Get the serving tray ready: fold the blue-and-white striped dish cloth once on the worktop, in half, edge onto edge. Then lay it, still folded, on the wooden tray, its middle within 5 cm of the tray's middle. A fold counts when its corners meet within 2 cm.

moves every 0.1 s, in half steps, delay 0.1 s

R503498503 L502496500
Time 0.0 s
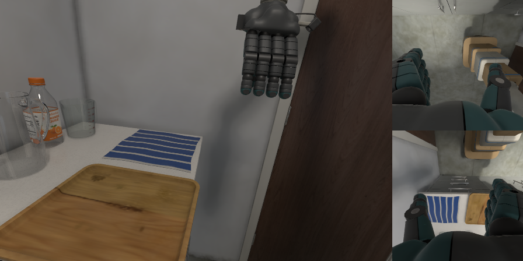C520 R542506374499600500489500401156t500404681i543593684m514593684r486593684l457593684e609393390 L540540201501600500510500600156t500597680i543407683m514407683r486407683l457407683e586502140

R503496505500496502500t500506500i500494500m500494500r500494500l500494500
R500494510499492504500t500511500i500489500m500489500r500489500l500489500
R497492520499486506500t500511500i500489500m500489500r500489500l500489500
R493490531500478508500t500510499i500489500m500489500r500489500l500489500
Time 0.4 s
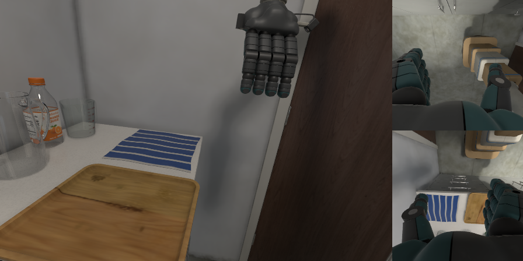C520 R541506375498600500494499400149t500411682i543585684m514585684r486585684l457585684e611395392 L539540201501600500510500600156t500597680i543407683m514407683r486407683l457407683e586502140

R487490538502472509500t500509499i500489500m500489500r500489500l500489500
R483492539502470509500t500510499i500489499m500489499r500489499l500489499
R480494541504470511500t500510499i500490499m500490499r500490499l500490499
R478496542505470512500t500510500i500489500m500489500r500489500l500489500 L503498497
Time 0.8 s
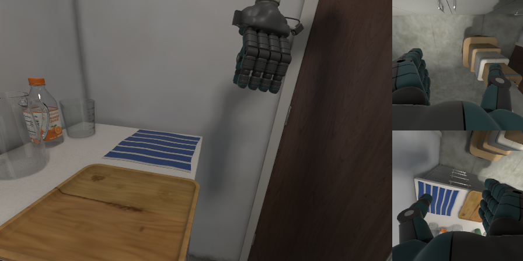C520 R536504384490599499518501402122t500423681i543571683m514571683r486571683l457571683e618412409 L540540201501600500510500600156t500597680i543407683m514407683r486407683l457407683e586502140

R477500544505472512500t500511500i500488500m500488500r500488500l500488500
R480502542505472512500t500511500i500488500m500488500r500488500l500488500e510598556
R484502535506478510500t500511500i500488500m500488500r500488500l500488500e503616556
R490502526507486506500t500511500i500488500m500488500r500488500l500488500e495596540
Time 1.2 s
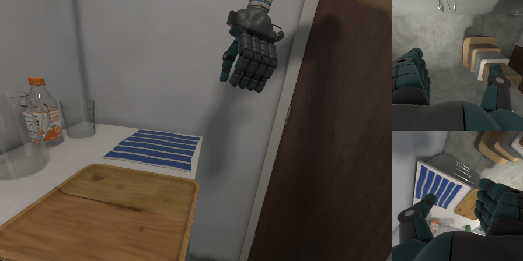C520 R530505393482598499538506408098t500434681i543557683m514557683r486557683l457557683e620433421 L540540201501600500510500600156t500597680i543407683m514407683r486407683l457407683e586501139

R497500514505492503500t500511500i500488500m500488500r500488500l500488500e493558521
R503498503t500511500i500488500m500488500r500488500l500488500e496526509
Rt500511500i500488500m500488500r500488500l500488500
Rt500511500i500488500m500488500r500488500l500488500
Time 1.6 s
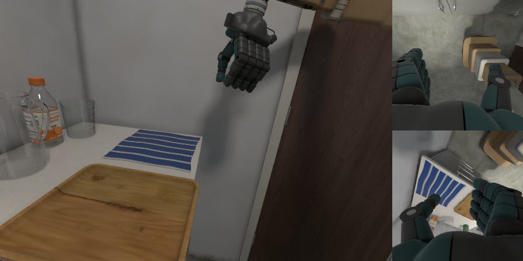C520 R528506395481598500541508409073t500445681i543543684m514543684r486543684l457543684e619440424 L540540201501600500510500600156t500597680i543407683m514407683r486407683l457407683e586501139

Rt500512500i500488500m500488500r500488500l500488500
Rt500512500i500488500m500488500r500488500l500488500
Rt500512500i500488500m500488500r500488500l500488500 L502496499
R506488499t500512500i500495500m500495500r500495500l500495500e500498502 L502488499e495500505
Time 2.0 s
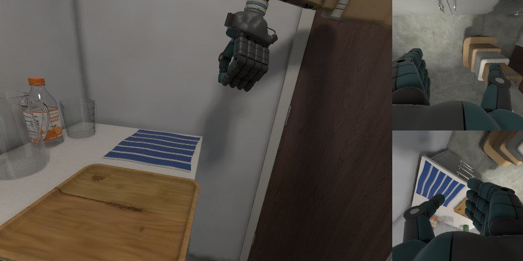C520 R528506395481598500541509409047t500456681i543529684m514529684r486529684l457529684e619441424 L540540201501600500510500600156t500597680i543407683m514407683r486407683l457407683e586501139

R508472502t500513500i500495500m500495500r500495500l500495500e500476500 L502474499e497486505
R508460500t500513500i500496500m500496500r500496500l500496500e500470502 L503462497e499476506
R508462500t500503499i500498500m500498500r500498500l500498500e503446495 L503464497e499476506
R510476500t500510497i500494499m500494499r500494499l500494499e504448491 L505476497e499488506
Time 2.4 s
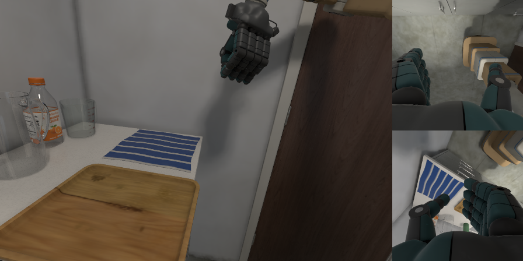C520 R528499395480598501541509409030t500468681i543524684m514524684r486524684l457524684e619431423 L540533201501600500510500600156t500597680i543407683m514407683r486407683l457407683e586495140

Rt500505500i500499500m500499500r500499500l500499500e501480496
R506496501t500508498i500497499m500497499r500497499l500497499
Rt500515495i500494498m500494498r500494498l500494498e500502500
R506496501t500501500i500501500m500501500r500501500l500501500e500494500
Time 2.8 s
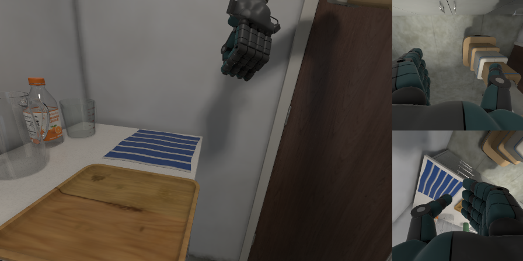C520 R528498395481598500541509409020t500475679i543521683m514521683r486521683l457521683e619429423 L540532201501600500510500600156t500597680i543407683m514407683r486407683l457407683e586494139

hold
R508496500500500500500t500495503e500502502 L503498497
R506496501
R503498507501496502500
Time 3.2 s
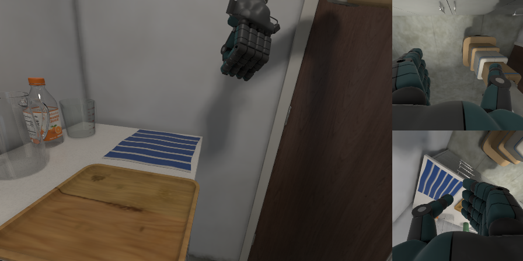C520 R528498395480598500541509409022t500474680i543522683m514522683r486522683l457522683e619429423 L540532201501600500510500600156t500597680i543407683m514407683r486407683l457407683e586494140

R497502512501492502500
R494504515503490505500
R492506519503490505500
R487508522505488505500
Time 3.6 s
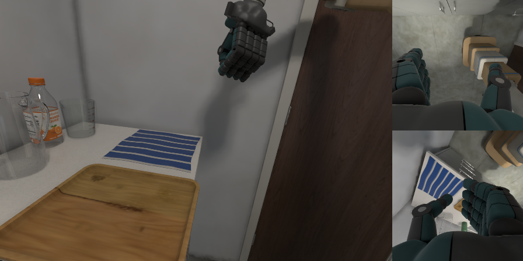C520 R526500398478598501546511412023t500474680i543523683m514523683r486523683l457523683e619432423 L540532201501600500510500600156t500597680i543407683m514407683r486407683l457407683e586494140

R482512523506484508500
R482518525506482508500
R480522526507482506500
R476526525509482506500
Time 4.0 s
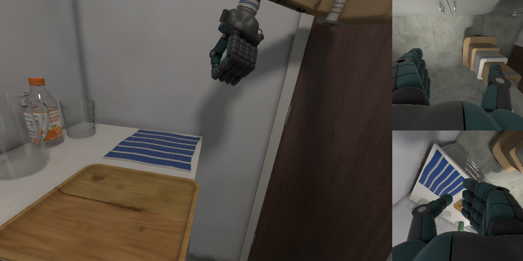C520 R520504404473596501558517420023t500474681i543523683m514523683r486523683l457523683e617448427 L540532201501600500510500600156t500597680i543407683m514407683r486407683l457407683e586494139

R472530524509482506500
R471534520509480504500
R470538515511480505500
R469544511512480503500
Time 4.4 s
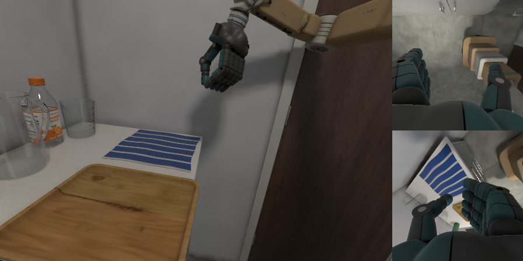C520 R513513409470595503569524431023t500474681i543523683m514523683r486523683l457523683e611468426 L540532201501600500510500600156t500597680i543407683m514407683r486407683l457407683e586494139

R470548505510480500500
R470552497508480500500
R472556489509480498500
R473556483509480496500
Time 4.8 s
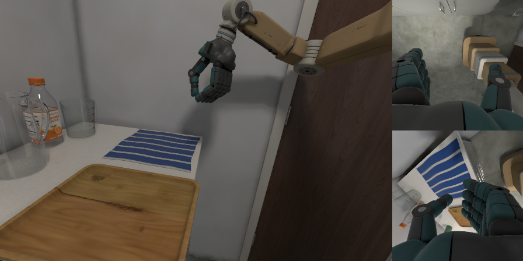C520 R506526409470595504579527445023t500474681i543523683m514523683r486523683l457523683e602489420 L540532201501600500510500600156t500597680i543407683m514407683r486407683l457407683e586494139

R473554475510480494500
R475554465508478494500
R479554460506480491500
R482550455504480491500
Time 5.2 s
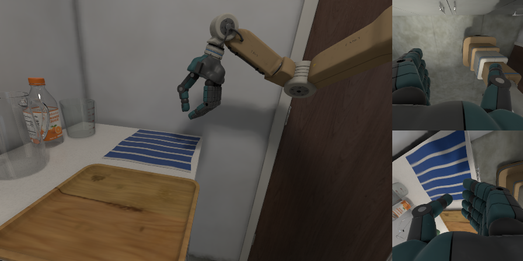C520 R500539403475597505588524460023t500474681i543523683m514523683r486523683l457523683e592506408 L540532201501600500510500600156t500597680i543407683m514407683r486407683l457407683e586494139

R485544451504480491500
R487540450504482491500
R489536450502482490500
R493530451502484490500
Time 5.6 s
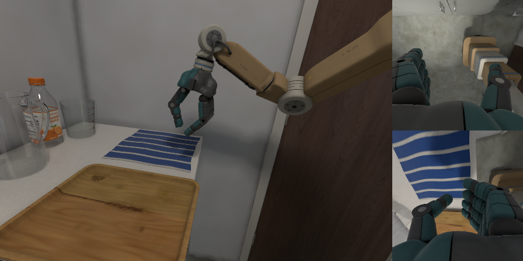C520 R496549392483598503595518475023t500474681i543523683m514523683r486523683l457523683e583517395 L540532201501600500510500600156t500597680i543407683m514407683r486407683l457407683e586494139

R494524455502486492500
R497520460499486494500
R500516465499488494500
R500510473501492496500
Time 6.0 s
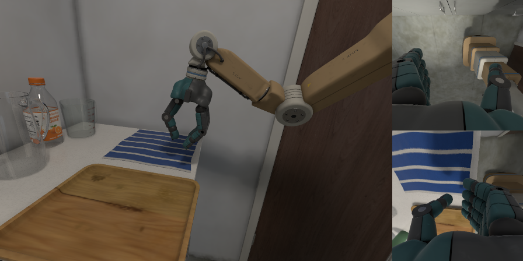C520 R495554384488599502598513484023t500474681i543523683m514523683r486523683l457523683e579521387 L540532201501600500510500600156t500597680i543407683m514407683r486407683l457407683e586494139

R500506482500494498500
R500502490
hold
hold
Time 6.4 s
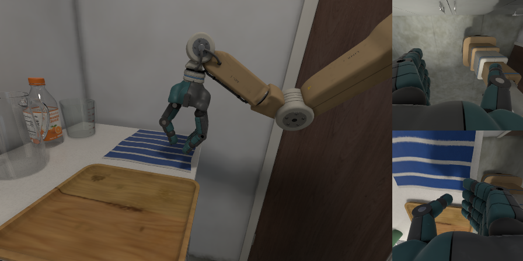C520 R495555380489599502599511488023t500474681i543523683m514523683r486523683l457523683e577523382 L540533201501600500510500600156t500597680i543407683m514407683r486407683l457407683e586494139

hold
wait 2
R506496501
R506496501500500498500
hold
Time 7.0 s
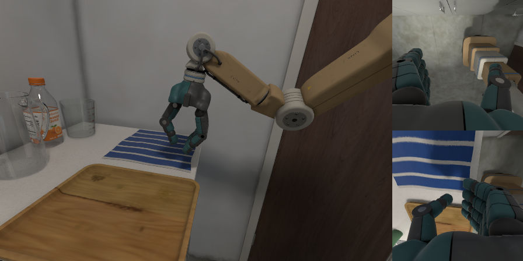C520 R495555380490599502599510488023t500474681i543523683m514523683r486523683l457523683e577523382 L540532201501600500510500600156t500597680i543407683m514407683r486407683l457407683e586494139

hold
hold
R505506503498500500500
R511516505499498498500
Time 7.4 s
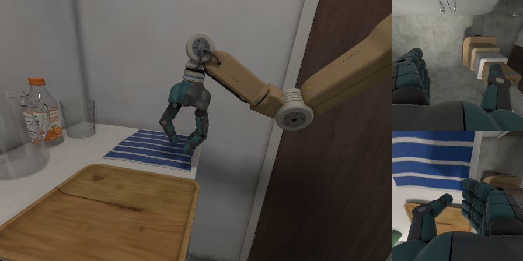C520 R495556380490600502599510488023t500474681i543523683m514523683r486523683l457523683e577523382 L540533201501600500510500600156t500597680i543407683m514407683r486407683l457407683e586494139

R517530506499496496500
R517538506497494493500
R517540506497496493500
R516536504499496494500
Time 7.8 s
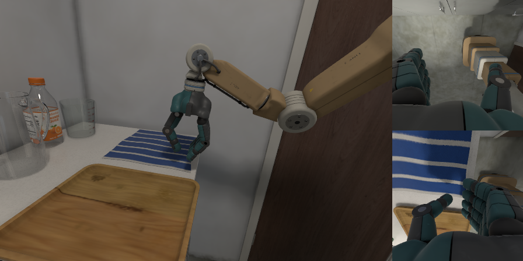C520 R498564381495600500600505491023t500474681i543523683m514523683r486523683l457523683e580525382 L540532201501600500510500600156t500597680i543407683m514407683r486407683l457407683e586494139

R512528501499496494500
R510518500499498496500
R506508499
hold
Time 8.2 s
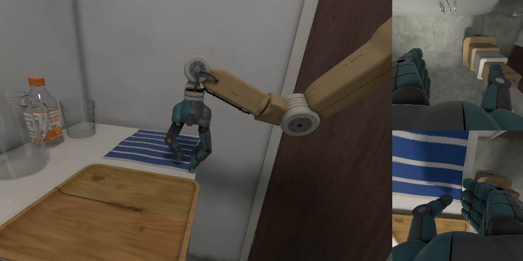C520 R500569381499600500600501493023t500474681i543523683m514523683r486523683l457523683e581527380 L540532201501600500510500600156t500597680i543407683m514407683r486407683l457407683e586494139

hold
hold
R501500504
R501502506
R503502507
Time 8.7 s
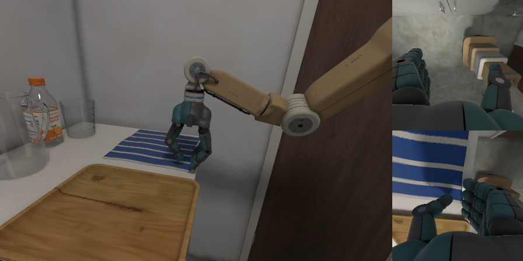C520 R500570381498600500600501493023t500474681i543523683m514523683r486523683l457523683e581527380 L540532201501600500510500600156t500597680i543407683m514407683r486407683l457407683e586494139

R503504507
R503504505
R501504502
R502504500
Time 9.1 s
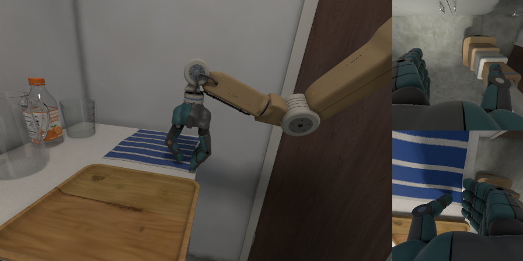C520 R500571382498600500600501493023t500474681i543523683m514523683r486523683l457523683e581527380 L540532201501600500510500600156t500597680i543407683m514407683r486407683l457407683e586494139

R502504500
R502504500
R502504500
R504504501
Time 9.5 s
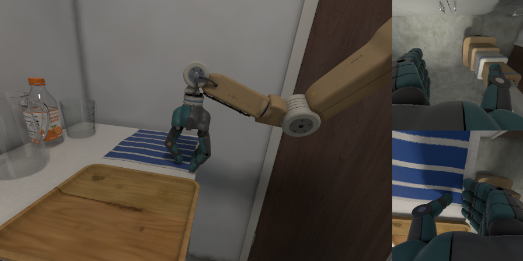C520 R500573382498600500600502493023t500474681i543523683m514523683r486523683l457523683e581527380 L540532201501600500510500600156t500597680i543407683m514407683r486407683l457407683e586494139

R504504501
R502504500
R502504500
R504498501
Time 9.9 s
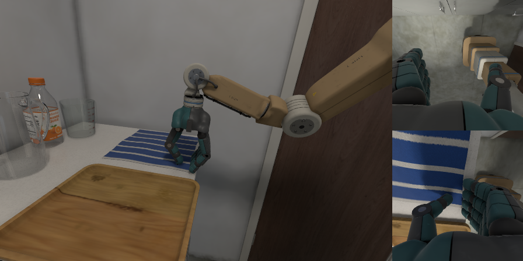C520 R500574382498600500600502493023t500474680i543523683m514523683r486523683l457523683e581527380 L540532201501600500510500600156t500597680i543407683m514407683r486407683l457407683e586494139

R504496501
hold
hold
hold
hold
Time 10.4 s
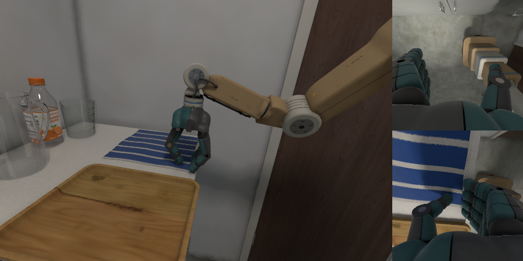C520 R500574382498600500600502493023t500474680i543523683m514523683r486523683l457523683e581527380 L540532201501600500510500600156t500597680i543407683m514407683r486407683l457407683e586494139

R502498500t500505500i500496500m500496500r500496500l500496500
R498498501
R496498501t500505500i500496500m500496500r500496500l500496500
R496498501t500505500i500496500m500496500r500496500l500496500
R498500501t500505500i500496500m500496500r500496500l500496500
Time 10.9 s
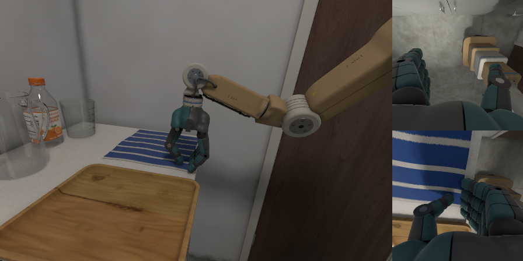C520 R499574382498600500600502493015t500478680i543519683m514519683r486519683l457519683e580527379 L540532201501600500510500600156t500597680i543407683m514407683r486407683l457407683e586494139

R498502501t500505500i500496500m500496500r500496500l500496500
R498504501t500505500i500496500m500496500r500496500l500496500
R498504501t500505500i500496500m500496500r500496500l500496500
R498504501t500504500i500496500m500496500r500496500l500496500
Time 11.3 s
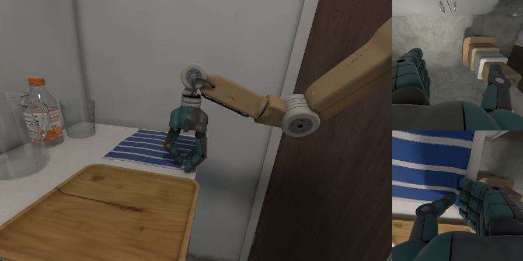C520 R498574382498600500600502493005t500483680i543514683m514514683r486514683l457514683e579527379 L540532201501600500510500600156t500597680i543407683m514407683r486407683l457407683e586494139

R498504501t500504500i500496500m500496500r500496500l500496500
R500506502t500504500i500496500m500496500r500496500l500496500
Ri500496500m500496500r500496500l500496500
Rt500503500i500496500m500496500r500496500l500496500
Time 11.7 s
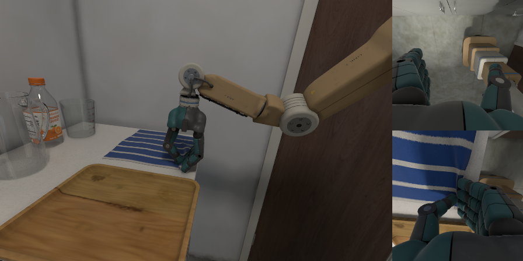C520 R497574382498600500600502493000t500488680i543510683m514510683r486510683l457510683e578526379 L540533201501600500510500600156t500597680i543407683m514407683r486407683l457407683e586494139

Rt500499500i500496500m500496500r500496500l500496500
R504506501t500499500i500495500m500495500r500495500l500495500
Rt500501500i500499500m500499500r500499500l500499500
Rt500507498i500498499m500498499r500498499l500498499
R502504500t500513495i500496497m500496497r500496497l500496497
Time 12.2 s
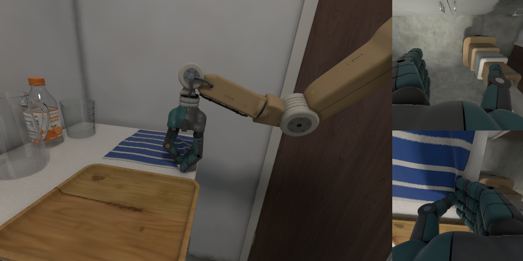C520 R497574382498600500600502493000t500486680i543507684m514507684r486507684l457507684e578526378 L540532201501600500510500600156t500597680i543407683m514407683r486407683l457407683e586494140

Rt500515494i500494497m500494497r500494497l500494497
hold
R506504501t500514494
hold
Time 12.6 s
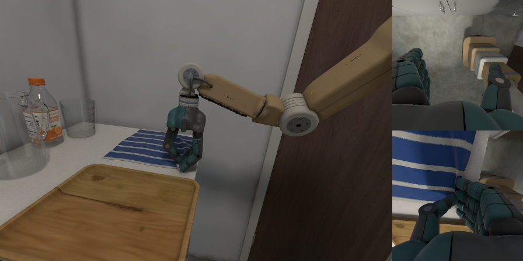C520 R496574382498600500600502493000t500488680i543508683m514508683r486508683l457508683e578526379 L540533201501600500510500600156t500597680i543407683m514407683r486407683l457407683e586494139

hold
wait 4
R501494502
R495482503
R483462504500500502500
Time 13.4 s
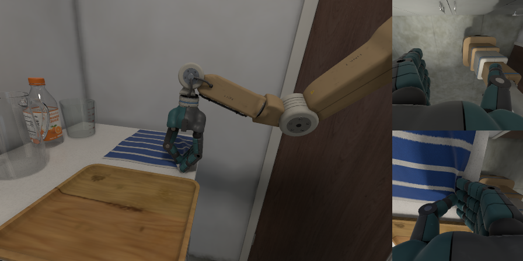C520 R496573382498600500600502493000t500488680i543508683m514508683r486508683l457508683e577526379 L540533201501600500510500600156t500597680i543407683m514407683r486407683l457407683e586494139

R470450505501502504500
R455452508501502506500
R442460509500502510500
R436468510501502513500
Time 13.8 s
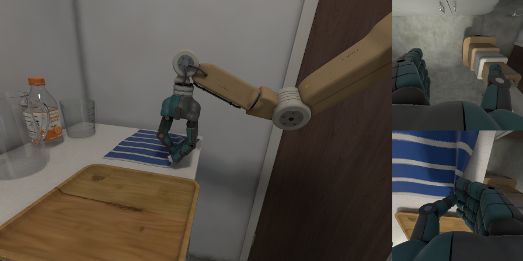C520 R487564384495600500600505492000t500488680i543508683m514508683r486508683l457508683e569520380 L540532201501600500510500600156t500597680i543407683m514407683r486407683l457407683e586494139

R436472512501502513500
R434478511502502517500
R433486513503502521500
R434492511503504521500
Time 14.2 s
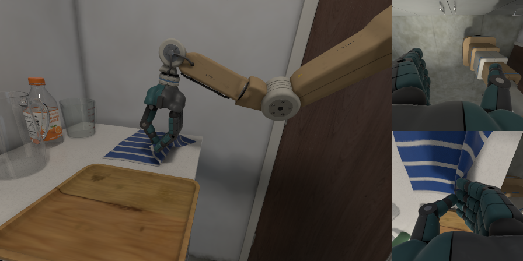C520 R472559386484599501598516491000t500488680i543508683m514508683r486508683l457508683e562514379 L540533201501600500510500600156t500597680i543407683m514407683r486407683l457407683e586493139

R432494511501504521500
R430498510501504521500
R434506511502504519500
R438514510503504515500
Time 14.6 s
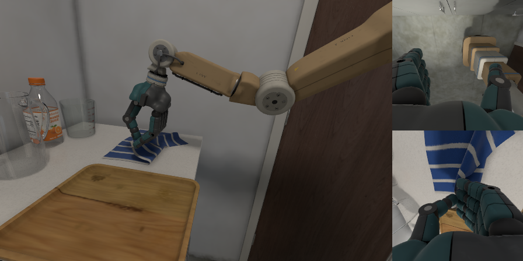C520 R456559389471596503595529488000t500488680i543508683m514508683r486508683l457508683e556510376 L540532201501600500510500600156t500597680i543407683m514407683r486407683l457407683e587493139

R443516507503502513500
R459512507504502511500
R478506505
R493502503
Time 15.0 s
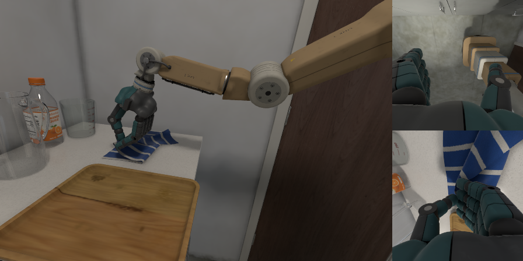C520 R444563391464593505592536487000t500488680i543508683m514508683r486508683l457508683e550505373 L539533201501600500510500600156t500597680i543407683m514407683r486407683l457407683e587493139

R500498500
hold
R504496499500500502500
R504496501
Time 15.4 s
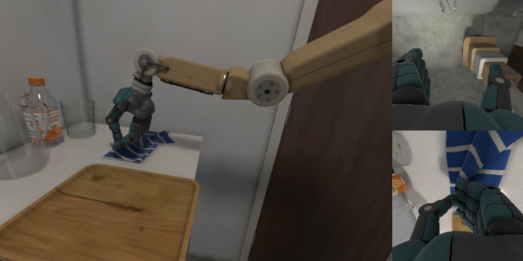C520 R443563391463593505592537487000t500488680i543508683m514508683r486508683l457508683e550505373 L540533201501600500510500600156t500597680i543407683m514407683r486407683l457407683e587493139

hold
hold
hold
hold
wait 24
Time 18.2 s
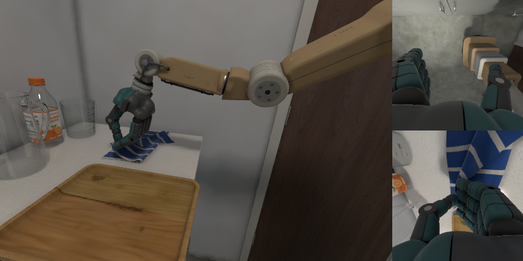C520 R443563391463593505592537487000t500488680i543508683m514508684r486508684l457508683e550506373 L540533201501600500510500600156t500597680i543407683m514407683r486407683l457407683e587493139

hold
hold
hold
hold
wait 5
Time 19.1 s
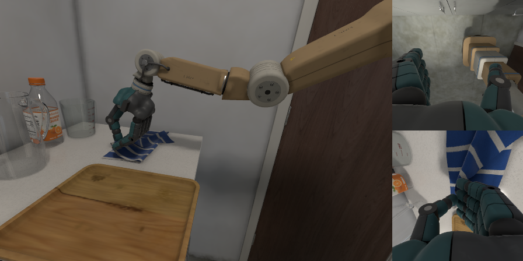C520 R443563391463593505592537487000t500488680i543508683m514508684r486508684l457508683e550506373 L540533201501600500510500600156t500597680i543407683m514407683r486407683l457407683e587493139

hold
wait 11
R502500500
R500504500
R498506500
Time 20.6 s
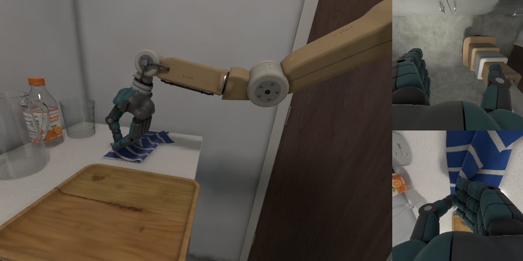C520 R443564391463593505592537487000t500488680i543508684m514508684r486508684l457508683e550505373 L540533201501600500510500600156t500597680i543407683m514407683r486407683l457407683e587493139

R496504501
R498504501
R500506500
R500506500
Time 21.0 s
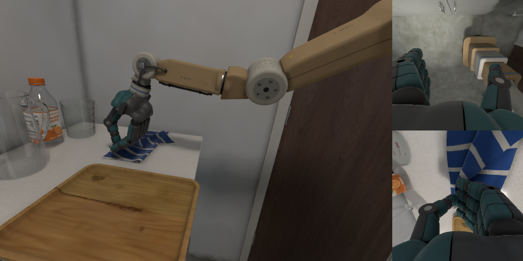C520 R442566391463593505592537487000t500488680i543508684m514508684r486508684l457508683e548504372 L540533201501600500510500600156t500597680i543407683m514407683r486407683l457407683e587493139

R498506501
R498504501
R498504500
R500506500
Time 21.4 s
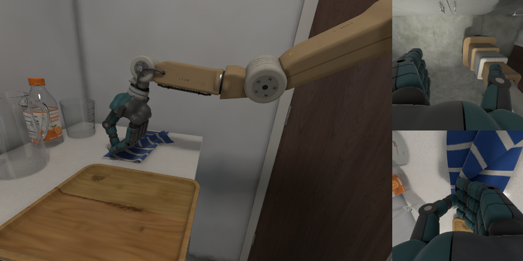C520 R440568391463593505592537487000t500488680i543508684m514508684r486508684l457508683e547502371 L540533201501600500510500600156t500597680i543407683m514407683r486407683l457407683e587493139

R500506500
R500504500
R502502500
R504502501
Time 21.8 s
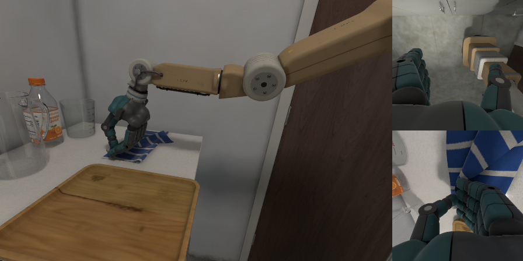C520 R439570391463593505592537487000t500488680i543508684m514508684r486508684l457508683e545501370 L540533201501600500510500600156t500597680i543407683m514407683r486407683l457407683e587493139

R504500501
R506502499
R506502499
R506502501
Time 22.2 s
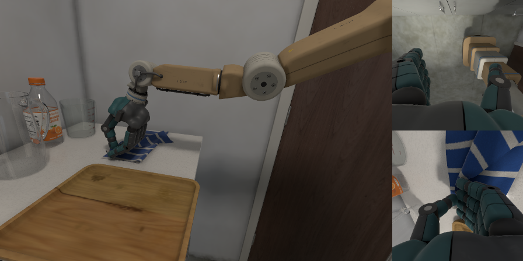C520 R439571391463593505592537487000t500488680i543508684m514508684r486508684l457508684e545501370 L540533201501600500510500600156t500597680i543407683m514407683r486407683l457407683e587493139

R504500501
R506502499
R506502499
R506502501
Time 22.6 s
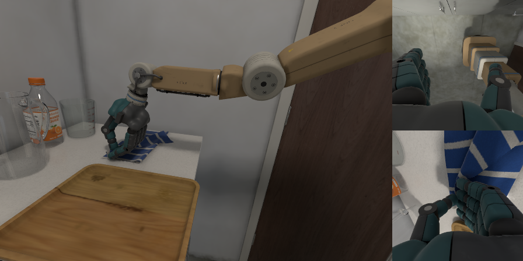C520 R440573391463593505592537487000t500488680i543508684m514508684r486508684l457508684e545501369 L540533201501600500510500600156t500597680i543407683m514407683r486407683l457407683e587493139

R504500501
R504502499
R506502499
R506496499
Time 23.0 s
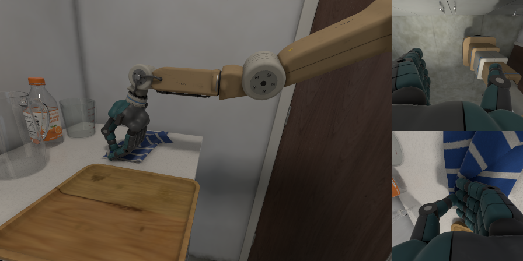C520 R439573391463593505592538487000t500488680i543508684m514508684r486508684l457508683e545501369 L540533201501600500510500600156t500597680i543407683m514407683r486407683l457407683e587493139

hold
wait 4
R506496501
R501492502t500510495i500496498m500496498r500496498l500496498
R496488501t500500498i500505499m500505499r500505499l500505499
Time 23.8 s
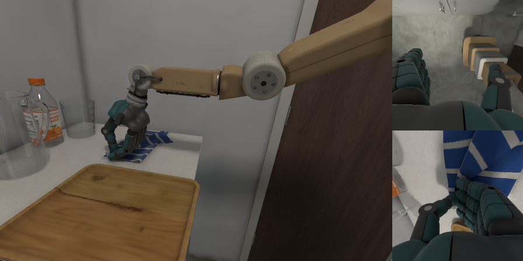C520 R439573391463593505592537487000t500488680i543508684m514508684r486508684l457508683e545501369 L540533201501600500510500600156t500597680i543407683m514407683r486407683l457407683e587493139

R494488501t500489500i500513500m500513500r500513500l500513500
R496490501t500485501i500514500m500514500r500514500l500514500
R498492501m500512501r500512501
R500490502i500506500m500506500r500506500
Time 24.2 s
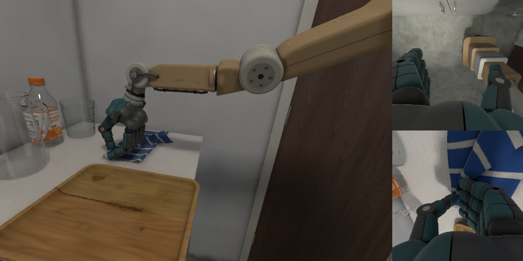C520 R437572391463593505592537487014t500480680i543519683m514519683r486519683l457519683e541495368 L540533201501600500510500600156t500597680i543407683m514407683r486407683l457407683e587493139

Ri500504500
R508494500t500498500l500501500
Ri500501500
hold
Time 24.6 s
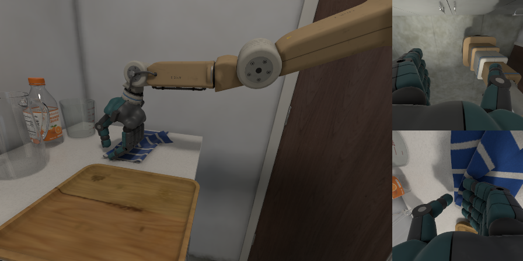C520 R436572391463593505592537487024t500474680i543523683m514523683r486523683l457523683e540494368 L540533201501600500510500600156t500597680i543407683m514407683r486407683l457407683e587493139

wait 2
R504494501499502504500
R500494502500502508500
R495494503502500509500
R493494503502500509500
R493494503500500510500
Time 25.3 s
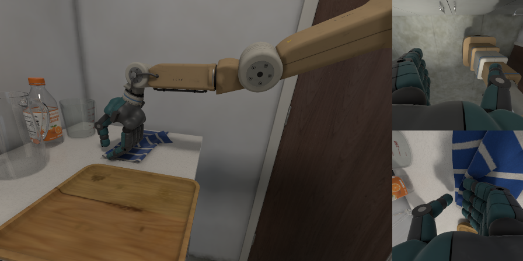C520 R434571392458591506590542487024t500474680i543523683m514523683r486523683l457523683e541496368 L540533201501600500510500600156t500597680i543407683m514407683r486407683l457407683e587493139

R493494503500500510500
R493492503502500511500
R492492500502500511500
R494496501500500508500
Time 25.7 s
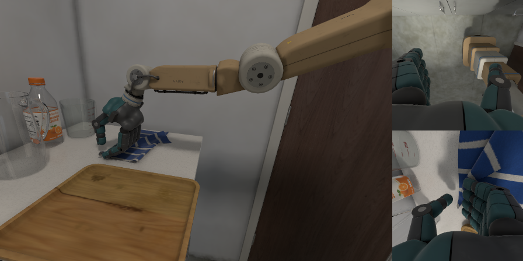C520 R431571392452587507587548487024t500474680i543523683m514523683r486523683l457523683e542497368 L540533201501600500510500600156t500597680i543407683m514407683r486407683l457407683e587493139

R496492501501500506500 L504496499
R502494500501500504500
hold
hold
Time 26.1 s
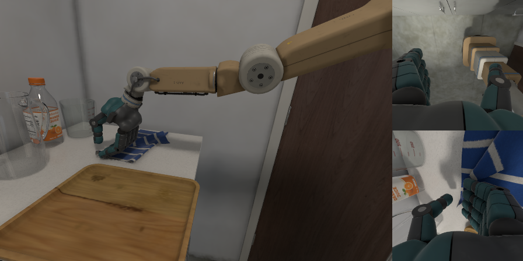C520 R428571393449586507585552488024t500474680i543523683m514523683r486523683l457523683e542497368 L540533201501600500510500600156t500597680i543407683m514407683r486407683l457407683e587493139

hold
hold
R500488500500500502500
R495478503501500504500
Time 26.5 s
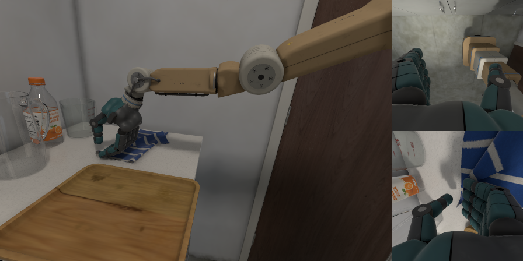C520 R428571393448585507584552488024t500474680i543523683m514523683r486523683l457523683e541496368 L540533201501600500510500600156t500597680i543407683m514407683r486407683l457407683e587493139

R497466503
R507460504499500498500
R519442508498502491500
R533432516499504487500
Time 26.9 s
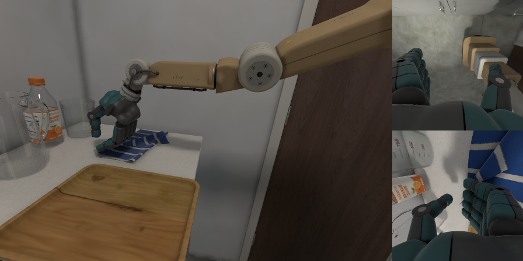C520 R428562394450586507585551487024t500474680i543523683m514523683r486523683l457523683e542496370 L540533201501600500510500600156t500597680i543407683m514407683r486407683l457407683e587493139

R553440527498508489500
R566450534499512494500
R573456540499514498500
R569458539499514498500
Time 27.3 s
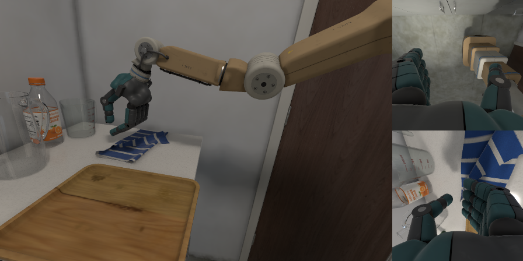C520 R440550401454588511586547480024t500474680i543523683m514523683r486523683l457523683e552503379 L540533201501600500510500600156t500597680i543407683m514407683r486407683l457407683e587493139

R568460543497514493500
R568460545496516489500
R568464545493516484500
R567466547492516482500
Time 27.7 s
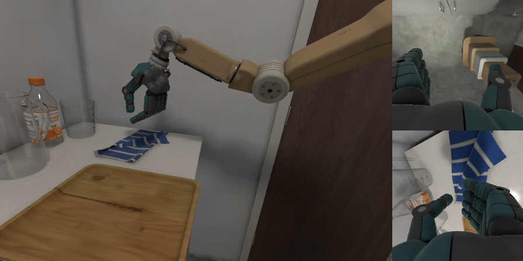C520 R455542410462591514586540468024t500474680i543523683m514523683r486523683l457523683e559504388 L540533201501600500510500600156t500597680i543407683m514407683r486407683l457407683e587493139

R561470545492514482500
R554472540492512484500
R541478528495508488500
R527486517497506493500
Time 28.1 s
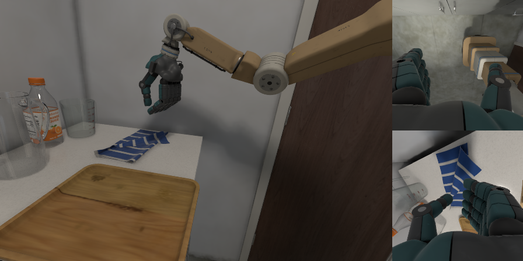C520 R466536418473596512586529459024t500474680i543523683m514523683r486523683l457523683e561498395 L540532201501600500510500600156t500597680i543407683m514407683r486407683l457407683e587493139

R515494506499504496500
R506496501
hold
hold
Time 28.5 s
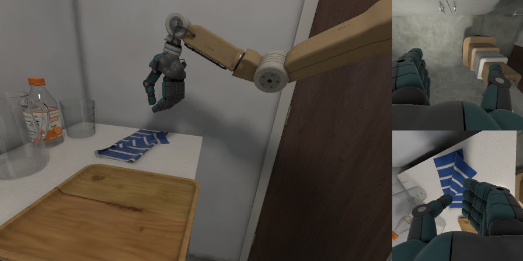C520 R467536419475596512586528457024t500474680i543523683m514523683r486523683l457523683e561498396 L540532201501600500510500600156t500597680i543407683m514407683r486407683l457407683e587493139

hold
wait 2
R503496497
hold
hold
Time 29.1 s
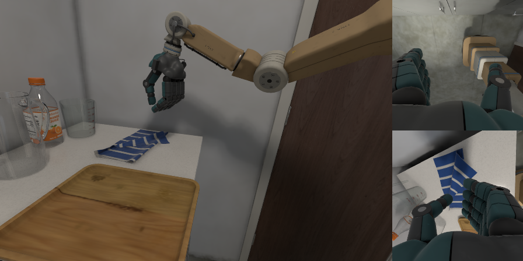C520 R467536419475596512586528457024t500474680i543523683m514523683r486523683l457523683e561498395 L540532201501600500510500600156t500597680i543407683m514407683r486407683l457407683e587493139

hold
R507494504497504497500
R512490509494510492500
R517486516492518490500
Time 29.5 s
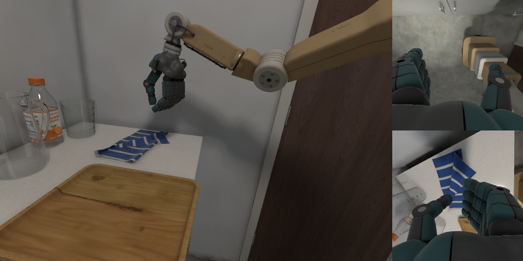C520 R468535420478597510585524454024t500474680i543523683m514523683r486523683l457523683e560496396 L540532201501600500510500600156t500597680i543407683m514407683r486407683l457407683e587493139

R520484521491522486500
R522484522488524483500
R522484522487526485500
R524484522489526485500
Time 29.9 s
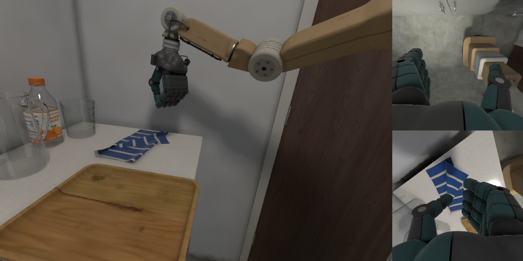C520 R473533425491599504577510437024t500474680i543523683m514523683r486523683l457523683e555487396 L540532201501600500510500600156t500597680i543407683m514407683r486407683l457407683e587493139

R524484522489524485500
R519486517493518488500
R514488510496514491500
hold
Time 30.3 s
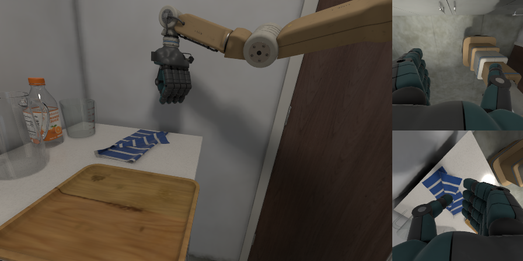C520 R476531428501600498567498426024t500474680i543523683m514523683r486523683l457523683e550478395 L540532201501600500510500600156t500597680i543407683m514407683r486407683l457407683e587493139

hold
hold
hold
hold
R507498497
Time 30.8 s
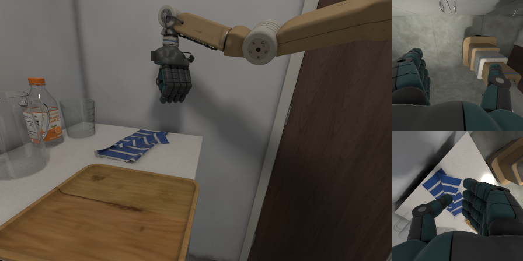C520 R476530429501600499567498426024t500474680i543523683m514523683r486523683l457523683e550478395 L540532201501600500510500600156t500597680i543407683m514407683r486407683l457407683e587493139

hold
R505496497
hold
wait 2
R505502497e490496491 L503504497e494522509
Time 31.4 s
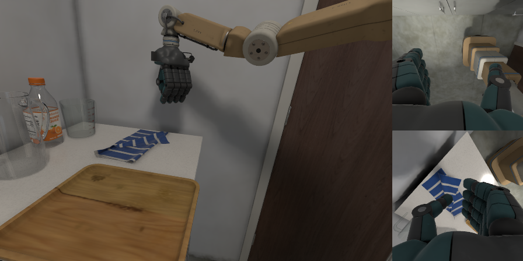C520 R476530428501600499567498426024t500474680i543523683m514523683r486523683l457523683e550479395 L540532201501600500510500600156t500597680i543407683m514407683r486407683l457407683e587493139

R504514499e489508493 L503514497e494532509
R504528499e489522493 L505528497e492544506
R505538497e489532493 L503538497e494556509
R505548497e492536492 L503548497e499570514
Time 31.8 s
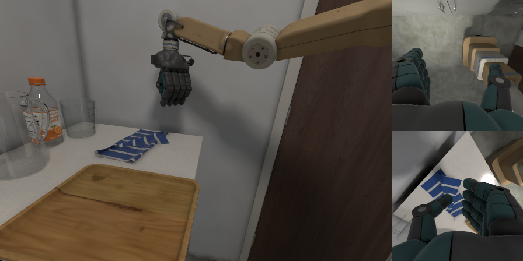C520 R476536428501600499567498426024t500474680i543523683m514523683r486523683l457523683e550485395 L540538201501600500510500600156t500597680i543407683m514407683r486407683l457407683e587500139

R505542497e491534494 L503542497e497564514
R507536497e491530494 L504536499e494554509
R504534499e491530494 L505534497e492552508
R504534499e489530493 L503534497e492548506
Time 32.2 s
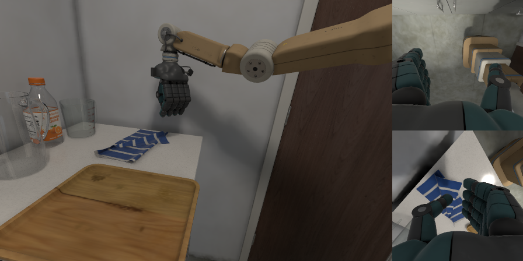C520 R477546428501600499567498426024t500474680i543523683m514523683r486523683l457523683e550494395 L540548201501600500510500600156t500597680i543407683m514407683r486407683l457407683e587510140

R505534497e489530493 L503534497e492548506
R505532497e491528494 L503532497e492546506
R505532497e491528494 L503532497e493544504
R504532499e489530493 L503532497e493546504
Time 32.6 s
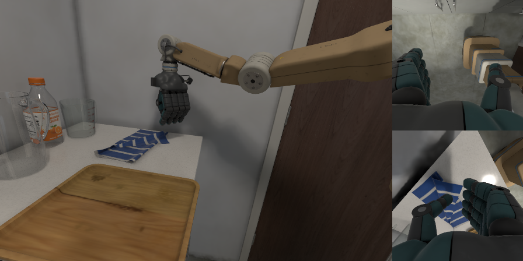C520 R476553428501600499567498426024t500474680i543523683m514523683r486523683l457523683e550501395 L540555201501600500510500600156t500597680i543407683m514407683r486407683l457407683e587516140

R504534499e491530494 L504534499e493546504
R504534499e491532496 L502534499e493546504
R505536497e491534496 L503536497e493548504
R505536497e491534496 L503536497e493546504
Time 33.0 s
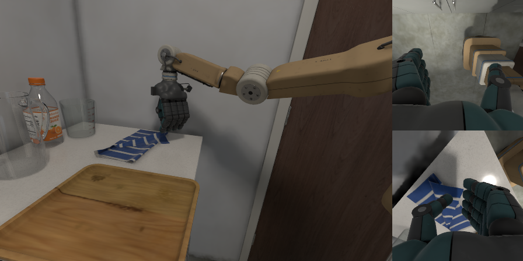C520 R477562428501600499567498426024t500474680i543523683m514523683r486523683l457523683e550512395 L540564201501600500510500600156t500597680i543407683m514407683r486407683l457407683e587525139

R504530499e491532496 L503532497e492538500
R504520499e488528497 L503522497e487520493
R503508497e489512495 L503508497e488512497
Le493512503
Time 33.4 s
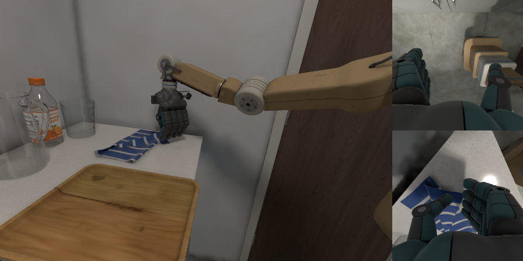C520 R477569428501600499567498426024t500474680i543523683m514523683r486523683l457523683e550519396 L540571201501600500510500600156t500597680i543407683m514407683r486407683l457407683e586528137

hold
hold
hold
hold
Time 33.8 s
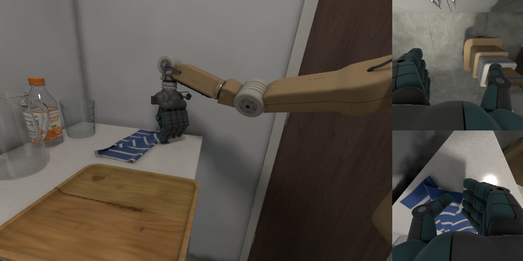C520 R477569428501600499567498426024t500474680i543523683m514523683r486523683l457523683e550519396 L540571201501600500510500600156t500597680i543407683m514407683r486407683l457407683e586528137

hold
R501502496
R501504494
R501504494
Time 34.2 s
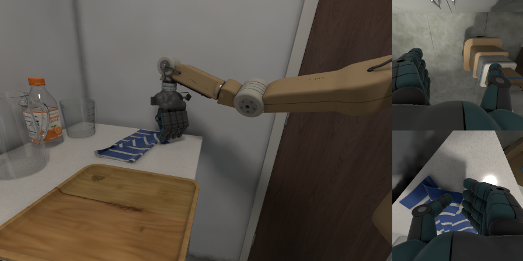C520 R476570428501600499567498426024t500474680i543523683m514523683r486523683l457523683e550519396 L540571201501600500510500600156t500597680i543407683m514407683r486407683l457407683e586528137

R501504496
R500504498
R502502499
R504502499
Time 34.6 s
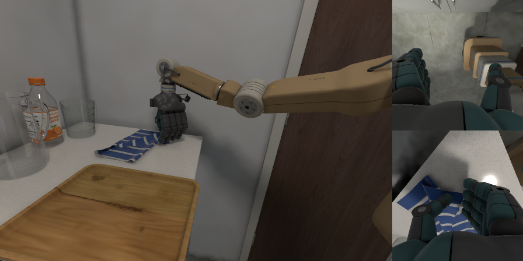C520 R476571428501600499567498426024t500474680i543523683m514523683r486523683l457523683e550519395 L540571201501600500510500600156t500597680i543407683m514407683r486407683l457407683e586528137

R505504497
R505504497
R504504499
R504502499
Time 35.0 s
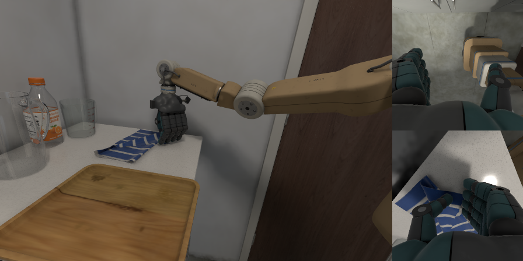C520 R476573428501600499567498426024t500474680i543523683m514523683r486523683l457523683e550520395 L540571201501600500510500600156t500597680i543407683m514407683r486407683l457407683e586528137

R502502499
R502502499
R505504497
R505508497
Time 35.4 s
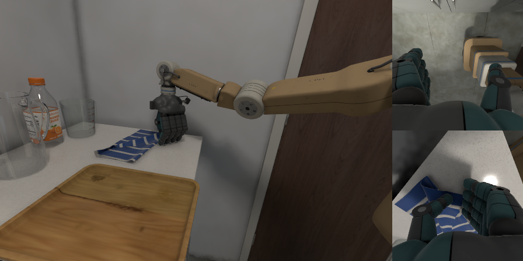C520 R476574428501600499567499426024t500474680i543523683m514523683r486523683l457523683e550520395 L540571201501600500510500600156t500597680i543407683m514407683r486407683l457407683e586528137

R504496499
hold
hold
hold
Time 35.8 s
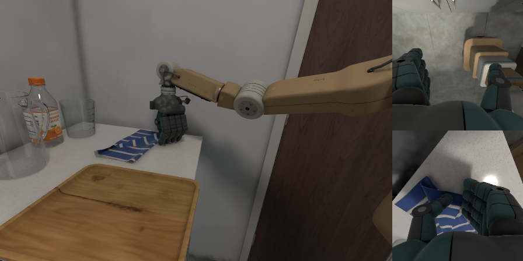C520 R476574428501600499567498426024t500474680i543523683m514523683r486523683l457523683e550520395 L540571201501600500510500600156t500597680i543407683m514407683r486407683l457407683e586528137

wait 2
Rt500504500i500495500m500495500r500495500l500495500
R502498500
R501498502t500504500
R500498502t500504500i500495500m500495500r500495500l500495500
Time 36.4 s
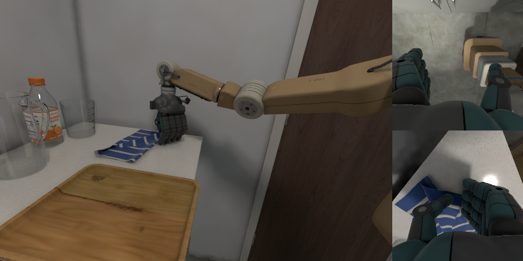C520 R475574428501600499567498426017t500476680i543520683m514520683r486520683l457520683e549519395 L540571201501600500510500600156t500597680i543407683m514407683r486407683l457407683e586528137

R500496502t500504500i500495500m500495500r500495500l500495500
R500500500t500504500
R500502502t500504500i500495500m500495500r500495500l500495500
R501502502i500495500m500495500r500495500l500495500
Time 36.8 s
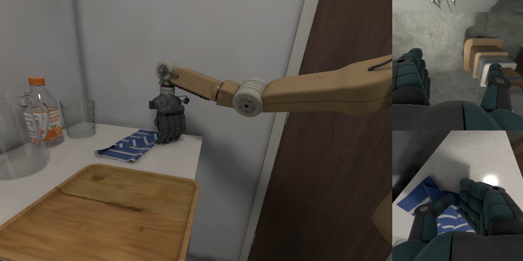C520 R474574429501600499567498426008t500481680i543515683m514515683r486515683l457515683e548517394 L540571201501600500510500600156t500597680i543407683m514407683r486407683l457407683e586528137

R502504500t500503501i500495500m500495500r500495500l500495500
R501504502t500503501i500495500m500495500r500495500l500495500
R502506500i500495500m500495500r500495500l500495500
R504506499t500503501i500495500m500495500r500495500l500495500
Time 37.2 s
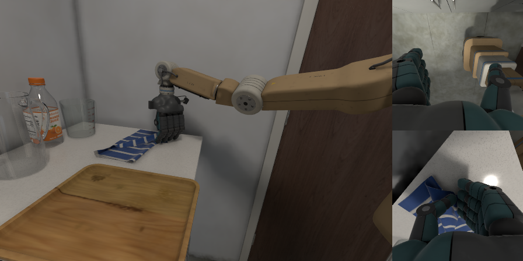C520 R474574430501600499567499426000t500485679i543510683m514510683r486510683l457510683e547516393 L540571201501600500510500600156t500597680i543407683m514407683r486407683l457407683e586528137

R505506497498500500500t500503501i500495500m500495500r500495500l500495500
Rt500499501i500499500m500499500r500499500l500499500
Rt500505499i500497499m500497499r500497499l500497499
Rt500510495i500494497m500494497r500494497l500494497
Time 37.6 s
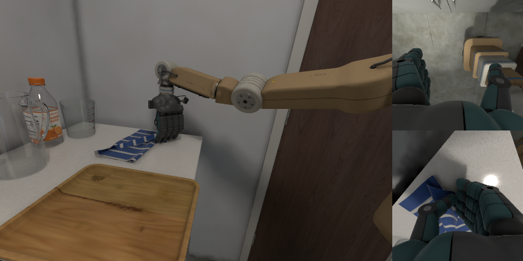C520 R474574430501600498567498426000t500486680i543507684m514507684r486507684l457507684e546515393 L540571201501600500510500600156t500597680i543407683m514407683r486407683l457407683e586528137

Rt500514494i500492497m500492497r500492497l500492497
hold
R507506497i500493497
hold
Rm500494497l500494497
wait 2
R507500497
R504490499502500500500
R504476501504500501500
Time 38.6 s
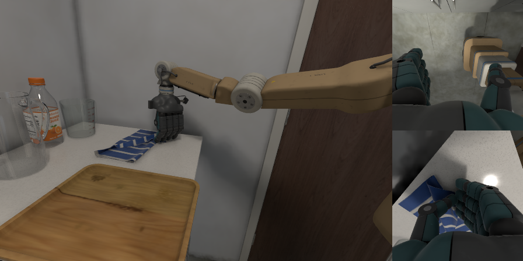C520 R473574430501600498567498426000t500487680i543505684m514505684r486505684l457505684e547515393 L540571201501600500510500600156t500597680i543407683m514407683r486407683l457407683e586528137

R501462502503498503500
R497458505505496505500
R494460507506496508500
R495470505507496506500
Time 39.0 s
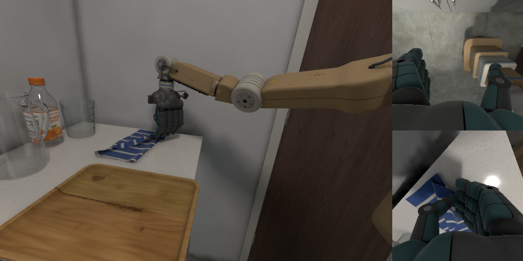C520 R472567431498600502568503427000t500487680i543505684m514505684r486505684l457505684e547514395 L540571201501600500510500600156t500597680i543407683m514407683r486407683l457407683e586528137

R499482504503498503500
R500490500501500502500
hold
hold
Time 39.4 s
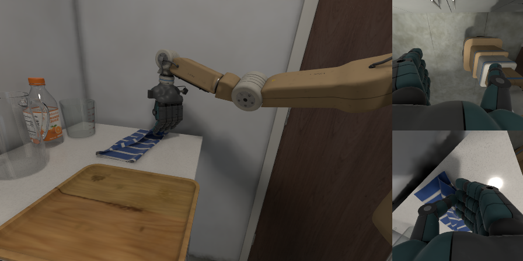C520 R471563432496600505569507428000t500487680i543505684m514505684r486505684l457505684e548514395 L540571201501600500510500600156t500597680i543407683m514407683r486407683l457407683e586528137

hold
hold
hold
hold
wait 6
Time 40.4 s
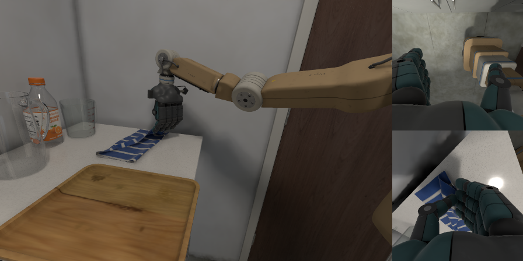C520 R471564432496600505569507428000t500488680i543505684m514505684r486505684l457505684e548514395 L540571201501600500510500600156t500597680i543407683m514407683r486407683l457407683e586528137

hold
hold
hold
hold
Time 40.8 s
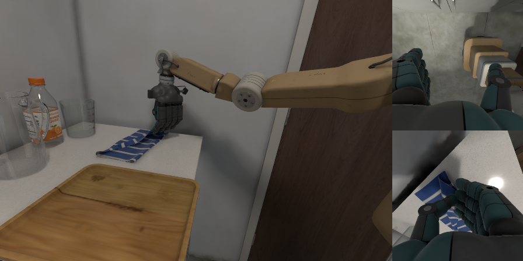C520 R471564432496600505569507428000t500488680i543505684m514505684r486505684l457505684e548514395 L540571201501600500510500600156t500597680i543407683m514407683r486407683l457407683e586528137

hold
hold
hold
hold
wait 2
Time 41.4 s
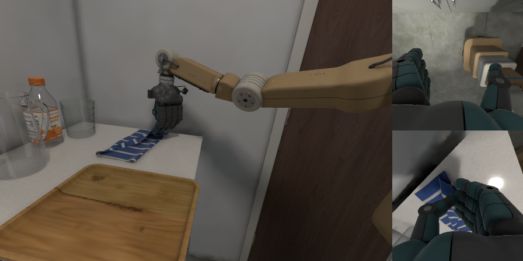C520 R471564432496600505569507428000t500488680i543505684m514505684r486505684l457505684e548514395 L540571201501600500510500600156t500597680i543407683m514407683r486407683l457407683e586528137

hold
hold
hold
hold
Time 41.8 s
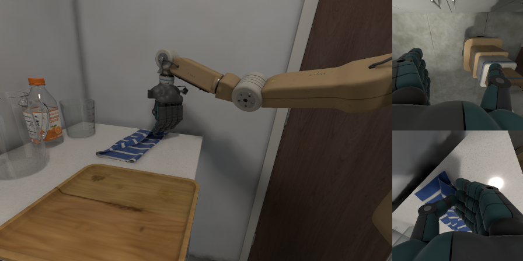C520 R471564432496600505569507428000t500488680i543505684m514505684r486505684l457505684e548514395 L540571201501600500510500600156t500597680i543407683m514407683r486407683l457407683e586528137

hold
hold
hold
hold
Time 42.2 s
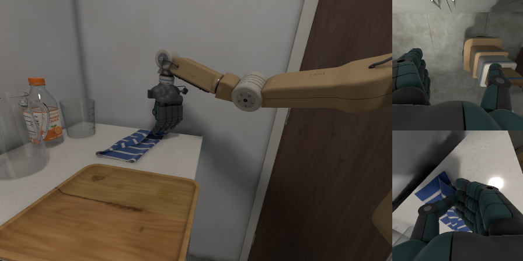C520 R471564432496600505569507428000t500488680i543505684m514505684r486505684l457505684e548514395 L540571201501600500510500600156t500597680i543407683m514407683r486407683l457407683e586528137

hold
hold
hold
hold
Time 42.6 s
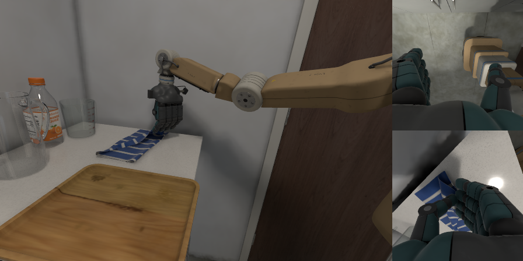C520 R471564432496600505569507428000t500488680i543505684m514505684r486505684l457505684e548514395 L540571201501600500510500600156t500597680i543407683m514407683r486407683l457407683e586528137

hold
hold
hold
hold
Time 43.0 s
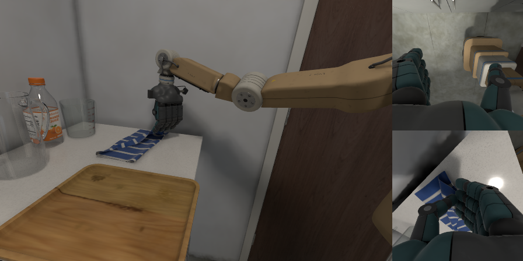C520 R471564432496600505569507428000t500488680i543505684m514505684r486505684l457505684e548514395 L540571201501600500510500600156t500597680i543407683m514407683r486407683l457407683e586528137

hold
R500492502505498505500
R492486508510496511500
R487482513515494516500
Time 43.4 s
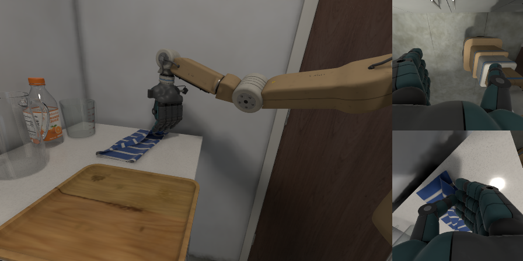C520 R469563433492599508570512429000t500488680i543505684m514505684r486505684l457505684e549516396 L540571201501600500510500600156t500597680i543407683m514407683r486407683l457407683e586528137

R482478516518494521500
R479482520520494521500
R477486521520492521500
R477498521519492523500
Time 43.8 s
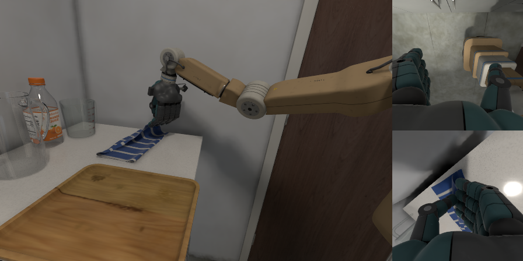C520 R464559438476595522570532437000t500488680i543505684m514505684r486505684l457505684e554522398 L540571201501600500510500600156t500597680i543407683m514407683r486407683l457407683e586528137

R475508521519492523500
R474514523517490523500
R475516521517490523500
R479514518514494520500
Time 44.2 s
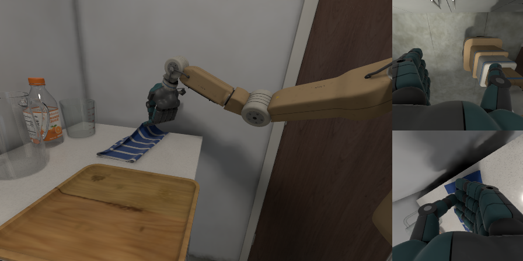C520 R457562444459585532567552447000t500488679i543505684m514505684r486505684l457505684e560530400 L540571201501600500510500600156t500597680i543407683m514407683r486407683l457407683e586528137

R487508511509496512500
R495500505506496508500
R500498500
hold
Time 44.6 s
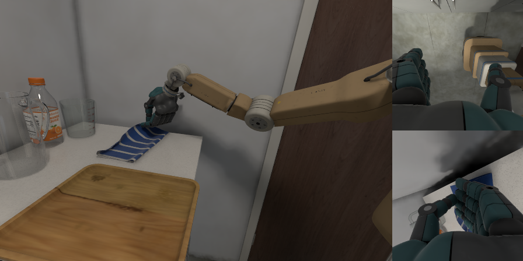C520 R455564446453581535565558451000t500488679i543505684m514505684r486505684l457505684e563533401 L540571201501600500510500600156t500597680i543407683m514407683r486407683l457407683e586528137

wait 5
R502496500
R500498502
R498502501
R496504501
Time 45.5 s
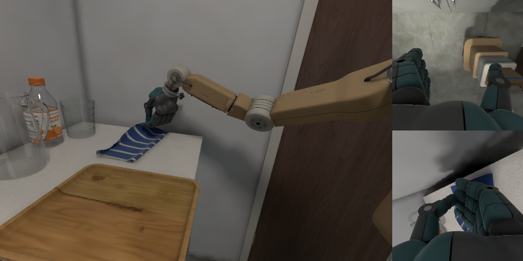C520 R454564446453581535565558451000t500488679i543505684m514505684r486505684l457505684e562532400 L540571201501600500510500600156t500597680i543407683m514407683r486407683l457407683e586528137

R495504503
R497504503
R497504503
R497502503
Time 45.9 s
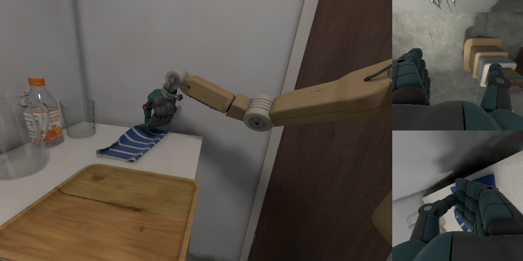C520 R453566447453581535565558451000t500488679i543505684m514505684r486505684l457505684e561532399 L540571201501600500510500600156t500597680i543407683m514407683r486407683l457407683e586528137

R498504501
R496504501
R495504503
R497504503
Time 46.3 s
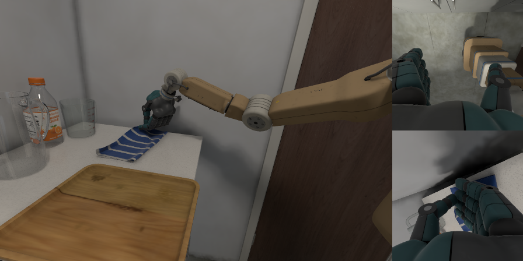C520 R451568448453581535565558451000t500488679i543505684m514505684r486505684l457505684e559531398 L540571201501600500510500600156t500597680i543407683m514407683r486407683l457407683e586528137

R498504501
R498504501
R497502503
R497502503
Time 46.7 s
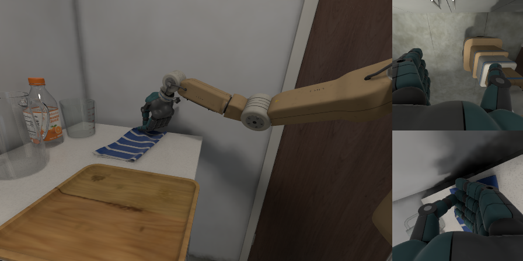C520 R450570449453581535565558451000t500488679i543505684m514505684r486505684l457505684e558531397 L540571201501600500510500600156t500597680i543407683m514407683r486407683l457407683e586528137

R497502503
R500504502
R502502500
R502500499
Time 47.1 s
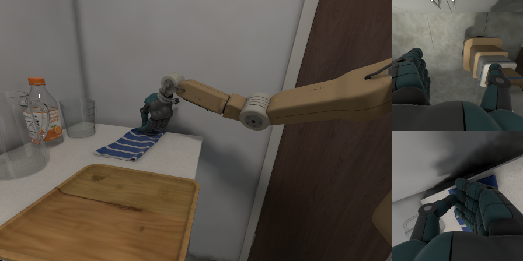C520 R449571450453581535565558452000t500488679i543505684m514505684r486505684l457505684e557530397 L540571201501600500510500600156t500597680i543407683m514407683r486407683l457407683e586528137

R504502499
R505502497
R503502497
R502502499
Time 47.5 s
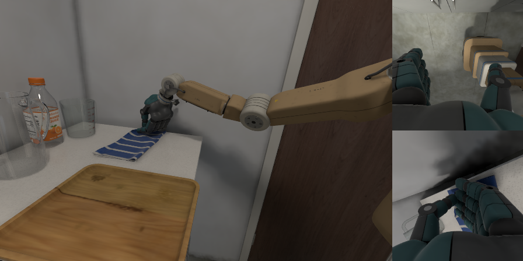C520 R449573449453581535565559452000t500488679i543505684m514505684r486505684l457505684e557531396 L540571201501600500510500600156t500597680i543407683m514407683r486407683l457407683e586528137

R502502499
R504502499
R504502499
R502502499
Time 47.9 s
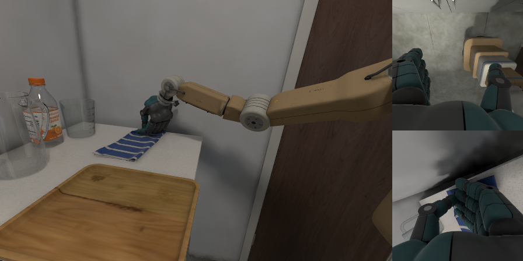C520 R449574450453581535565558452000t500488679i543505684m514505684r486505684l457505684e557531396 L540571201501600500510500600156t500597680i543407683m514407683r486407683l457407683e586528137

R502502499
R502496499
hold
hold
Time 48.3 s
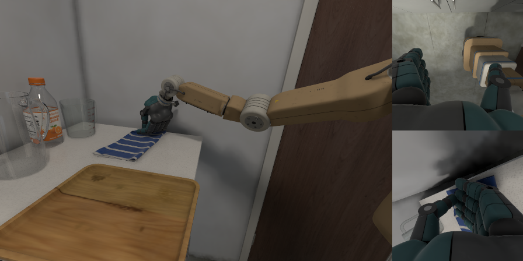C520 R449574449453581535565559452000t500488679i543505684m514505684r486505684l457505684e557531396 L540571201501600500510500600156t500597680i543407683m514407683r486407683l457407683e586528137

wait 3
R500490502r500494497
R497482503t500507496i500499498m500499498r500499498l500499498
R495482503t500496499i500509499m500508499r500508499l500509499
R497488503t500487501i500514500m500511500r500511500l500514500
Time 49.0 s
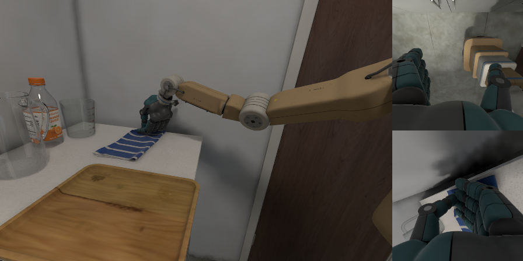C520 R448572450453581535565558451000t500488679i543506683m514506683r486506683l457506683e555529396 L540571201501600500510500600156t500597680i543407683m514407683r486407683l457407683e586528137

R497490503t500485501i500516500m500508499r500508499l500516500
R497490503t500487502m500512501r500512501
hold
Rt500497500
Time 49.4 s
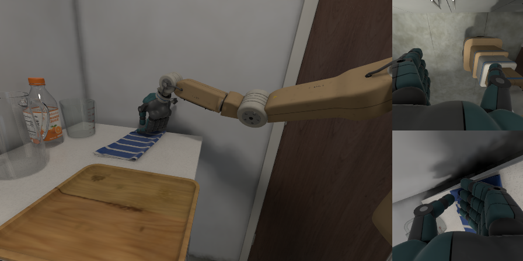C520 R447571451453581535565558451016t500477680i543519683m514519683r486519683l457519683e554527395 L540571201501600500510500600156t500597680i543407683m514407683r486407683l457407683e586528137

Ri500502500l500502500
hold
hold
R504492499
R505486497
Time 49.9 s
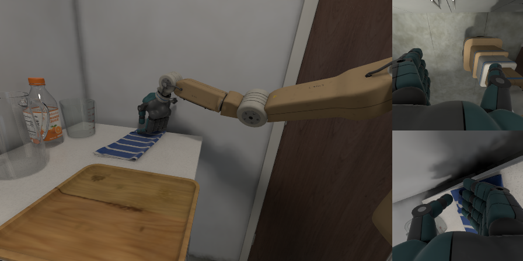C520 R447571451453581535565558452023t500474680i543523684m514523684r486523684l457523684e554527395 L540571201501600500510500600156t500597680i543407683m514407683r486407683l457407683e586528137

R507484496
R510486494
R512488493
R512490493
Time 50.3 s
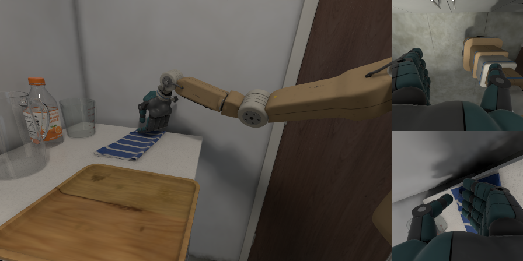C520 R448569450453581535565559451023t500474680i543523684m514523684r486523684l457523684e555528396 L540571201501600500510500600156t500597680i543407683m514407683r486407683l457407683e586528137

R510494494
hold
hold
hold
R502500500
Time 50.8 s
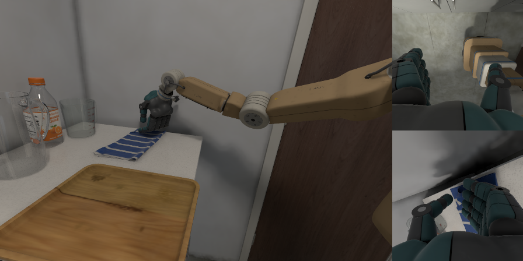C520 R449568450453581535565558451023t500474680i543523684m514523684r486523684l457523684e556529397 L540571201501600500510500600156t500597680i543407683m514407683r486407683l457407683e586528137

R500506502500502502500
R497504505
R492498506500500500500
R492494508
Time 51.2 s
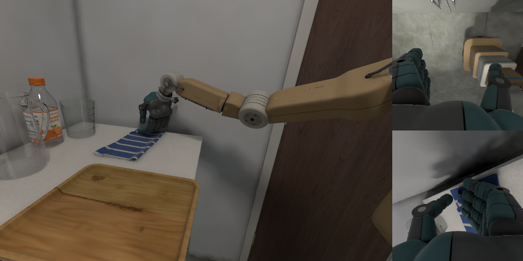C520 R448570451453581535564559451023t500474680i543523684m514523684r486523684l457523684e555529396 L540571201501600500510500600156t500597680i543407683m514407683r486407683l457407683e586528137

R490496508
R492496508
R492494506
R492494506
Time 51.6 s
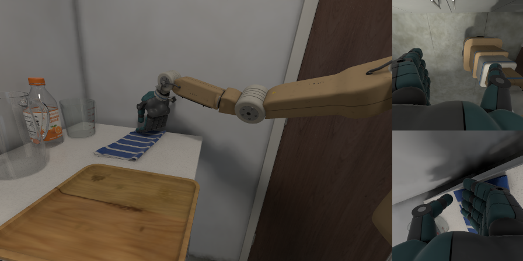C520 R445570453453581535565558451023t500474680i543523684m514523684r486523684l457523684e550523394 L540571201501600500510500600156t500597680i543407683m514407683r486407683l457407683e586528137

R492494506
R495496505
R497496503
hold
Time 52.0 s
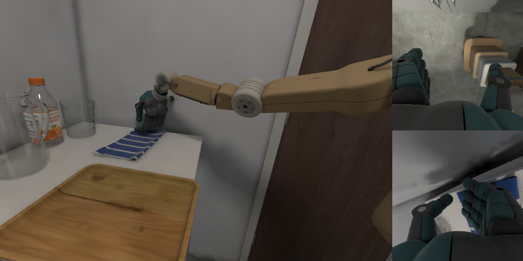C520 R442570455453581535565558451023t500474680i543523684m514523684r486523684l457523684e546517392 L540571201501600500510500600156t500597680i543407683m514407683r486407683l457407683e586528137

R504494499
hold
hold
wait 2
R507496496
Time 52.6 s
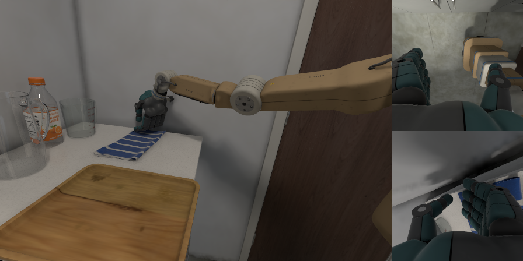C520 R442570455453581535565558451023t500474680i543523684m514523684r486523684l457523684e546517392 L540571201501600500510500600156t500597680i543407683m514407683r486407683l457407683e586528137

R510496494
hold
R507494497
hold
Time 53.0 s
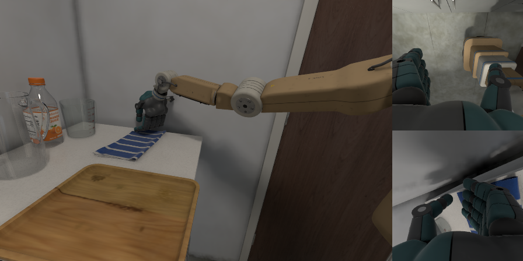C520 R442570455453581535565558451023t500474680i543523684m514523684r486523684l457523684e547518392 L540571201501600500510500600156t500597680i543407683m514407683r486407683l457407683e586528137

hold
R508486494
R511476490
R517470481497496497500
R520466468494492492500
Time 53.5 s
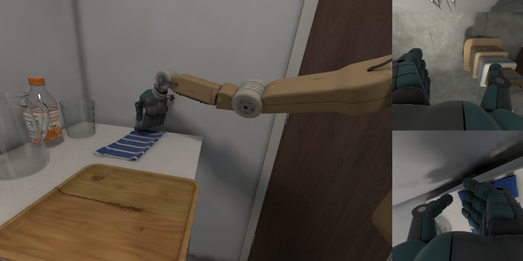C520 R443567454454581535565558451023t500474680i543523684m514523684r486523684l457523684e549520394 L540571201501600500510500600156t500597680i543407683m514407683r486407683l457407683e586528137

R520466451493486488500
R520474441491482486500
R517484436492478484500
R514494433492476482500
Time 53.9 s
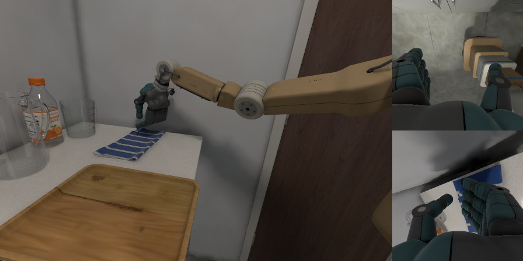C520 R447562443458587525575549456023t500474680i543523684m514523684r486523684l457523684e550521395 L540571201501600500510500600156t500597680i543407683m514407683r486407683l457407683e586528137

R512498431490474481500
R514498431490476481500
R513502435492478484500
R512506441493480486500
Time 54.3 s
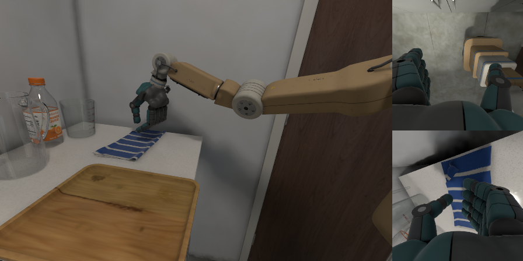C520 R449562428467593513588536468023t500474680i543523684m514523684r486523684l457523684e547520392 L540571201501600500510500600156t500597680i543407683m514407683r486407683l457407683e586528137

R511516455493484486500
R508524467495488488500
R507522477498490491500
R506514483499494494500
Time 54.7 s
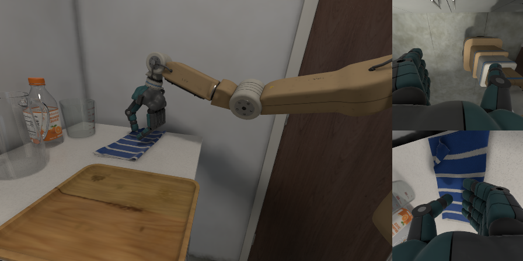C520 R451567419474596506594526477023t500474680i543523684m514523684r486523684l457523684e544520388 L540571201501600500510500600156t500597680i543407683m514407683r486407683l457407683e586528137

hold
R505500495
hold
hold
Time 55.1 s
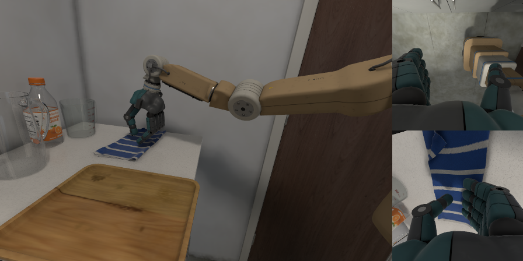C520 R451569418476597505595524479023t500474680i543523684m514523684r486523684l457523684e544520387 L540571201501600500510500600156t500597680i543407683m514407683r486407683l457407683e586527137

hold
hold
R502496500
R501496502
hold
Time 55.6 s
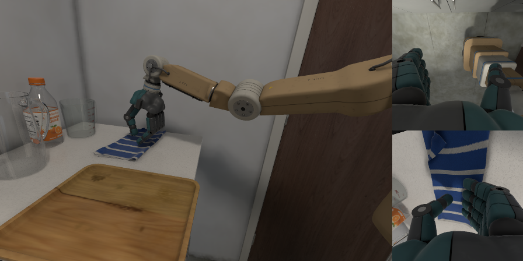C520 R451569418476597505595524479023t500474680i543523684m514523684r486523684l457523684e544520387 L540571201501600500510500600156t500597680i543407683m514407683r486407683l457407683e586528137

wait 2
R504498499
R504500499
R504504499
R504504499
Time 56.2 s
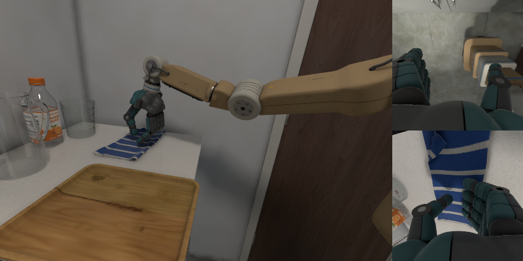C520 R451569418476597505595524479023t500474680i543523684m514523684r486523684l457523684e543520387 L540571201501600500510500600156t500597680i543407683m514407683r486407683l457407683e586528137

R504504499
R504502499
R504502499
R504504499
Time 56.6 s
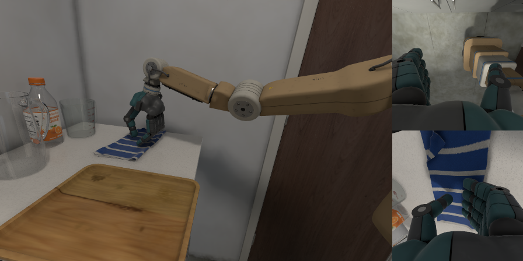C520 R450571418476597505595524479023t500474680i543523684m514523684r486523684l457523684e544520387 L540571201501600500510500600156t500597680i543407683m514407683r486407683l457407683e586528137

R504504499
R504502499
R504502499
R504504499
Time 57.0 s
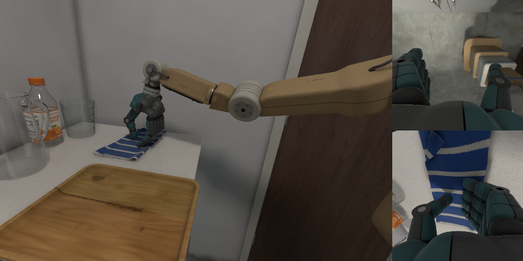C520 R451572418476597505595524479023t500474680i543523684m514523684r486523684l457523684e544521387 L540571201501600500510500600156t500597680i543407683m514407683r486407683l457407683e586528137

R504504499
R504496499
hold
hold
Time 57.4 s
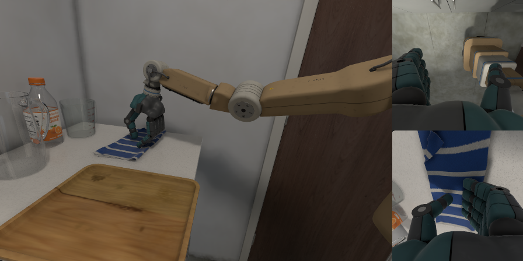C520 R451572418477597505595524479023t500474680i543523683m514523683r486523683l457523683e544521387 L540571201501600500510500600156t500597680i543407683m514407683r486407683l457407683e586528137

hold
hold
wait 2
R507498497
R514498495
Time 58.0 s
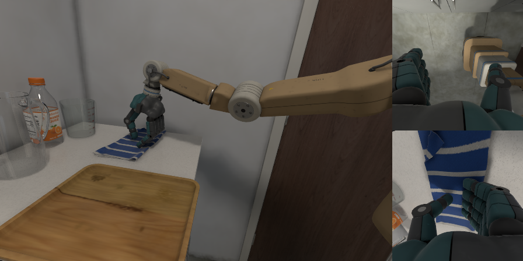C520 R451572418476597505595524479023t500474680i543523683m514523683r486523683l457523683e544521387 L540571201501600500510500600156t500597680i543407683m514407683r486407683l457407683e586528137

R524500493
R530502493
R535502492
R537504490
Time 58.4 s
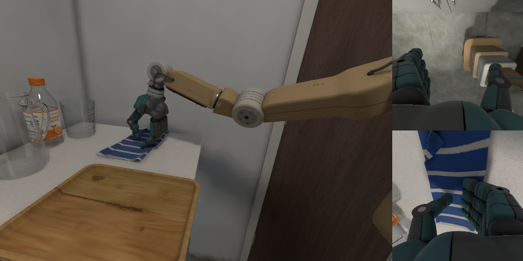C520 R456572416476597506595525479023t500474680i543523683m514523683r486523683l457523683e550528390 L540571201501600500510500600156t500597680i543407683m514407683r486407683l457407683e586527137

R540508489498498500500
R540508489
R539510491499500498500
R539510491i500502501m500502501r500502501l500502501
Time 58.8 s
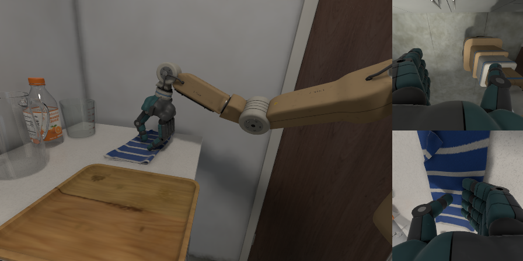C520 R463573414475597506595525480021t500474680i543521683m514521683r486521683l457521683e557534394 L540571201501600500510500600156t500597680i543407683m514407683r486407683l457407683e586528137

R540510489i500503501m500503501r500503501l500503501
R541510491i500504501m500504501r500504501l500504501
R541512491
R541512491i500505502m500505502r500505502l500505502
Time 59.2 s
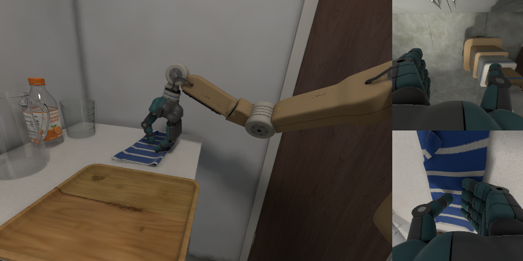C520 R471573411475597506595525479021t500474680i543521683m514521683r486521683l457521683e564538398 L540571201501600500510500600156t500597680i543407683m514407683r486407683l457407683e586528137

R537512492
R532512493i500506502m500506502r500506502l500506502
R524512495
R517512498i500506502m500506502l500506502
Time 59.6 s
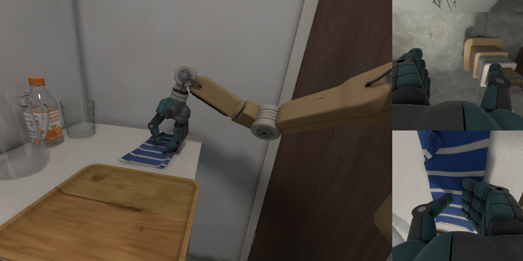C520 R477572410475597505595525480022t500474680i543522683m514522683r486522683l457522683e569540400 L540571201501600500510500600156t500597680i543407683m514407683r486407683l457407683e586528137

Rr500506502
Rm500506502
R506512501i500506502l500506502
hold
R506510501t500503501i500498501m500498501r500498501l500498501
R506502501t500504500i500496500m500496500r500496500l500496500
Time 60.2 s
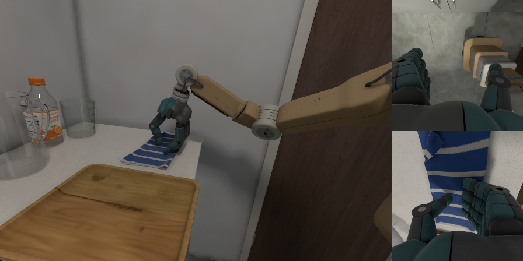C520 R477572409476597505595525480023t500474680i543523684m514523684r486523684l457523684e569540400 L540571201501600500510500600156t500597680i543407683m514407683r486407683l457407683e586528137

R507492506t500501500i500499500m500499500r500499500l500499500
R507476514499506498500t500504499i500498499m500498499r500498499l500498499
R509466523497512495500t500502500i500498500m500498500r500498500l500498500
R515476534497520493500t500505498i500497499m500497499r500497499l500497499
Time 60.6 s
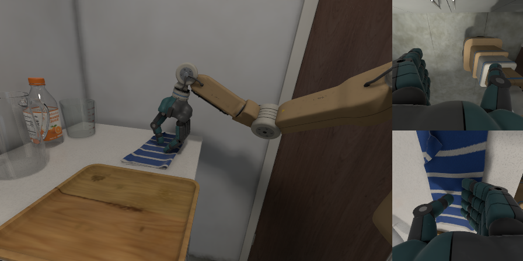C520 R478570412478597505595522476017t500477680i543520683m514520683r486520683l457520683e568537402 L540571201501600500510500600156t500597680i543407683m514407683r486407683l457407683e586528137

R519490543496524489500t500509497i500496499m500496499r500496499l500496499
R517496549496526489500t500499500i500499500m500499500r500499500l500499500
R516496547496526489500t500501500
R516498545495526488500t500497502i500501501m500501501r500501501l500501501
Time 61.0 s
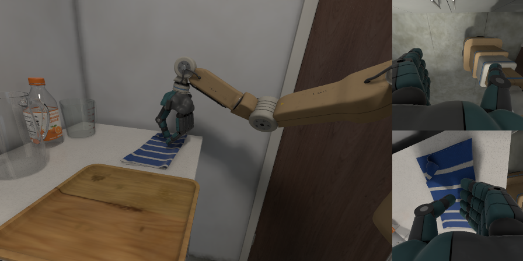C520 R482568422487599505590514459010t500481679i543517683m514517683r486517683l457517683e566532404 L540571201501600500510500600156t500597680i543407683m514407683r486407683l457407683e586528137

R513496542495526488500
R510496537495526488500
R509498531495524488500
R507498524496518491500
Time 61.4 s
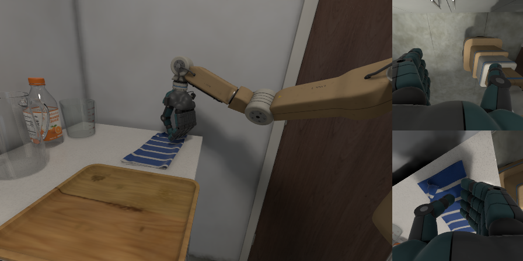C520 R484568431497600501581503441014t500479680i543518684m514518684r486518684l457518684e560525403 L540571201501600500510500600156t500597680i543407683m514407683r486407683l457407683e586528137

R506498518499514496500
hold
hold
R502496499500500500500
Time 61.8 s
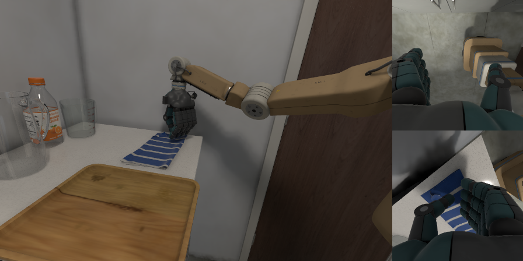C520 R485568434500600499576499434014t500478680i543518684m514518684r486518684l457518684e559523403 L540571201501600500510500600156t500597680i543407683m514407683r486407683l457407683e586528137

hold
hold
hold
hold
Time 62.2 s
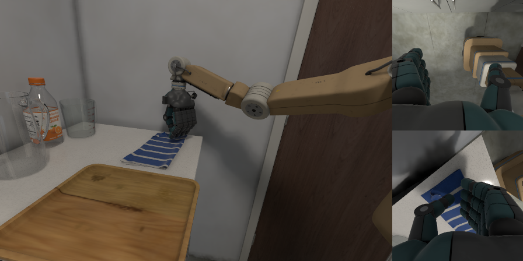C520 R485569434501600499575499434014t500478680i543518684m514518684r486518684l457518684e558522402 L540571201501600500510500600156t500597680i543407683m514407683r486407683l457407683e586528137

R502498500
R500502502
R497504503502500500500
R499504506501502502500
R499502506501502502500
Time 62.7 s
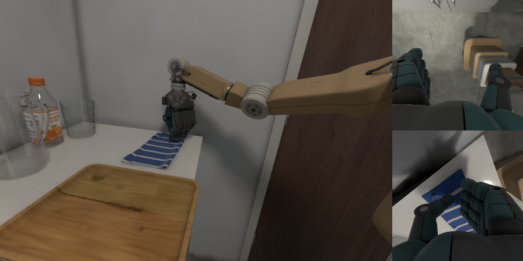C520 R484570435500600500575499434014t500478680i543518684m514518684r486518684l457518684e558522402 L540571201501600500510500600156t500597680i543407683m514407683r486407683l457407683e586528137

R499504506
R499504504
R499502504501502502500
R500502502
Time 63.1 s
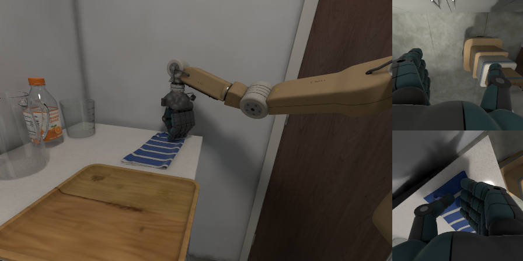C520 R483571437500600500575500434014t500478680i543518684m514518684r486518684l457518684e557521401 L540571201501600500510500600156t500597680i543407683m514407683r486407683l457407683e586528137

R502504500
R502504499
R503502497
R503502497
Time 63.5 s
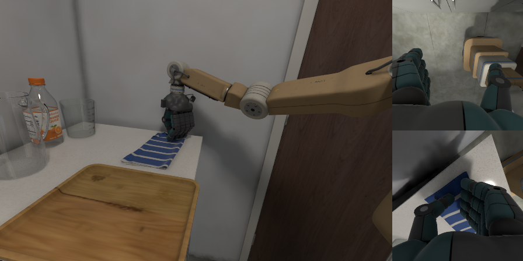C520 R483573437499600500574501433014t500478680i543518684m514518684r486518684l457518684e557522401 L540571201501600500510500600156t500597680i543407683m514407683r486407683l457407683e586528137

R502502499
R504504499
R505496497
hold
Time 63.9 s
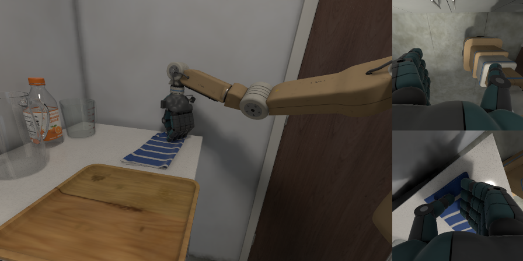C520 R483573437499600501574501433014t500478680i543518684m514518684r486518684l457518684e557522401 L540571201501600500510500600156t500597680i543407683m514407683r486407683l457407683e586528137

hold
hold
R502496499
hold
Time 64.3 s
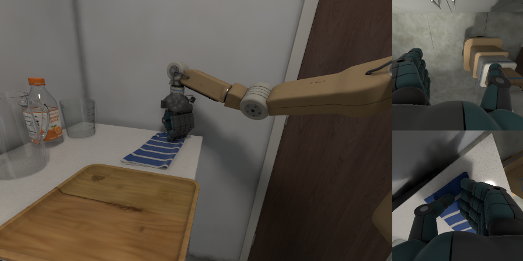C520 R483573437499600501574501433014t500478680i543518684m514518684r486518684l457518684e557522401 L540571201501600500510500600156t500597680i543407683m514407683r486407683l457407683e586528137

Rt500499500i500502500m500502500r500502500l500502500
R502498500t500493500i500508500m500507500r500507500l500507500
R500498502t500488500i500516499m500513500r500513500l500513500
R500498502t500483500i500523499m500517500r500517500l500517500
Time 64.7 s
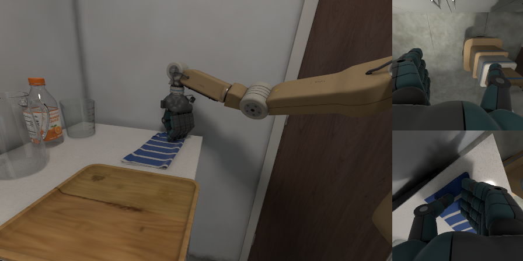C520 R482573437499600501574501433023t500475680i543524684m514524684r486524684l457524684e556521401 L540571201501600500510500600156t500597680i543407683m514407683r486407683l457407683e586528137

R498498501t500479500i500528498m500521500r500518500l500518500
R498498501t500475499i500531497m500525499r500518500l500518500
R500498502t500472498i500534495m500522499r500517500l500517500
R500498502t500475498i500530495r500511500l500511500
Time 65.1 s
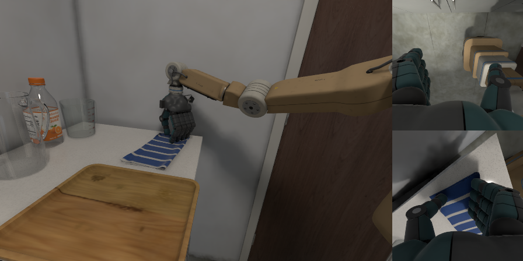C520 R481574438499600500574501433070t500453680i543549683m514549683r486549683l457549683e554520400 L540571201501600500510500600156t500597680i543407683m514407683r486407683l457407683e586528137

R500496502t500480498i500525495m500505500
R498496501t500486499m500499501
R497496503t500496500i500511498m500499501r500499501l500499501
R500496502t500510501i500499500m500496501r500496501l500496501
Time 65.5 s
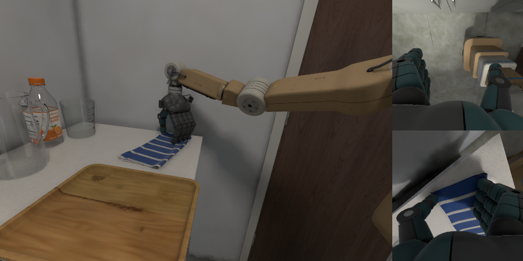C520 R480574439499600500574501433096t500435679i543557682m514557682r486557682l457557682e553518399 L540571201501600500510500600156t500597680i543407683m514407683r486407683l457407683e586528137

R500496502t500519501i500494501m500493501r500493501l500493501
R500496502t500522500i500491501m500491501r500491501l500491501
R500496502t500518499
R500496500i500493500m500493500r500493500l500493500
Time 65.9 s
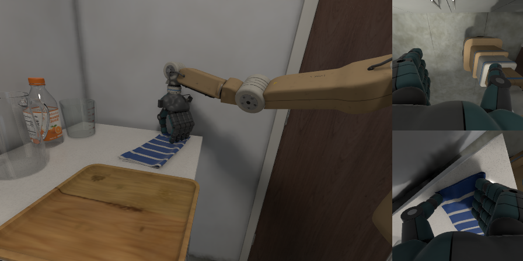C520 R479574440499600500575501433072t500453680i543550684m514550684r486550684l457550684e551515398 L540571201501600500510500600156t500597680i543407683m514407683r486407683l457407683e586528137

Rt500506500i500494500m500494500r500494500l500494500
Ri500494500m500494500r500494500l500494500
Rt500501501
Ri500496500m500496500r500496500l500496500
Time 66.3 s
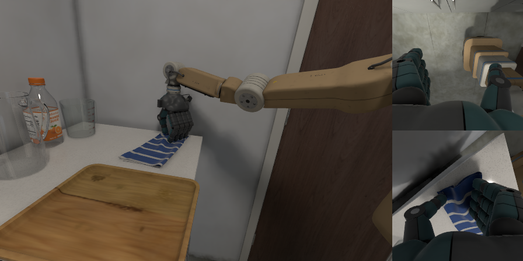C520 R479574440499600501574501433059t500458680i543543684m514543684r486543684l457543684e551515398 L540571201501600500510500600156t500597680i543407683m514407683r486407683l457407683e586528137

hold
Ri500497500m500497500r500497500l500497500
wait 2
Rt500499500i500500499m500500499r500500499l500500499
Rt500493501i500506500m500506500r500506500l500506500
Rt500485500i500512500m500512500r500512500l500512500
Rt500483500i500514500m500514500r500514500l500514500
Rt500484500i500513500
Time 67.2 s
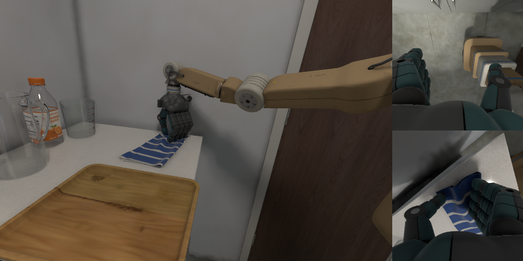C520 R479574440499600501574501433071t500452680i543548684m514548684r486548684l457548684e551515398 L540571201501600500510500600156t500597680i543407683m514407683r486407683l457407683e586528137

Rt500491500i500510500m500506500r500506500l500506500
Ri500507500
hold
hold
hold
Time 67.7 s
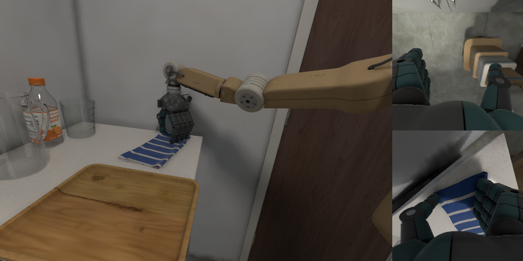C520 R479574440499600501574501433090t500441680i543557683m514557683r486557683l457557683e551515398 L540571201501600500510500600156t500597680i543407683m514407683r486407683l457407683e586528137

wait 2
R504494499
R504488499
R505482497i500502500
R505476495i500501500
R505472497i500499500
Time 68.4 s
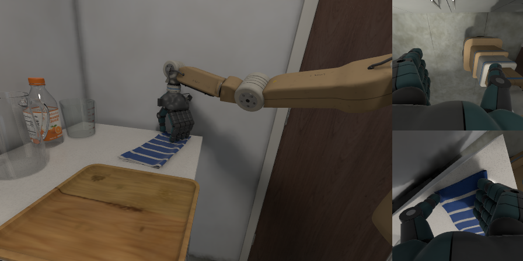C520 R479571440499600501575501433090t500441680i543557683m514557683r486557683l457557683e551514398 L540571201501600500510500600156t500597680i543407683m514407683r486407683l457407683e586528137

R505470497
R505476497
hold
hold
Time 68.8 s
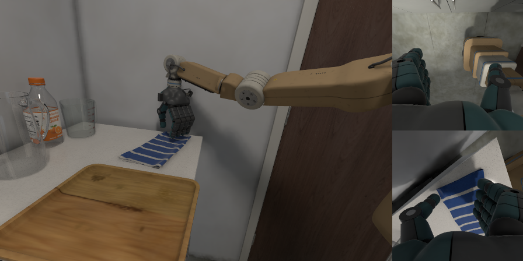C520 R479567441499600501574501433090t500441680i543557683m514557683r486557683l457557683e551513399 L540571201501600500510500600156t500597680i543407683m514407683r486407683l457407683e586528137

hold
hold
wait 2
R505494495
hold
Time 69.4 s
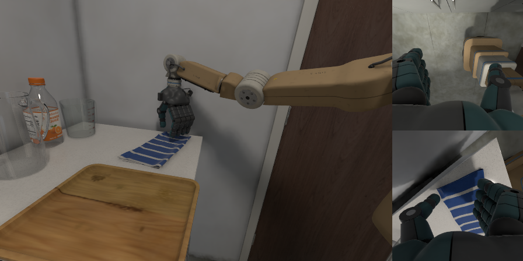C520 R479567440499600501574501433090t500441680i543557683m514557683r486557683l457557683e551513399 L540571201501600500510500600156t500597680i543407683m514407683r486407683l457407683e586528137

R505496495
hold
hold
R499494487502498500500t500502500i500498500m500498500r500498500l500498500
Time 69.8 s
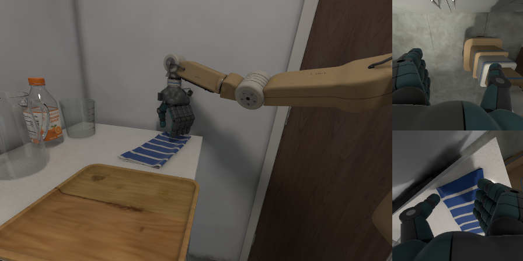C520 R479567440499600501574501433090t500441680i543557683m514557683r486557683l457557683e551513399 L540571201501600500510500600156t500597680i543407683m514407683r486407683l457407683e586528137

R493492476501496502500t500508500i500492500m500492500r500492500l500492500
R485490458503492505500t500512500i500488500m500488500r500488500l500488500
R479486442503488507500t500512500i500488500m500488500r500488500l500488500
R469484429504486507500t500512500i500488500m500488500r500488500l500488500
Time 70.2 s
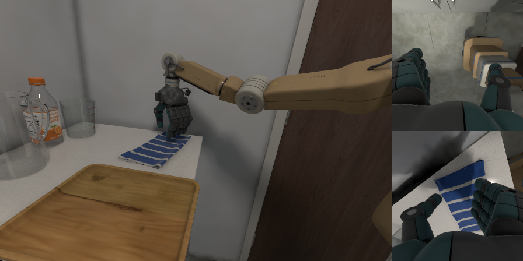C520 R475565432495600503578505438072t500449681i543547684m514547684r486547684l457547684e552518398 L540571201501600500510500600156t500597680i543407683m514407683r486407683l457407683e586528137

R465484422504484507500t500512500i500488500m500488500r500488500l500488500
R459488422504484507500t500512500i500488500m500488500r500488500l500488500
R456492426504486509500t500512500i500488500m500488500r500488500l500488500
R449496428505486512500t500512500i500488500m500488500r500488500l500488500
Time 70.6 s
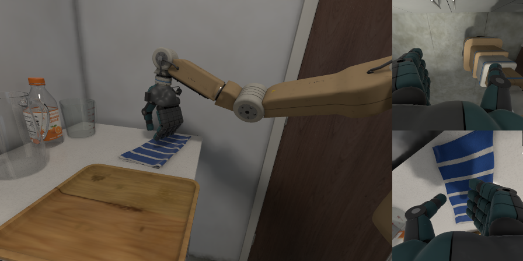C520 R466563417490599506584511447050t500459681i543535684m514535684r486535684l457535684e549523393 L540571201501600500510500600156t500597680i543407683m514407683r486407683l457407683e586528137

R446498434505488512500t500513500i500488500m500488500r500488500l500488500
R444500433505488512500t500513500i500488500m500488500r500488500l500488500
R446500434506488510500t500512500i500495500m500495500r500495500l500495500
R453502440506490510500t500506500i500495500m500495500r500495500l500495500
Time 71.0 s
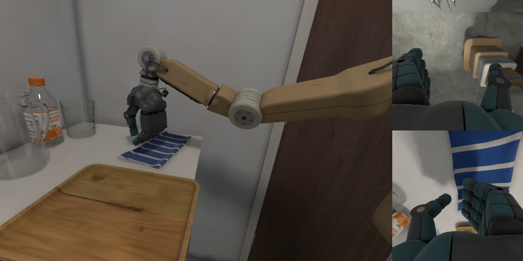C520 R452564401481598509588521457021t500473681i543520684m514520684r486520684l457520684e542526381 L540571201501600500510500600156t500597680i543407683m514407683r486407683l457407683e586528137

R459502447504490509500t500506500
R470506452501492504500t500503498i500497499m500497499r500497499l500497499
R477506458501494502500t500503500i500499500m500499500r500499500l500499500
R485506468500496502500t500502500
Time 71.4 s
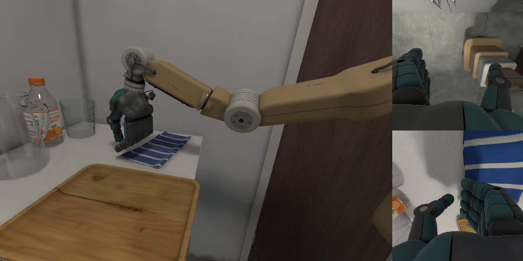C520 R443565390477597511589525463014t500478680i543518683m514518683r486518683l457518683e538526373 L540571201501600500510500600156t500597680i543407683m514407683r486407683l457407683e586527137

R491504477500498502500
R498500489
hold
R503496503
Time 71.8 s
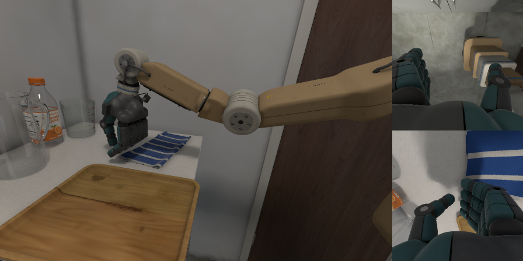C520 R442566386476597510590526464013t500479680i543518684m514518684r486518684l457518684e537526371 L540571201501600500510500600156t500597680i543407683m514407683r486407683l457407683e586527137

hold
hold
R503500505
R502502509
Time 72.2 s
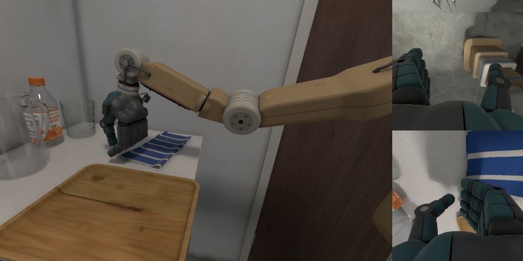C520 R441567387476597510590526464013t500479680i543518684m514518684r486518684l457518684e537526371 L540571201501600500510500600156t500597680i543407683m514407683r486407683l457407683e586527137

R502502511
R502502511
R504502511
R504502509
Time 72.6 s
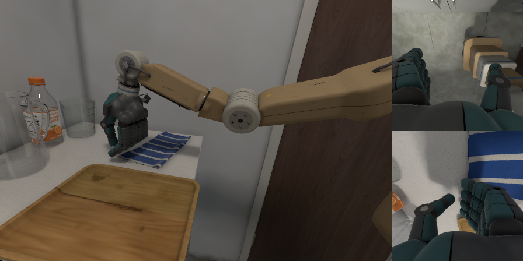C520 R441568389476597510590526464013t500479680i543518684m514518684r486518684l457518684e537525371 L540571201501600500510500600156t500597680i543407683m514407683r486407683l457407683e586527137

R502504509
R502506509
R503504507
R503506503
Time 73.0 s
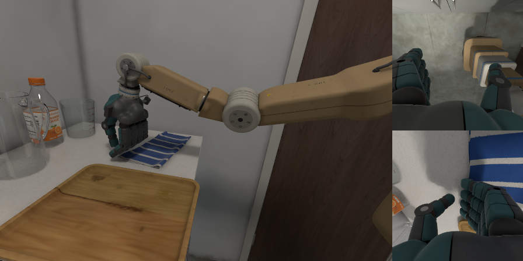C520 R441569390476597510590526464013t500479680i543518684m514518684r486518684l457518684e537525372 L540571201501600500510500600156t500597680i543407683m514407683r486407683l457407683e586527137

R504506501
R504506501
R504504501
R504504501
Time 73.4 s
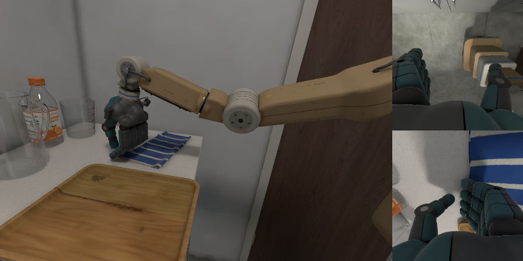C520 R441571390476597510590526464013t500479680i543518684m514518684r486518684l457518684e537525372 L540571201501600500510500600156t500597680i543407683m514407683r486407683l457407683e586527137

R504504501
R504502501
R504502501
R504502501
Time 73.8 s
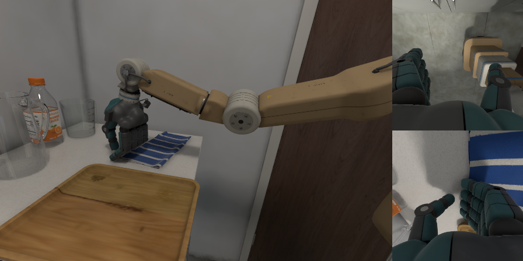C520 R441573391476597510589526464013t500479680i543518684m514518684r486518684l457518684e537526371 L540571201501600500510500600156t500597680i543407683m514407683r486407683l457407683e586527137

R506504501
R506504501
R504496501
hold
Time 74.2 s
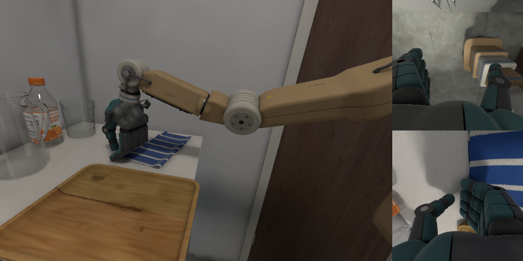C520 R441573390476597510590526464012t500479680i543517683m514517683r486517683l457517683e537526371 L540571201501600500510500600156t500597680i543407683m514407683r486407683l457407683e586528137

hold
hold
hold
hold
R508498500500498500500
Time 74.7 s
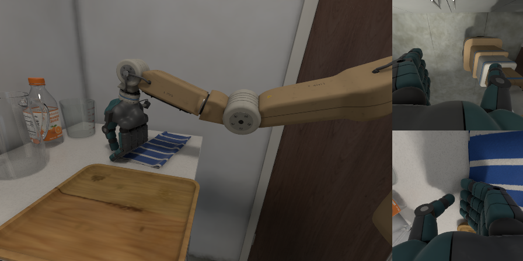C520 R441573390476597510590526464013t500479680i543517684m514517684r486517684l457517684e537526371 L540571201501600500510500600156t500597680i543407683m514407683r486407683l457407683e586527137

R511498498500496500500
R511498498
R511498498500498500500
R511498498498496500500
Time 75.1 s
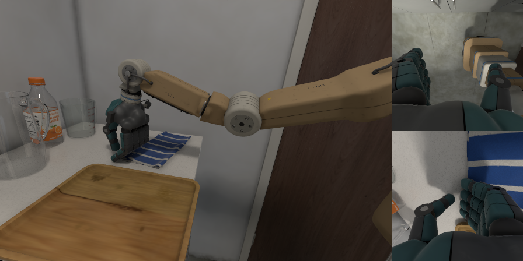C520 R442573390476597510590526466013t500479680i543517684m514517684r486517684l457517684e538528372 L540571201501600500510500600156t500597680i543407683m514407683r486407683l457407683e586527137

R511498498498496500500
R511498498500496500500
R511498498
R511498498500498500500r500501500
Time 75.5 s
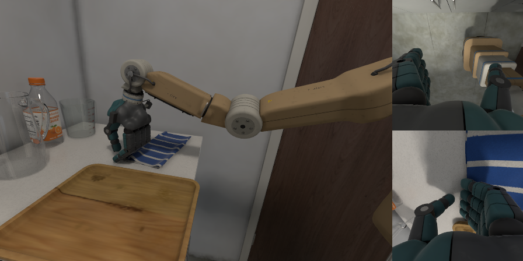C520 R444573389476597509591526468013t500479680i543517684m514517684r486517684l457517684e540530373 L540571201501600500510500600156t500597680i543407683m514407683r486407683l457407683e586527137

R509498498500498500500
R506498499500498500500
hold
hold
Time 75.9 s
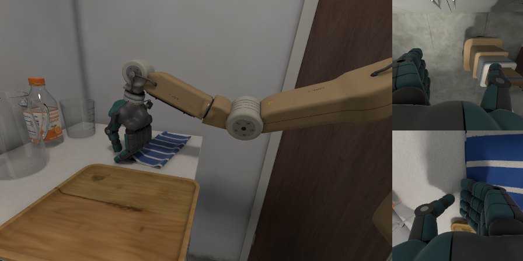C520 R444573389476597509592526470013t500479680i543517684m514517684r486517684l457517684e540531373 L540571201501600500510500600156t500597680i543407683m514407683r486407683l457407683e586528137

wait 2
R506498501501498504500
R508498502502498511500
R508498500503498515500
R510498500504496517500r500502500
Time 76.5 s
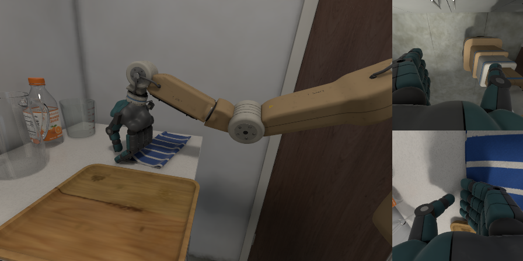C520 R445573389471595509591531471013t500479680i543517684m514517684r486517684l457517684e542534374 L540571201501600500510500600156t500597680i543407683m514407683r486407683l457407683e586528137

R511498498506496520500
R511498498505496522500
R511498498505494524500
R510498500507494524500
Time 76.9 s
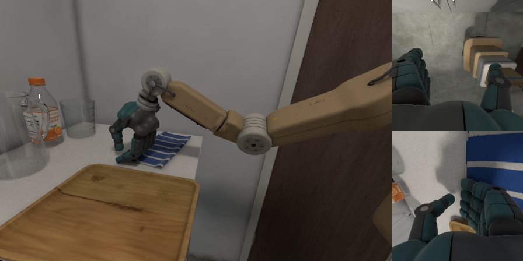C520 R447572388454588513585548476013t500479680i543517683m514517683r486517683l457517683e553546378 L540571201501600500510500600156t500597680i543407683m514407683r486407683l457407683e586528137

R510498500505496522500
R511498498503496521500
R508500500504496519500
R508500500504496517500i500501500
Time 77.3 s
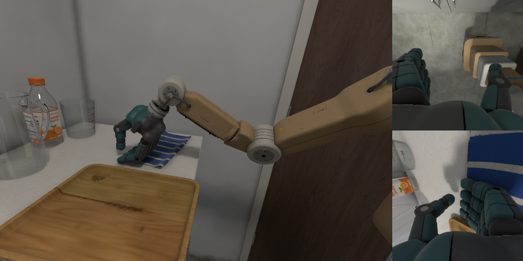C520 R448572388441579514577561481013t500479680i543517683m514517683r486517683l457517683e562554380 L540571201501600500510500600156t500597680i543407683m514407683r486407683l457407683e586528137

R508500500503498513500
R506498499502498511500m500501500
hold
hold
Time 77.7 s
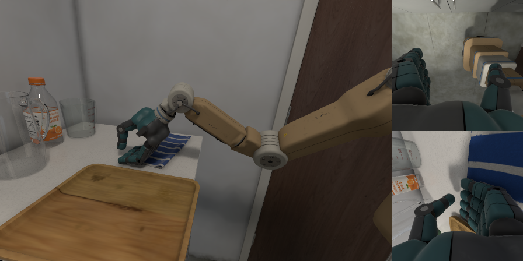C520 R449572387435574515572567483013t500479680i543517683m514517683r486517683l457517683e567557381 L540571201501600500510500600156t500597680i543407683m514407683r486407683l457407683e586528137

hold
hold
R501490502e495490497 L504488499e497504505
R501474502e495474495 L504472499e496492507
R502458500r500501500e495460495 L504456499e496480507
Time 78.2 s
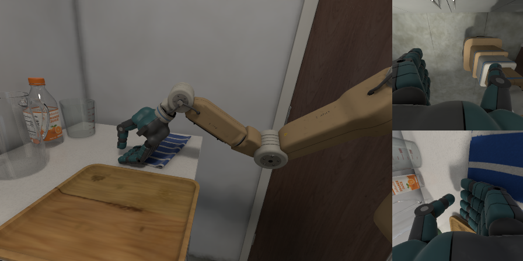C520 R449570388435574515572567483013t500479680i543518683m514518683r486518683l457518683e567555381 L540569201501600500510500600156t500597680i543407683m514407683r486407683l457407683e586525137

R504448501e493452496 L504448499e495466505
R504444501r500499500e490452498 L504444499e491458502
R502450500r500499500e493454496 L502450499e493468504
R502460500r500499500e495458495 L502458499e496482509
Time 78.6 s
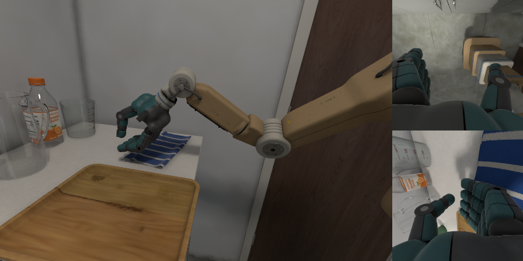C520 R449560388434574515572567483013t500479680i543518683m514518683r486518683l457518683e567547381 L540559201501600500510500600156t500597680i543407683m514407683r486407683l457407683e586517137

R502460500r500499500e495458495 L502460499e497484512
R502458500r500499500e495458495 L502456499e496480509
R504458501r500499500e495458495 L504456499e496480509
R503464503e497460495 L504462499e497490512
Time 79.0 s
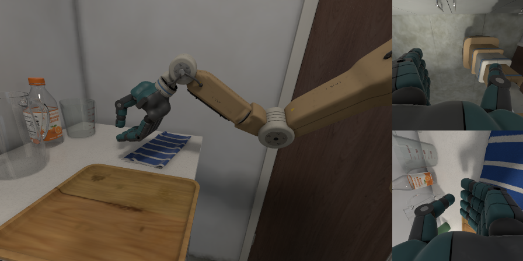C520 R449550387435574515572567483013t500479680i543518683m514518683r486518683l457518683e567536380 L540549201501600500510500600156t500597680i543407683m514407683r486407683l457407683e586507137

R501474502e497466493 L504474499e502504517
hold
hold
hold
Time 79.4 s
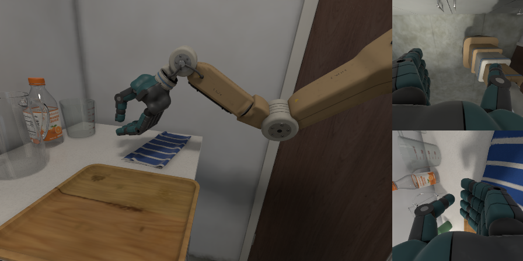C520 R449548387435574515572567483013t500479680i543518683m514518683r486518683l457518683e567532380 L540546201501600500510500600156t500597680i543407683m514407683r486407683l457407683e587506139

hold
hold
R506502501497502493500t500496500i500504500m500504500r500504500l500504500
R508510500495502485500t500490500i500509500m500509500r500509500l500509500
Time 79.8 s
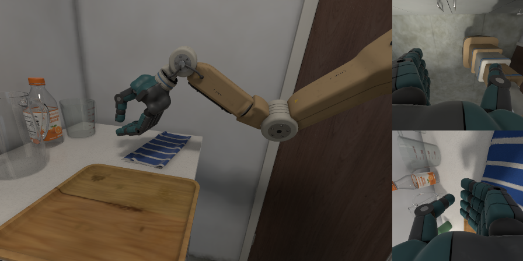C520 R449548388436576515574565482014t500479680i543519683m514519683r486519683l457519683e566532380 L540546201501600500510500600156t500597680i543407683m514407683r486407683l457407683e587506139

R508518500493502476500t500485500i500514500m500514500r500514500l500514500
R510522500493502470500i500512500m500512500r500512500l500512500
R510524500493504468500
R510524500491504467500
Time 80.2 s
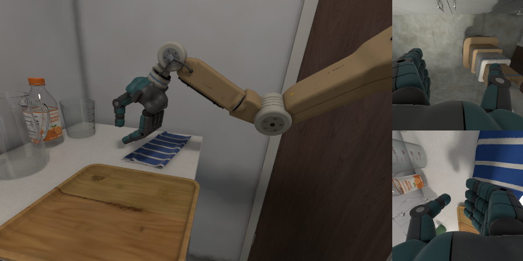C520 R451554387454588511585548478040t500466681i543532684m514532684r486532684l457532684e558526378 L540546201501600500510500600156t500597680i543407683m514407683r486407683l457407683e587506139

R513526499491504467500
R513526499491504467500
R510526500491504467500
R510526500493504468500
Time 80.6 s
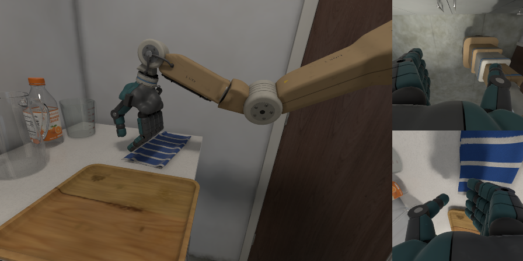C520 R453561387478597506593523473043t500464681i543533684m514533684r486533684l457533684e548516374 L540546201501600500510500600156t500597680i543407683m514407683r486407683l457407683e587506139

R510526500494502472500
R508524500493502476500
R508520500494502480500
R509514498497500487500
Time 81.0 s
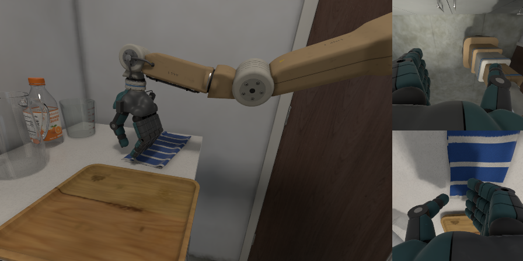C520 R454567387498600500596502471043t500464681i543533684m514533684r486533684l457533684e538502369 L540546201501600500510500600156t500597680i543407683m514407683r486407683l457407683e587506138

R509506498
R508498500500500500500
hold
hold
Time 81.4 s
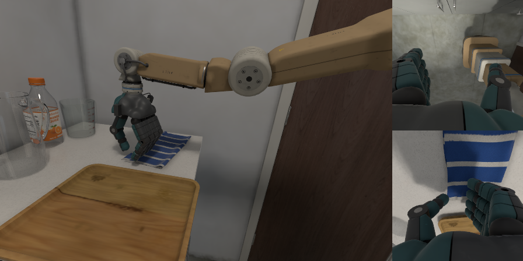C520 R455568386501600500596499471043t500464681i543533684m514533684r486533684l457533684e536499368 L540546201501600500510500600156t500597680i543407683m514407683r486407683l457407683e587506138

hold
hold
R508496502
R509496504
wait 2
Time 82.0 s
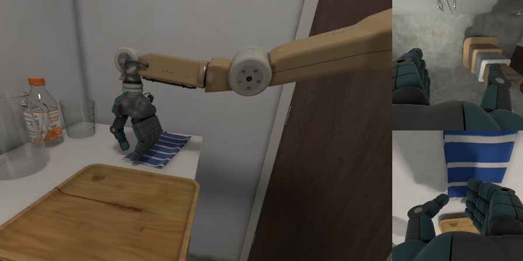C520 R455568387500600500596500471043t500464681i543533684m514533684r486533684l457533684e536499368 L540546201501600500510500600156t500597680i543407683m514407683r486407683l457407683e587506138

hold
R509498498
R509502498500500498500
R509504498499500498500
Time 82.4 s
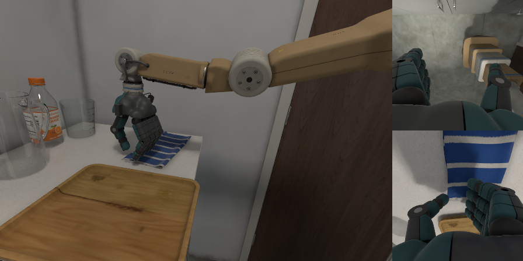C520 R455569387501600500596499471043t500464681i543533684m514533684r486533684l457533684e536498368 L540546201501600500510500600156t500597680i543407683m514407683r486407683l457407683e587506138

R507502497
R508502500
R508502500
R510502500
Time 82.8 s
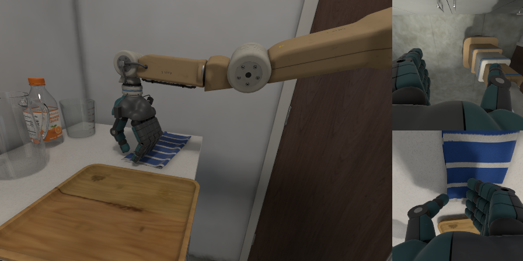C520 R455571387502600499596498471043t500464681i543533684m514533684r486533684l457533684e535497367 L540546201501600500510500600156t500597680i543407683m514407683r486407683l457407683e587506138

R511502498
R510504500
R508504500
R508502500
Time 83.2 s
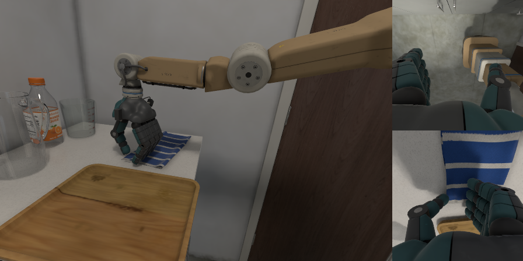C520 R455572387502600499596498471043t500464681i543533684m514533684r486533684l457533684e534496367 L540546201501600500510500600156t500597680i543407683m514407683r486407683l457407683e587506138

R509500498
R509500498
R510502500
R510502500
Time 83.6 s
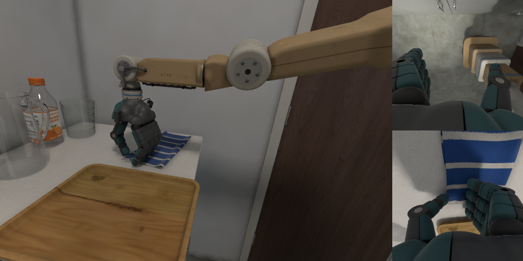C520 R455574387502600499596498471043t500464681i543533684m514533684r486533684l457533684e534495366 L540546201501600500510500600156t500597680i543407683m514407683r486407683l457407683e587506138

R511502498
R511496498t500499500
hold
hold
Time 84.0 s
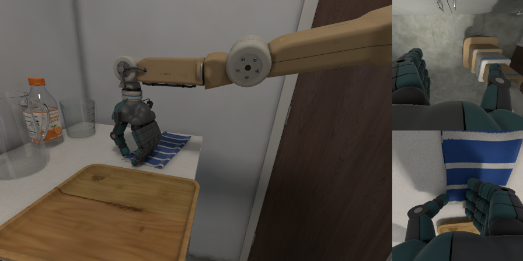C520 R455574387502600499596498471043t500464680i543533684m514533684r486533684l457533684e533493365 L540546201501600500510500600156t500597680i543407683m514407683r486407683l457407683e587506139

hold
R513496499
hold
Rt500503500i500497500m500497500r500497500l500497500
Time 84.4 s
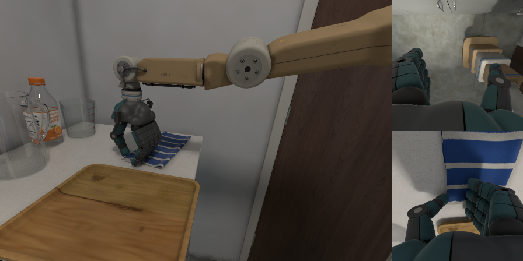C520 R455574387502600499596498471044t500464680i543533684m514533684r486533684l457533684e533494366 L540546201501600500510500600156t500597680i543407683m514407683r486407683l457407683e587506138

R515496499t500509500i500491500m500491500r500491500l500491500
R517498498t500501500i500499500m500499500r500499500l500499500
R516498500503500507500t500507498i500498499m500498499r500498499l500498499
R519496498505500514500t500512497i500495499m500495499r500495499l500495499
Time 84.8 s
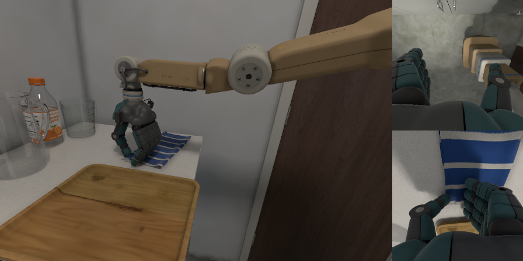C520 R456574386500600500596500471036t500468680i543529683m514529683r486529683l457529683e537502368 L540546201501600500510500600156t500597680i543407683m514407683r486407683l457407683e587506138

R521496497503500513500t500516495i500493498m500493498r500493498l500493498
R517496498502500509500t500513496i500494499m500494499r500494499l500494499
R511496498501500506500t500510497i500496499m500496499r500496499l500496499
R507498497i500496500m500496500r500496500l500496500
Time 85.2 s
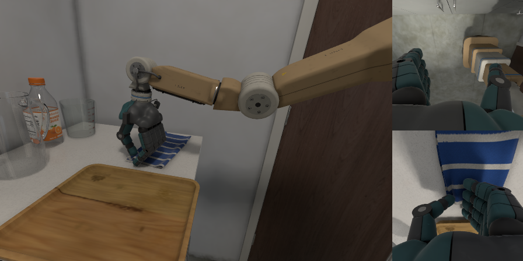C520 R458573386492600503595509471015t500481676i543523682m514523682r486523682l457523682e546515371 L540546201501600500510500600156t500597680i543407683m514407683r486407683l457407683e587506138

R506498499497500495500
R502498500496500489500t500504500i500497500m500497500r500497500l500497500
R500498502497500487500i500497500m500497500r500497500l500497500
R502498500497500487500t500504500i500497500m500497500r500497500l500497500
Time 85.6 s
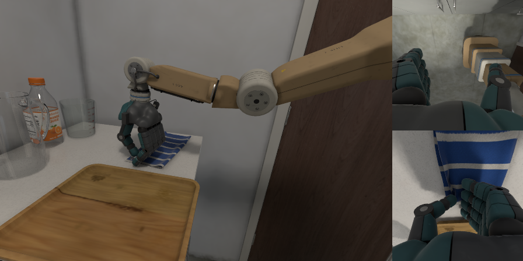C520 R458574386499600501596502471008t500485676i543519682m514519682r486519682l457519682e541509370 L540546201501600500510500600156t500597680i543407683m514407683r486407683l457407683e587506139

R504496499497500493500t500502500
R506496499t500500501
Rt500497502i500500501m500500501r500500501l500500501
Rt500495503i500501501m500501501r500501501l500501501
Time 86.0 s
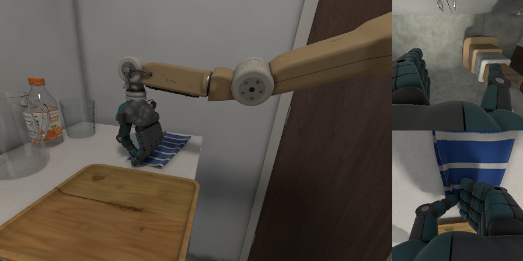C520 R458574386502600500596498471005t500486676i543517682m514517682r486517682l457517682e539505369 L540546201501600500510500600156t500597680i543407683m514407683r486407683l457407683e587506138

Rt500495503
hold
hold
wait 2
Ri500499500m500499500r500499500l500499500
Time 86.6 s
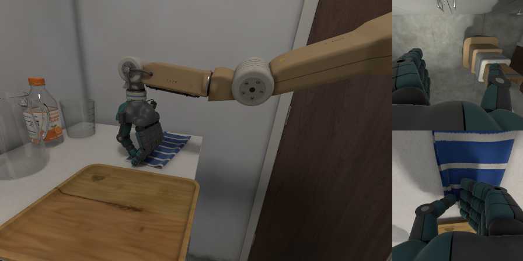C520 R458574386502600500596498471009t500483679i543517683m514517683r486517683l457517683e539505369 L540546201501600500510500600156t500597680i543407683m514407683r486407683l457407683e587506138

Ri500500501m500500501r500500501l500500501
Rt500498501
R501498502t500496501i500502500m500502500r500502500l500502500
R499498504t500493501i500504500m500504500r500504500l500504500
R501498502t500492501i500505500m500505500r500505500l500505500
Rt500492501
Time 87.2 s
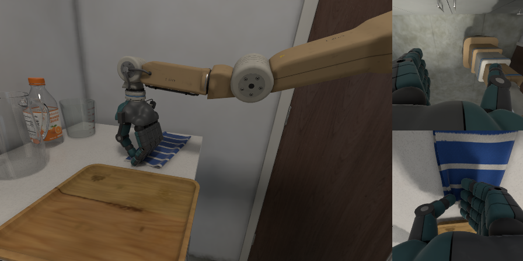C520 R457574386502600500596498471015t500480679i543520683m514520683r486520683l457520683e537502368 L540546201501600500510500600156t500597680i543407683m514407683r486407683l457407683e587506139

Rt500492501r500503500
Rt500493501r500502500
Rt500494502r500502500
Rt500495502
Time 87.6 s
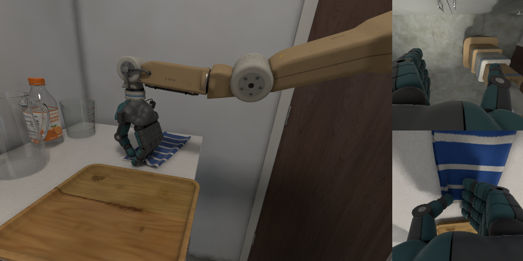C520 R457573386501600500596499471023t500474680i543523683m514523683r486523683l457523683e538503368 L540546201501600500510500600156t500597680i543407683m514407683r486407683l457407683e587506139

Rr500501500
hold
Rt500495501i500501500m500501500r500501500l500501500
R508500500t500489501i500507500m500507500r500507500l500507500
R513500499t500482500i500512500m500512500r500512500l500512500
R515500497t500475499i500517500m500517500r500517500l500517500
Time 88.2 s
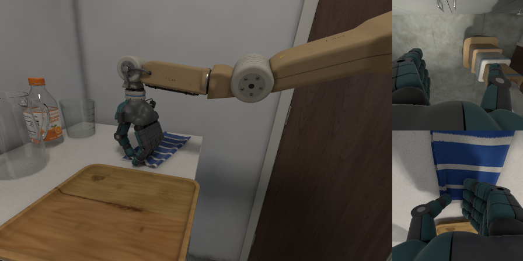C520 R457573386501600500596499471031t500470681i543526683m514526683r486526683l457526683e538503368 L540546201501600500510500600156t500597680i543407683m514407683r486407683l457407683e587506139

R513500499t500470498i500518500m500518500r500518500l500518500
R513500499t500469497i500518500m500518500r500518500l500518500
R513500499t500474497i500512500m500512500r500512500l500512500
R513498499t500481497
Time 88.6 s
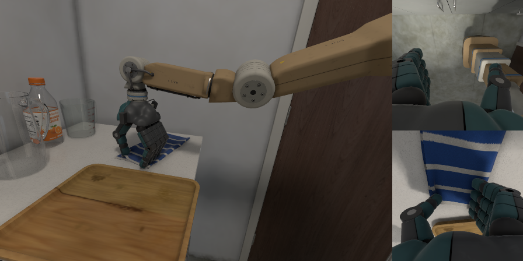C520 R459574385501600500596499471084t500439679i543548684m514548684r486548684l457548684e540507369 L540546201501600500510500600156t500597680i543407683m514407683r486407683l457407683e587506139

R513496499t500489498l500503500
R511496498t500507502i500497500m500497500r500497500l500497500
R511496498t500519503i500494500m500494500r500494500l500494500
R511496498t500526501i500492499m500492499r500492499l500492499
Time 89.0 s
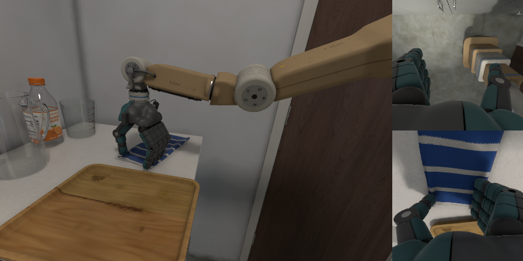C520 R461574385502600500596498471091t500432678i543549684m514549684r486549684l457549684e541509370 L540546201501600500510500600156t500597680i543407683m514407683r486407683l457407683e587506138

R511498498t500521500
R511498498t500515499i500494499m500494499r500494499l500494499
R511496498i500494500m500494500r500494500l500494500
R511496498t500504500
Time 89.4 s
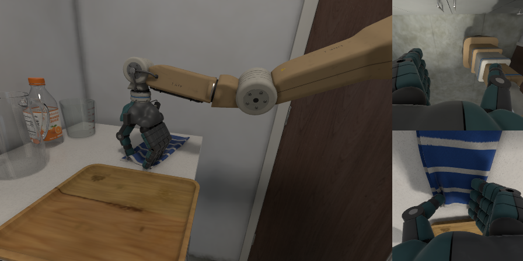C520 R462574385502600500596498471060t500455679i543540683m514540683r486540683l457540683e543511370 L540546201501600500510500600156t500597680i543407683m514407683r486407683l457407683e587506138

R511498498t500501501i500496501m500496501r500496501l500496501
R510498500i500497501m500497501r500497501l500497501
R510496500i500497500m500497500r500497500l500497500
R510498500
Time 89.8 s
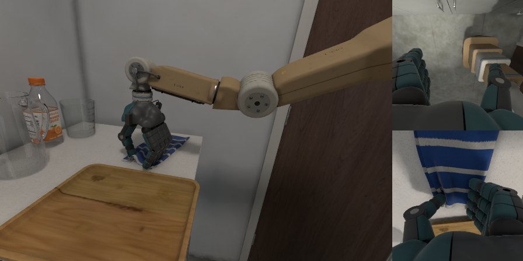C520 R464574384501600500596499471055t500456680i543536683m514536683r486536683l457536683e545513371 L540546201501600500510500600156t500597680i543407683m514407683r486407683l457407683e587506138

R508498500i500498500m500498500r500498500l500498500
R506498499
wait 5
R502498500
hold
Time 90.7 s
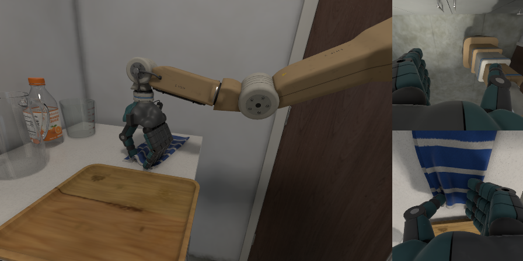C520 R464574384501600500596499471053t500455680i543534683m514534683r486534683l457534683e545514371 L540546201501600500510500600156t500597680i543407683m514407683r486407683l457407683e587506139

hold
hold
R500500502500500502500t500496501i500504501m500504501r500504501l500504501
R497500503t500482502i500521502m500521502r500521502l500521502
R499498504t500469501i500532501m500532501r500532501l500532501
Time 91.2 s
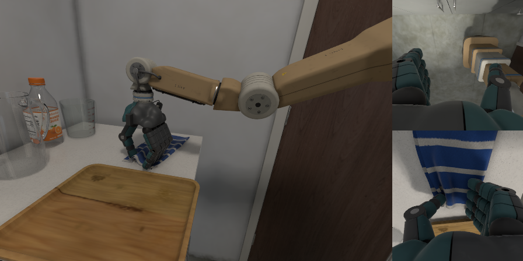C520 R464574384501600500596499471053t500456680i543535684m514535684r486535684l457535684e545514371 L540546201501600500510500600156t500597680i543407683m514407683r486407683l457407683e587506139

Rt500468500i500532500m500532500r500532500l500532500
R506502501501500502500t500469497i500534497m500534497r500534497l500528498
Rt500474496i500528496r500528496
Ri500520496m500512498r500518497
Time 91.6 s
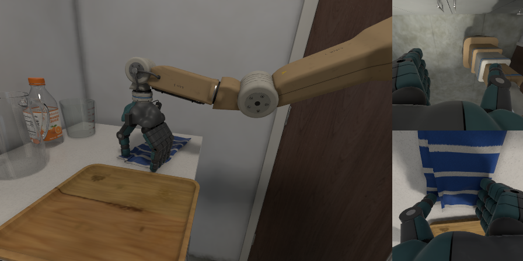C520 R463574384500600500596500471116t500428682i543569685m514569685r486569685l457569685e545514371 L540546201501600500510500600156t500597680i543407683m514407683r486407683l457407683e587506139

Rt500496499i500508498m500502500
R501496502t500503501i500498501m500496501r500500499
R497496503t500506501i500496501r500497501 L504496499
R497496503i500496501r500496501
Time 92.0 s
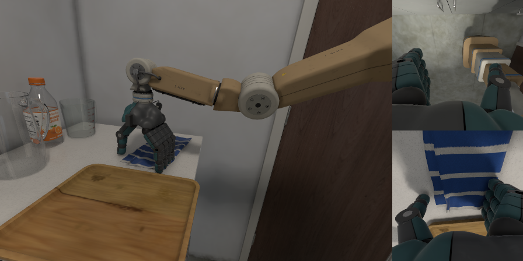C520 R463574384500600500596500471141t500415680i543582683m514582683r486582683l457582683e544513371 L540546201501600500510500600156t500597680i543407683m514407683r486407683l457407683e587506138

R498496501r500497501
R497496503i500498500r500497500
R497496503
R500498502m500499500
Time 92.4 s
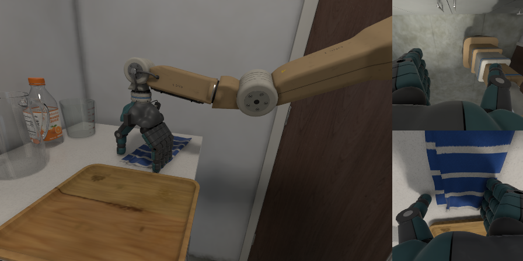C520 R461574385500600500596500471134t500418680i543578683m514578683r486578683l457578683e543511370 L540546201501600500510500600156t500597680i543407683m514407683r486407683l457407683e587506138

R498496501r500499500
R498496501
R497496503
R497498503
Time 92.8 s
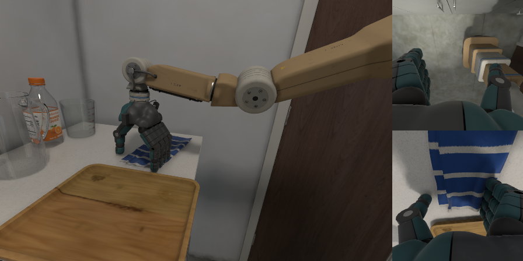C520 R460574385500600500596500471133t500419680i543578683m514578683r486578683l457578683e541509370 L540546201501600500510500600156t500597680i543407683m514407683r486407683l457407683e587506138

R500498502
R500496502
R497496503
R497496503
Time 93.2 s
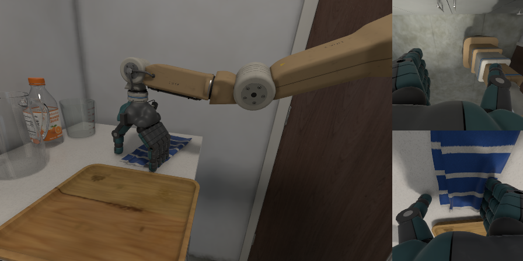C520 R458574386500600500596500471133t500419680i543578683m514578683r486578683l457578683e540506369 L540546201501600500510500600156t500597680i543407683m514407683r486407683l457407683e587506138

R501496502
R501488502
R504478501
R506466499
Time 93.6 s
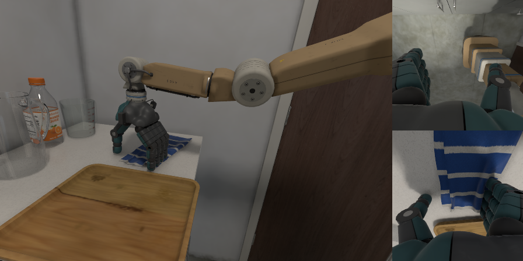C520 R457573386500600500596500471133t500419680i543578683m514578683r486578683l457578683e539505369 L540546201501600500510500600156t500597680i543407683m514407683r486407683l457407683e587506138

R513462499
R515458497
R517460496
R517468498
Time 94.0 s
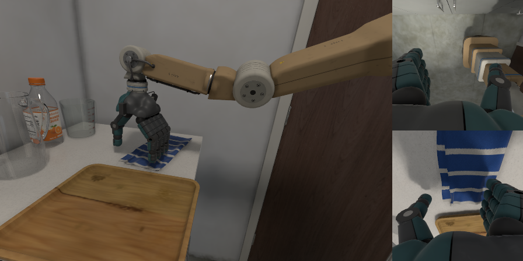C520 R459565385500600501596501471133t500419680i543578683m514578683r486578683l457578683e541507371 L540546201501600500510500600156t500597680i543407683m514407683r486407683l457407683e587506138

R515478499
R508488500
hold
hold
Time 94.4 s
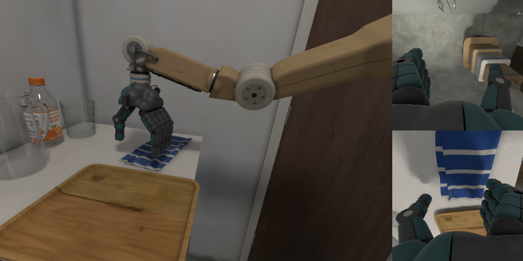C520 R461561385500600501596500471133t500419680i543578683m514578683r486578683l457578683e542508372 L540546201501600500510500600156t500597680i543407683m514407683r486407683l457407683e587506138

Rt500506500i500494500m500494500r500494500l500494500
Rt500512500i500488500m500488500r500488500l500488500
Rt500513500i500488500m500488500r500488500l500488500
Rt500513500i500488500m500488500r500488500l500488500
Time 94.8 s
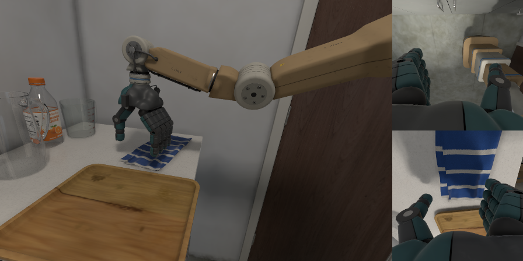C520 R461561385500600500596500471120t500424680i543570683m514570683r486570683l457570683e542508372 L540546201501600500510500600156t500597680i543407683m514407683r486407683l457407683e587506138

Rt500513500i500488500m500488500r500488500l500488500
Rt500513500i500488500m500488500r500488500l500488500
Rt500513500i500488500m500488500r500488500l500488500
Rt500513500i500488500m500488500r500488500l500488500
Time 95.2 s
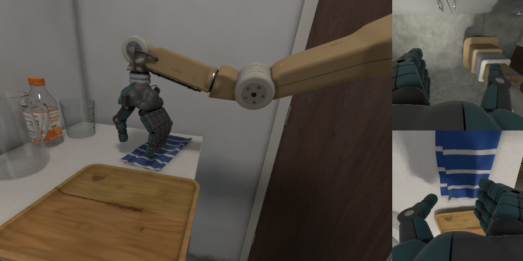C520 R461561385500600500596500471093t500438680i543557683m514557683r486557683l457557683e542508372 L540546201501600500510500600156t500597680i543407683m514407683r486407683l457407683e587506138

Rt500512500i500488500m500488500r500488500l500488500
Rt500512500i500488500m500488500r500488500l500488500
Rt500512500i500488500m500488500r500488500l500488500
Rt500512500i500488500m500488500r500488500l500488500
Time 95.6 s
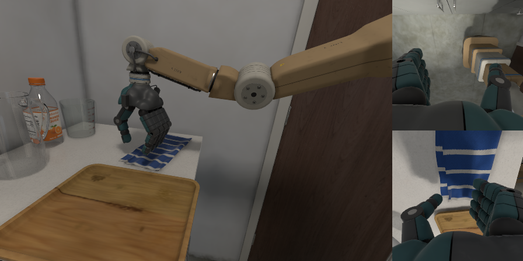C520 R461561385500600500596500471067t500450680i543543684m514543684r486543684l457543684e542508372 L540546201501600500510500600156t500597680i543407683m514407683r486407683l457407683e587506138

Rt500512500i500488500m500488500r500488500l500488500
Rt500512500i500488500m500488500r500488500l500488500
Rt500512500i500489500m500489500r500489500l500489500
Rt500512500i500495500m500495500r500495500l500495500
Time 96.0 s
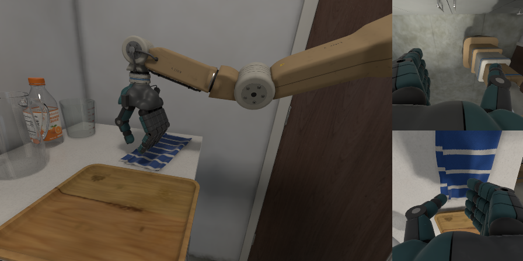C520 R461561385500600500596500471044t500460680i543531684m514531684r486531684l457531684e542508372 L540546201501600500510500600156t500597680i543407683m514407683r486407683l457407683e587506138

Rt500501500i500499500m500499500r500499500l500499500
Rt500504499i500498500m500498500r500498500l500498500
Rt500502500
Rt500505500
hold
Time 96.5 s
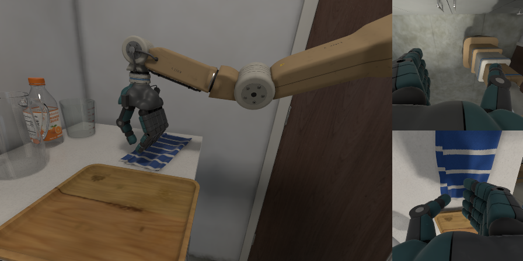C520 R461561385500600500596500471028t500470680i543524684m514524684r486524684l457524684e542508372 L540546201501600500510500600156t500597680i543407683m514407683r486407683l457407683e587506138

Rt500501500i500499500m500499500r500499500l500499500
Rt500506498i500497499m500497499r500497499l500497499
Rt500502500i500501500m500501500r500501500l500501500
Rt500503500i500499500m500499500r500499500l500499500
R502498500t500507498i500498499m500498499r500498499l500498499
Rt500500501i500501500m500501500r500501500l500501500
R502500499
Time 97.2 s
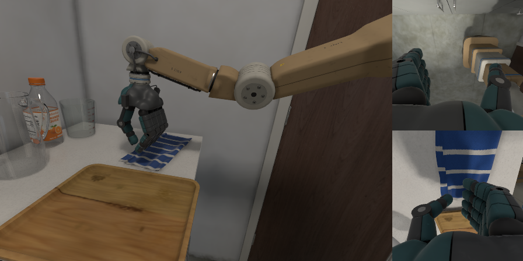C520 R460561385500600500596500471020t500476679i543522683m514522683r486522683l457522683e542508372 L540546201501600500510500600156t500597680i543407683m514407683r486407683l457407683e587506138

R500500500
R500500500
R500500500500500502500t500499500
R500502500
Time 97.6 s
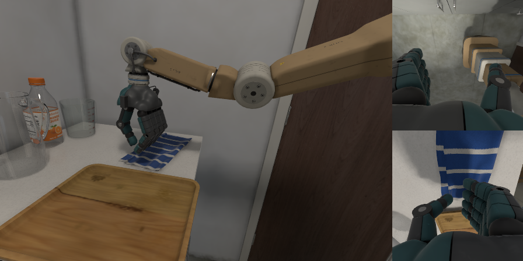C520 R460562385500600500596500471023t500474680i543523683m514523683r486523683l457523683e541507371 L540546201501600500510500600156t500597680i543407683m514407683r486407683l457407683e587506138

R500502500
R500502498501502502500
R500502498
R500502500
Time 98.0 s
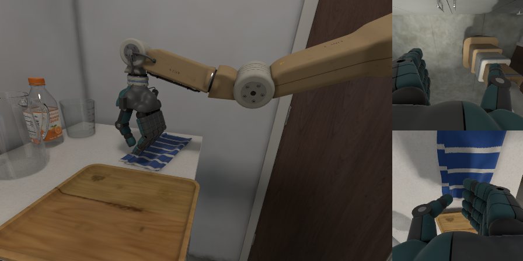C520 R459563384499600501595502470023t500474680i543523683m514523683r486523683l457523683e541508371 L540546201501600500510500600156t500597680i543407683m514407683r486407683l457407683e587506138

R498502500
R498504500500500502500
R498504500
R500504498500502502500
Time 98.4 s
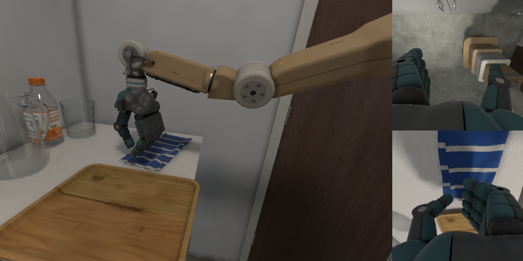C520 R457565384498600501595502470024t500474680i543523683m514523683r486523683l457523683e540507370 L540546201501600500510500600156t500597680i543407683m514407683r486407683l457407683e587506138

R499502498
R498502500
R498502500501500502500
R498502500
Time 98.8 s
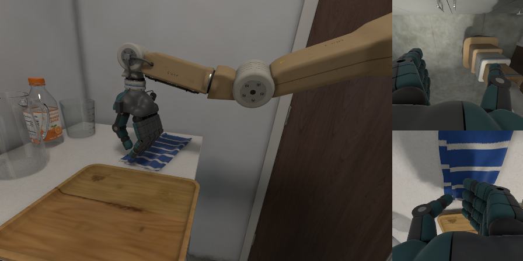C520 R456566384498600501595503469024t500474680i543523683m514523683r486523683l457523683e540506369 L540546201501600500510500600156t500597680i543407683m514407683r486407683l457407683e587506138

R500502500
R500502500500502502500
R500502500
R500502500
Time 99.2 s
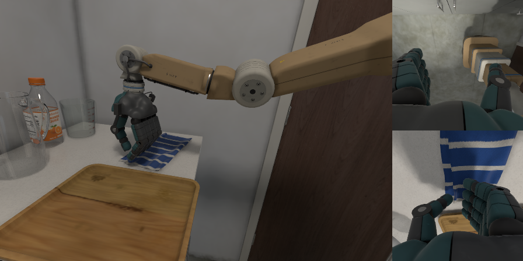C520 R455567383496600501595504468024t500474680i543523683m514523683r486523683l457523683e539506368 L540546201501600500510500600156t500597680i543407683m514407683r486407683l457407683e587506138

R498500500501500502500
R500502500
R502502499
R502500499
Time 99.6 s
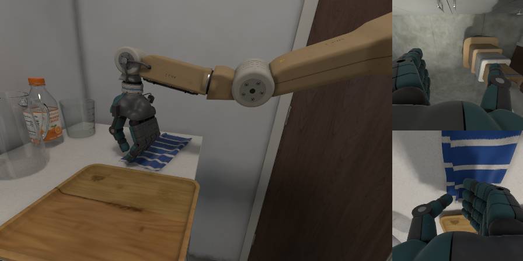C520 R454568383496600502595505468024t500474680i543523683m514523683r486523683l457523683e539505368 L540546201501600500510500600156t500597680i543407683m514407683r486407683l457407683e587506138

R500500500500502502500
R502500500
R502500499
hold
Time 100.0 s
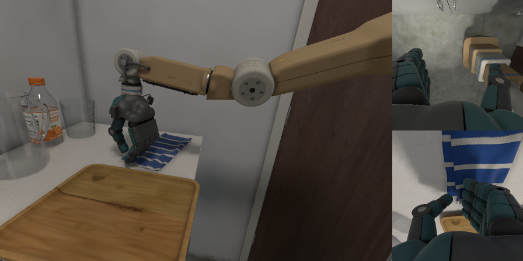C520 R453569383495600502594505467024t500474680i543523683m514523683r486523683l457523683e538505367 L540546201501600500510500600156t500597680i543407683m514407683r486407683l457407683e587506138

R504498501
hold
hold
hold
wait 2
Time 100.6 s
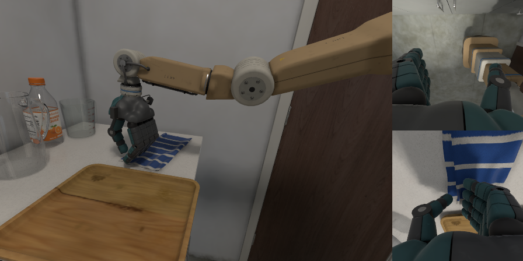C520 R453569383495600502594505468024t500474680i543523683m514523683r486523683l457523683e538505367 L540546201501600500510500600156t500597680i543407683m514407683r486407683l457407683e587506138

R506496499
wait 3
R506498501
R506500501
R505504503
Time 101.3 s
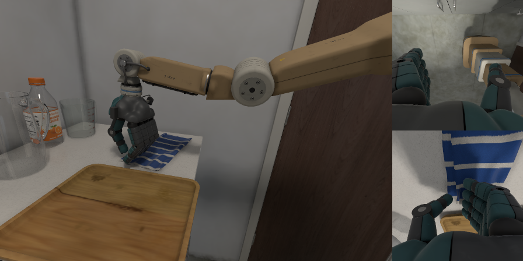C520 R453570383495600502594505468024t500474680i543523683m514523683r486523683l457523683e538505367 L540546201501600500510500600156t500597680i543407683m514407683r486407683l457407683e587506138

R505504503
R506502501
R506502499
R506504499
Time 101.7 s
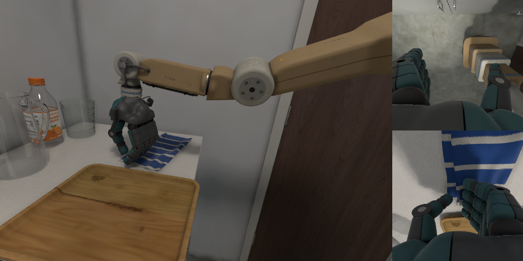C520 R453571383495600502594505468024t500474680i543523683m514523683r486523683l457523683e538505367 L540546201501600500510500600156t500597680i543407683m514407683r486407683l457407683e587506138

R506504501
R506502501
R504502501
R506504501
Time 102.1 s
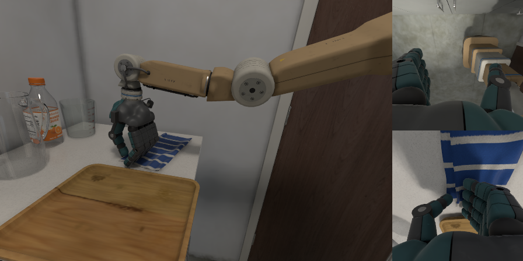C520 R453573383495600502594505468024t500474680i543523683m514523683r486523683l457523683e538505367 L540546201501600500510500600156t500597680i543407683m514407683r486407683l457407683e587506138

R506502499
R506502499
R506504501
R506496501
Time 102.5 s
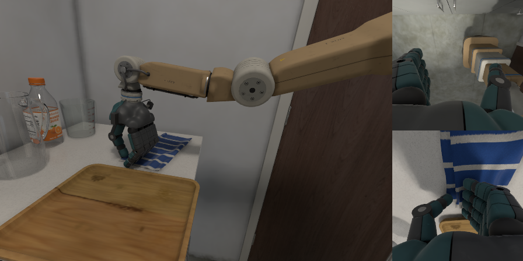C520 R453573383495600502594505468024t500474680i543523683m514523683r486523683l457523683e538505366 L540546201501600500510500600156t500597680i543407683m514407683r486407683l457407683e587506138

Ri500500501r500500501
hold
hold
hold
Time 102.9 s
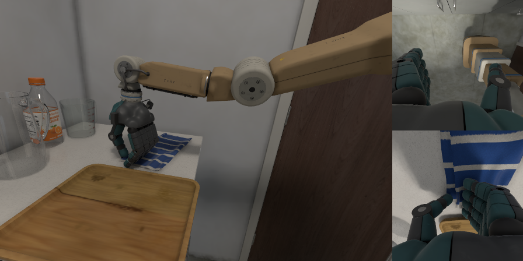C520 R453573383495600502594505468024t500474680i543523683m514523683r486523683l457523683e538505366 L540546201501600500510500600156t500597680i543407683m514407683r486407683l457407683e587506138

hold
R508498500501500504500t500502500i500498500m500498500r500498500l500498500
R510498500t500505500i500495500m500495500r500495500l500495500
R513498499499500504500
R513500499499500504500t500505500i500495500m500495500r500495500l500495500
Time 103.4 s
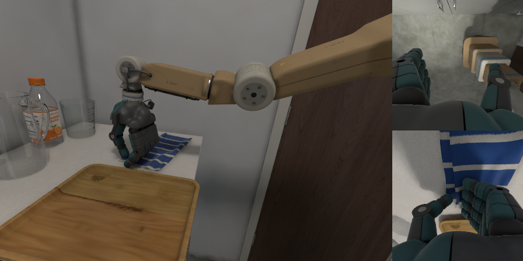C520 R453573383493600503594507468019t500476680i543520683m514520683r486520683l457520683e541509368 L540546201501600500510500600156t500597680i543407683m514407683r486407683l457407683e587506138

R511498498501500504500t500505500i500495500m500495500r500495500l500495500
R511498498t500505500i500495500m500495500r500495500l500495500
R511498498501500504500t500505500i500496500m500496500r500496500l500496500
R510498500501500504500t500505500i500495500m500495500r500495500l500495500
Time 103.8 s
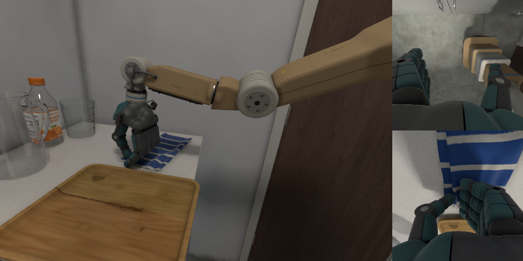C520 R455573383490599503594510468008t500481680i543515683m514515683r486515683l457515683e544514369 L540546201501600500510500600156t500597680i543407683m514407683r486407683l457407683e587506138

R508498500t500505500i500496500m500496500r500496500l500496500
R506498499500500502500t500505500i500496500m500496500r500496500l500496500
Rt500505500i500496500m500496500r500496500l500496500
R504498501t500505500i500496500m500496500r500496500l500496500
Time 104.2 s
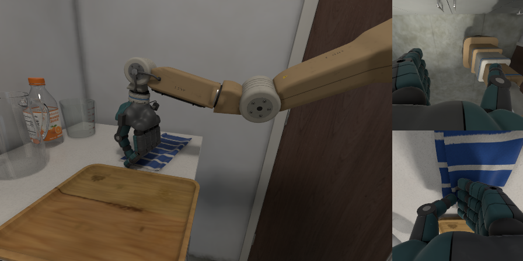C520 R456573382488599504594512468000t500486680i543510683m514510683r486510683l457510683e546516369 L540546201501600500510500600156t500597680i543407683m514407683r486407683l457407683e587506138

Rt500505500i500496500m500496500r500496500l500496500
Rt500505500i500496500m500496500r500496500l500496500
Rt500505500i500496500m500496500r500496500l500496500
Rt500504498i500499499m500499499r500499499l500499499
Rt500509496i500497498m500497498r500497498l500497498
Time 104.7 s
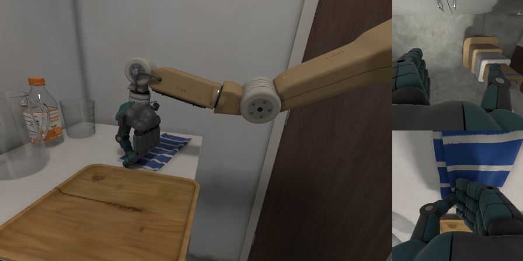C520 R456573382488599504594512468000t500488681i543506684m514506684r486506684l457506684e546516369 L540546201501600500510500600156t500597680i543407683m514407683r486407683l457407683e587506138

Rt500512495i500495498m500495498r500495498l500495498
hold
hold
R501498502
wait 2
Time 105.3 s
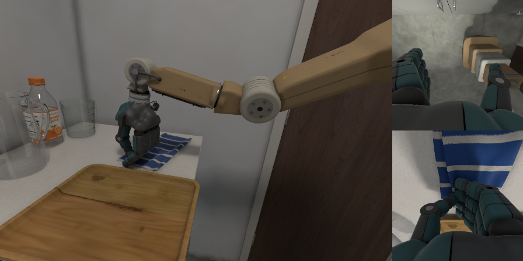C520 R456573382488599504594512468000t500490681i543505684m514505684r486505684l457505684e545516369 L540546201501600500510500600156t500597680i543407683m514407683r486407683l457407683e587506138

hold
R503490503
R505482503499500498500
R505470503499500496500
R505464503499498496500
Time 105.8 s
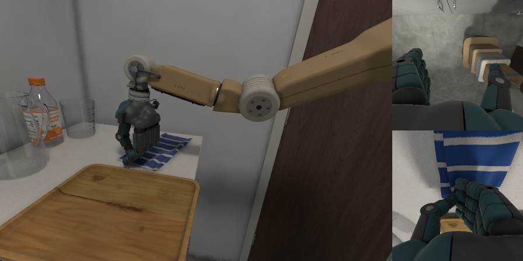C520 R456570383490599503594511468000t500490681i543505684m514506684r486506684l457505684e544514370 L540546201501600500510500600156t500597680i543407683m514407683r486407683l457407683e587506138

R509464504499500496500
R511464505499500498500
R513464505
R515464508500500500500t500500499i500502500m500502500r500502500l500502500
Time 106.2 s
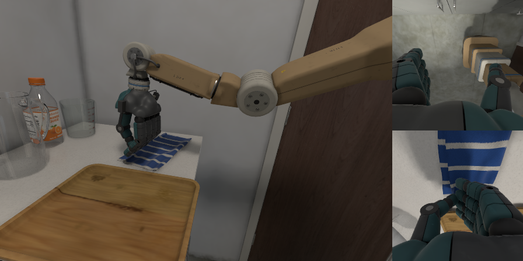C520 R457564383492600503594509468000t500490681i543505684m514505684r486505684l457505684e544512371 L540546201501600500510500600156t500597680i543407683m514407683r486407683l457407683e587506138

R514466510500500502500
R510466511501500502500
R508472510501500502500
R504478507t500502499i500499499m500499499r500499499
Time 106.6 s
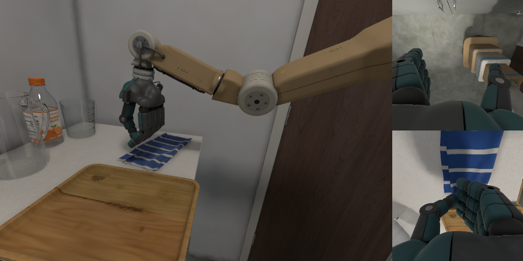C520 R459556385490599504594511468000t500489680i543508684m514508684r486508684l457508684e545512374 L540546201501600500510500600156t500597680i543407683m514407683r486407683l457407683e587506138

Rl500499499
hold
hold
Rt500503499
R504496501
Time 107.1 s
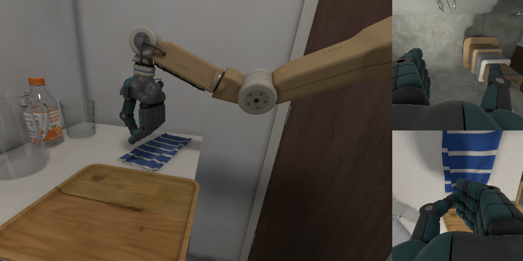C520 R459555386490599503594511468000t500489680i543507683m514507683r486507683l457507683e545512375 L540546201501600500510500600156t500597680i543407683m514407683r486407683l457407683e587506138

hold
L504496499
Rt500502499
Rl500499500
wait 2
Rm500499500r500499500
R503498503
R505500512500500502500t500497500i500504500m500504500r500504500l500504500
R507504522t500489500i500511500m500509500r500509500l500511500
R512510538501500502500t500485500i500515500m500512500r500512500l500515500
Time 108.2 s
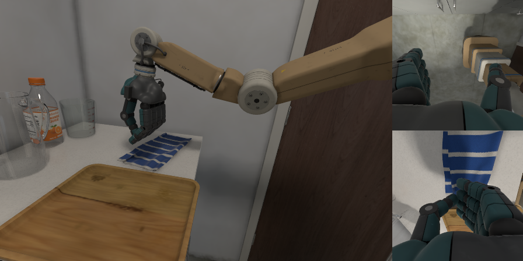C520 R459556388489599503594511468000t500487680i543511683m514511683r486511683l457511683e546512376 L540546201501600500510500600156t500597680i543407683m514407683r486407683l457407683e587506138

R515514551501500504500t500486500i500513500m500513500r500513500l500513500
R517516559
R516516561501500504500
R517518559501500504500
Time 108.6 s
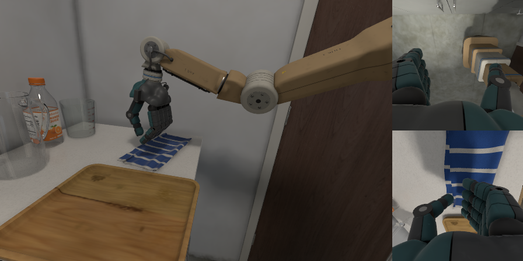C520 R462560400487599504594514468022t500475680i543523683m514523683r486523683l457523683e551512382 L540546201501600500510500600156t500597680i543407683m514407683r486407683l457407683e587505138

R516516555501500504500
R514516546501500504500
R515520534
R514520530501502502500
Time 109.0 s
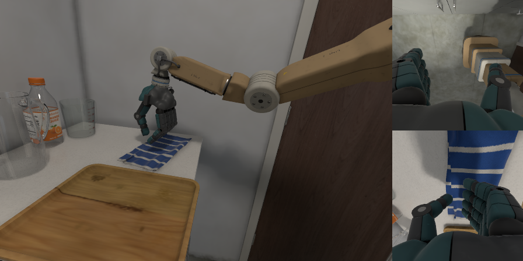C520 R465564411485599504594516469024t500474680i543523683m514523683r486523683l457523683e555513387 L540546201501600500510500600156t500597680i543407683m514407683r486407683l457407683e587506138

R513520524501502502500
R512518519501500502500
R509512514
R507504506
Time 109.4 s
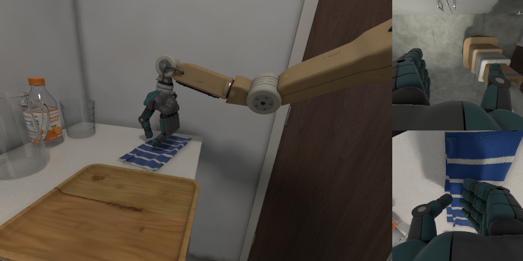C520 R467569415483598505593517468024t500473680i543523683m514523683r486523683l457523683e557514389 L540546201501600500510500600156t500597680i543407683m514407683r486407683l457407683e587506138

hold
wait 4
R502496499
hold
hold
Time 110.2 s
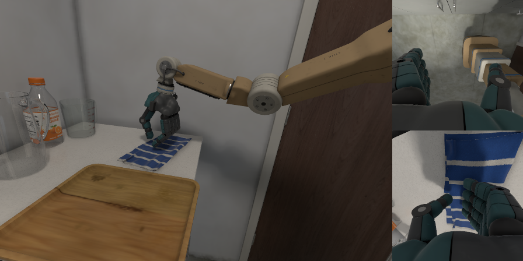C520 R467569415483598505593517468024t500473680i543523683m514523683r486523683l457523683e557514389 L540546201501600500510500600156t500597680i543407683m514407683r486407683l457407683e587506138

hold
R502498499
R502502499
R504504499
R504504501
R502502500
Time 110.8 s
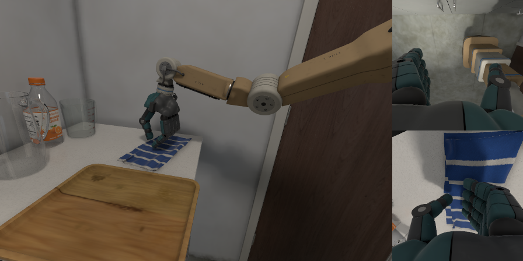C520 R467570415484598505593517468024t500473680i543523683m514523683r486523683l457523683e557515389 L540546201501600500510500600156t500597680i543407683m514407683r486407683l457407683e587506138

R502502499
R502504499
R504504499
R504502499
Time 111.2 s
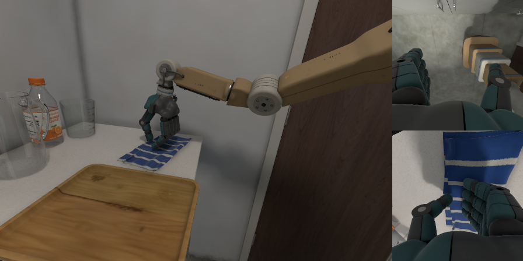C520 R467572415483598505593517468024t500473680i543523683m514523683r486523683l457523683e557515389 L540546201501600500510500600156t500597680i543407683m514407683r486407683l457407683e587506138

R504504499
R502504499
R504496499
hold
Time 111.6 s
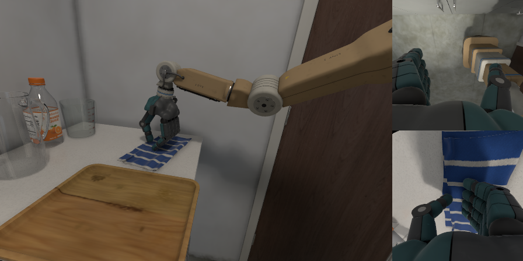C520 R467573415484598506593517468024t500473680i543523683m514523683r486523683l457523683e557515388 L540546201501600500510500600156t500597680i543407683m514407683r486407683l457407683e587506139

R502498500
hold
hold
hold
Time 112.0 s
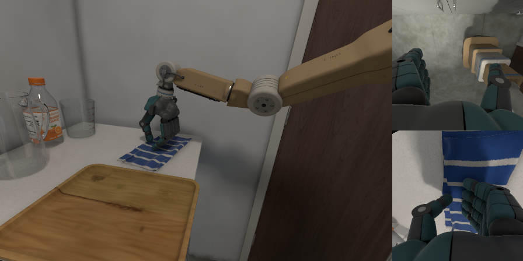C520 R467573415484598505593517468024t500473680i543523683m514523683r486523683l457523683e557515388 L540546201501600500510500600156t500597680i543407683m514407683r486407683l457407683e587506139

hold
R506498501
R509498504
R513498507
R516498510
R518498510
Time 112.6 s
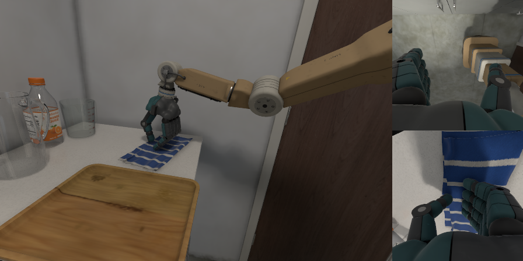C520 R469573416483598505593517468024t500473680i543523683m514523683r486523683l457523683e559516390 L540546201501600500510500600156t500597680i543407683m514407683r486407683l457407683e587506138

R518498512i500500501
R516498512m500500501
R514498510
R513498507
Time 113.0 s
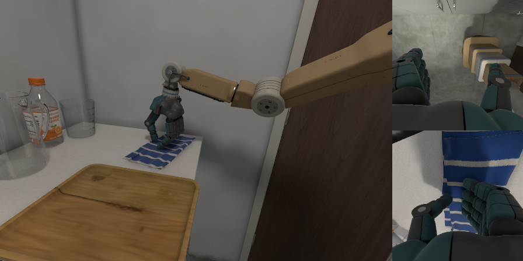C520 R472573419483598505593518468024t500473680i543523683m514523683r486523683l457523683e562517392 L540546201501600500510500600156t500597680i543407683m514407683r486407683l457407683e587506139

R511498505
R507492504i500501501
R504482501
R502472500
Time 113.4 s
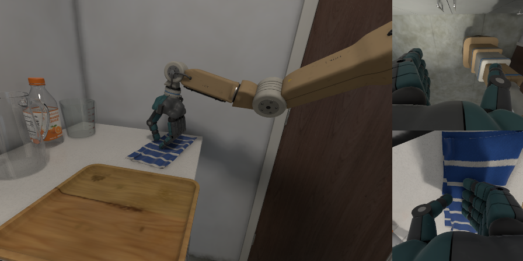C520 R473571420484598505593517468024t500473680i543523684m514523684r486523684l457523684e563517393 L540546201501600500510500600156t500597680i543407683m514407683r486407683l457407683e587506139

R502466499i500501500
R504470499i500500499
R502476499i500500499
Ri500500499
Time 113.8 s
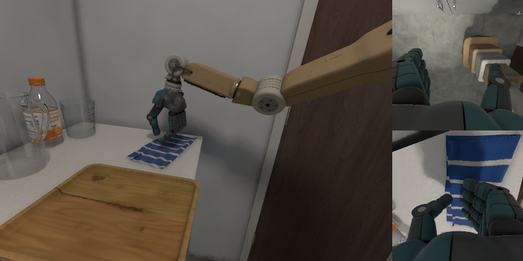C520 R473566419483598505593518468024t500473680i543523684m514523684r486523684l457523684e563515394 L540546201501600500510500600156t500597680i543407683m514407683r486407683l457407683e587506139

Ri500500499
Ri500501500
Ri500501500
R502496499i500500501
R500494492500498500500i500500501
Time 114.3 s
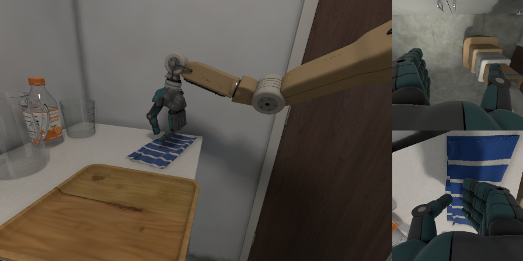C520 R473566419483598505593517468024t500473680i543523684m514523684r486523684l457523684e563515394 L540546201501600500510500600156t500597680i543407683m514407683r486407683l457407683e587506139

R498494481500498498500i500499500
R492494465499496496500i500499500
R487496450497494493500i500499500
R483494443498492491500i500499500
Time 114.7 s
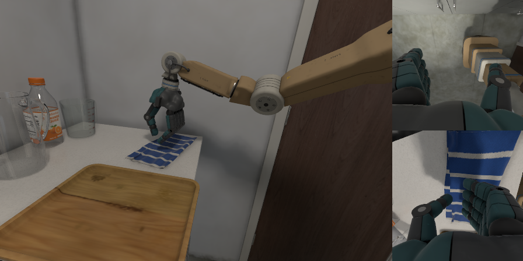C520 R471565413486599504595514471024t500473680i543523684m514523684r486523684l457523684e559515390 L540546201501600500510500600156t500597680i543407683m514407683r486407683l457407683e587506139

R483494441498490491500i500499500
R485494443500492492500i500499500
R488496448500494492500i500499500
R488498454499494494500i500499500
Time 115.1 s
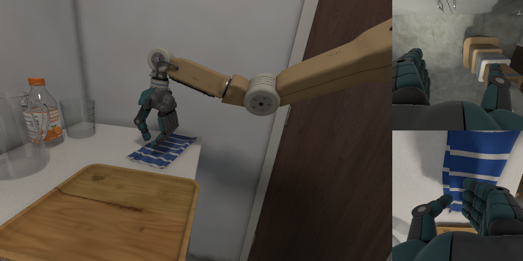C520 R467565400493600503597507477024t500473680i543523684m514523684r486523684l457523684e552514382 L540546201501600500510500600156t500597680i543407683m514407683r486407683l457407683e587506139

R491500461499496496500i500499500
R492504463497496495500i500499500
R490504463497496495500i500499500
R490502463499496496500i500499500
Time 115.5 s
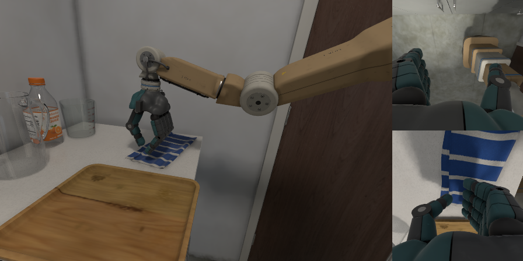C520 R464566391497600501598503480024t500473680i543523684m514523684r486523684l457523684e547512376 L540546201501600500510500600156t500597680i543407683m514407683r486407683l457407683e587506138

R490502463499496496500i500499500
R492504463499496496500i500499500
R492502463499496498500i500499500
R494500472500496498500i500499500
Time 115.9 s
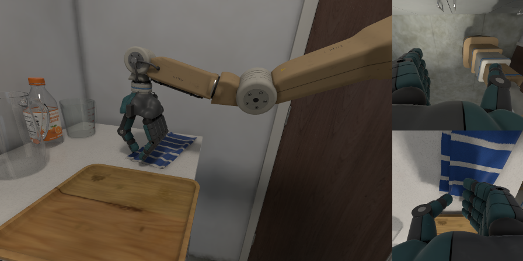C520 R461568383500600500599500483024t500473680i543523684m514523684r486523684l457523684e543511370 L540546201501600500510500600156t500597680i543407683m514407683r486407683l457407683e587506138

R496500481i500499500
R500498492498498500500i500499500
R504498499i500499500
Ri500499500
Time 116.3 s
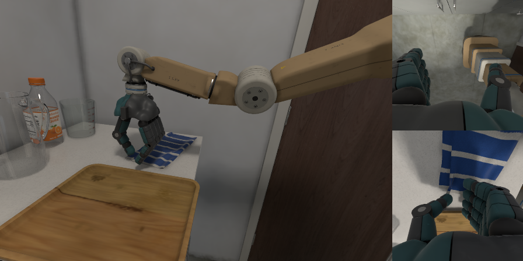C520 R460568380501600500599499485024t500473680i543523684m514523684r486523684l457523684e541510368 L540546201501600500510500600156t500597680i543407683m514407683r486407683l457407683e587506138

Ri500499500
Ri500499500
Ri500499500
Ri500499500
R505498503i500499500
Ri500499500
Ri500499500
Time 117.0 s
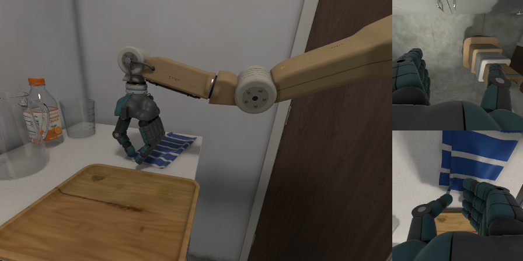C520 R460568380501600500599499485024t500473680i543523684m514523684r486523684l457523684e541510369 L540546201501600500510500600156t500597680i543407683m514407683r486407683l457407683e587506138

Ri500499500
Ri500499500
R503498503i500499500
R501500506500500498500i500499500
R500502510499500496500i500499500
R500504508i500499500
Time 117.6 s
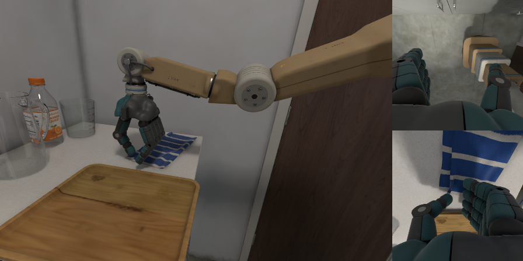C520 R460569381503600499599497485024t500473680i543523684m514523684r486523684l457523684e540507368 L540546201501600500510500600156t500597680i543407683m514407683r486407683l457407683e587506138

R503506507i500499500
R505504503i500499500
R506502501i500499500
R504504501i500499500
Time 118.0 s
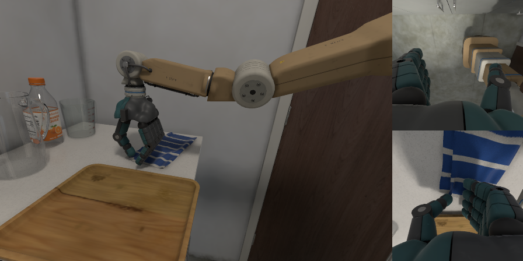C520 R460571382503600499599497485024t500473680i543523684m514523684r486523684l457523684e539506368 L540546201501600500510500600156t500597680i543407683m514407683r486407683l457407683e587506138

R504504501i500499500
R504502499i500499500
R504502499i500499500
R506504501i500499500
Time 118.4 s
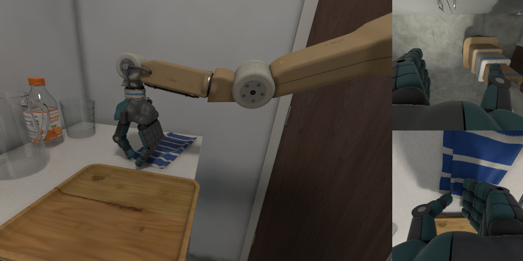C520 R459572382503600499599497485024t500473680i543523684m514523684r486523684l457523684e539506368 L540546201501600500510500600156t500597680i543407683m514407683r486407683l457407683e587506138

R506504501i500499500
R506504501i500499500
R506504501i500499500
R504502501i500499500
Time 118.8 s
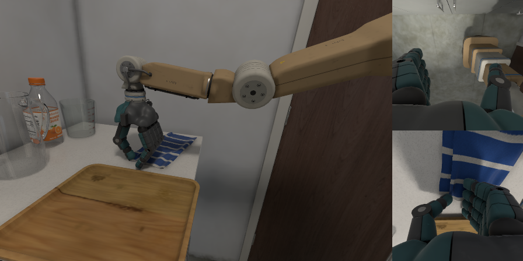C520 R459574382503600499599497485024t500474680i543523684m514523684r486523684l457523684e539507367 L540546201501600500510500600156t500597680i543407683m514407683r486407683l457407683e587506138

R506506501i500499500
R506496501i500499500
Rt500499501i500499500
Rt500499501i500499500
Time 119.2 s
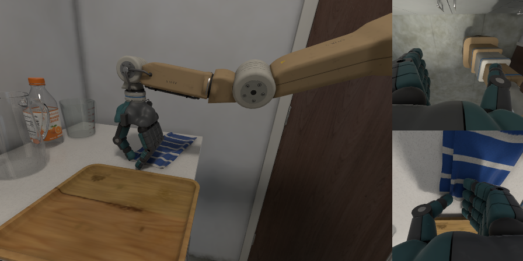C520 R459573382503600499599497485024t500474680i543523684m514523684r486523684l457523684e539506367 L540546201501600500510500600156t500597680i543407683m514407683r486407683l457407683e587506139

R506496499i500499500
Ri500499500
Ri500499500
Ri500499500
R506498501t500505500i500495500m500495500r500495500l500495500
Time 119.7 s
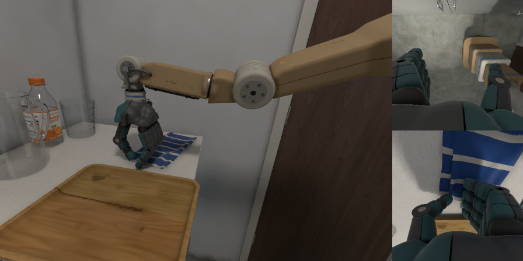C520 R459573382503600499599497485024t500474681i543523684m514523684r486523684l457523684e539507367 L540546201501600500510500600156t500597680i543407683m514407683r486407683l457407683e587506138

R508500500
R513502499t500505500i500495500m500495500r500495500l500495500
R515502499t500505500i500495500m500495500r500495500l500495500
R514502501500500498500t500505500i500495500m500495500r500495500l500495500
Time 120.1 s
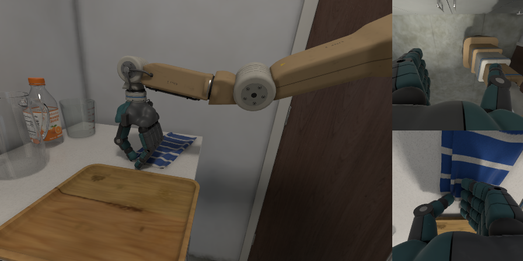C520 R460573382503600500599497485015t500478680i543519684m514519684r486519684l457519684e540508368 L540546201501600500510500600156t500597680i543407683m514407683r486407683l457407683e587506138

R512502501t500505500i500495500m500495500r500495500l500495500
R513502499t500505500i500495500m500495500r500495500l500495500
R515502499t500505500i500495500m500495500r500495500l500495500
R514504501t500504500i500495500m500495500r500495500l500495500
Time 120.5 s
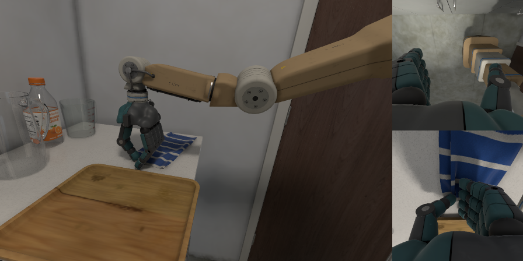C520 R462574382503600500599497485003t500483680i543512684m514512684r486512684l457512684e542510368 L540546201501600500510500600156t500597680i543407683m514407683r486407683l457407683e587506139

R512504501t500504500i500495500m500495500r500495500l500495500
R512502501t500504501i500495500m500495500r500495500l500495500
Ri500495500m500495500r500495500l500495500
Rt500499500i500498500m500498500r500498500l500498500
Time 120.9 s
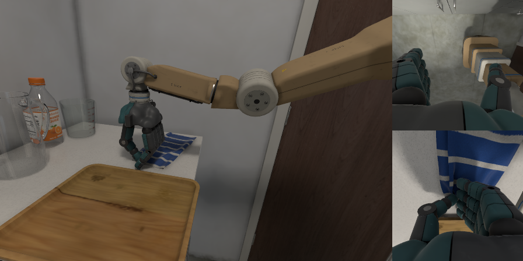C520 R463573382503600500599497485000t500486681i543507684m514507684r486507684l457507684e543512369 L540546201501600500510500600156t500597680i543407683m514407683r486407683l457407683e587506139

Rt500506498i500497499m500496499r500497499l500497499
Rt500512495i500494497m500494497r500494497l500494497
R506504501t500516493i500492497m500492497r500492497l500492497
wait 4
R508496502
R508490502
R508480502
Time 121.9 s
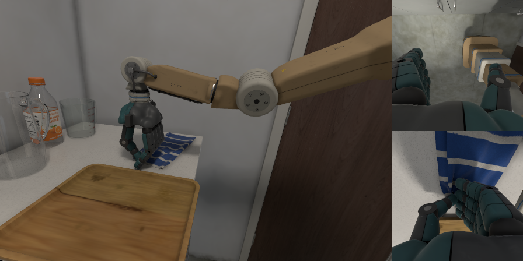C520 R463573382504600500599496485000t500487680i543505684m514505684r486505684l457505684e543512369 L540546201501600500510500600156t500597680i543407683m514407683r486407683l457407683e587506139

R508470502
R508466502
R508468502
R505474503
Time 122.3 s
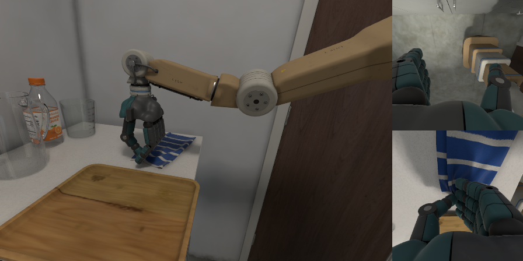C520 R464568382504600500599496485000t500487680i543505684m514505684r486505684l457505684e543511370 L540546201501600500510500600156t500597680i543407683m514407683r486407683l457407683e587506138

R505482503
R506488501
R504494501
hold
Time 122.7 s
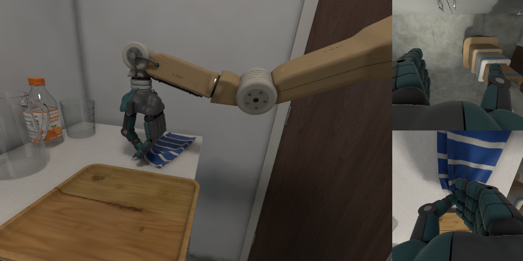C520 R464564382504600500599496485000t500487680i543505684m514505684r486505684l457505684e543511371 L540546201501600500510500600156t500597680i543407683m514407683r486407683l457407683e587506138

hold
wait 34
R505488505500502502500
R506478508501502506500
R506470510500502508500
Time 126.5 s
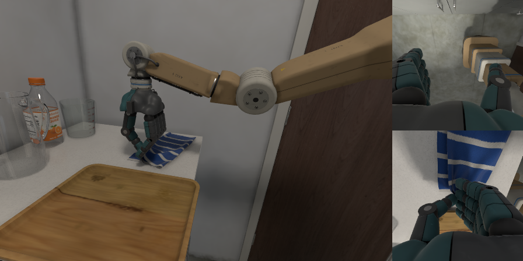C520 R464563383503600500599497484000t500487680i543505684m514505684r486505684l457505684e544512372 L540546201501600500510500600156t500597680i543407683m514407683r486407683l457407683e587506138

R505468514500504510500
R498468518501504513500
R492480519503506515500
R487502511503504515500
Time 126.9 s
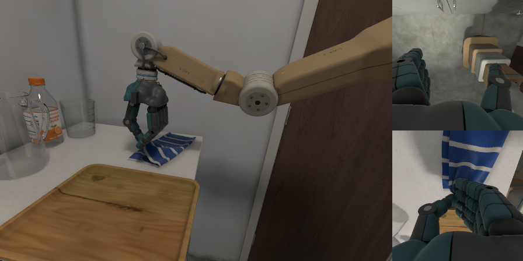C520 R463557386494600501598506482000t500487680i543505684m514505684r486505684l457505684e547514376 L540546201501600500510500600156t500597680i543407683m514407683r486407683l457407683e587506138

R488522507501504513500
R491532504501504513500
R492532500503502513500
R494532499502502511500
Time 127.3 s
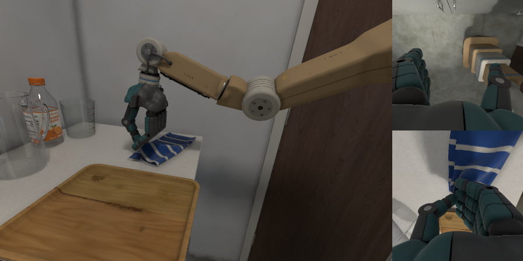C520 R460562387484599503596516479000t500487680i543505684m514505684r486505684l457505684e551519376 L540546201501600500510500600156t500597680i543407683m514407683r486407683l457407683e587506138

R497528497502502509500
R500524498503502507500 L504496499
R503518497501500506500
R505516497
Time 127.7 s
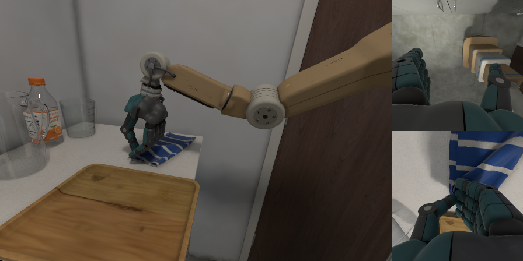C520 R459569386478597505595522478000t500487680i543505684m514505684r486505684l457505684e554523375 L540546201501600500510500600156t500597680i543407683m514407683r486407683l457407683e587506138

R503512497500500502500
R502506499
hold
hold
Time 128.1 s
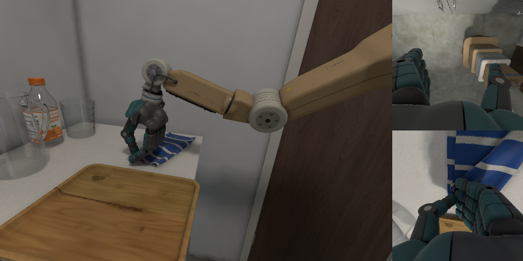C520 R459572386477597505595523478000t500487680i543505684m514505684r486505684l457505684e555524375 L540546201501600500510500600156t500597680i543407683m514407683r486407683l457407683e587506138

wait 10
R497496503
R493496504t500511495i500497498m500497498r500497498l500497498
R491496504t500500498i500507499m500507499r500507499l500507499
R491496504t500489500i500513499m500511499r500511499l500513499
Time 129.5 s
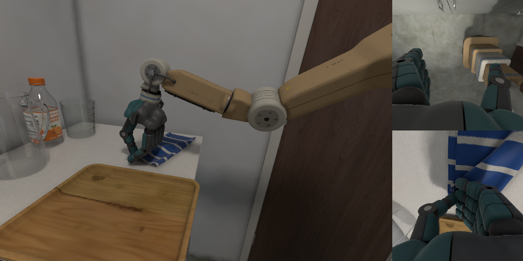C520 R457572386477597505595523478000t500487680i543506684m514506684r486506684l457506684e554523374 L540546201501600500510500600156t500597680i543407683m514407683r486407683l457407683e587506138

R491494504t500486500i500514499l500514499
R489494504t500486501i500513500m500514500r500513500l500513500
R486494505t500492501m500509501
R484494507
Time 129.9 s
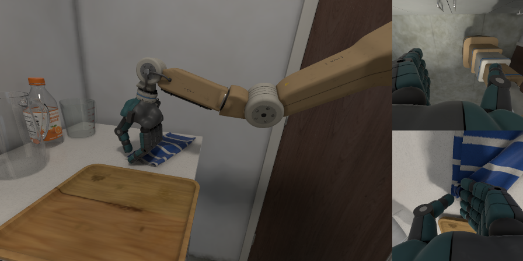C520 R454571387477597505595523478020t500475680i543521683m514521683r486521683l457521683e550520373 L540546201501600500510500600156t500597680i543407683m514407683r486407683l457407683e587506138

R486496507
R486494507t500499500
R488496505
R488494505
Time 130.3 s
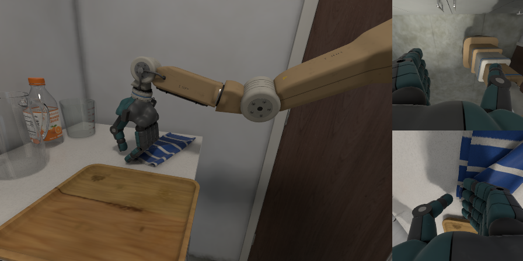C520 R450571388477597505595523478023t500474680i543523683m514523683r486523683l457523683e547515372 L540546201501600500510500600156t500597680i543407683m514407683r486407683l457407683e587506138

R491496504
R493494504
R495490503
R495480505
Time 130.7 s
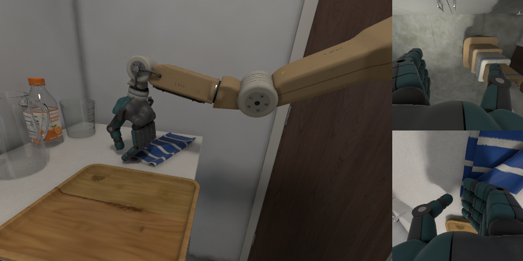C520 R447570389478597505595523478024t500474680i543523683m514523683r486523683l457523683e544512372 L540546201501600500510500600156t500597680i543407683m514407683r486407683l457407683e587506138

R497470503
R503464503
R508458500
R513456499
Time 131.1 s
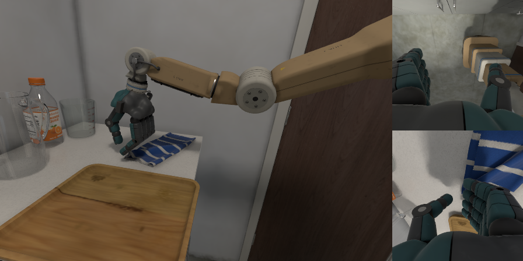C520 R447564390477597505595523478024t500474680i543523683m514523683r486523683l457523683e543510372 L540546201501600500510500600156t500597680i543407683m514407683r486407683l457407683e587505138

R517464498
R517474498
R511486498
R504494499
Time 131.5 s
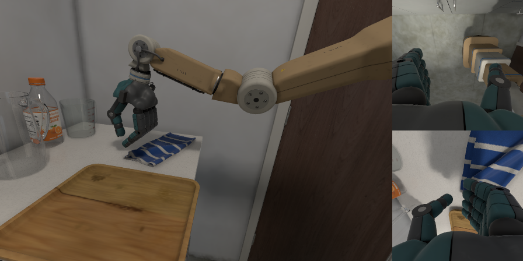C520 R449558389477597505595524478024t500474680i543523683m514523683r486523683l457523683e545511374 L540546201501600500510500600156t500597680i543407683m514407683r486407683l457407683e587506138

hold
hold
hold
hold
R506496501500492500500t500494500i500506500m500506500r500506500l500506500
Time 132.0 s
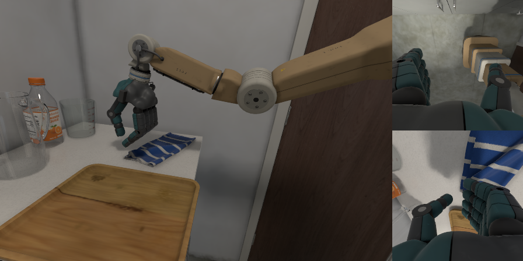C520 R449558389477597505595523478024t500474680i543523683m514523683r486523683l457523683e545511374 L540546201501600500510500600156t500597680i543407683m514407683r486407683l457407683e587506138

R509496504502484499500t500490500i500510500m500510500r500510500l500510500
R511496507503478497500
R513498505501474496500
R513496505503470497500
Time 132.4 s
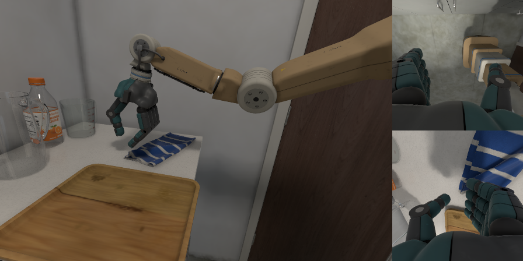C520 R450558389479598503597522491040t500466680i543532683m514532683r486532683l457532683e545511375 L540546201501600500510500600156t500597680i543407683m514407683r486407683l457407683e587506138

R515496506503470495500
R515496506503470495500
R513496505503470495500
R513498505501470494500
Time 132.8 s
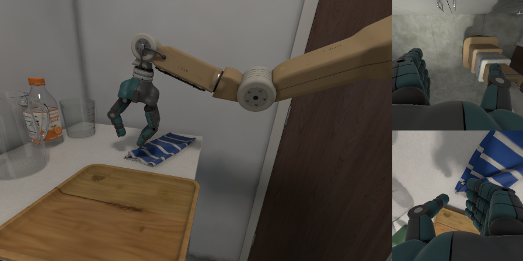C520 R453558390482598501597517518043t500464680i543533683m514533683r486533683l457533683e545510377 L540546201501600500510500600156t500597680i543407683m514407683r486407683l457407683e587506138

R513496505501470496500
R515498506503470497500
R515498506503472495500
R515496506503472495500
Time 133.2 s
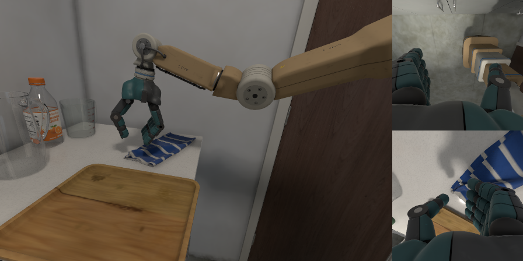C520 R456558391486599499591513540043t500464680i543533683m514533683r486533683l457533683e545508378 L540546201501600500510500600156t500597680i543407683m514407683r486407683l457407683e587506138

R513496505503470495500
R515496506501470494500
R514496503501470496500
R514496503503470497500
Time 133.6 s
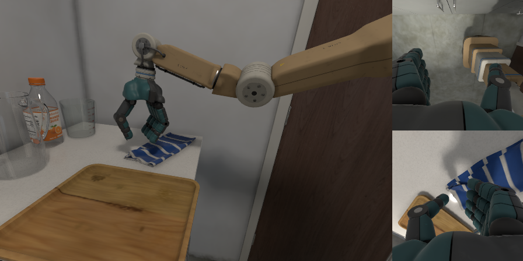C520 R458557392491600497579509561043t500464680i543533683m514533683r486533683l457533683e545507378 L540546201501600500510500600156t500597680i543407683m514407683r486407683l457407683e587506138

R514496503503472495500
R514496503503472495500
R514496503503470495500
R515498506503470495500
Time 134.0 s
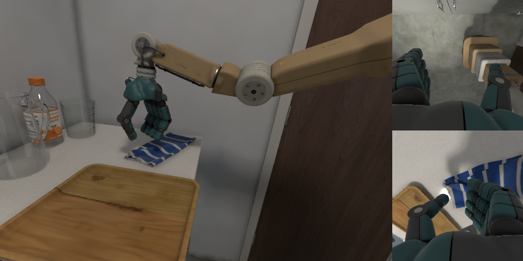C520 R460557393495600498563504577043t500464680i543533683m514533683r486533683l457533683e544506378 L540546201501600500510500600156t500597680i543407683m514407683r486407683l457407683e587506138

R515496506501470496500
R516498504501470496500
R514498503503472495500
R512498503503476495500
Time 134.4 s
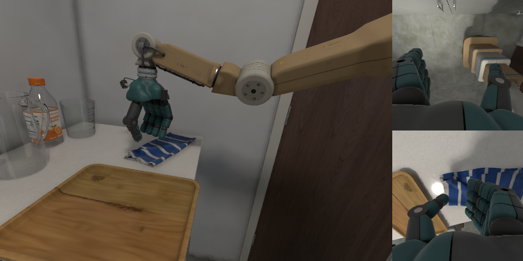C520 R463558394499600499544501590044t500464680i543533683m514533683r486533683l457533683e544506378 L540546201501600500510500600156t500597680i543407683m514407683r486407683l457407683e587506138

R510496502501482496500
hold
R506496501500498500500
hold
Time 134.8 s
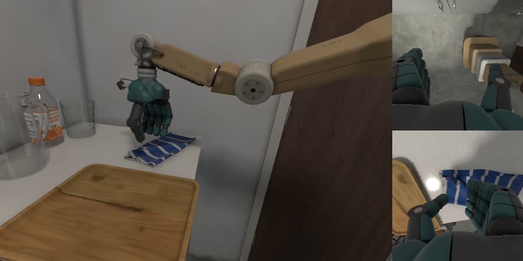C520 R464557394501600500536500593044t500464680i543533683m514533683r486533683l457533683e543505378 L540546201501600500510500600156t500597680i543407683m514407683r486407683l457407683e587506138

hold
R504506499
R506518499
R509530498
R509534498
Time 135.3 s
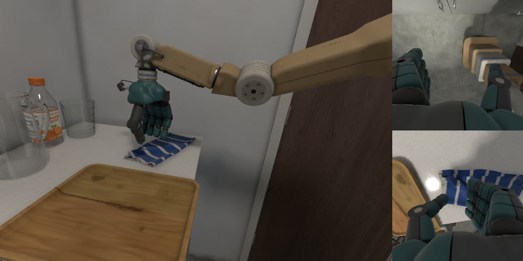C520 R464561394501600500536500593044t500464680i543533683m514533683r486533683l457533683e544507377 L540546201501600500510500600156t500597680i543407683m514407683r486407683l457407683e587506138

R508536500
R508534500
R509530498
R507520497
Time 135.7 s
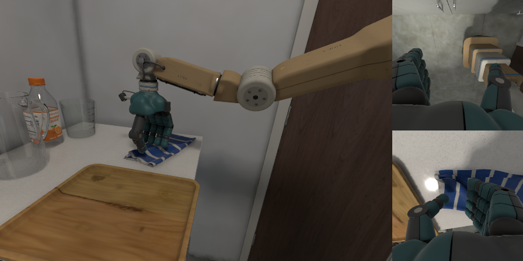C520 R465569394501600500536500593044t500464680i543533683m514533683r486533683l457533683e546511376 L540546201501600500510500600156t500597680i543407683m514407683r486407683l457407683e587506138

R504508499
hold
hold
R504498501
R504500501
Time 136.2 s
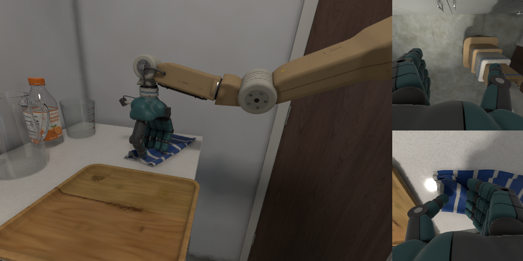C520 R466571393501600500536500593044t500464680i543533683m514533683r486533683l457533683e546511376 L540546201501600500510500600156t500597680i543407683m514407683r486407683l457407683e587506138

R504502501
R504504499
R504504499
R504504501
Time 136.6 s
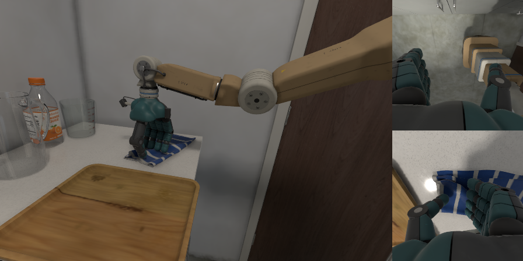C520 R466573393501600500536500593044t500464680i543533683m514533683r486533683l457533683e546512376 L540546201501600500510500600156t500597680i543407683m514407683r486407683l457407683e587506138

R504502501
R504502501
R504504501
R504496501
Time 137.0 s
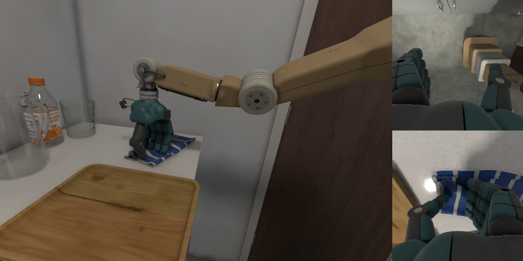C520 R466574393501600500536500593043t500464680i543533683m514533683r486533683l457533683e546512376 L540546201501600500510500600156t500597680i543407683m514407683r486407683l457407683e587506138

hold
R504498501
hold
hold
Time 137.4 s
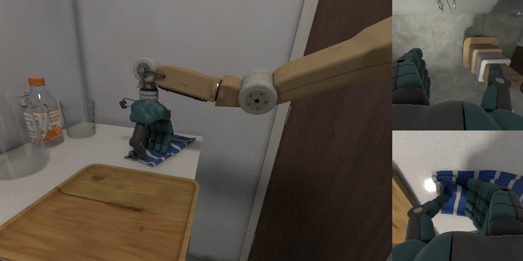C520 R466573393501600500536500593043t500464680i543533683m514533683r486533683l457533683e546512376 L540546201501600500510500600156t500597680i543407683m514407683r486407683l457407683e587506138

Rt500499500
Rt500501500
R504500501t500505500i500495500m500495500r500495500l500495500
hold
R504502499t500505500
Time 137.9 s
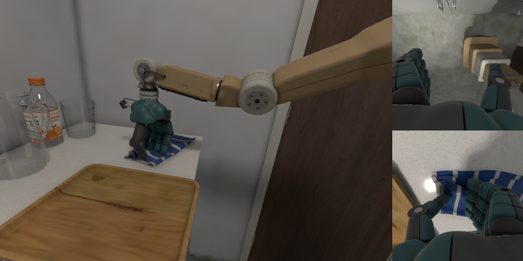C520 R466574393501600500536500593038t500466680i543530683m514530683r486530683l457530683e546512376 L540546201501600500510500600156t500597680i543407683m514407683r486407683l457407683e587506138

R504504501t500505500i500495500m500495500r500495500l500495500
Rt500505500i500495500m500495500r500495500l500495500
R506504501t500505500
Rt500505500i500495500m500495500r500495500l500495500
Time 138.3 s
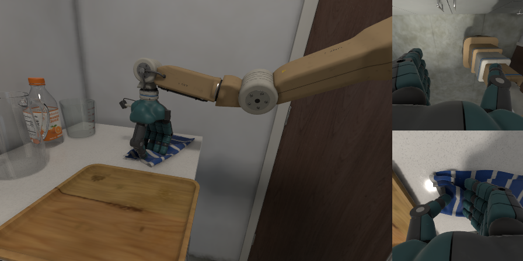C520 R465574393501600500536500593029t500471680i543525683m514525683r486525683l457525683e546512376 L540546201501600500510500600156t500597680i543407683m514407683r486407683l457407683e587506139

R506506501t500505500i500495500m500495500r500495500l500495500
hold
Rt500504500i500496500m500496500r500496500l500496500
Rt500504500i500496500m500496500r500496500l500496500
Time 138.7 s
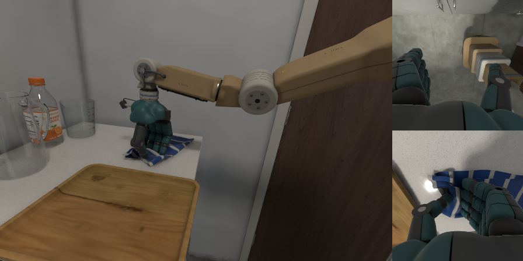C520 R465574393500600500536500593020t500475680i543520683m514520683r486520683l457520683e546512376 L540546201501600500510500600156t500597680i543407683m514407683r486407683l457407683e587506139

Rt500504500i500496500m500496500r500496500l500496500
Rt500504500i500496500m500496500r500496500l500496500
Ri500496500m500496500r500496500l500496500
R506504499500500500500t500504500i500496500m500496500r500496500l500496500
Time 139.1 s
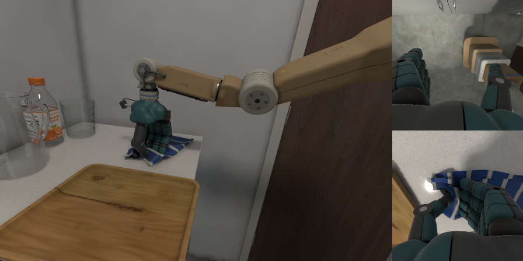C520 R465574393500600500536500593011t500479680i543516683m514516683r486516683l457516683e546512376 L540546201501600500510500600156t500597680i543407683m514407683r486407683l457407683e587506139

Ri500496500m500496500r500496500l500496500
Ri500496500m500496500r500496500l500496500
R506506501t500503501i500496501m500496501r500496501l500496501
Rt500503501i500496501m500496501r500496501l500496501
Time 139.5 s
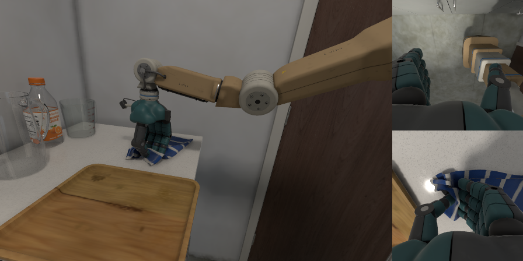C520 R465574393500600500536500593004t500481680i543511683m514511683r486511683l457511683e546512376 L540546201501600500510500600156t500597680i543407683m514407683r486407683l457407683e587506139

Ri500496500m500496500r500496500l500496500
Rt500504500i500495500m500495500r500495500l500495500
R506506501t500505500i500495500m500495500r500495500l500495500
Rt500501500i500499500m500499500r500499500l500499500
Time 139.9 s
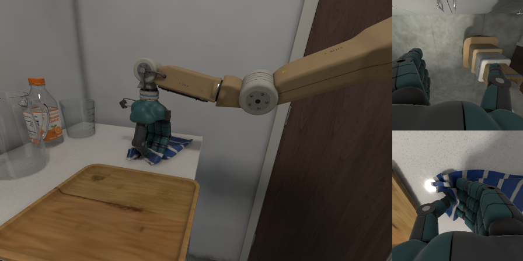C520 R465573393500600500536500593000t500483681i543507684m514507684r486507684l457507684e546512376 L540546201501600500510500600156t500597680i543407683m514407683r486407683l457407683e587506139

R506506501t500507497i500497498m500497498r500497498l500497498
Rt500513494i500494497m500494497r500494497l500494497
Rt500516493i500493497m500493497r500493497l500493497
R506504501
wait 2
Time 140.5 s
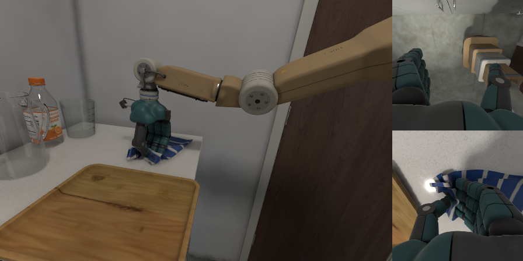C520 R465574393500600500536500593000t500484680i543506683m514506683r486506683l457506683e546512376 L540546201501600500510500600156t500597680i543407683m514407683r486407683l457407683e587506139

hold
R506506501
hold
hold
hold
hold
hold
R506504501
hold
hold
hold
R506506501
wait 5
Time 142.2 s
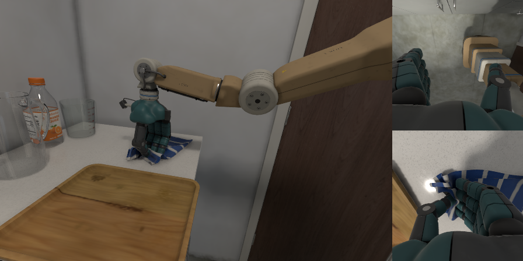C520 R465574393500600500536500593000t500484680i543506683m514506683r486506683l457506683e546512376 L540546201501600500510500600156t500597680i543407683m514407683r486407683l457407683e587506139

R506504501
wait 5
R506496499
R507486497
R505472497
R505460495
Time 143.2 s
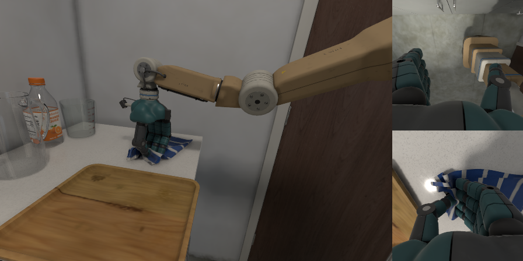C520 R466572393501600500536500593000t500484680i543506683m514506683r486506683l457506683e547512376 L540546201501600500510500600156t500597680i543407683m514407683r486407683l457407683e587506138

R504456491
R505458487498498500500
R504460482498496500500
R505464481498496501500
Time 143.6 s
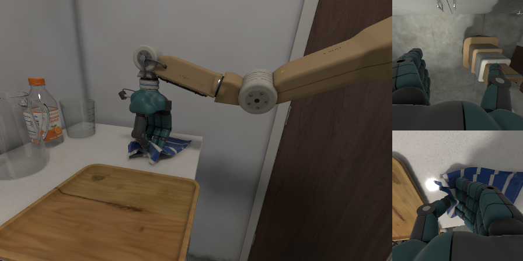C520 R466563391500600500535500594000t500484680i543506683m514506683r486506683l457506683e546511377 L540546201501600500510500600156t500597680i543407683m514407683r486407683l457407683e587506138

R504472482498496501500
R507480489
R504488493
hold
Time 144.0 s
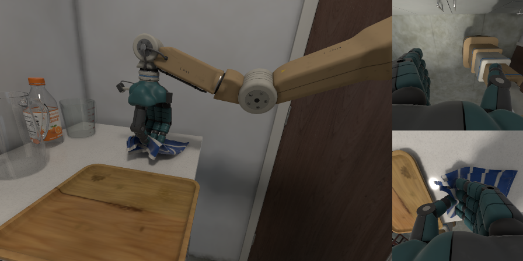C520 R466558387499600499533501594000t500484680i543506683m514506683r486506683l457506683e546511377 L540546201501600500510500600156t500597680i543407683m514407683r486407683l457407683e587506138

hold
hold
hold
hold
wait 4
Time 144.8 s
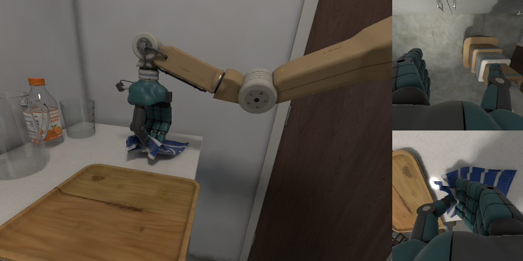C520 R466558387500600499533501594000t500484680i543506683m514506683r486506683l457506683e546511377 L540546201501600500510500600156t500597680i543407683m514407683r486407683l457407683e587506138

R503490495498498501500
R504482484496498501500
R505472470491498502500
R504468458489496504500
R504476449487496503500
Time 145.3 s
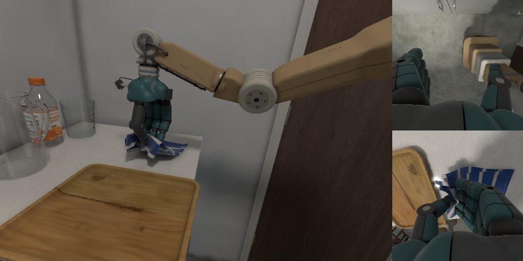C520 R466554382498600494531506595000t500484680i543506683m514506683r486506683l457506683e546511377 L540546201501600500510500600156t500597680i543407683m514407683r486407683l457407683e587506138

R503488443487498503500
R502494441487498503500
R502496441487496503500
R502496441489496504500
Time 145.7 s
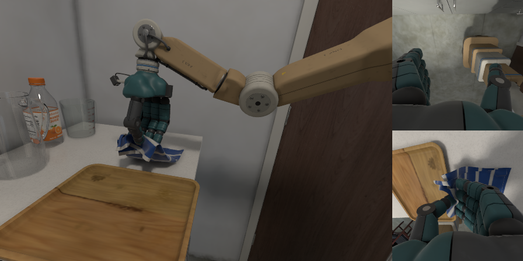C520 R466552369496599485529516594000t500484680i543506683m514506683r486506683l457506683e547514373 L540546201501600500510500600156t500597680i543407683m514407683r486407683l457407683e587506138

R502496441489498504500
R502500441489498502500
R499502442491496502500
R499504442491496502500
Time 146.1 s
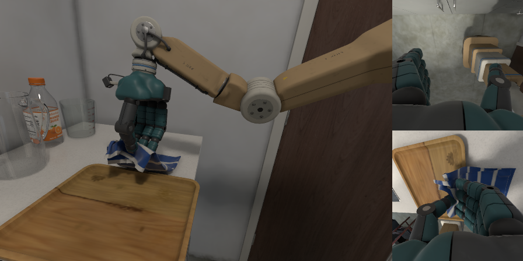C520 R465552355494597478527523594000t500484680i543506683m514506683r486506683l457506683e546518368 L540546201501600500510500600156t500597680i543407683m514407683r486407683l457407683e587506138

R499502442491498502500
R499502442491498502500
R499502442491498502500
R499504442491498502500
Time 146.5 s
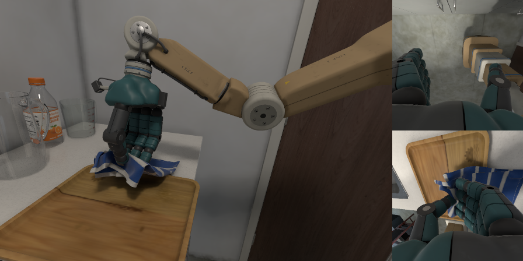C520 R464553342493596472524529593000t500484680i543506683m514506683r486506683l457506683e546520362 L540546201501600500510500600156t500597680i543407683m514407683r486407683l457407683e587506138

R498506440491496502500
R497510442493496503500
R497510444493498503500
R499512444494498501500
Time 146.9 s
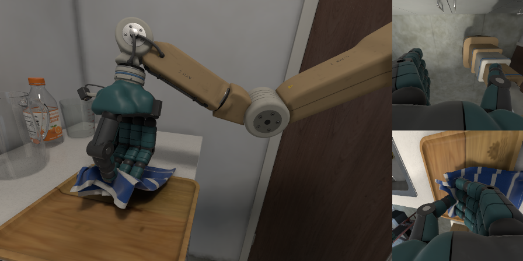C520 R463555330493594467522533592000t500484680i543506683m514506683r486506683l457506683e545522356 L540546201501600500510500600156t500597680i543407683m514407683r486407683l457407683e587506139

R498512446496496501500
R496512454
R499514463498498501500
R501518469
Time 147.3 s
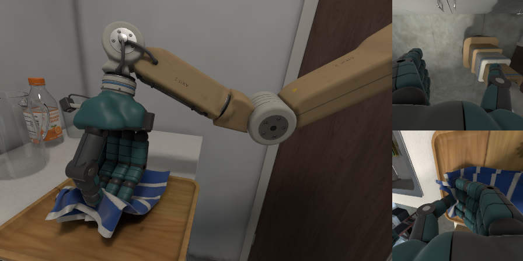C520 R461559317493593464520536591000t500484680i543506683m514506683r486506683l457506683e545523347 L540546201501600500510500600156t500597680i543407683m514407683r486407683l457407683e587506139

R501520478
R503522486502500500500
R503520495506500499500
R503518503511502498500
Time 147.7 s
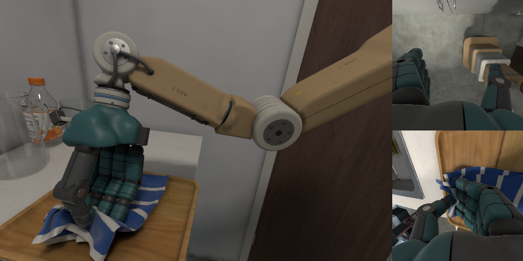C520 R461564312493593464519536591000t500484680i543506683m514506683r486506683l457506683e545525344 L540546201501600500510500600156t500597680i543407683m514407683r486407683l457407683e587506139

R504514507511502498500
R506512510511500498500
R504510509511500498500 L504496501
R503504507506500499500
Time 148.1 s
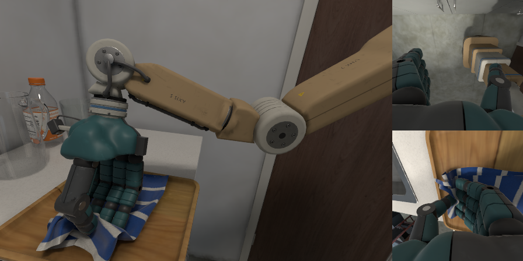C520 R462568313495596472520529594000t500484680i543506683m514506683r486506683l457506683e545525341 L540546201501600500510500600156t500597680i543407683m514407683r486407683l457407683e587506139

hold
hold
hold
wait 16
R504500501504500499500
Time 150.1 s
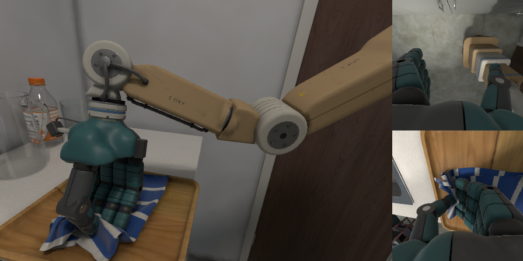C520 R462569314495597475520526594000t500484680i543506683m514506683r486506683l457506683e545525340 L540546201501600500510500600156t500597680i543407683m514407683r486407683l457407683e587506139

R504502501506500499500
R502502499508500500500
R502502500506500499500
R502502500504500499500
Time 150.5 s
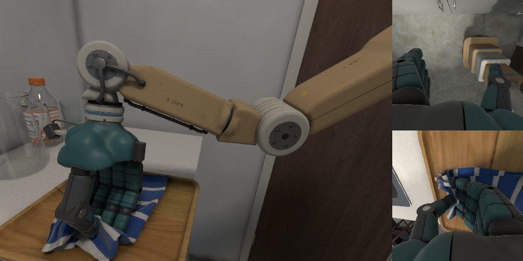C520 R462570313496598480521521596000t500484680i543506683m514506683r486506683l457506683e545524338 L540546201501600500510500600156t500597680i543407683m514407683r486407683l457407683e587506139

R503502503
R503502503
R503504503
R504496501
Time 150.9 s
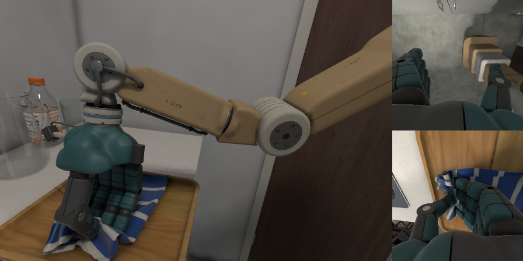C520 R461571314496598481521520596000t500484680i543506683m514506683r486506683l457506683e545524338 L540546201501600500510500600156t500597680i543407683m514407683r486407683l457407683e587506139

hold
hold
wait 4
R502494500t500509496i500500499m500500499r500500499l500500499
Rt500494499i500514500m500513500r500513500l500514500
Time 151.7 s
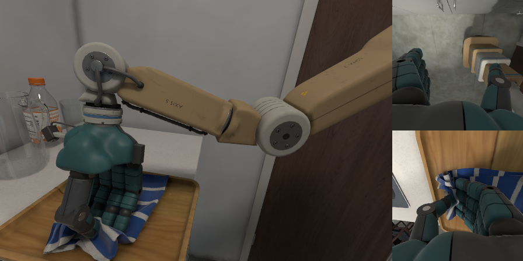C520 R462571313496598481521520596000t500484680i543506683m514506683r486506683l457506683e544524338 L540546201501600500510500600156t500597680i543407683m514407683r486407683l457407683e587506139

Rt500482500i500517499m500517499r500517499l500517499
R503496503t500478501i500523500m500524500r500524500l500523500
R505494503t500482501i500517500l500517500
R505494505i500512501r500515501l500512501
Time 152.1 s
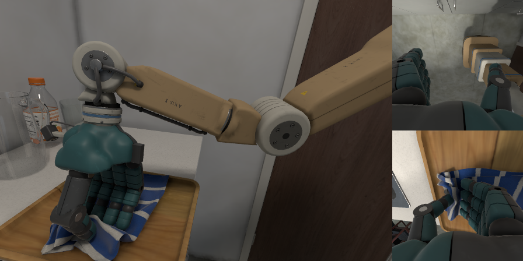C520 R461570313496598481521520596028t500471680i543525683m514525683r486525683l457525683e544524338 L540546201501600500510500600156t500597680i543407683m514407683r486407683l457407683e587506139

Rr500510500
Rr500508500
R503498505i500501500m500501500l500501500
R503496505
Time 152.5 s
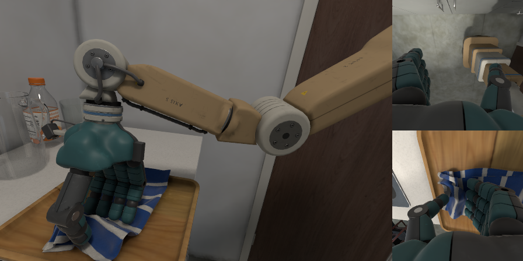C520 R462570314496598481521520596043t500464680i543533683m514533683r486533683l457533683e544524338 L540546201501600500510500600156t500597680i543407683m514407683r486407683l457407683e586506139

R503496505
hold
R505496503
R505494505
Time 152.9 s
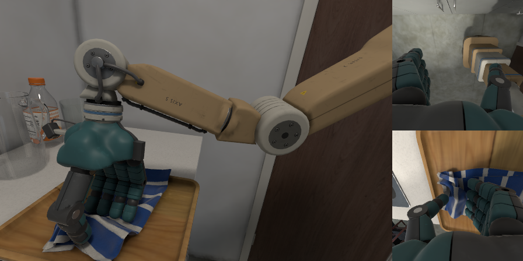C520 R462570314496598481521520596045t500464680i543534683m514534683r486534683l457534683e544524338 L540546201501600500510500600156t500597680i543407683m514407683r486407683l457407683e586506139

hold
R503486503r500501500
R503474503r500499500
R503456505498500501500
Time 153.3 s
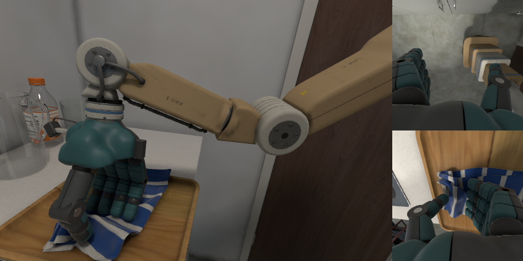C520 R462568315496598481521520596045t500464680i543534683m514534683r486534683l457534683e544523339 L540546201501600500510500600156t500597680i543407683m514407683r486407683l457407683e587506139

R503444503496500501500
R500444492496498501500
R493452476496498501500
R489464460494500501500
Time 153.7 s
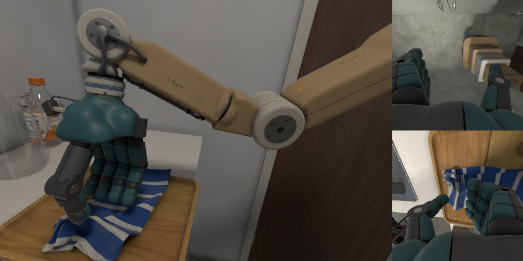C520 R461557313495597478520522595044t500464680i543533683m514533683r486533683l457533683e541520339 L540546201501600500510500600156t500597680i543407683m514407683r486407683l457407683e587506139

R486474454
R488480462496500501500
R495486476
R502492492
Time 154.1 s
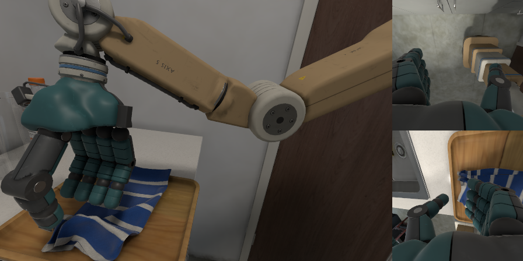C520 R458552304495597475520525595044t500464680i543533683m514533683r486533683l457533683e538515335 L540546200501600500510500600156t500597680i543407683m514407683r486407683l457407683e586506139

hold
hold
hold
R504494509500500502500t500497500i500503500m500503500r500503500l500503500
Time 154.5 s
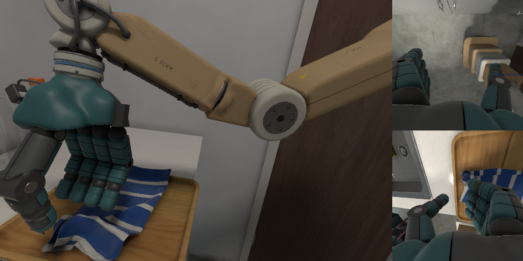C520 R458552304495597475520526595044t500464680i543533683m514533683r486533683l457533683e538515335 L540546201501600500510500600156t500597680i543407683m514407683r486407683l457407683e586506139

R506490520501502506500t500491500i500509500m500509500r500509500l500509500
R509486539499504512500t500486500i500514500m500514500r500514500l500514500
R515482557499506514500t500482500i500517500m500517500r500517500l500517500
R519478568500508518500t500482500i500516500m500516500r500516500l500516500
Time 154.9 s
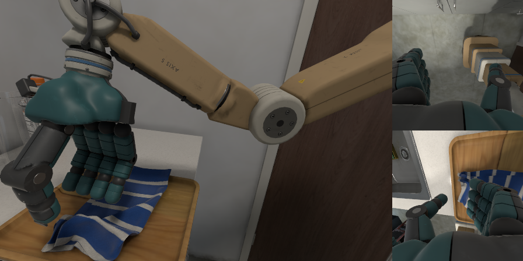C520 R459550310488596475520527594061t500456680i543543683m514543683r486543683l457543683e542521340 L540546201501600500510500600156t500597680i543407683m514407683r486407683l457407683e586506139

R520478571501508521500t500487500
R527478568504506519500
R531478567504506519500
R537476562504504519500
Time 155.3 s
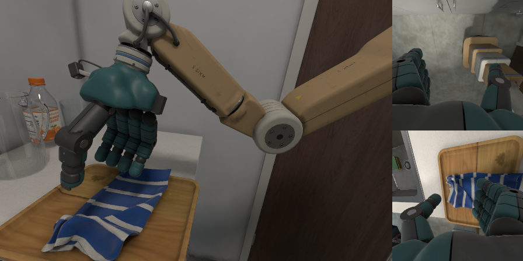C520 R463545324472593478521529593087t500442681i543556683m514556683r486556683l457556683e551530351 L540546201501600500510500600156t500597680i543407683m514407683r486407683l457407683e587506139

R544476560506504518500
R551476555508502518500
R556476552508502516500
R559476545508500516500
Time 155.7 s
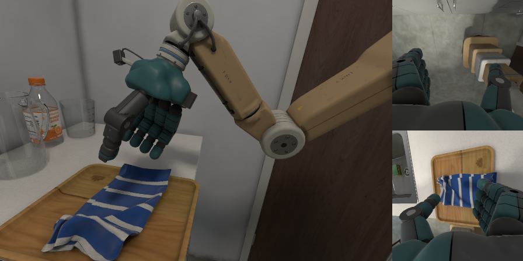C520 R473540337457589483519527594089t500441680i543556683m514556683r486556683l457556683e562538361 L540546201501600500510500600156t500597680i543407683m514407683r486407683l457407683e587506139

R561476537508498516500
R563478531509498514500
R558480526509498512500
R541486518506498510500
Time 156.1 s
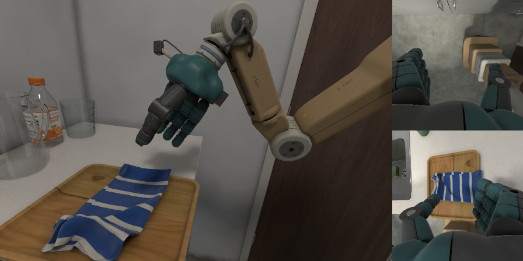C520 R486535345446584489516523596089t500441680i543556683m514556683r486556683l457556683e573542369 L540546201501600500510500600156t500597680i543407683m514407683r486407683l457407683e587506139

R524490512503500505500
R511494507502500500500
R505496503
hold
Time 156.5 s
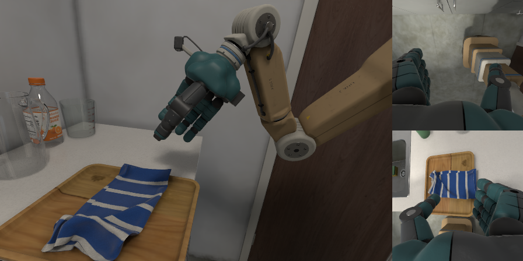C520 R490533346443582491514521597089t500441680i543556683m514556683r486556683l457556683e576543371 L540546201501600500510500600156t500597680i543407683m514407683r486407683l457407683e587506139

hold
hold
hold
R501498502
R499498504
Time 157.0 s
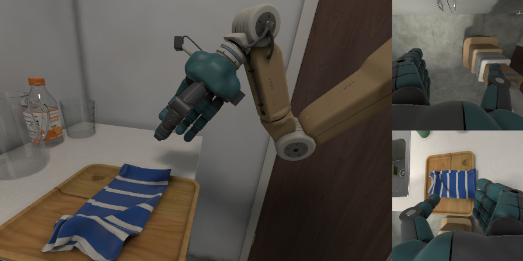C520 R490533347443582491514521597089t500441680i543556683m514556683r486556683l457556683e576543371 L540546201501600500510500600156t500597680i543407683m514407683r486407683l457407683e587506139

hold
hold
hold
hold
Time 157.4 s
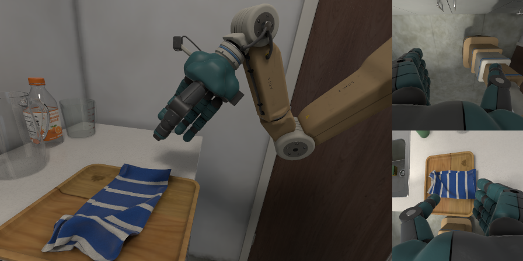C520 R490533347443582491514521597089t500441680i543556683m514556683r486556683l457556683e576543371 L540546201501600500510500600156t500597680i543407683m514407683r486407683l457407683e587506139

hold
hold
hold
hold
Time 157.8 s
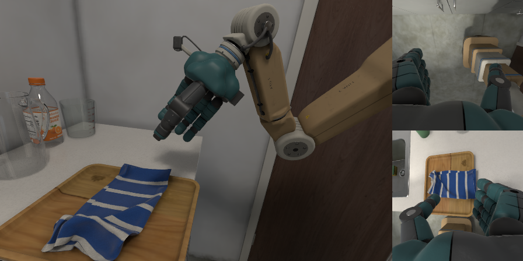C520 R490533347443582491514521597089t500441680i543556683m514556683r486556683l457556683e576543371 L540546201501600500510500600156t500597680i543407683m514407683r486407683l457407683e587506139

hold
hold
hold
hold
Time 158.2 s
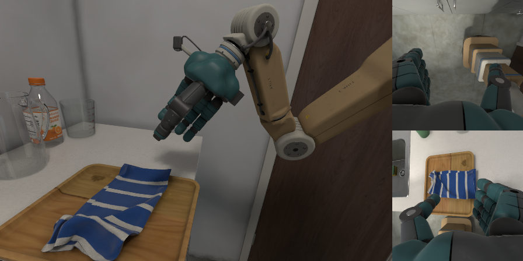C520 R490533347443582491514521597089t500441680i543556683m514556683r486556683l457556683e576543371 L540546201501600500510500600156t500597680i543407683m514407683r486407683l457407683e587506139

done
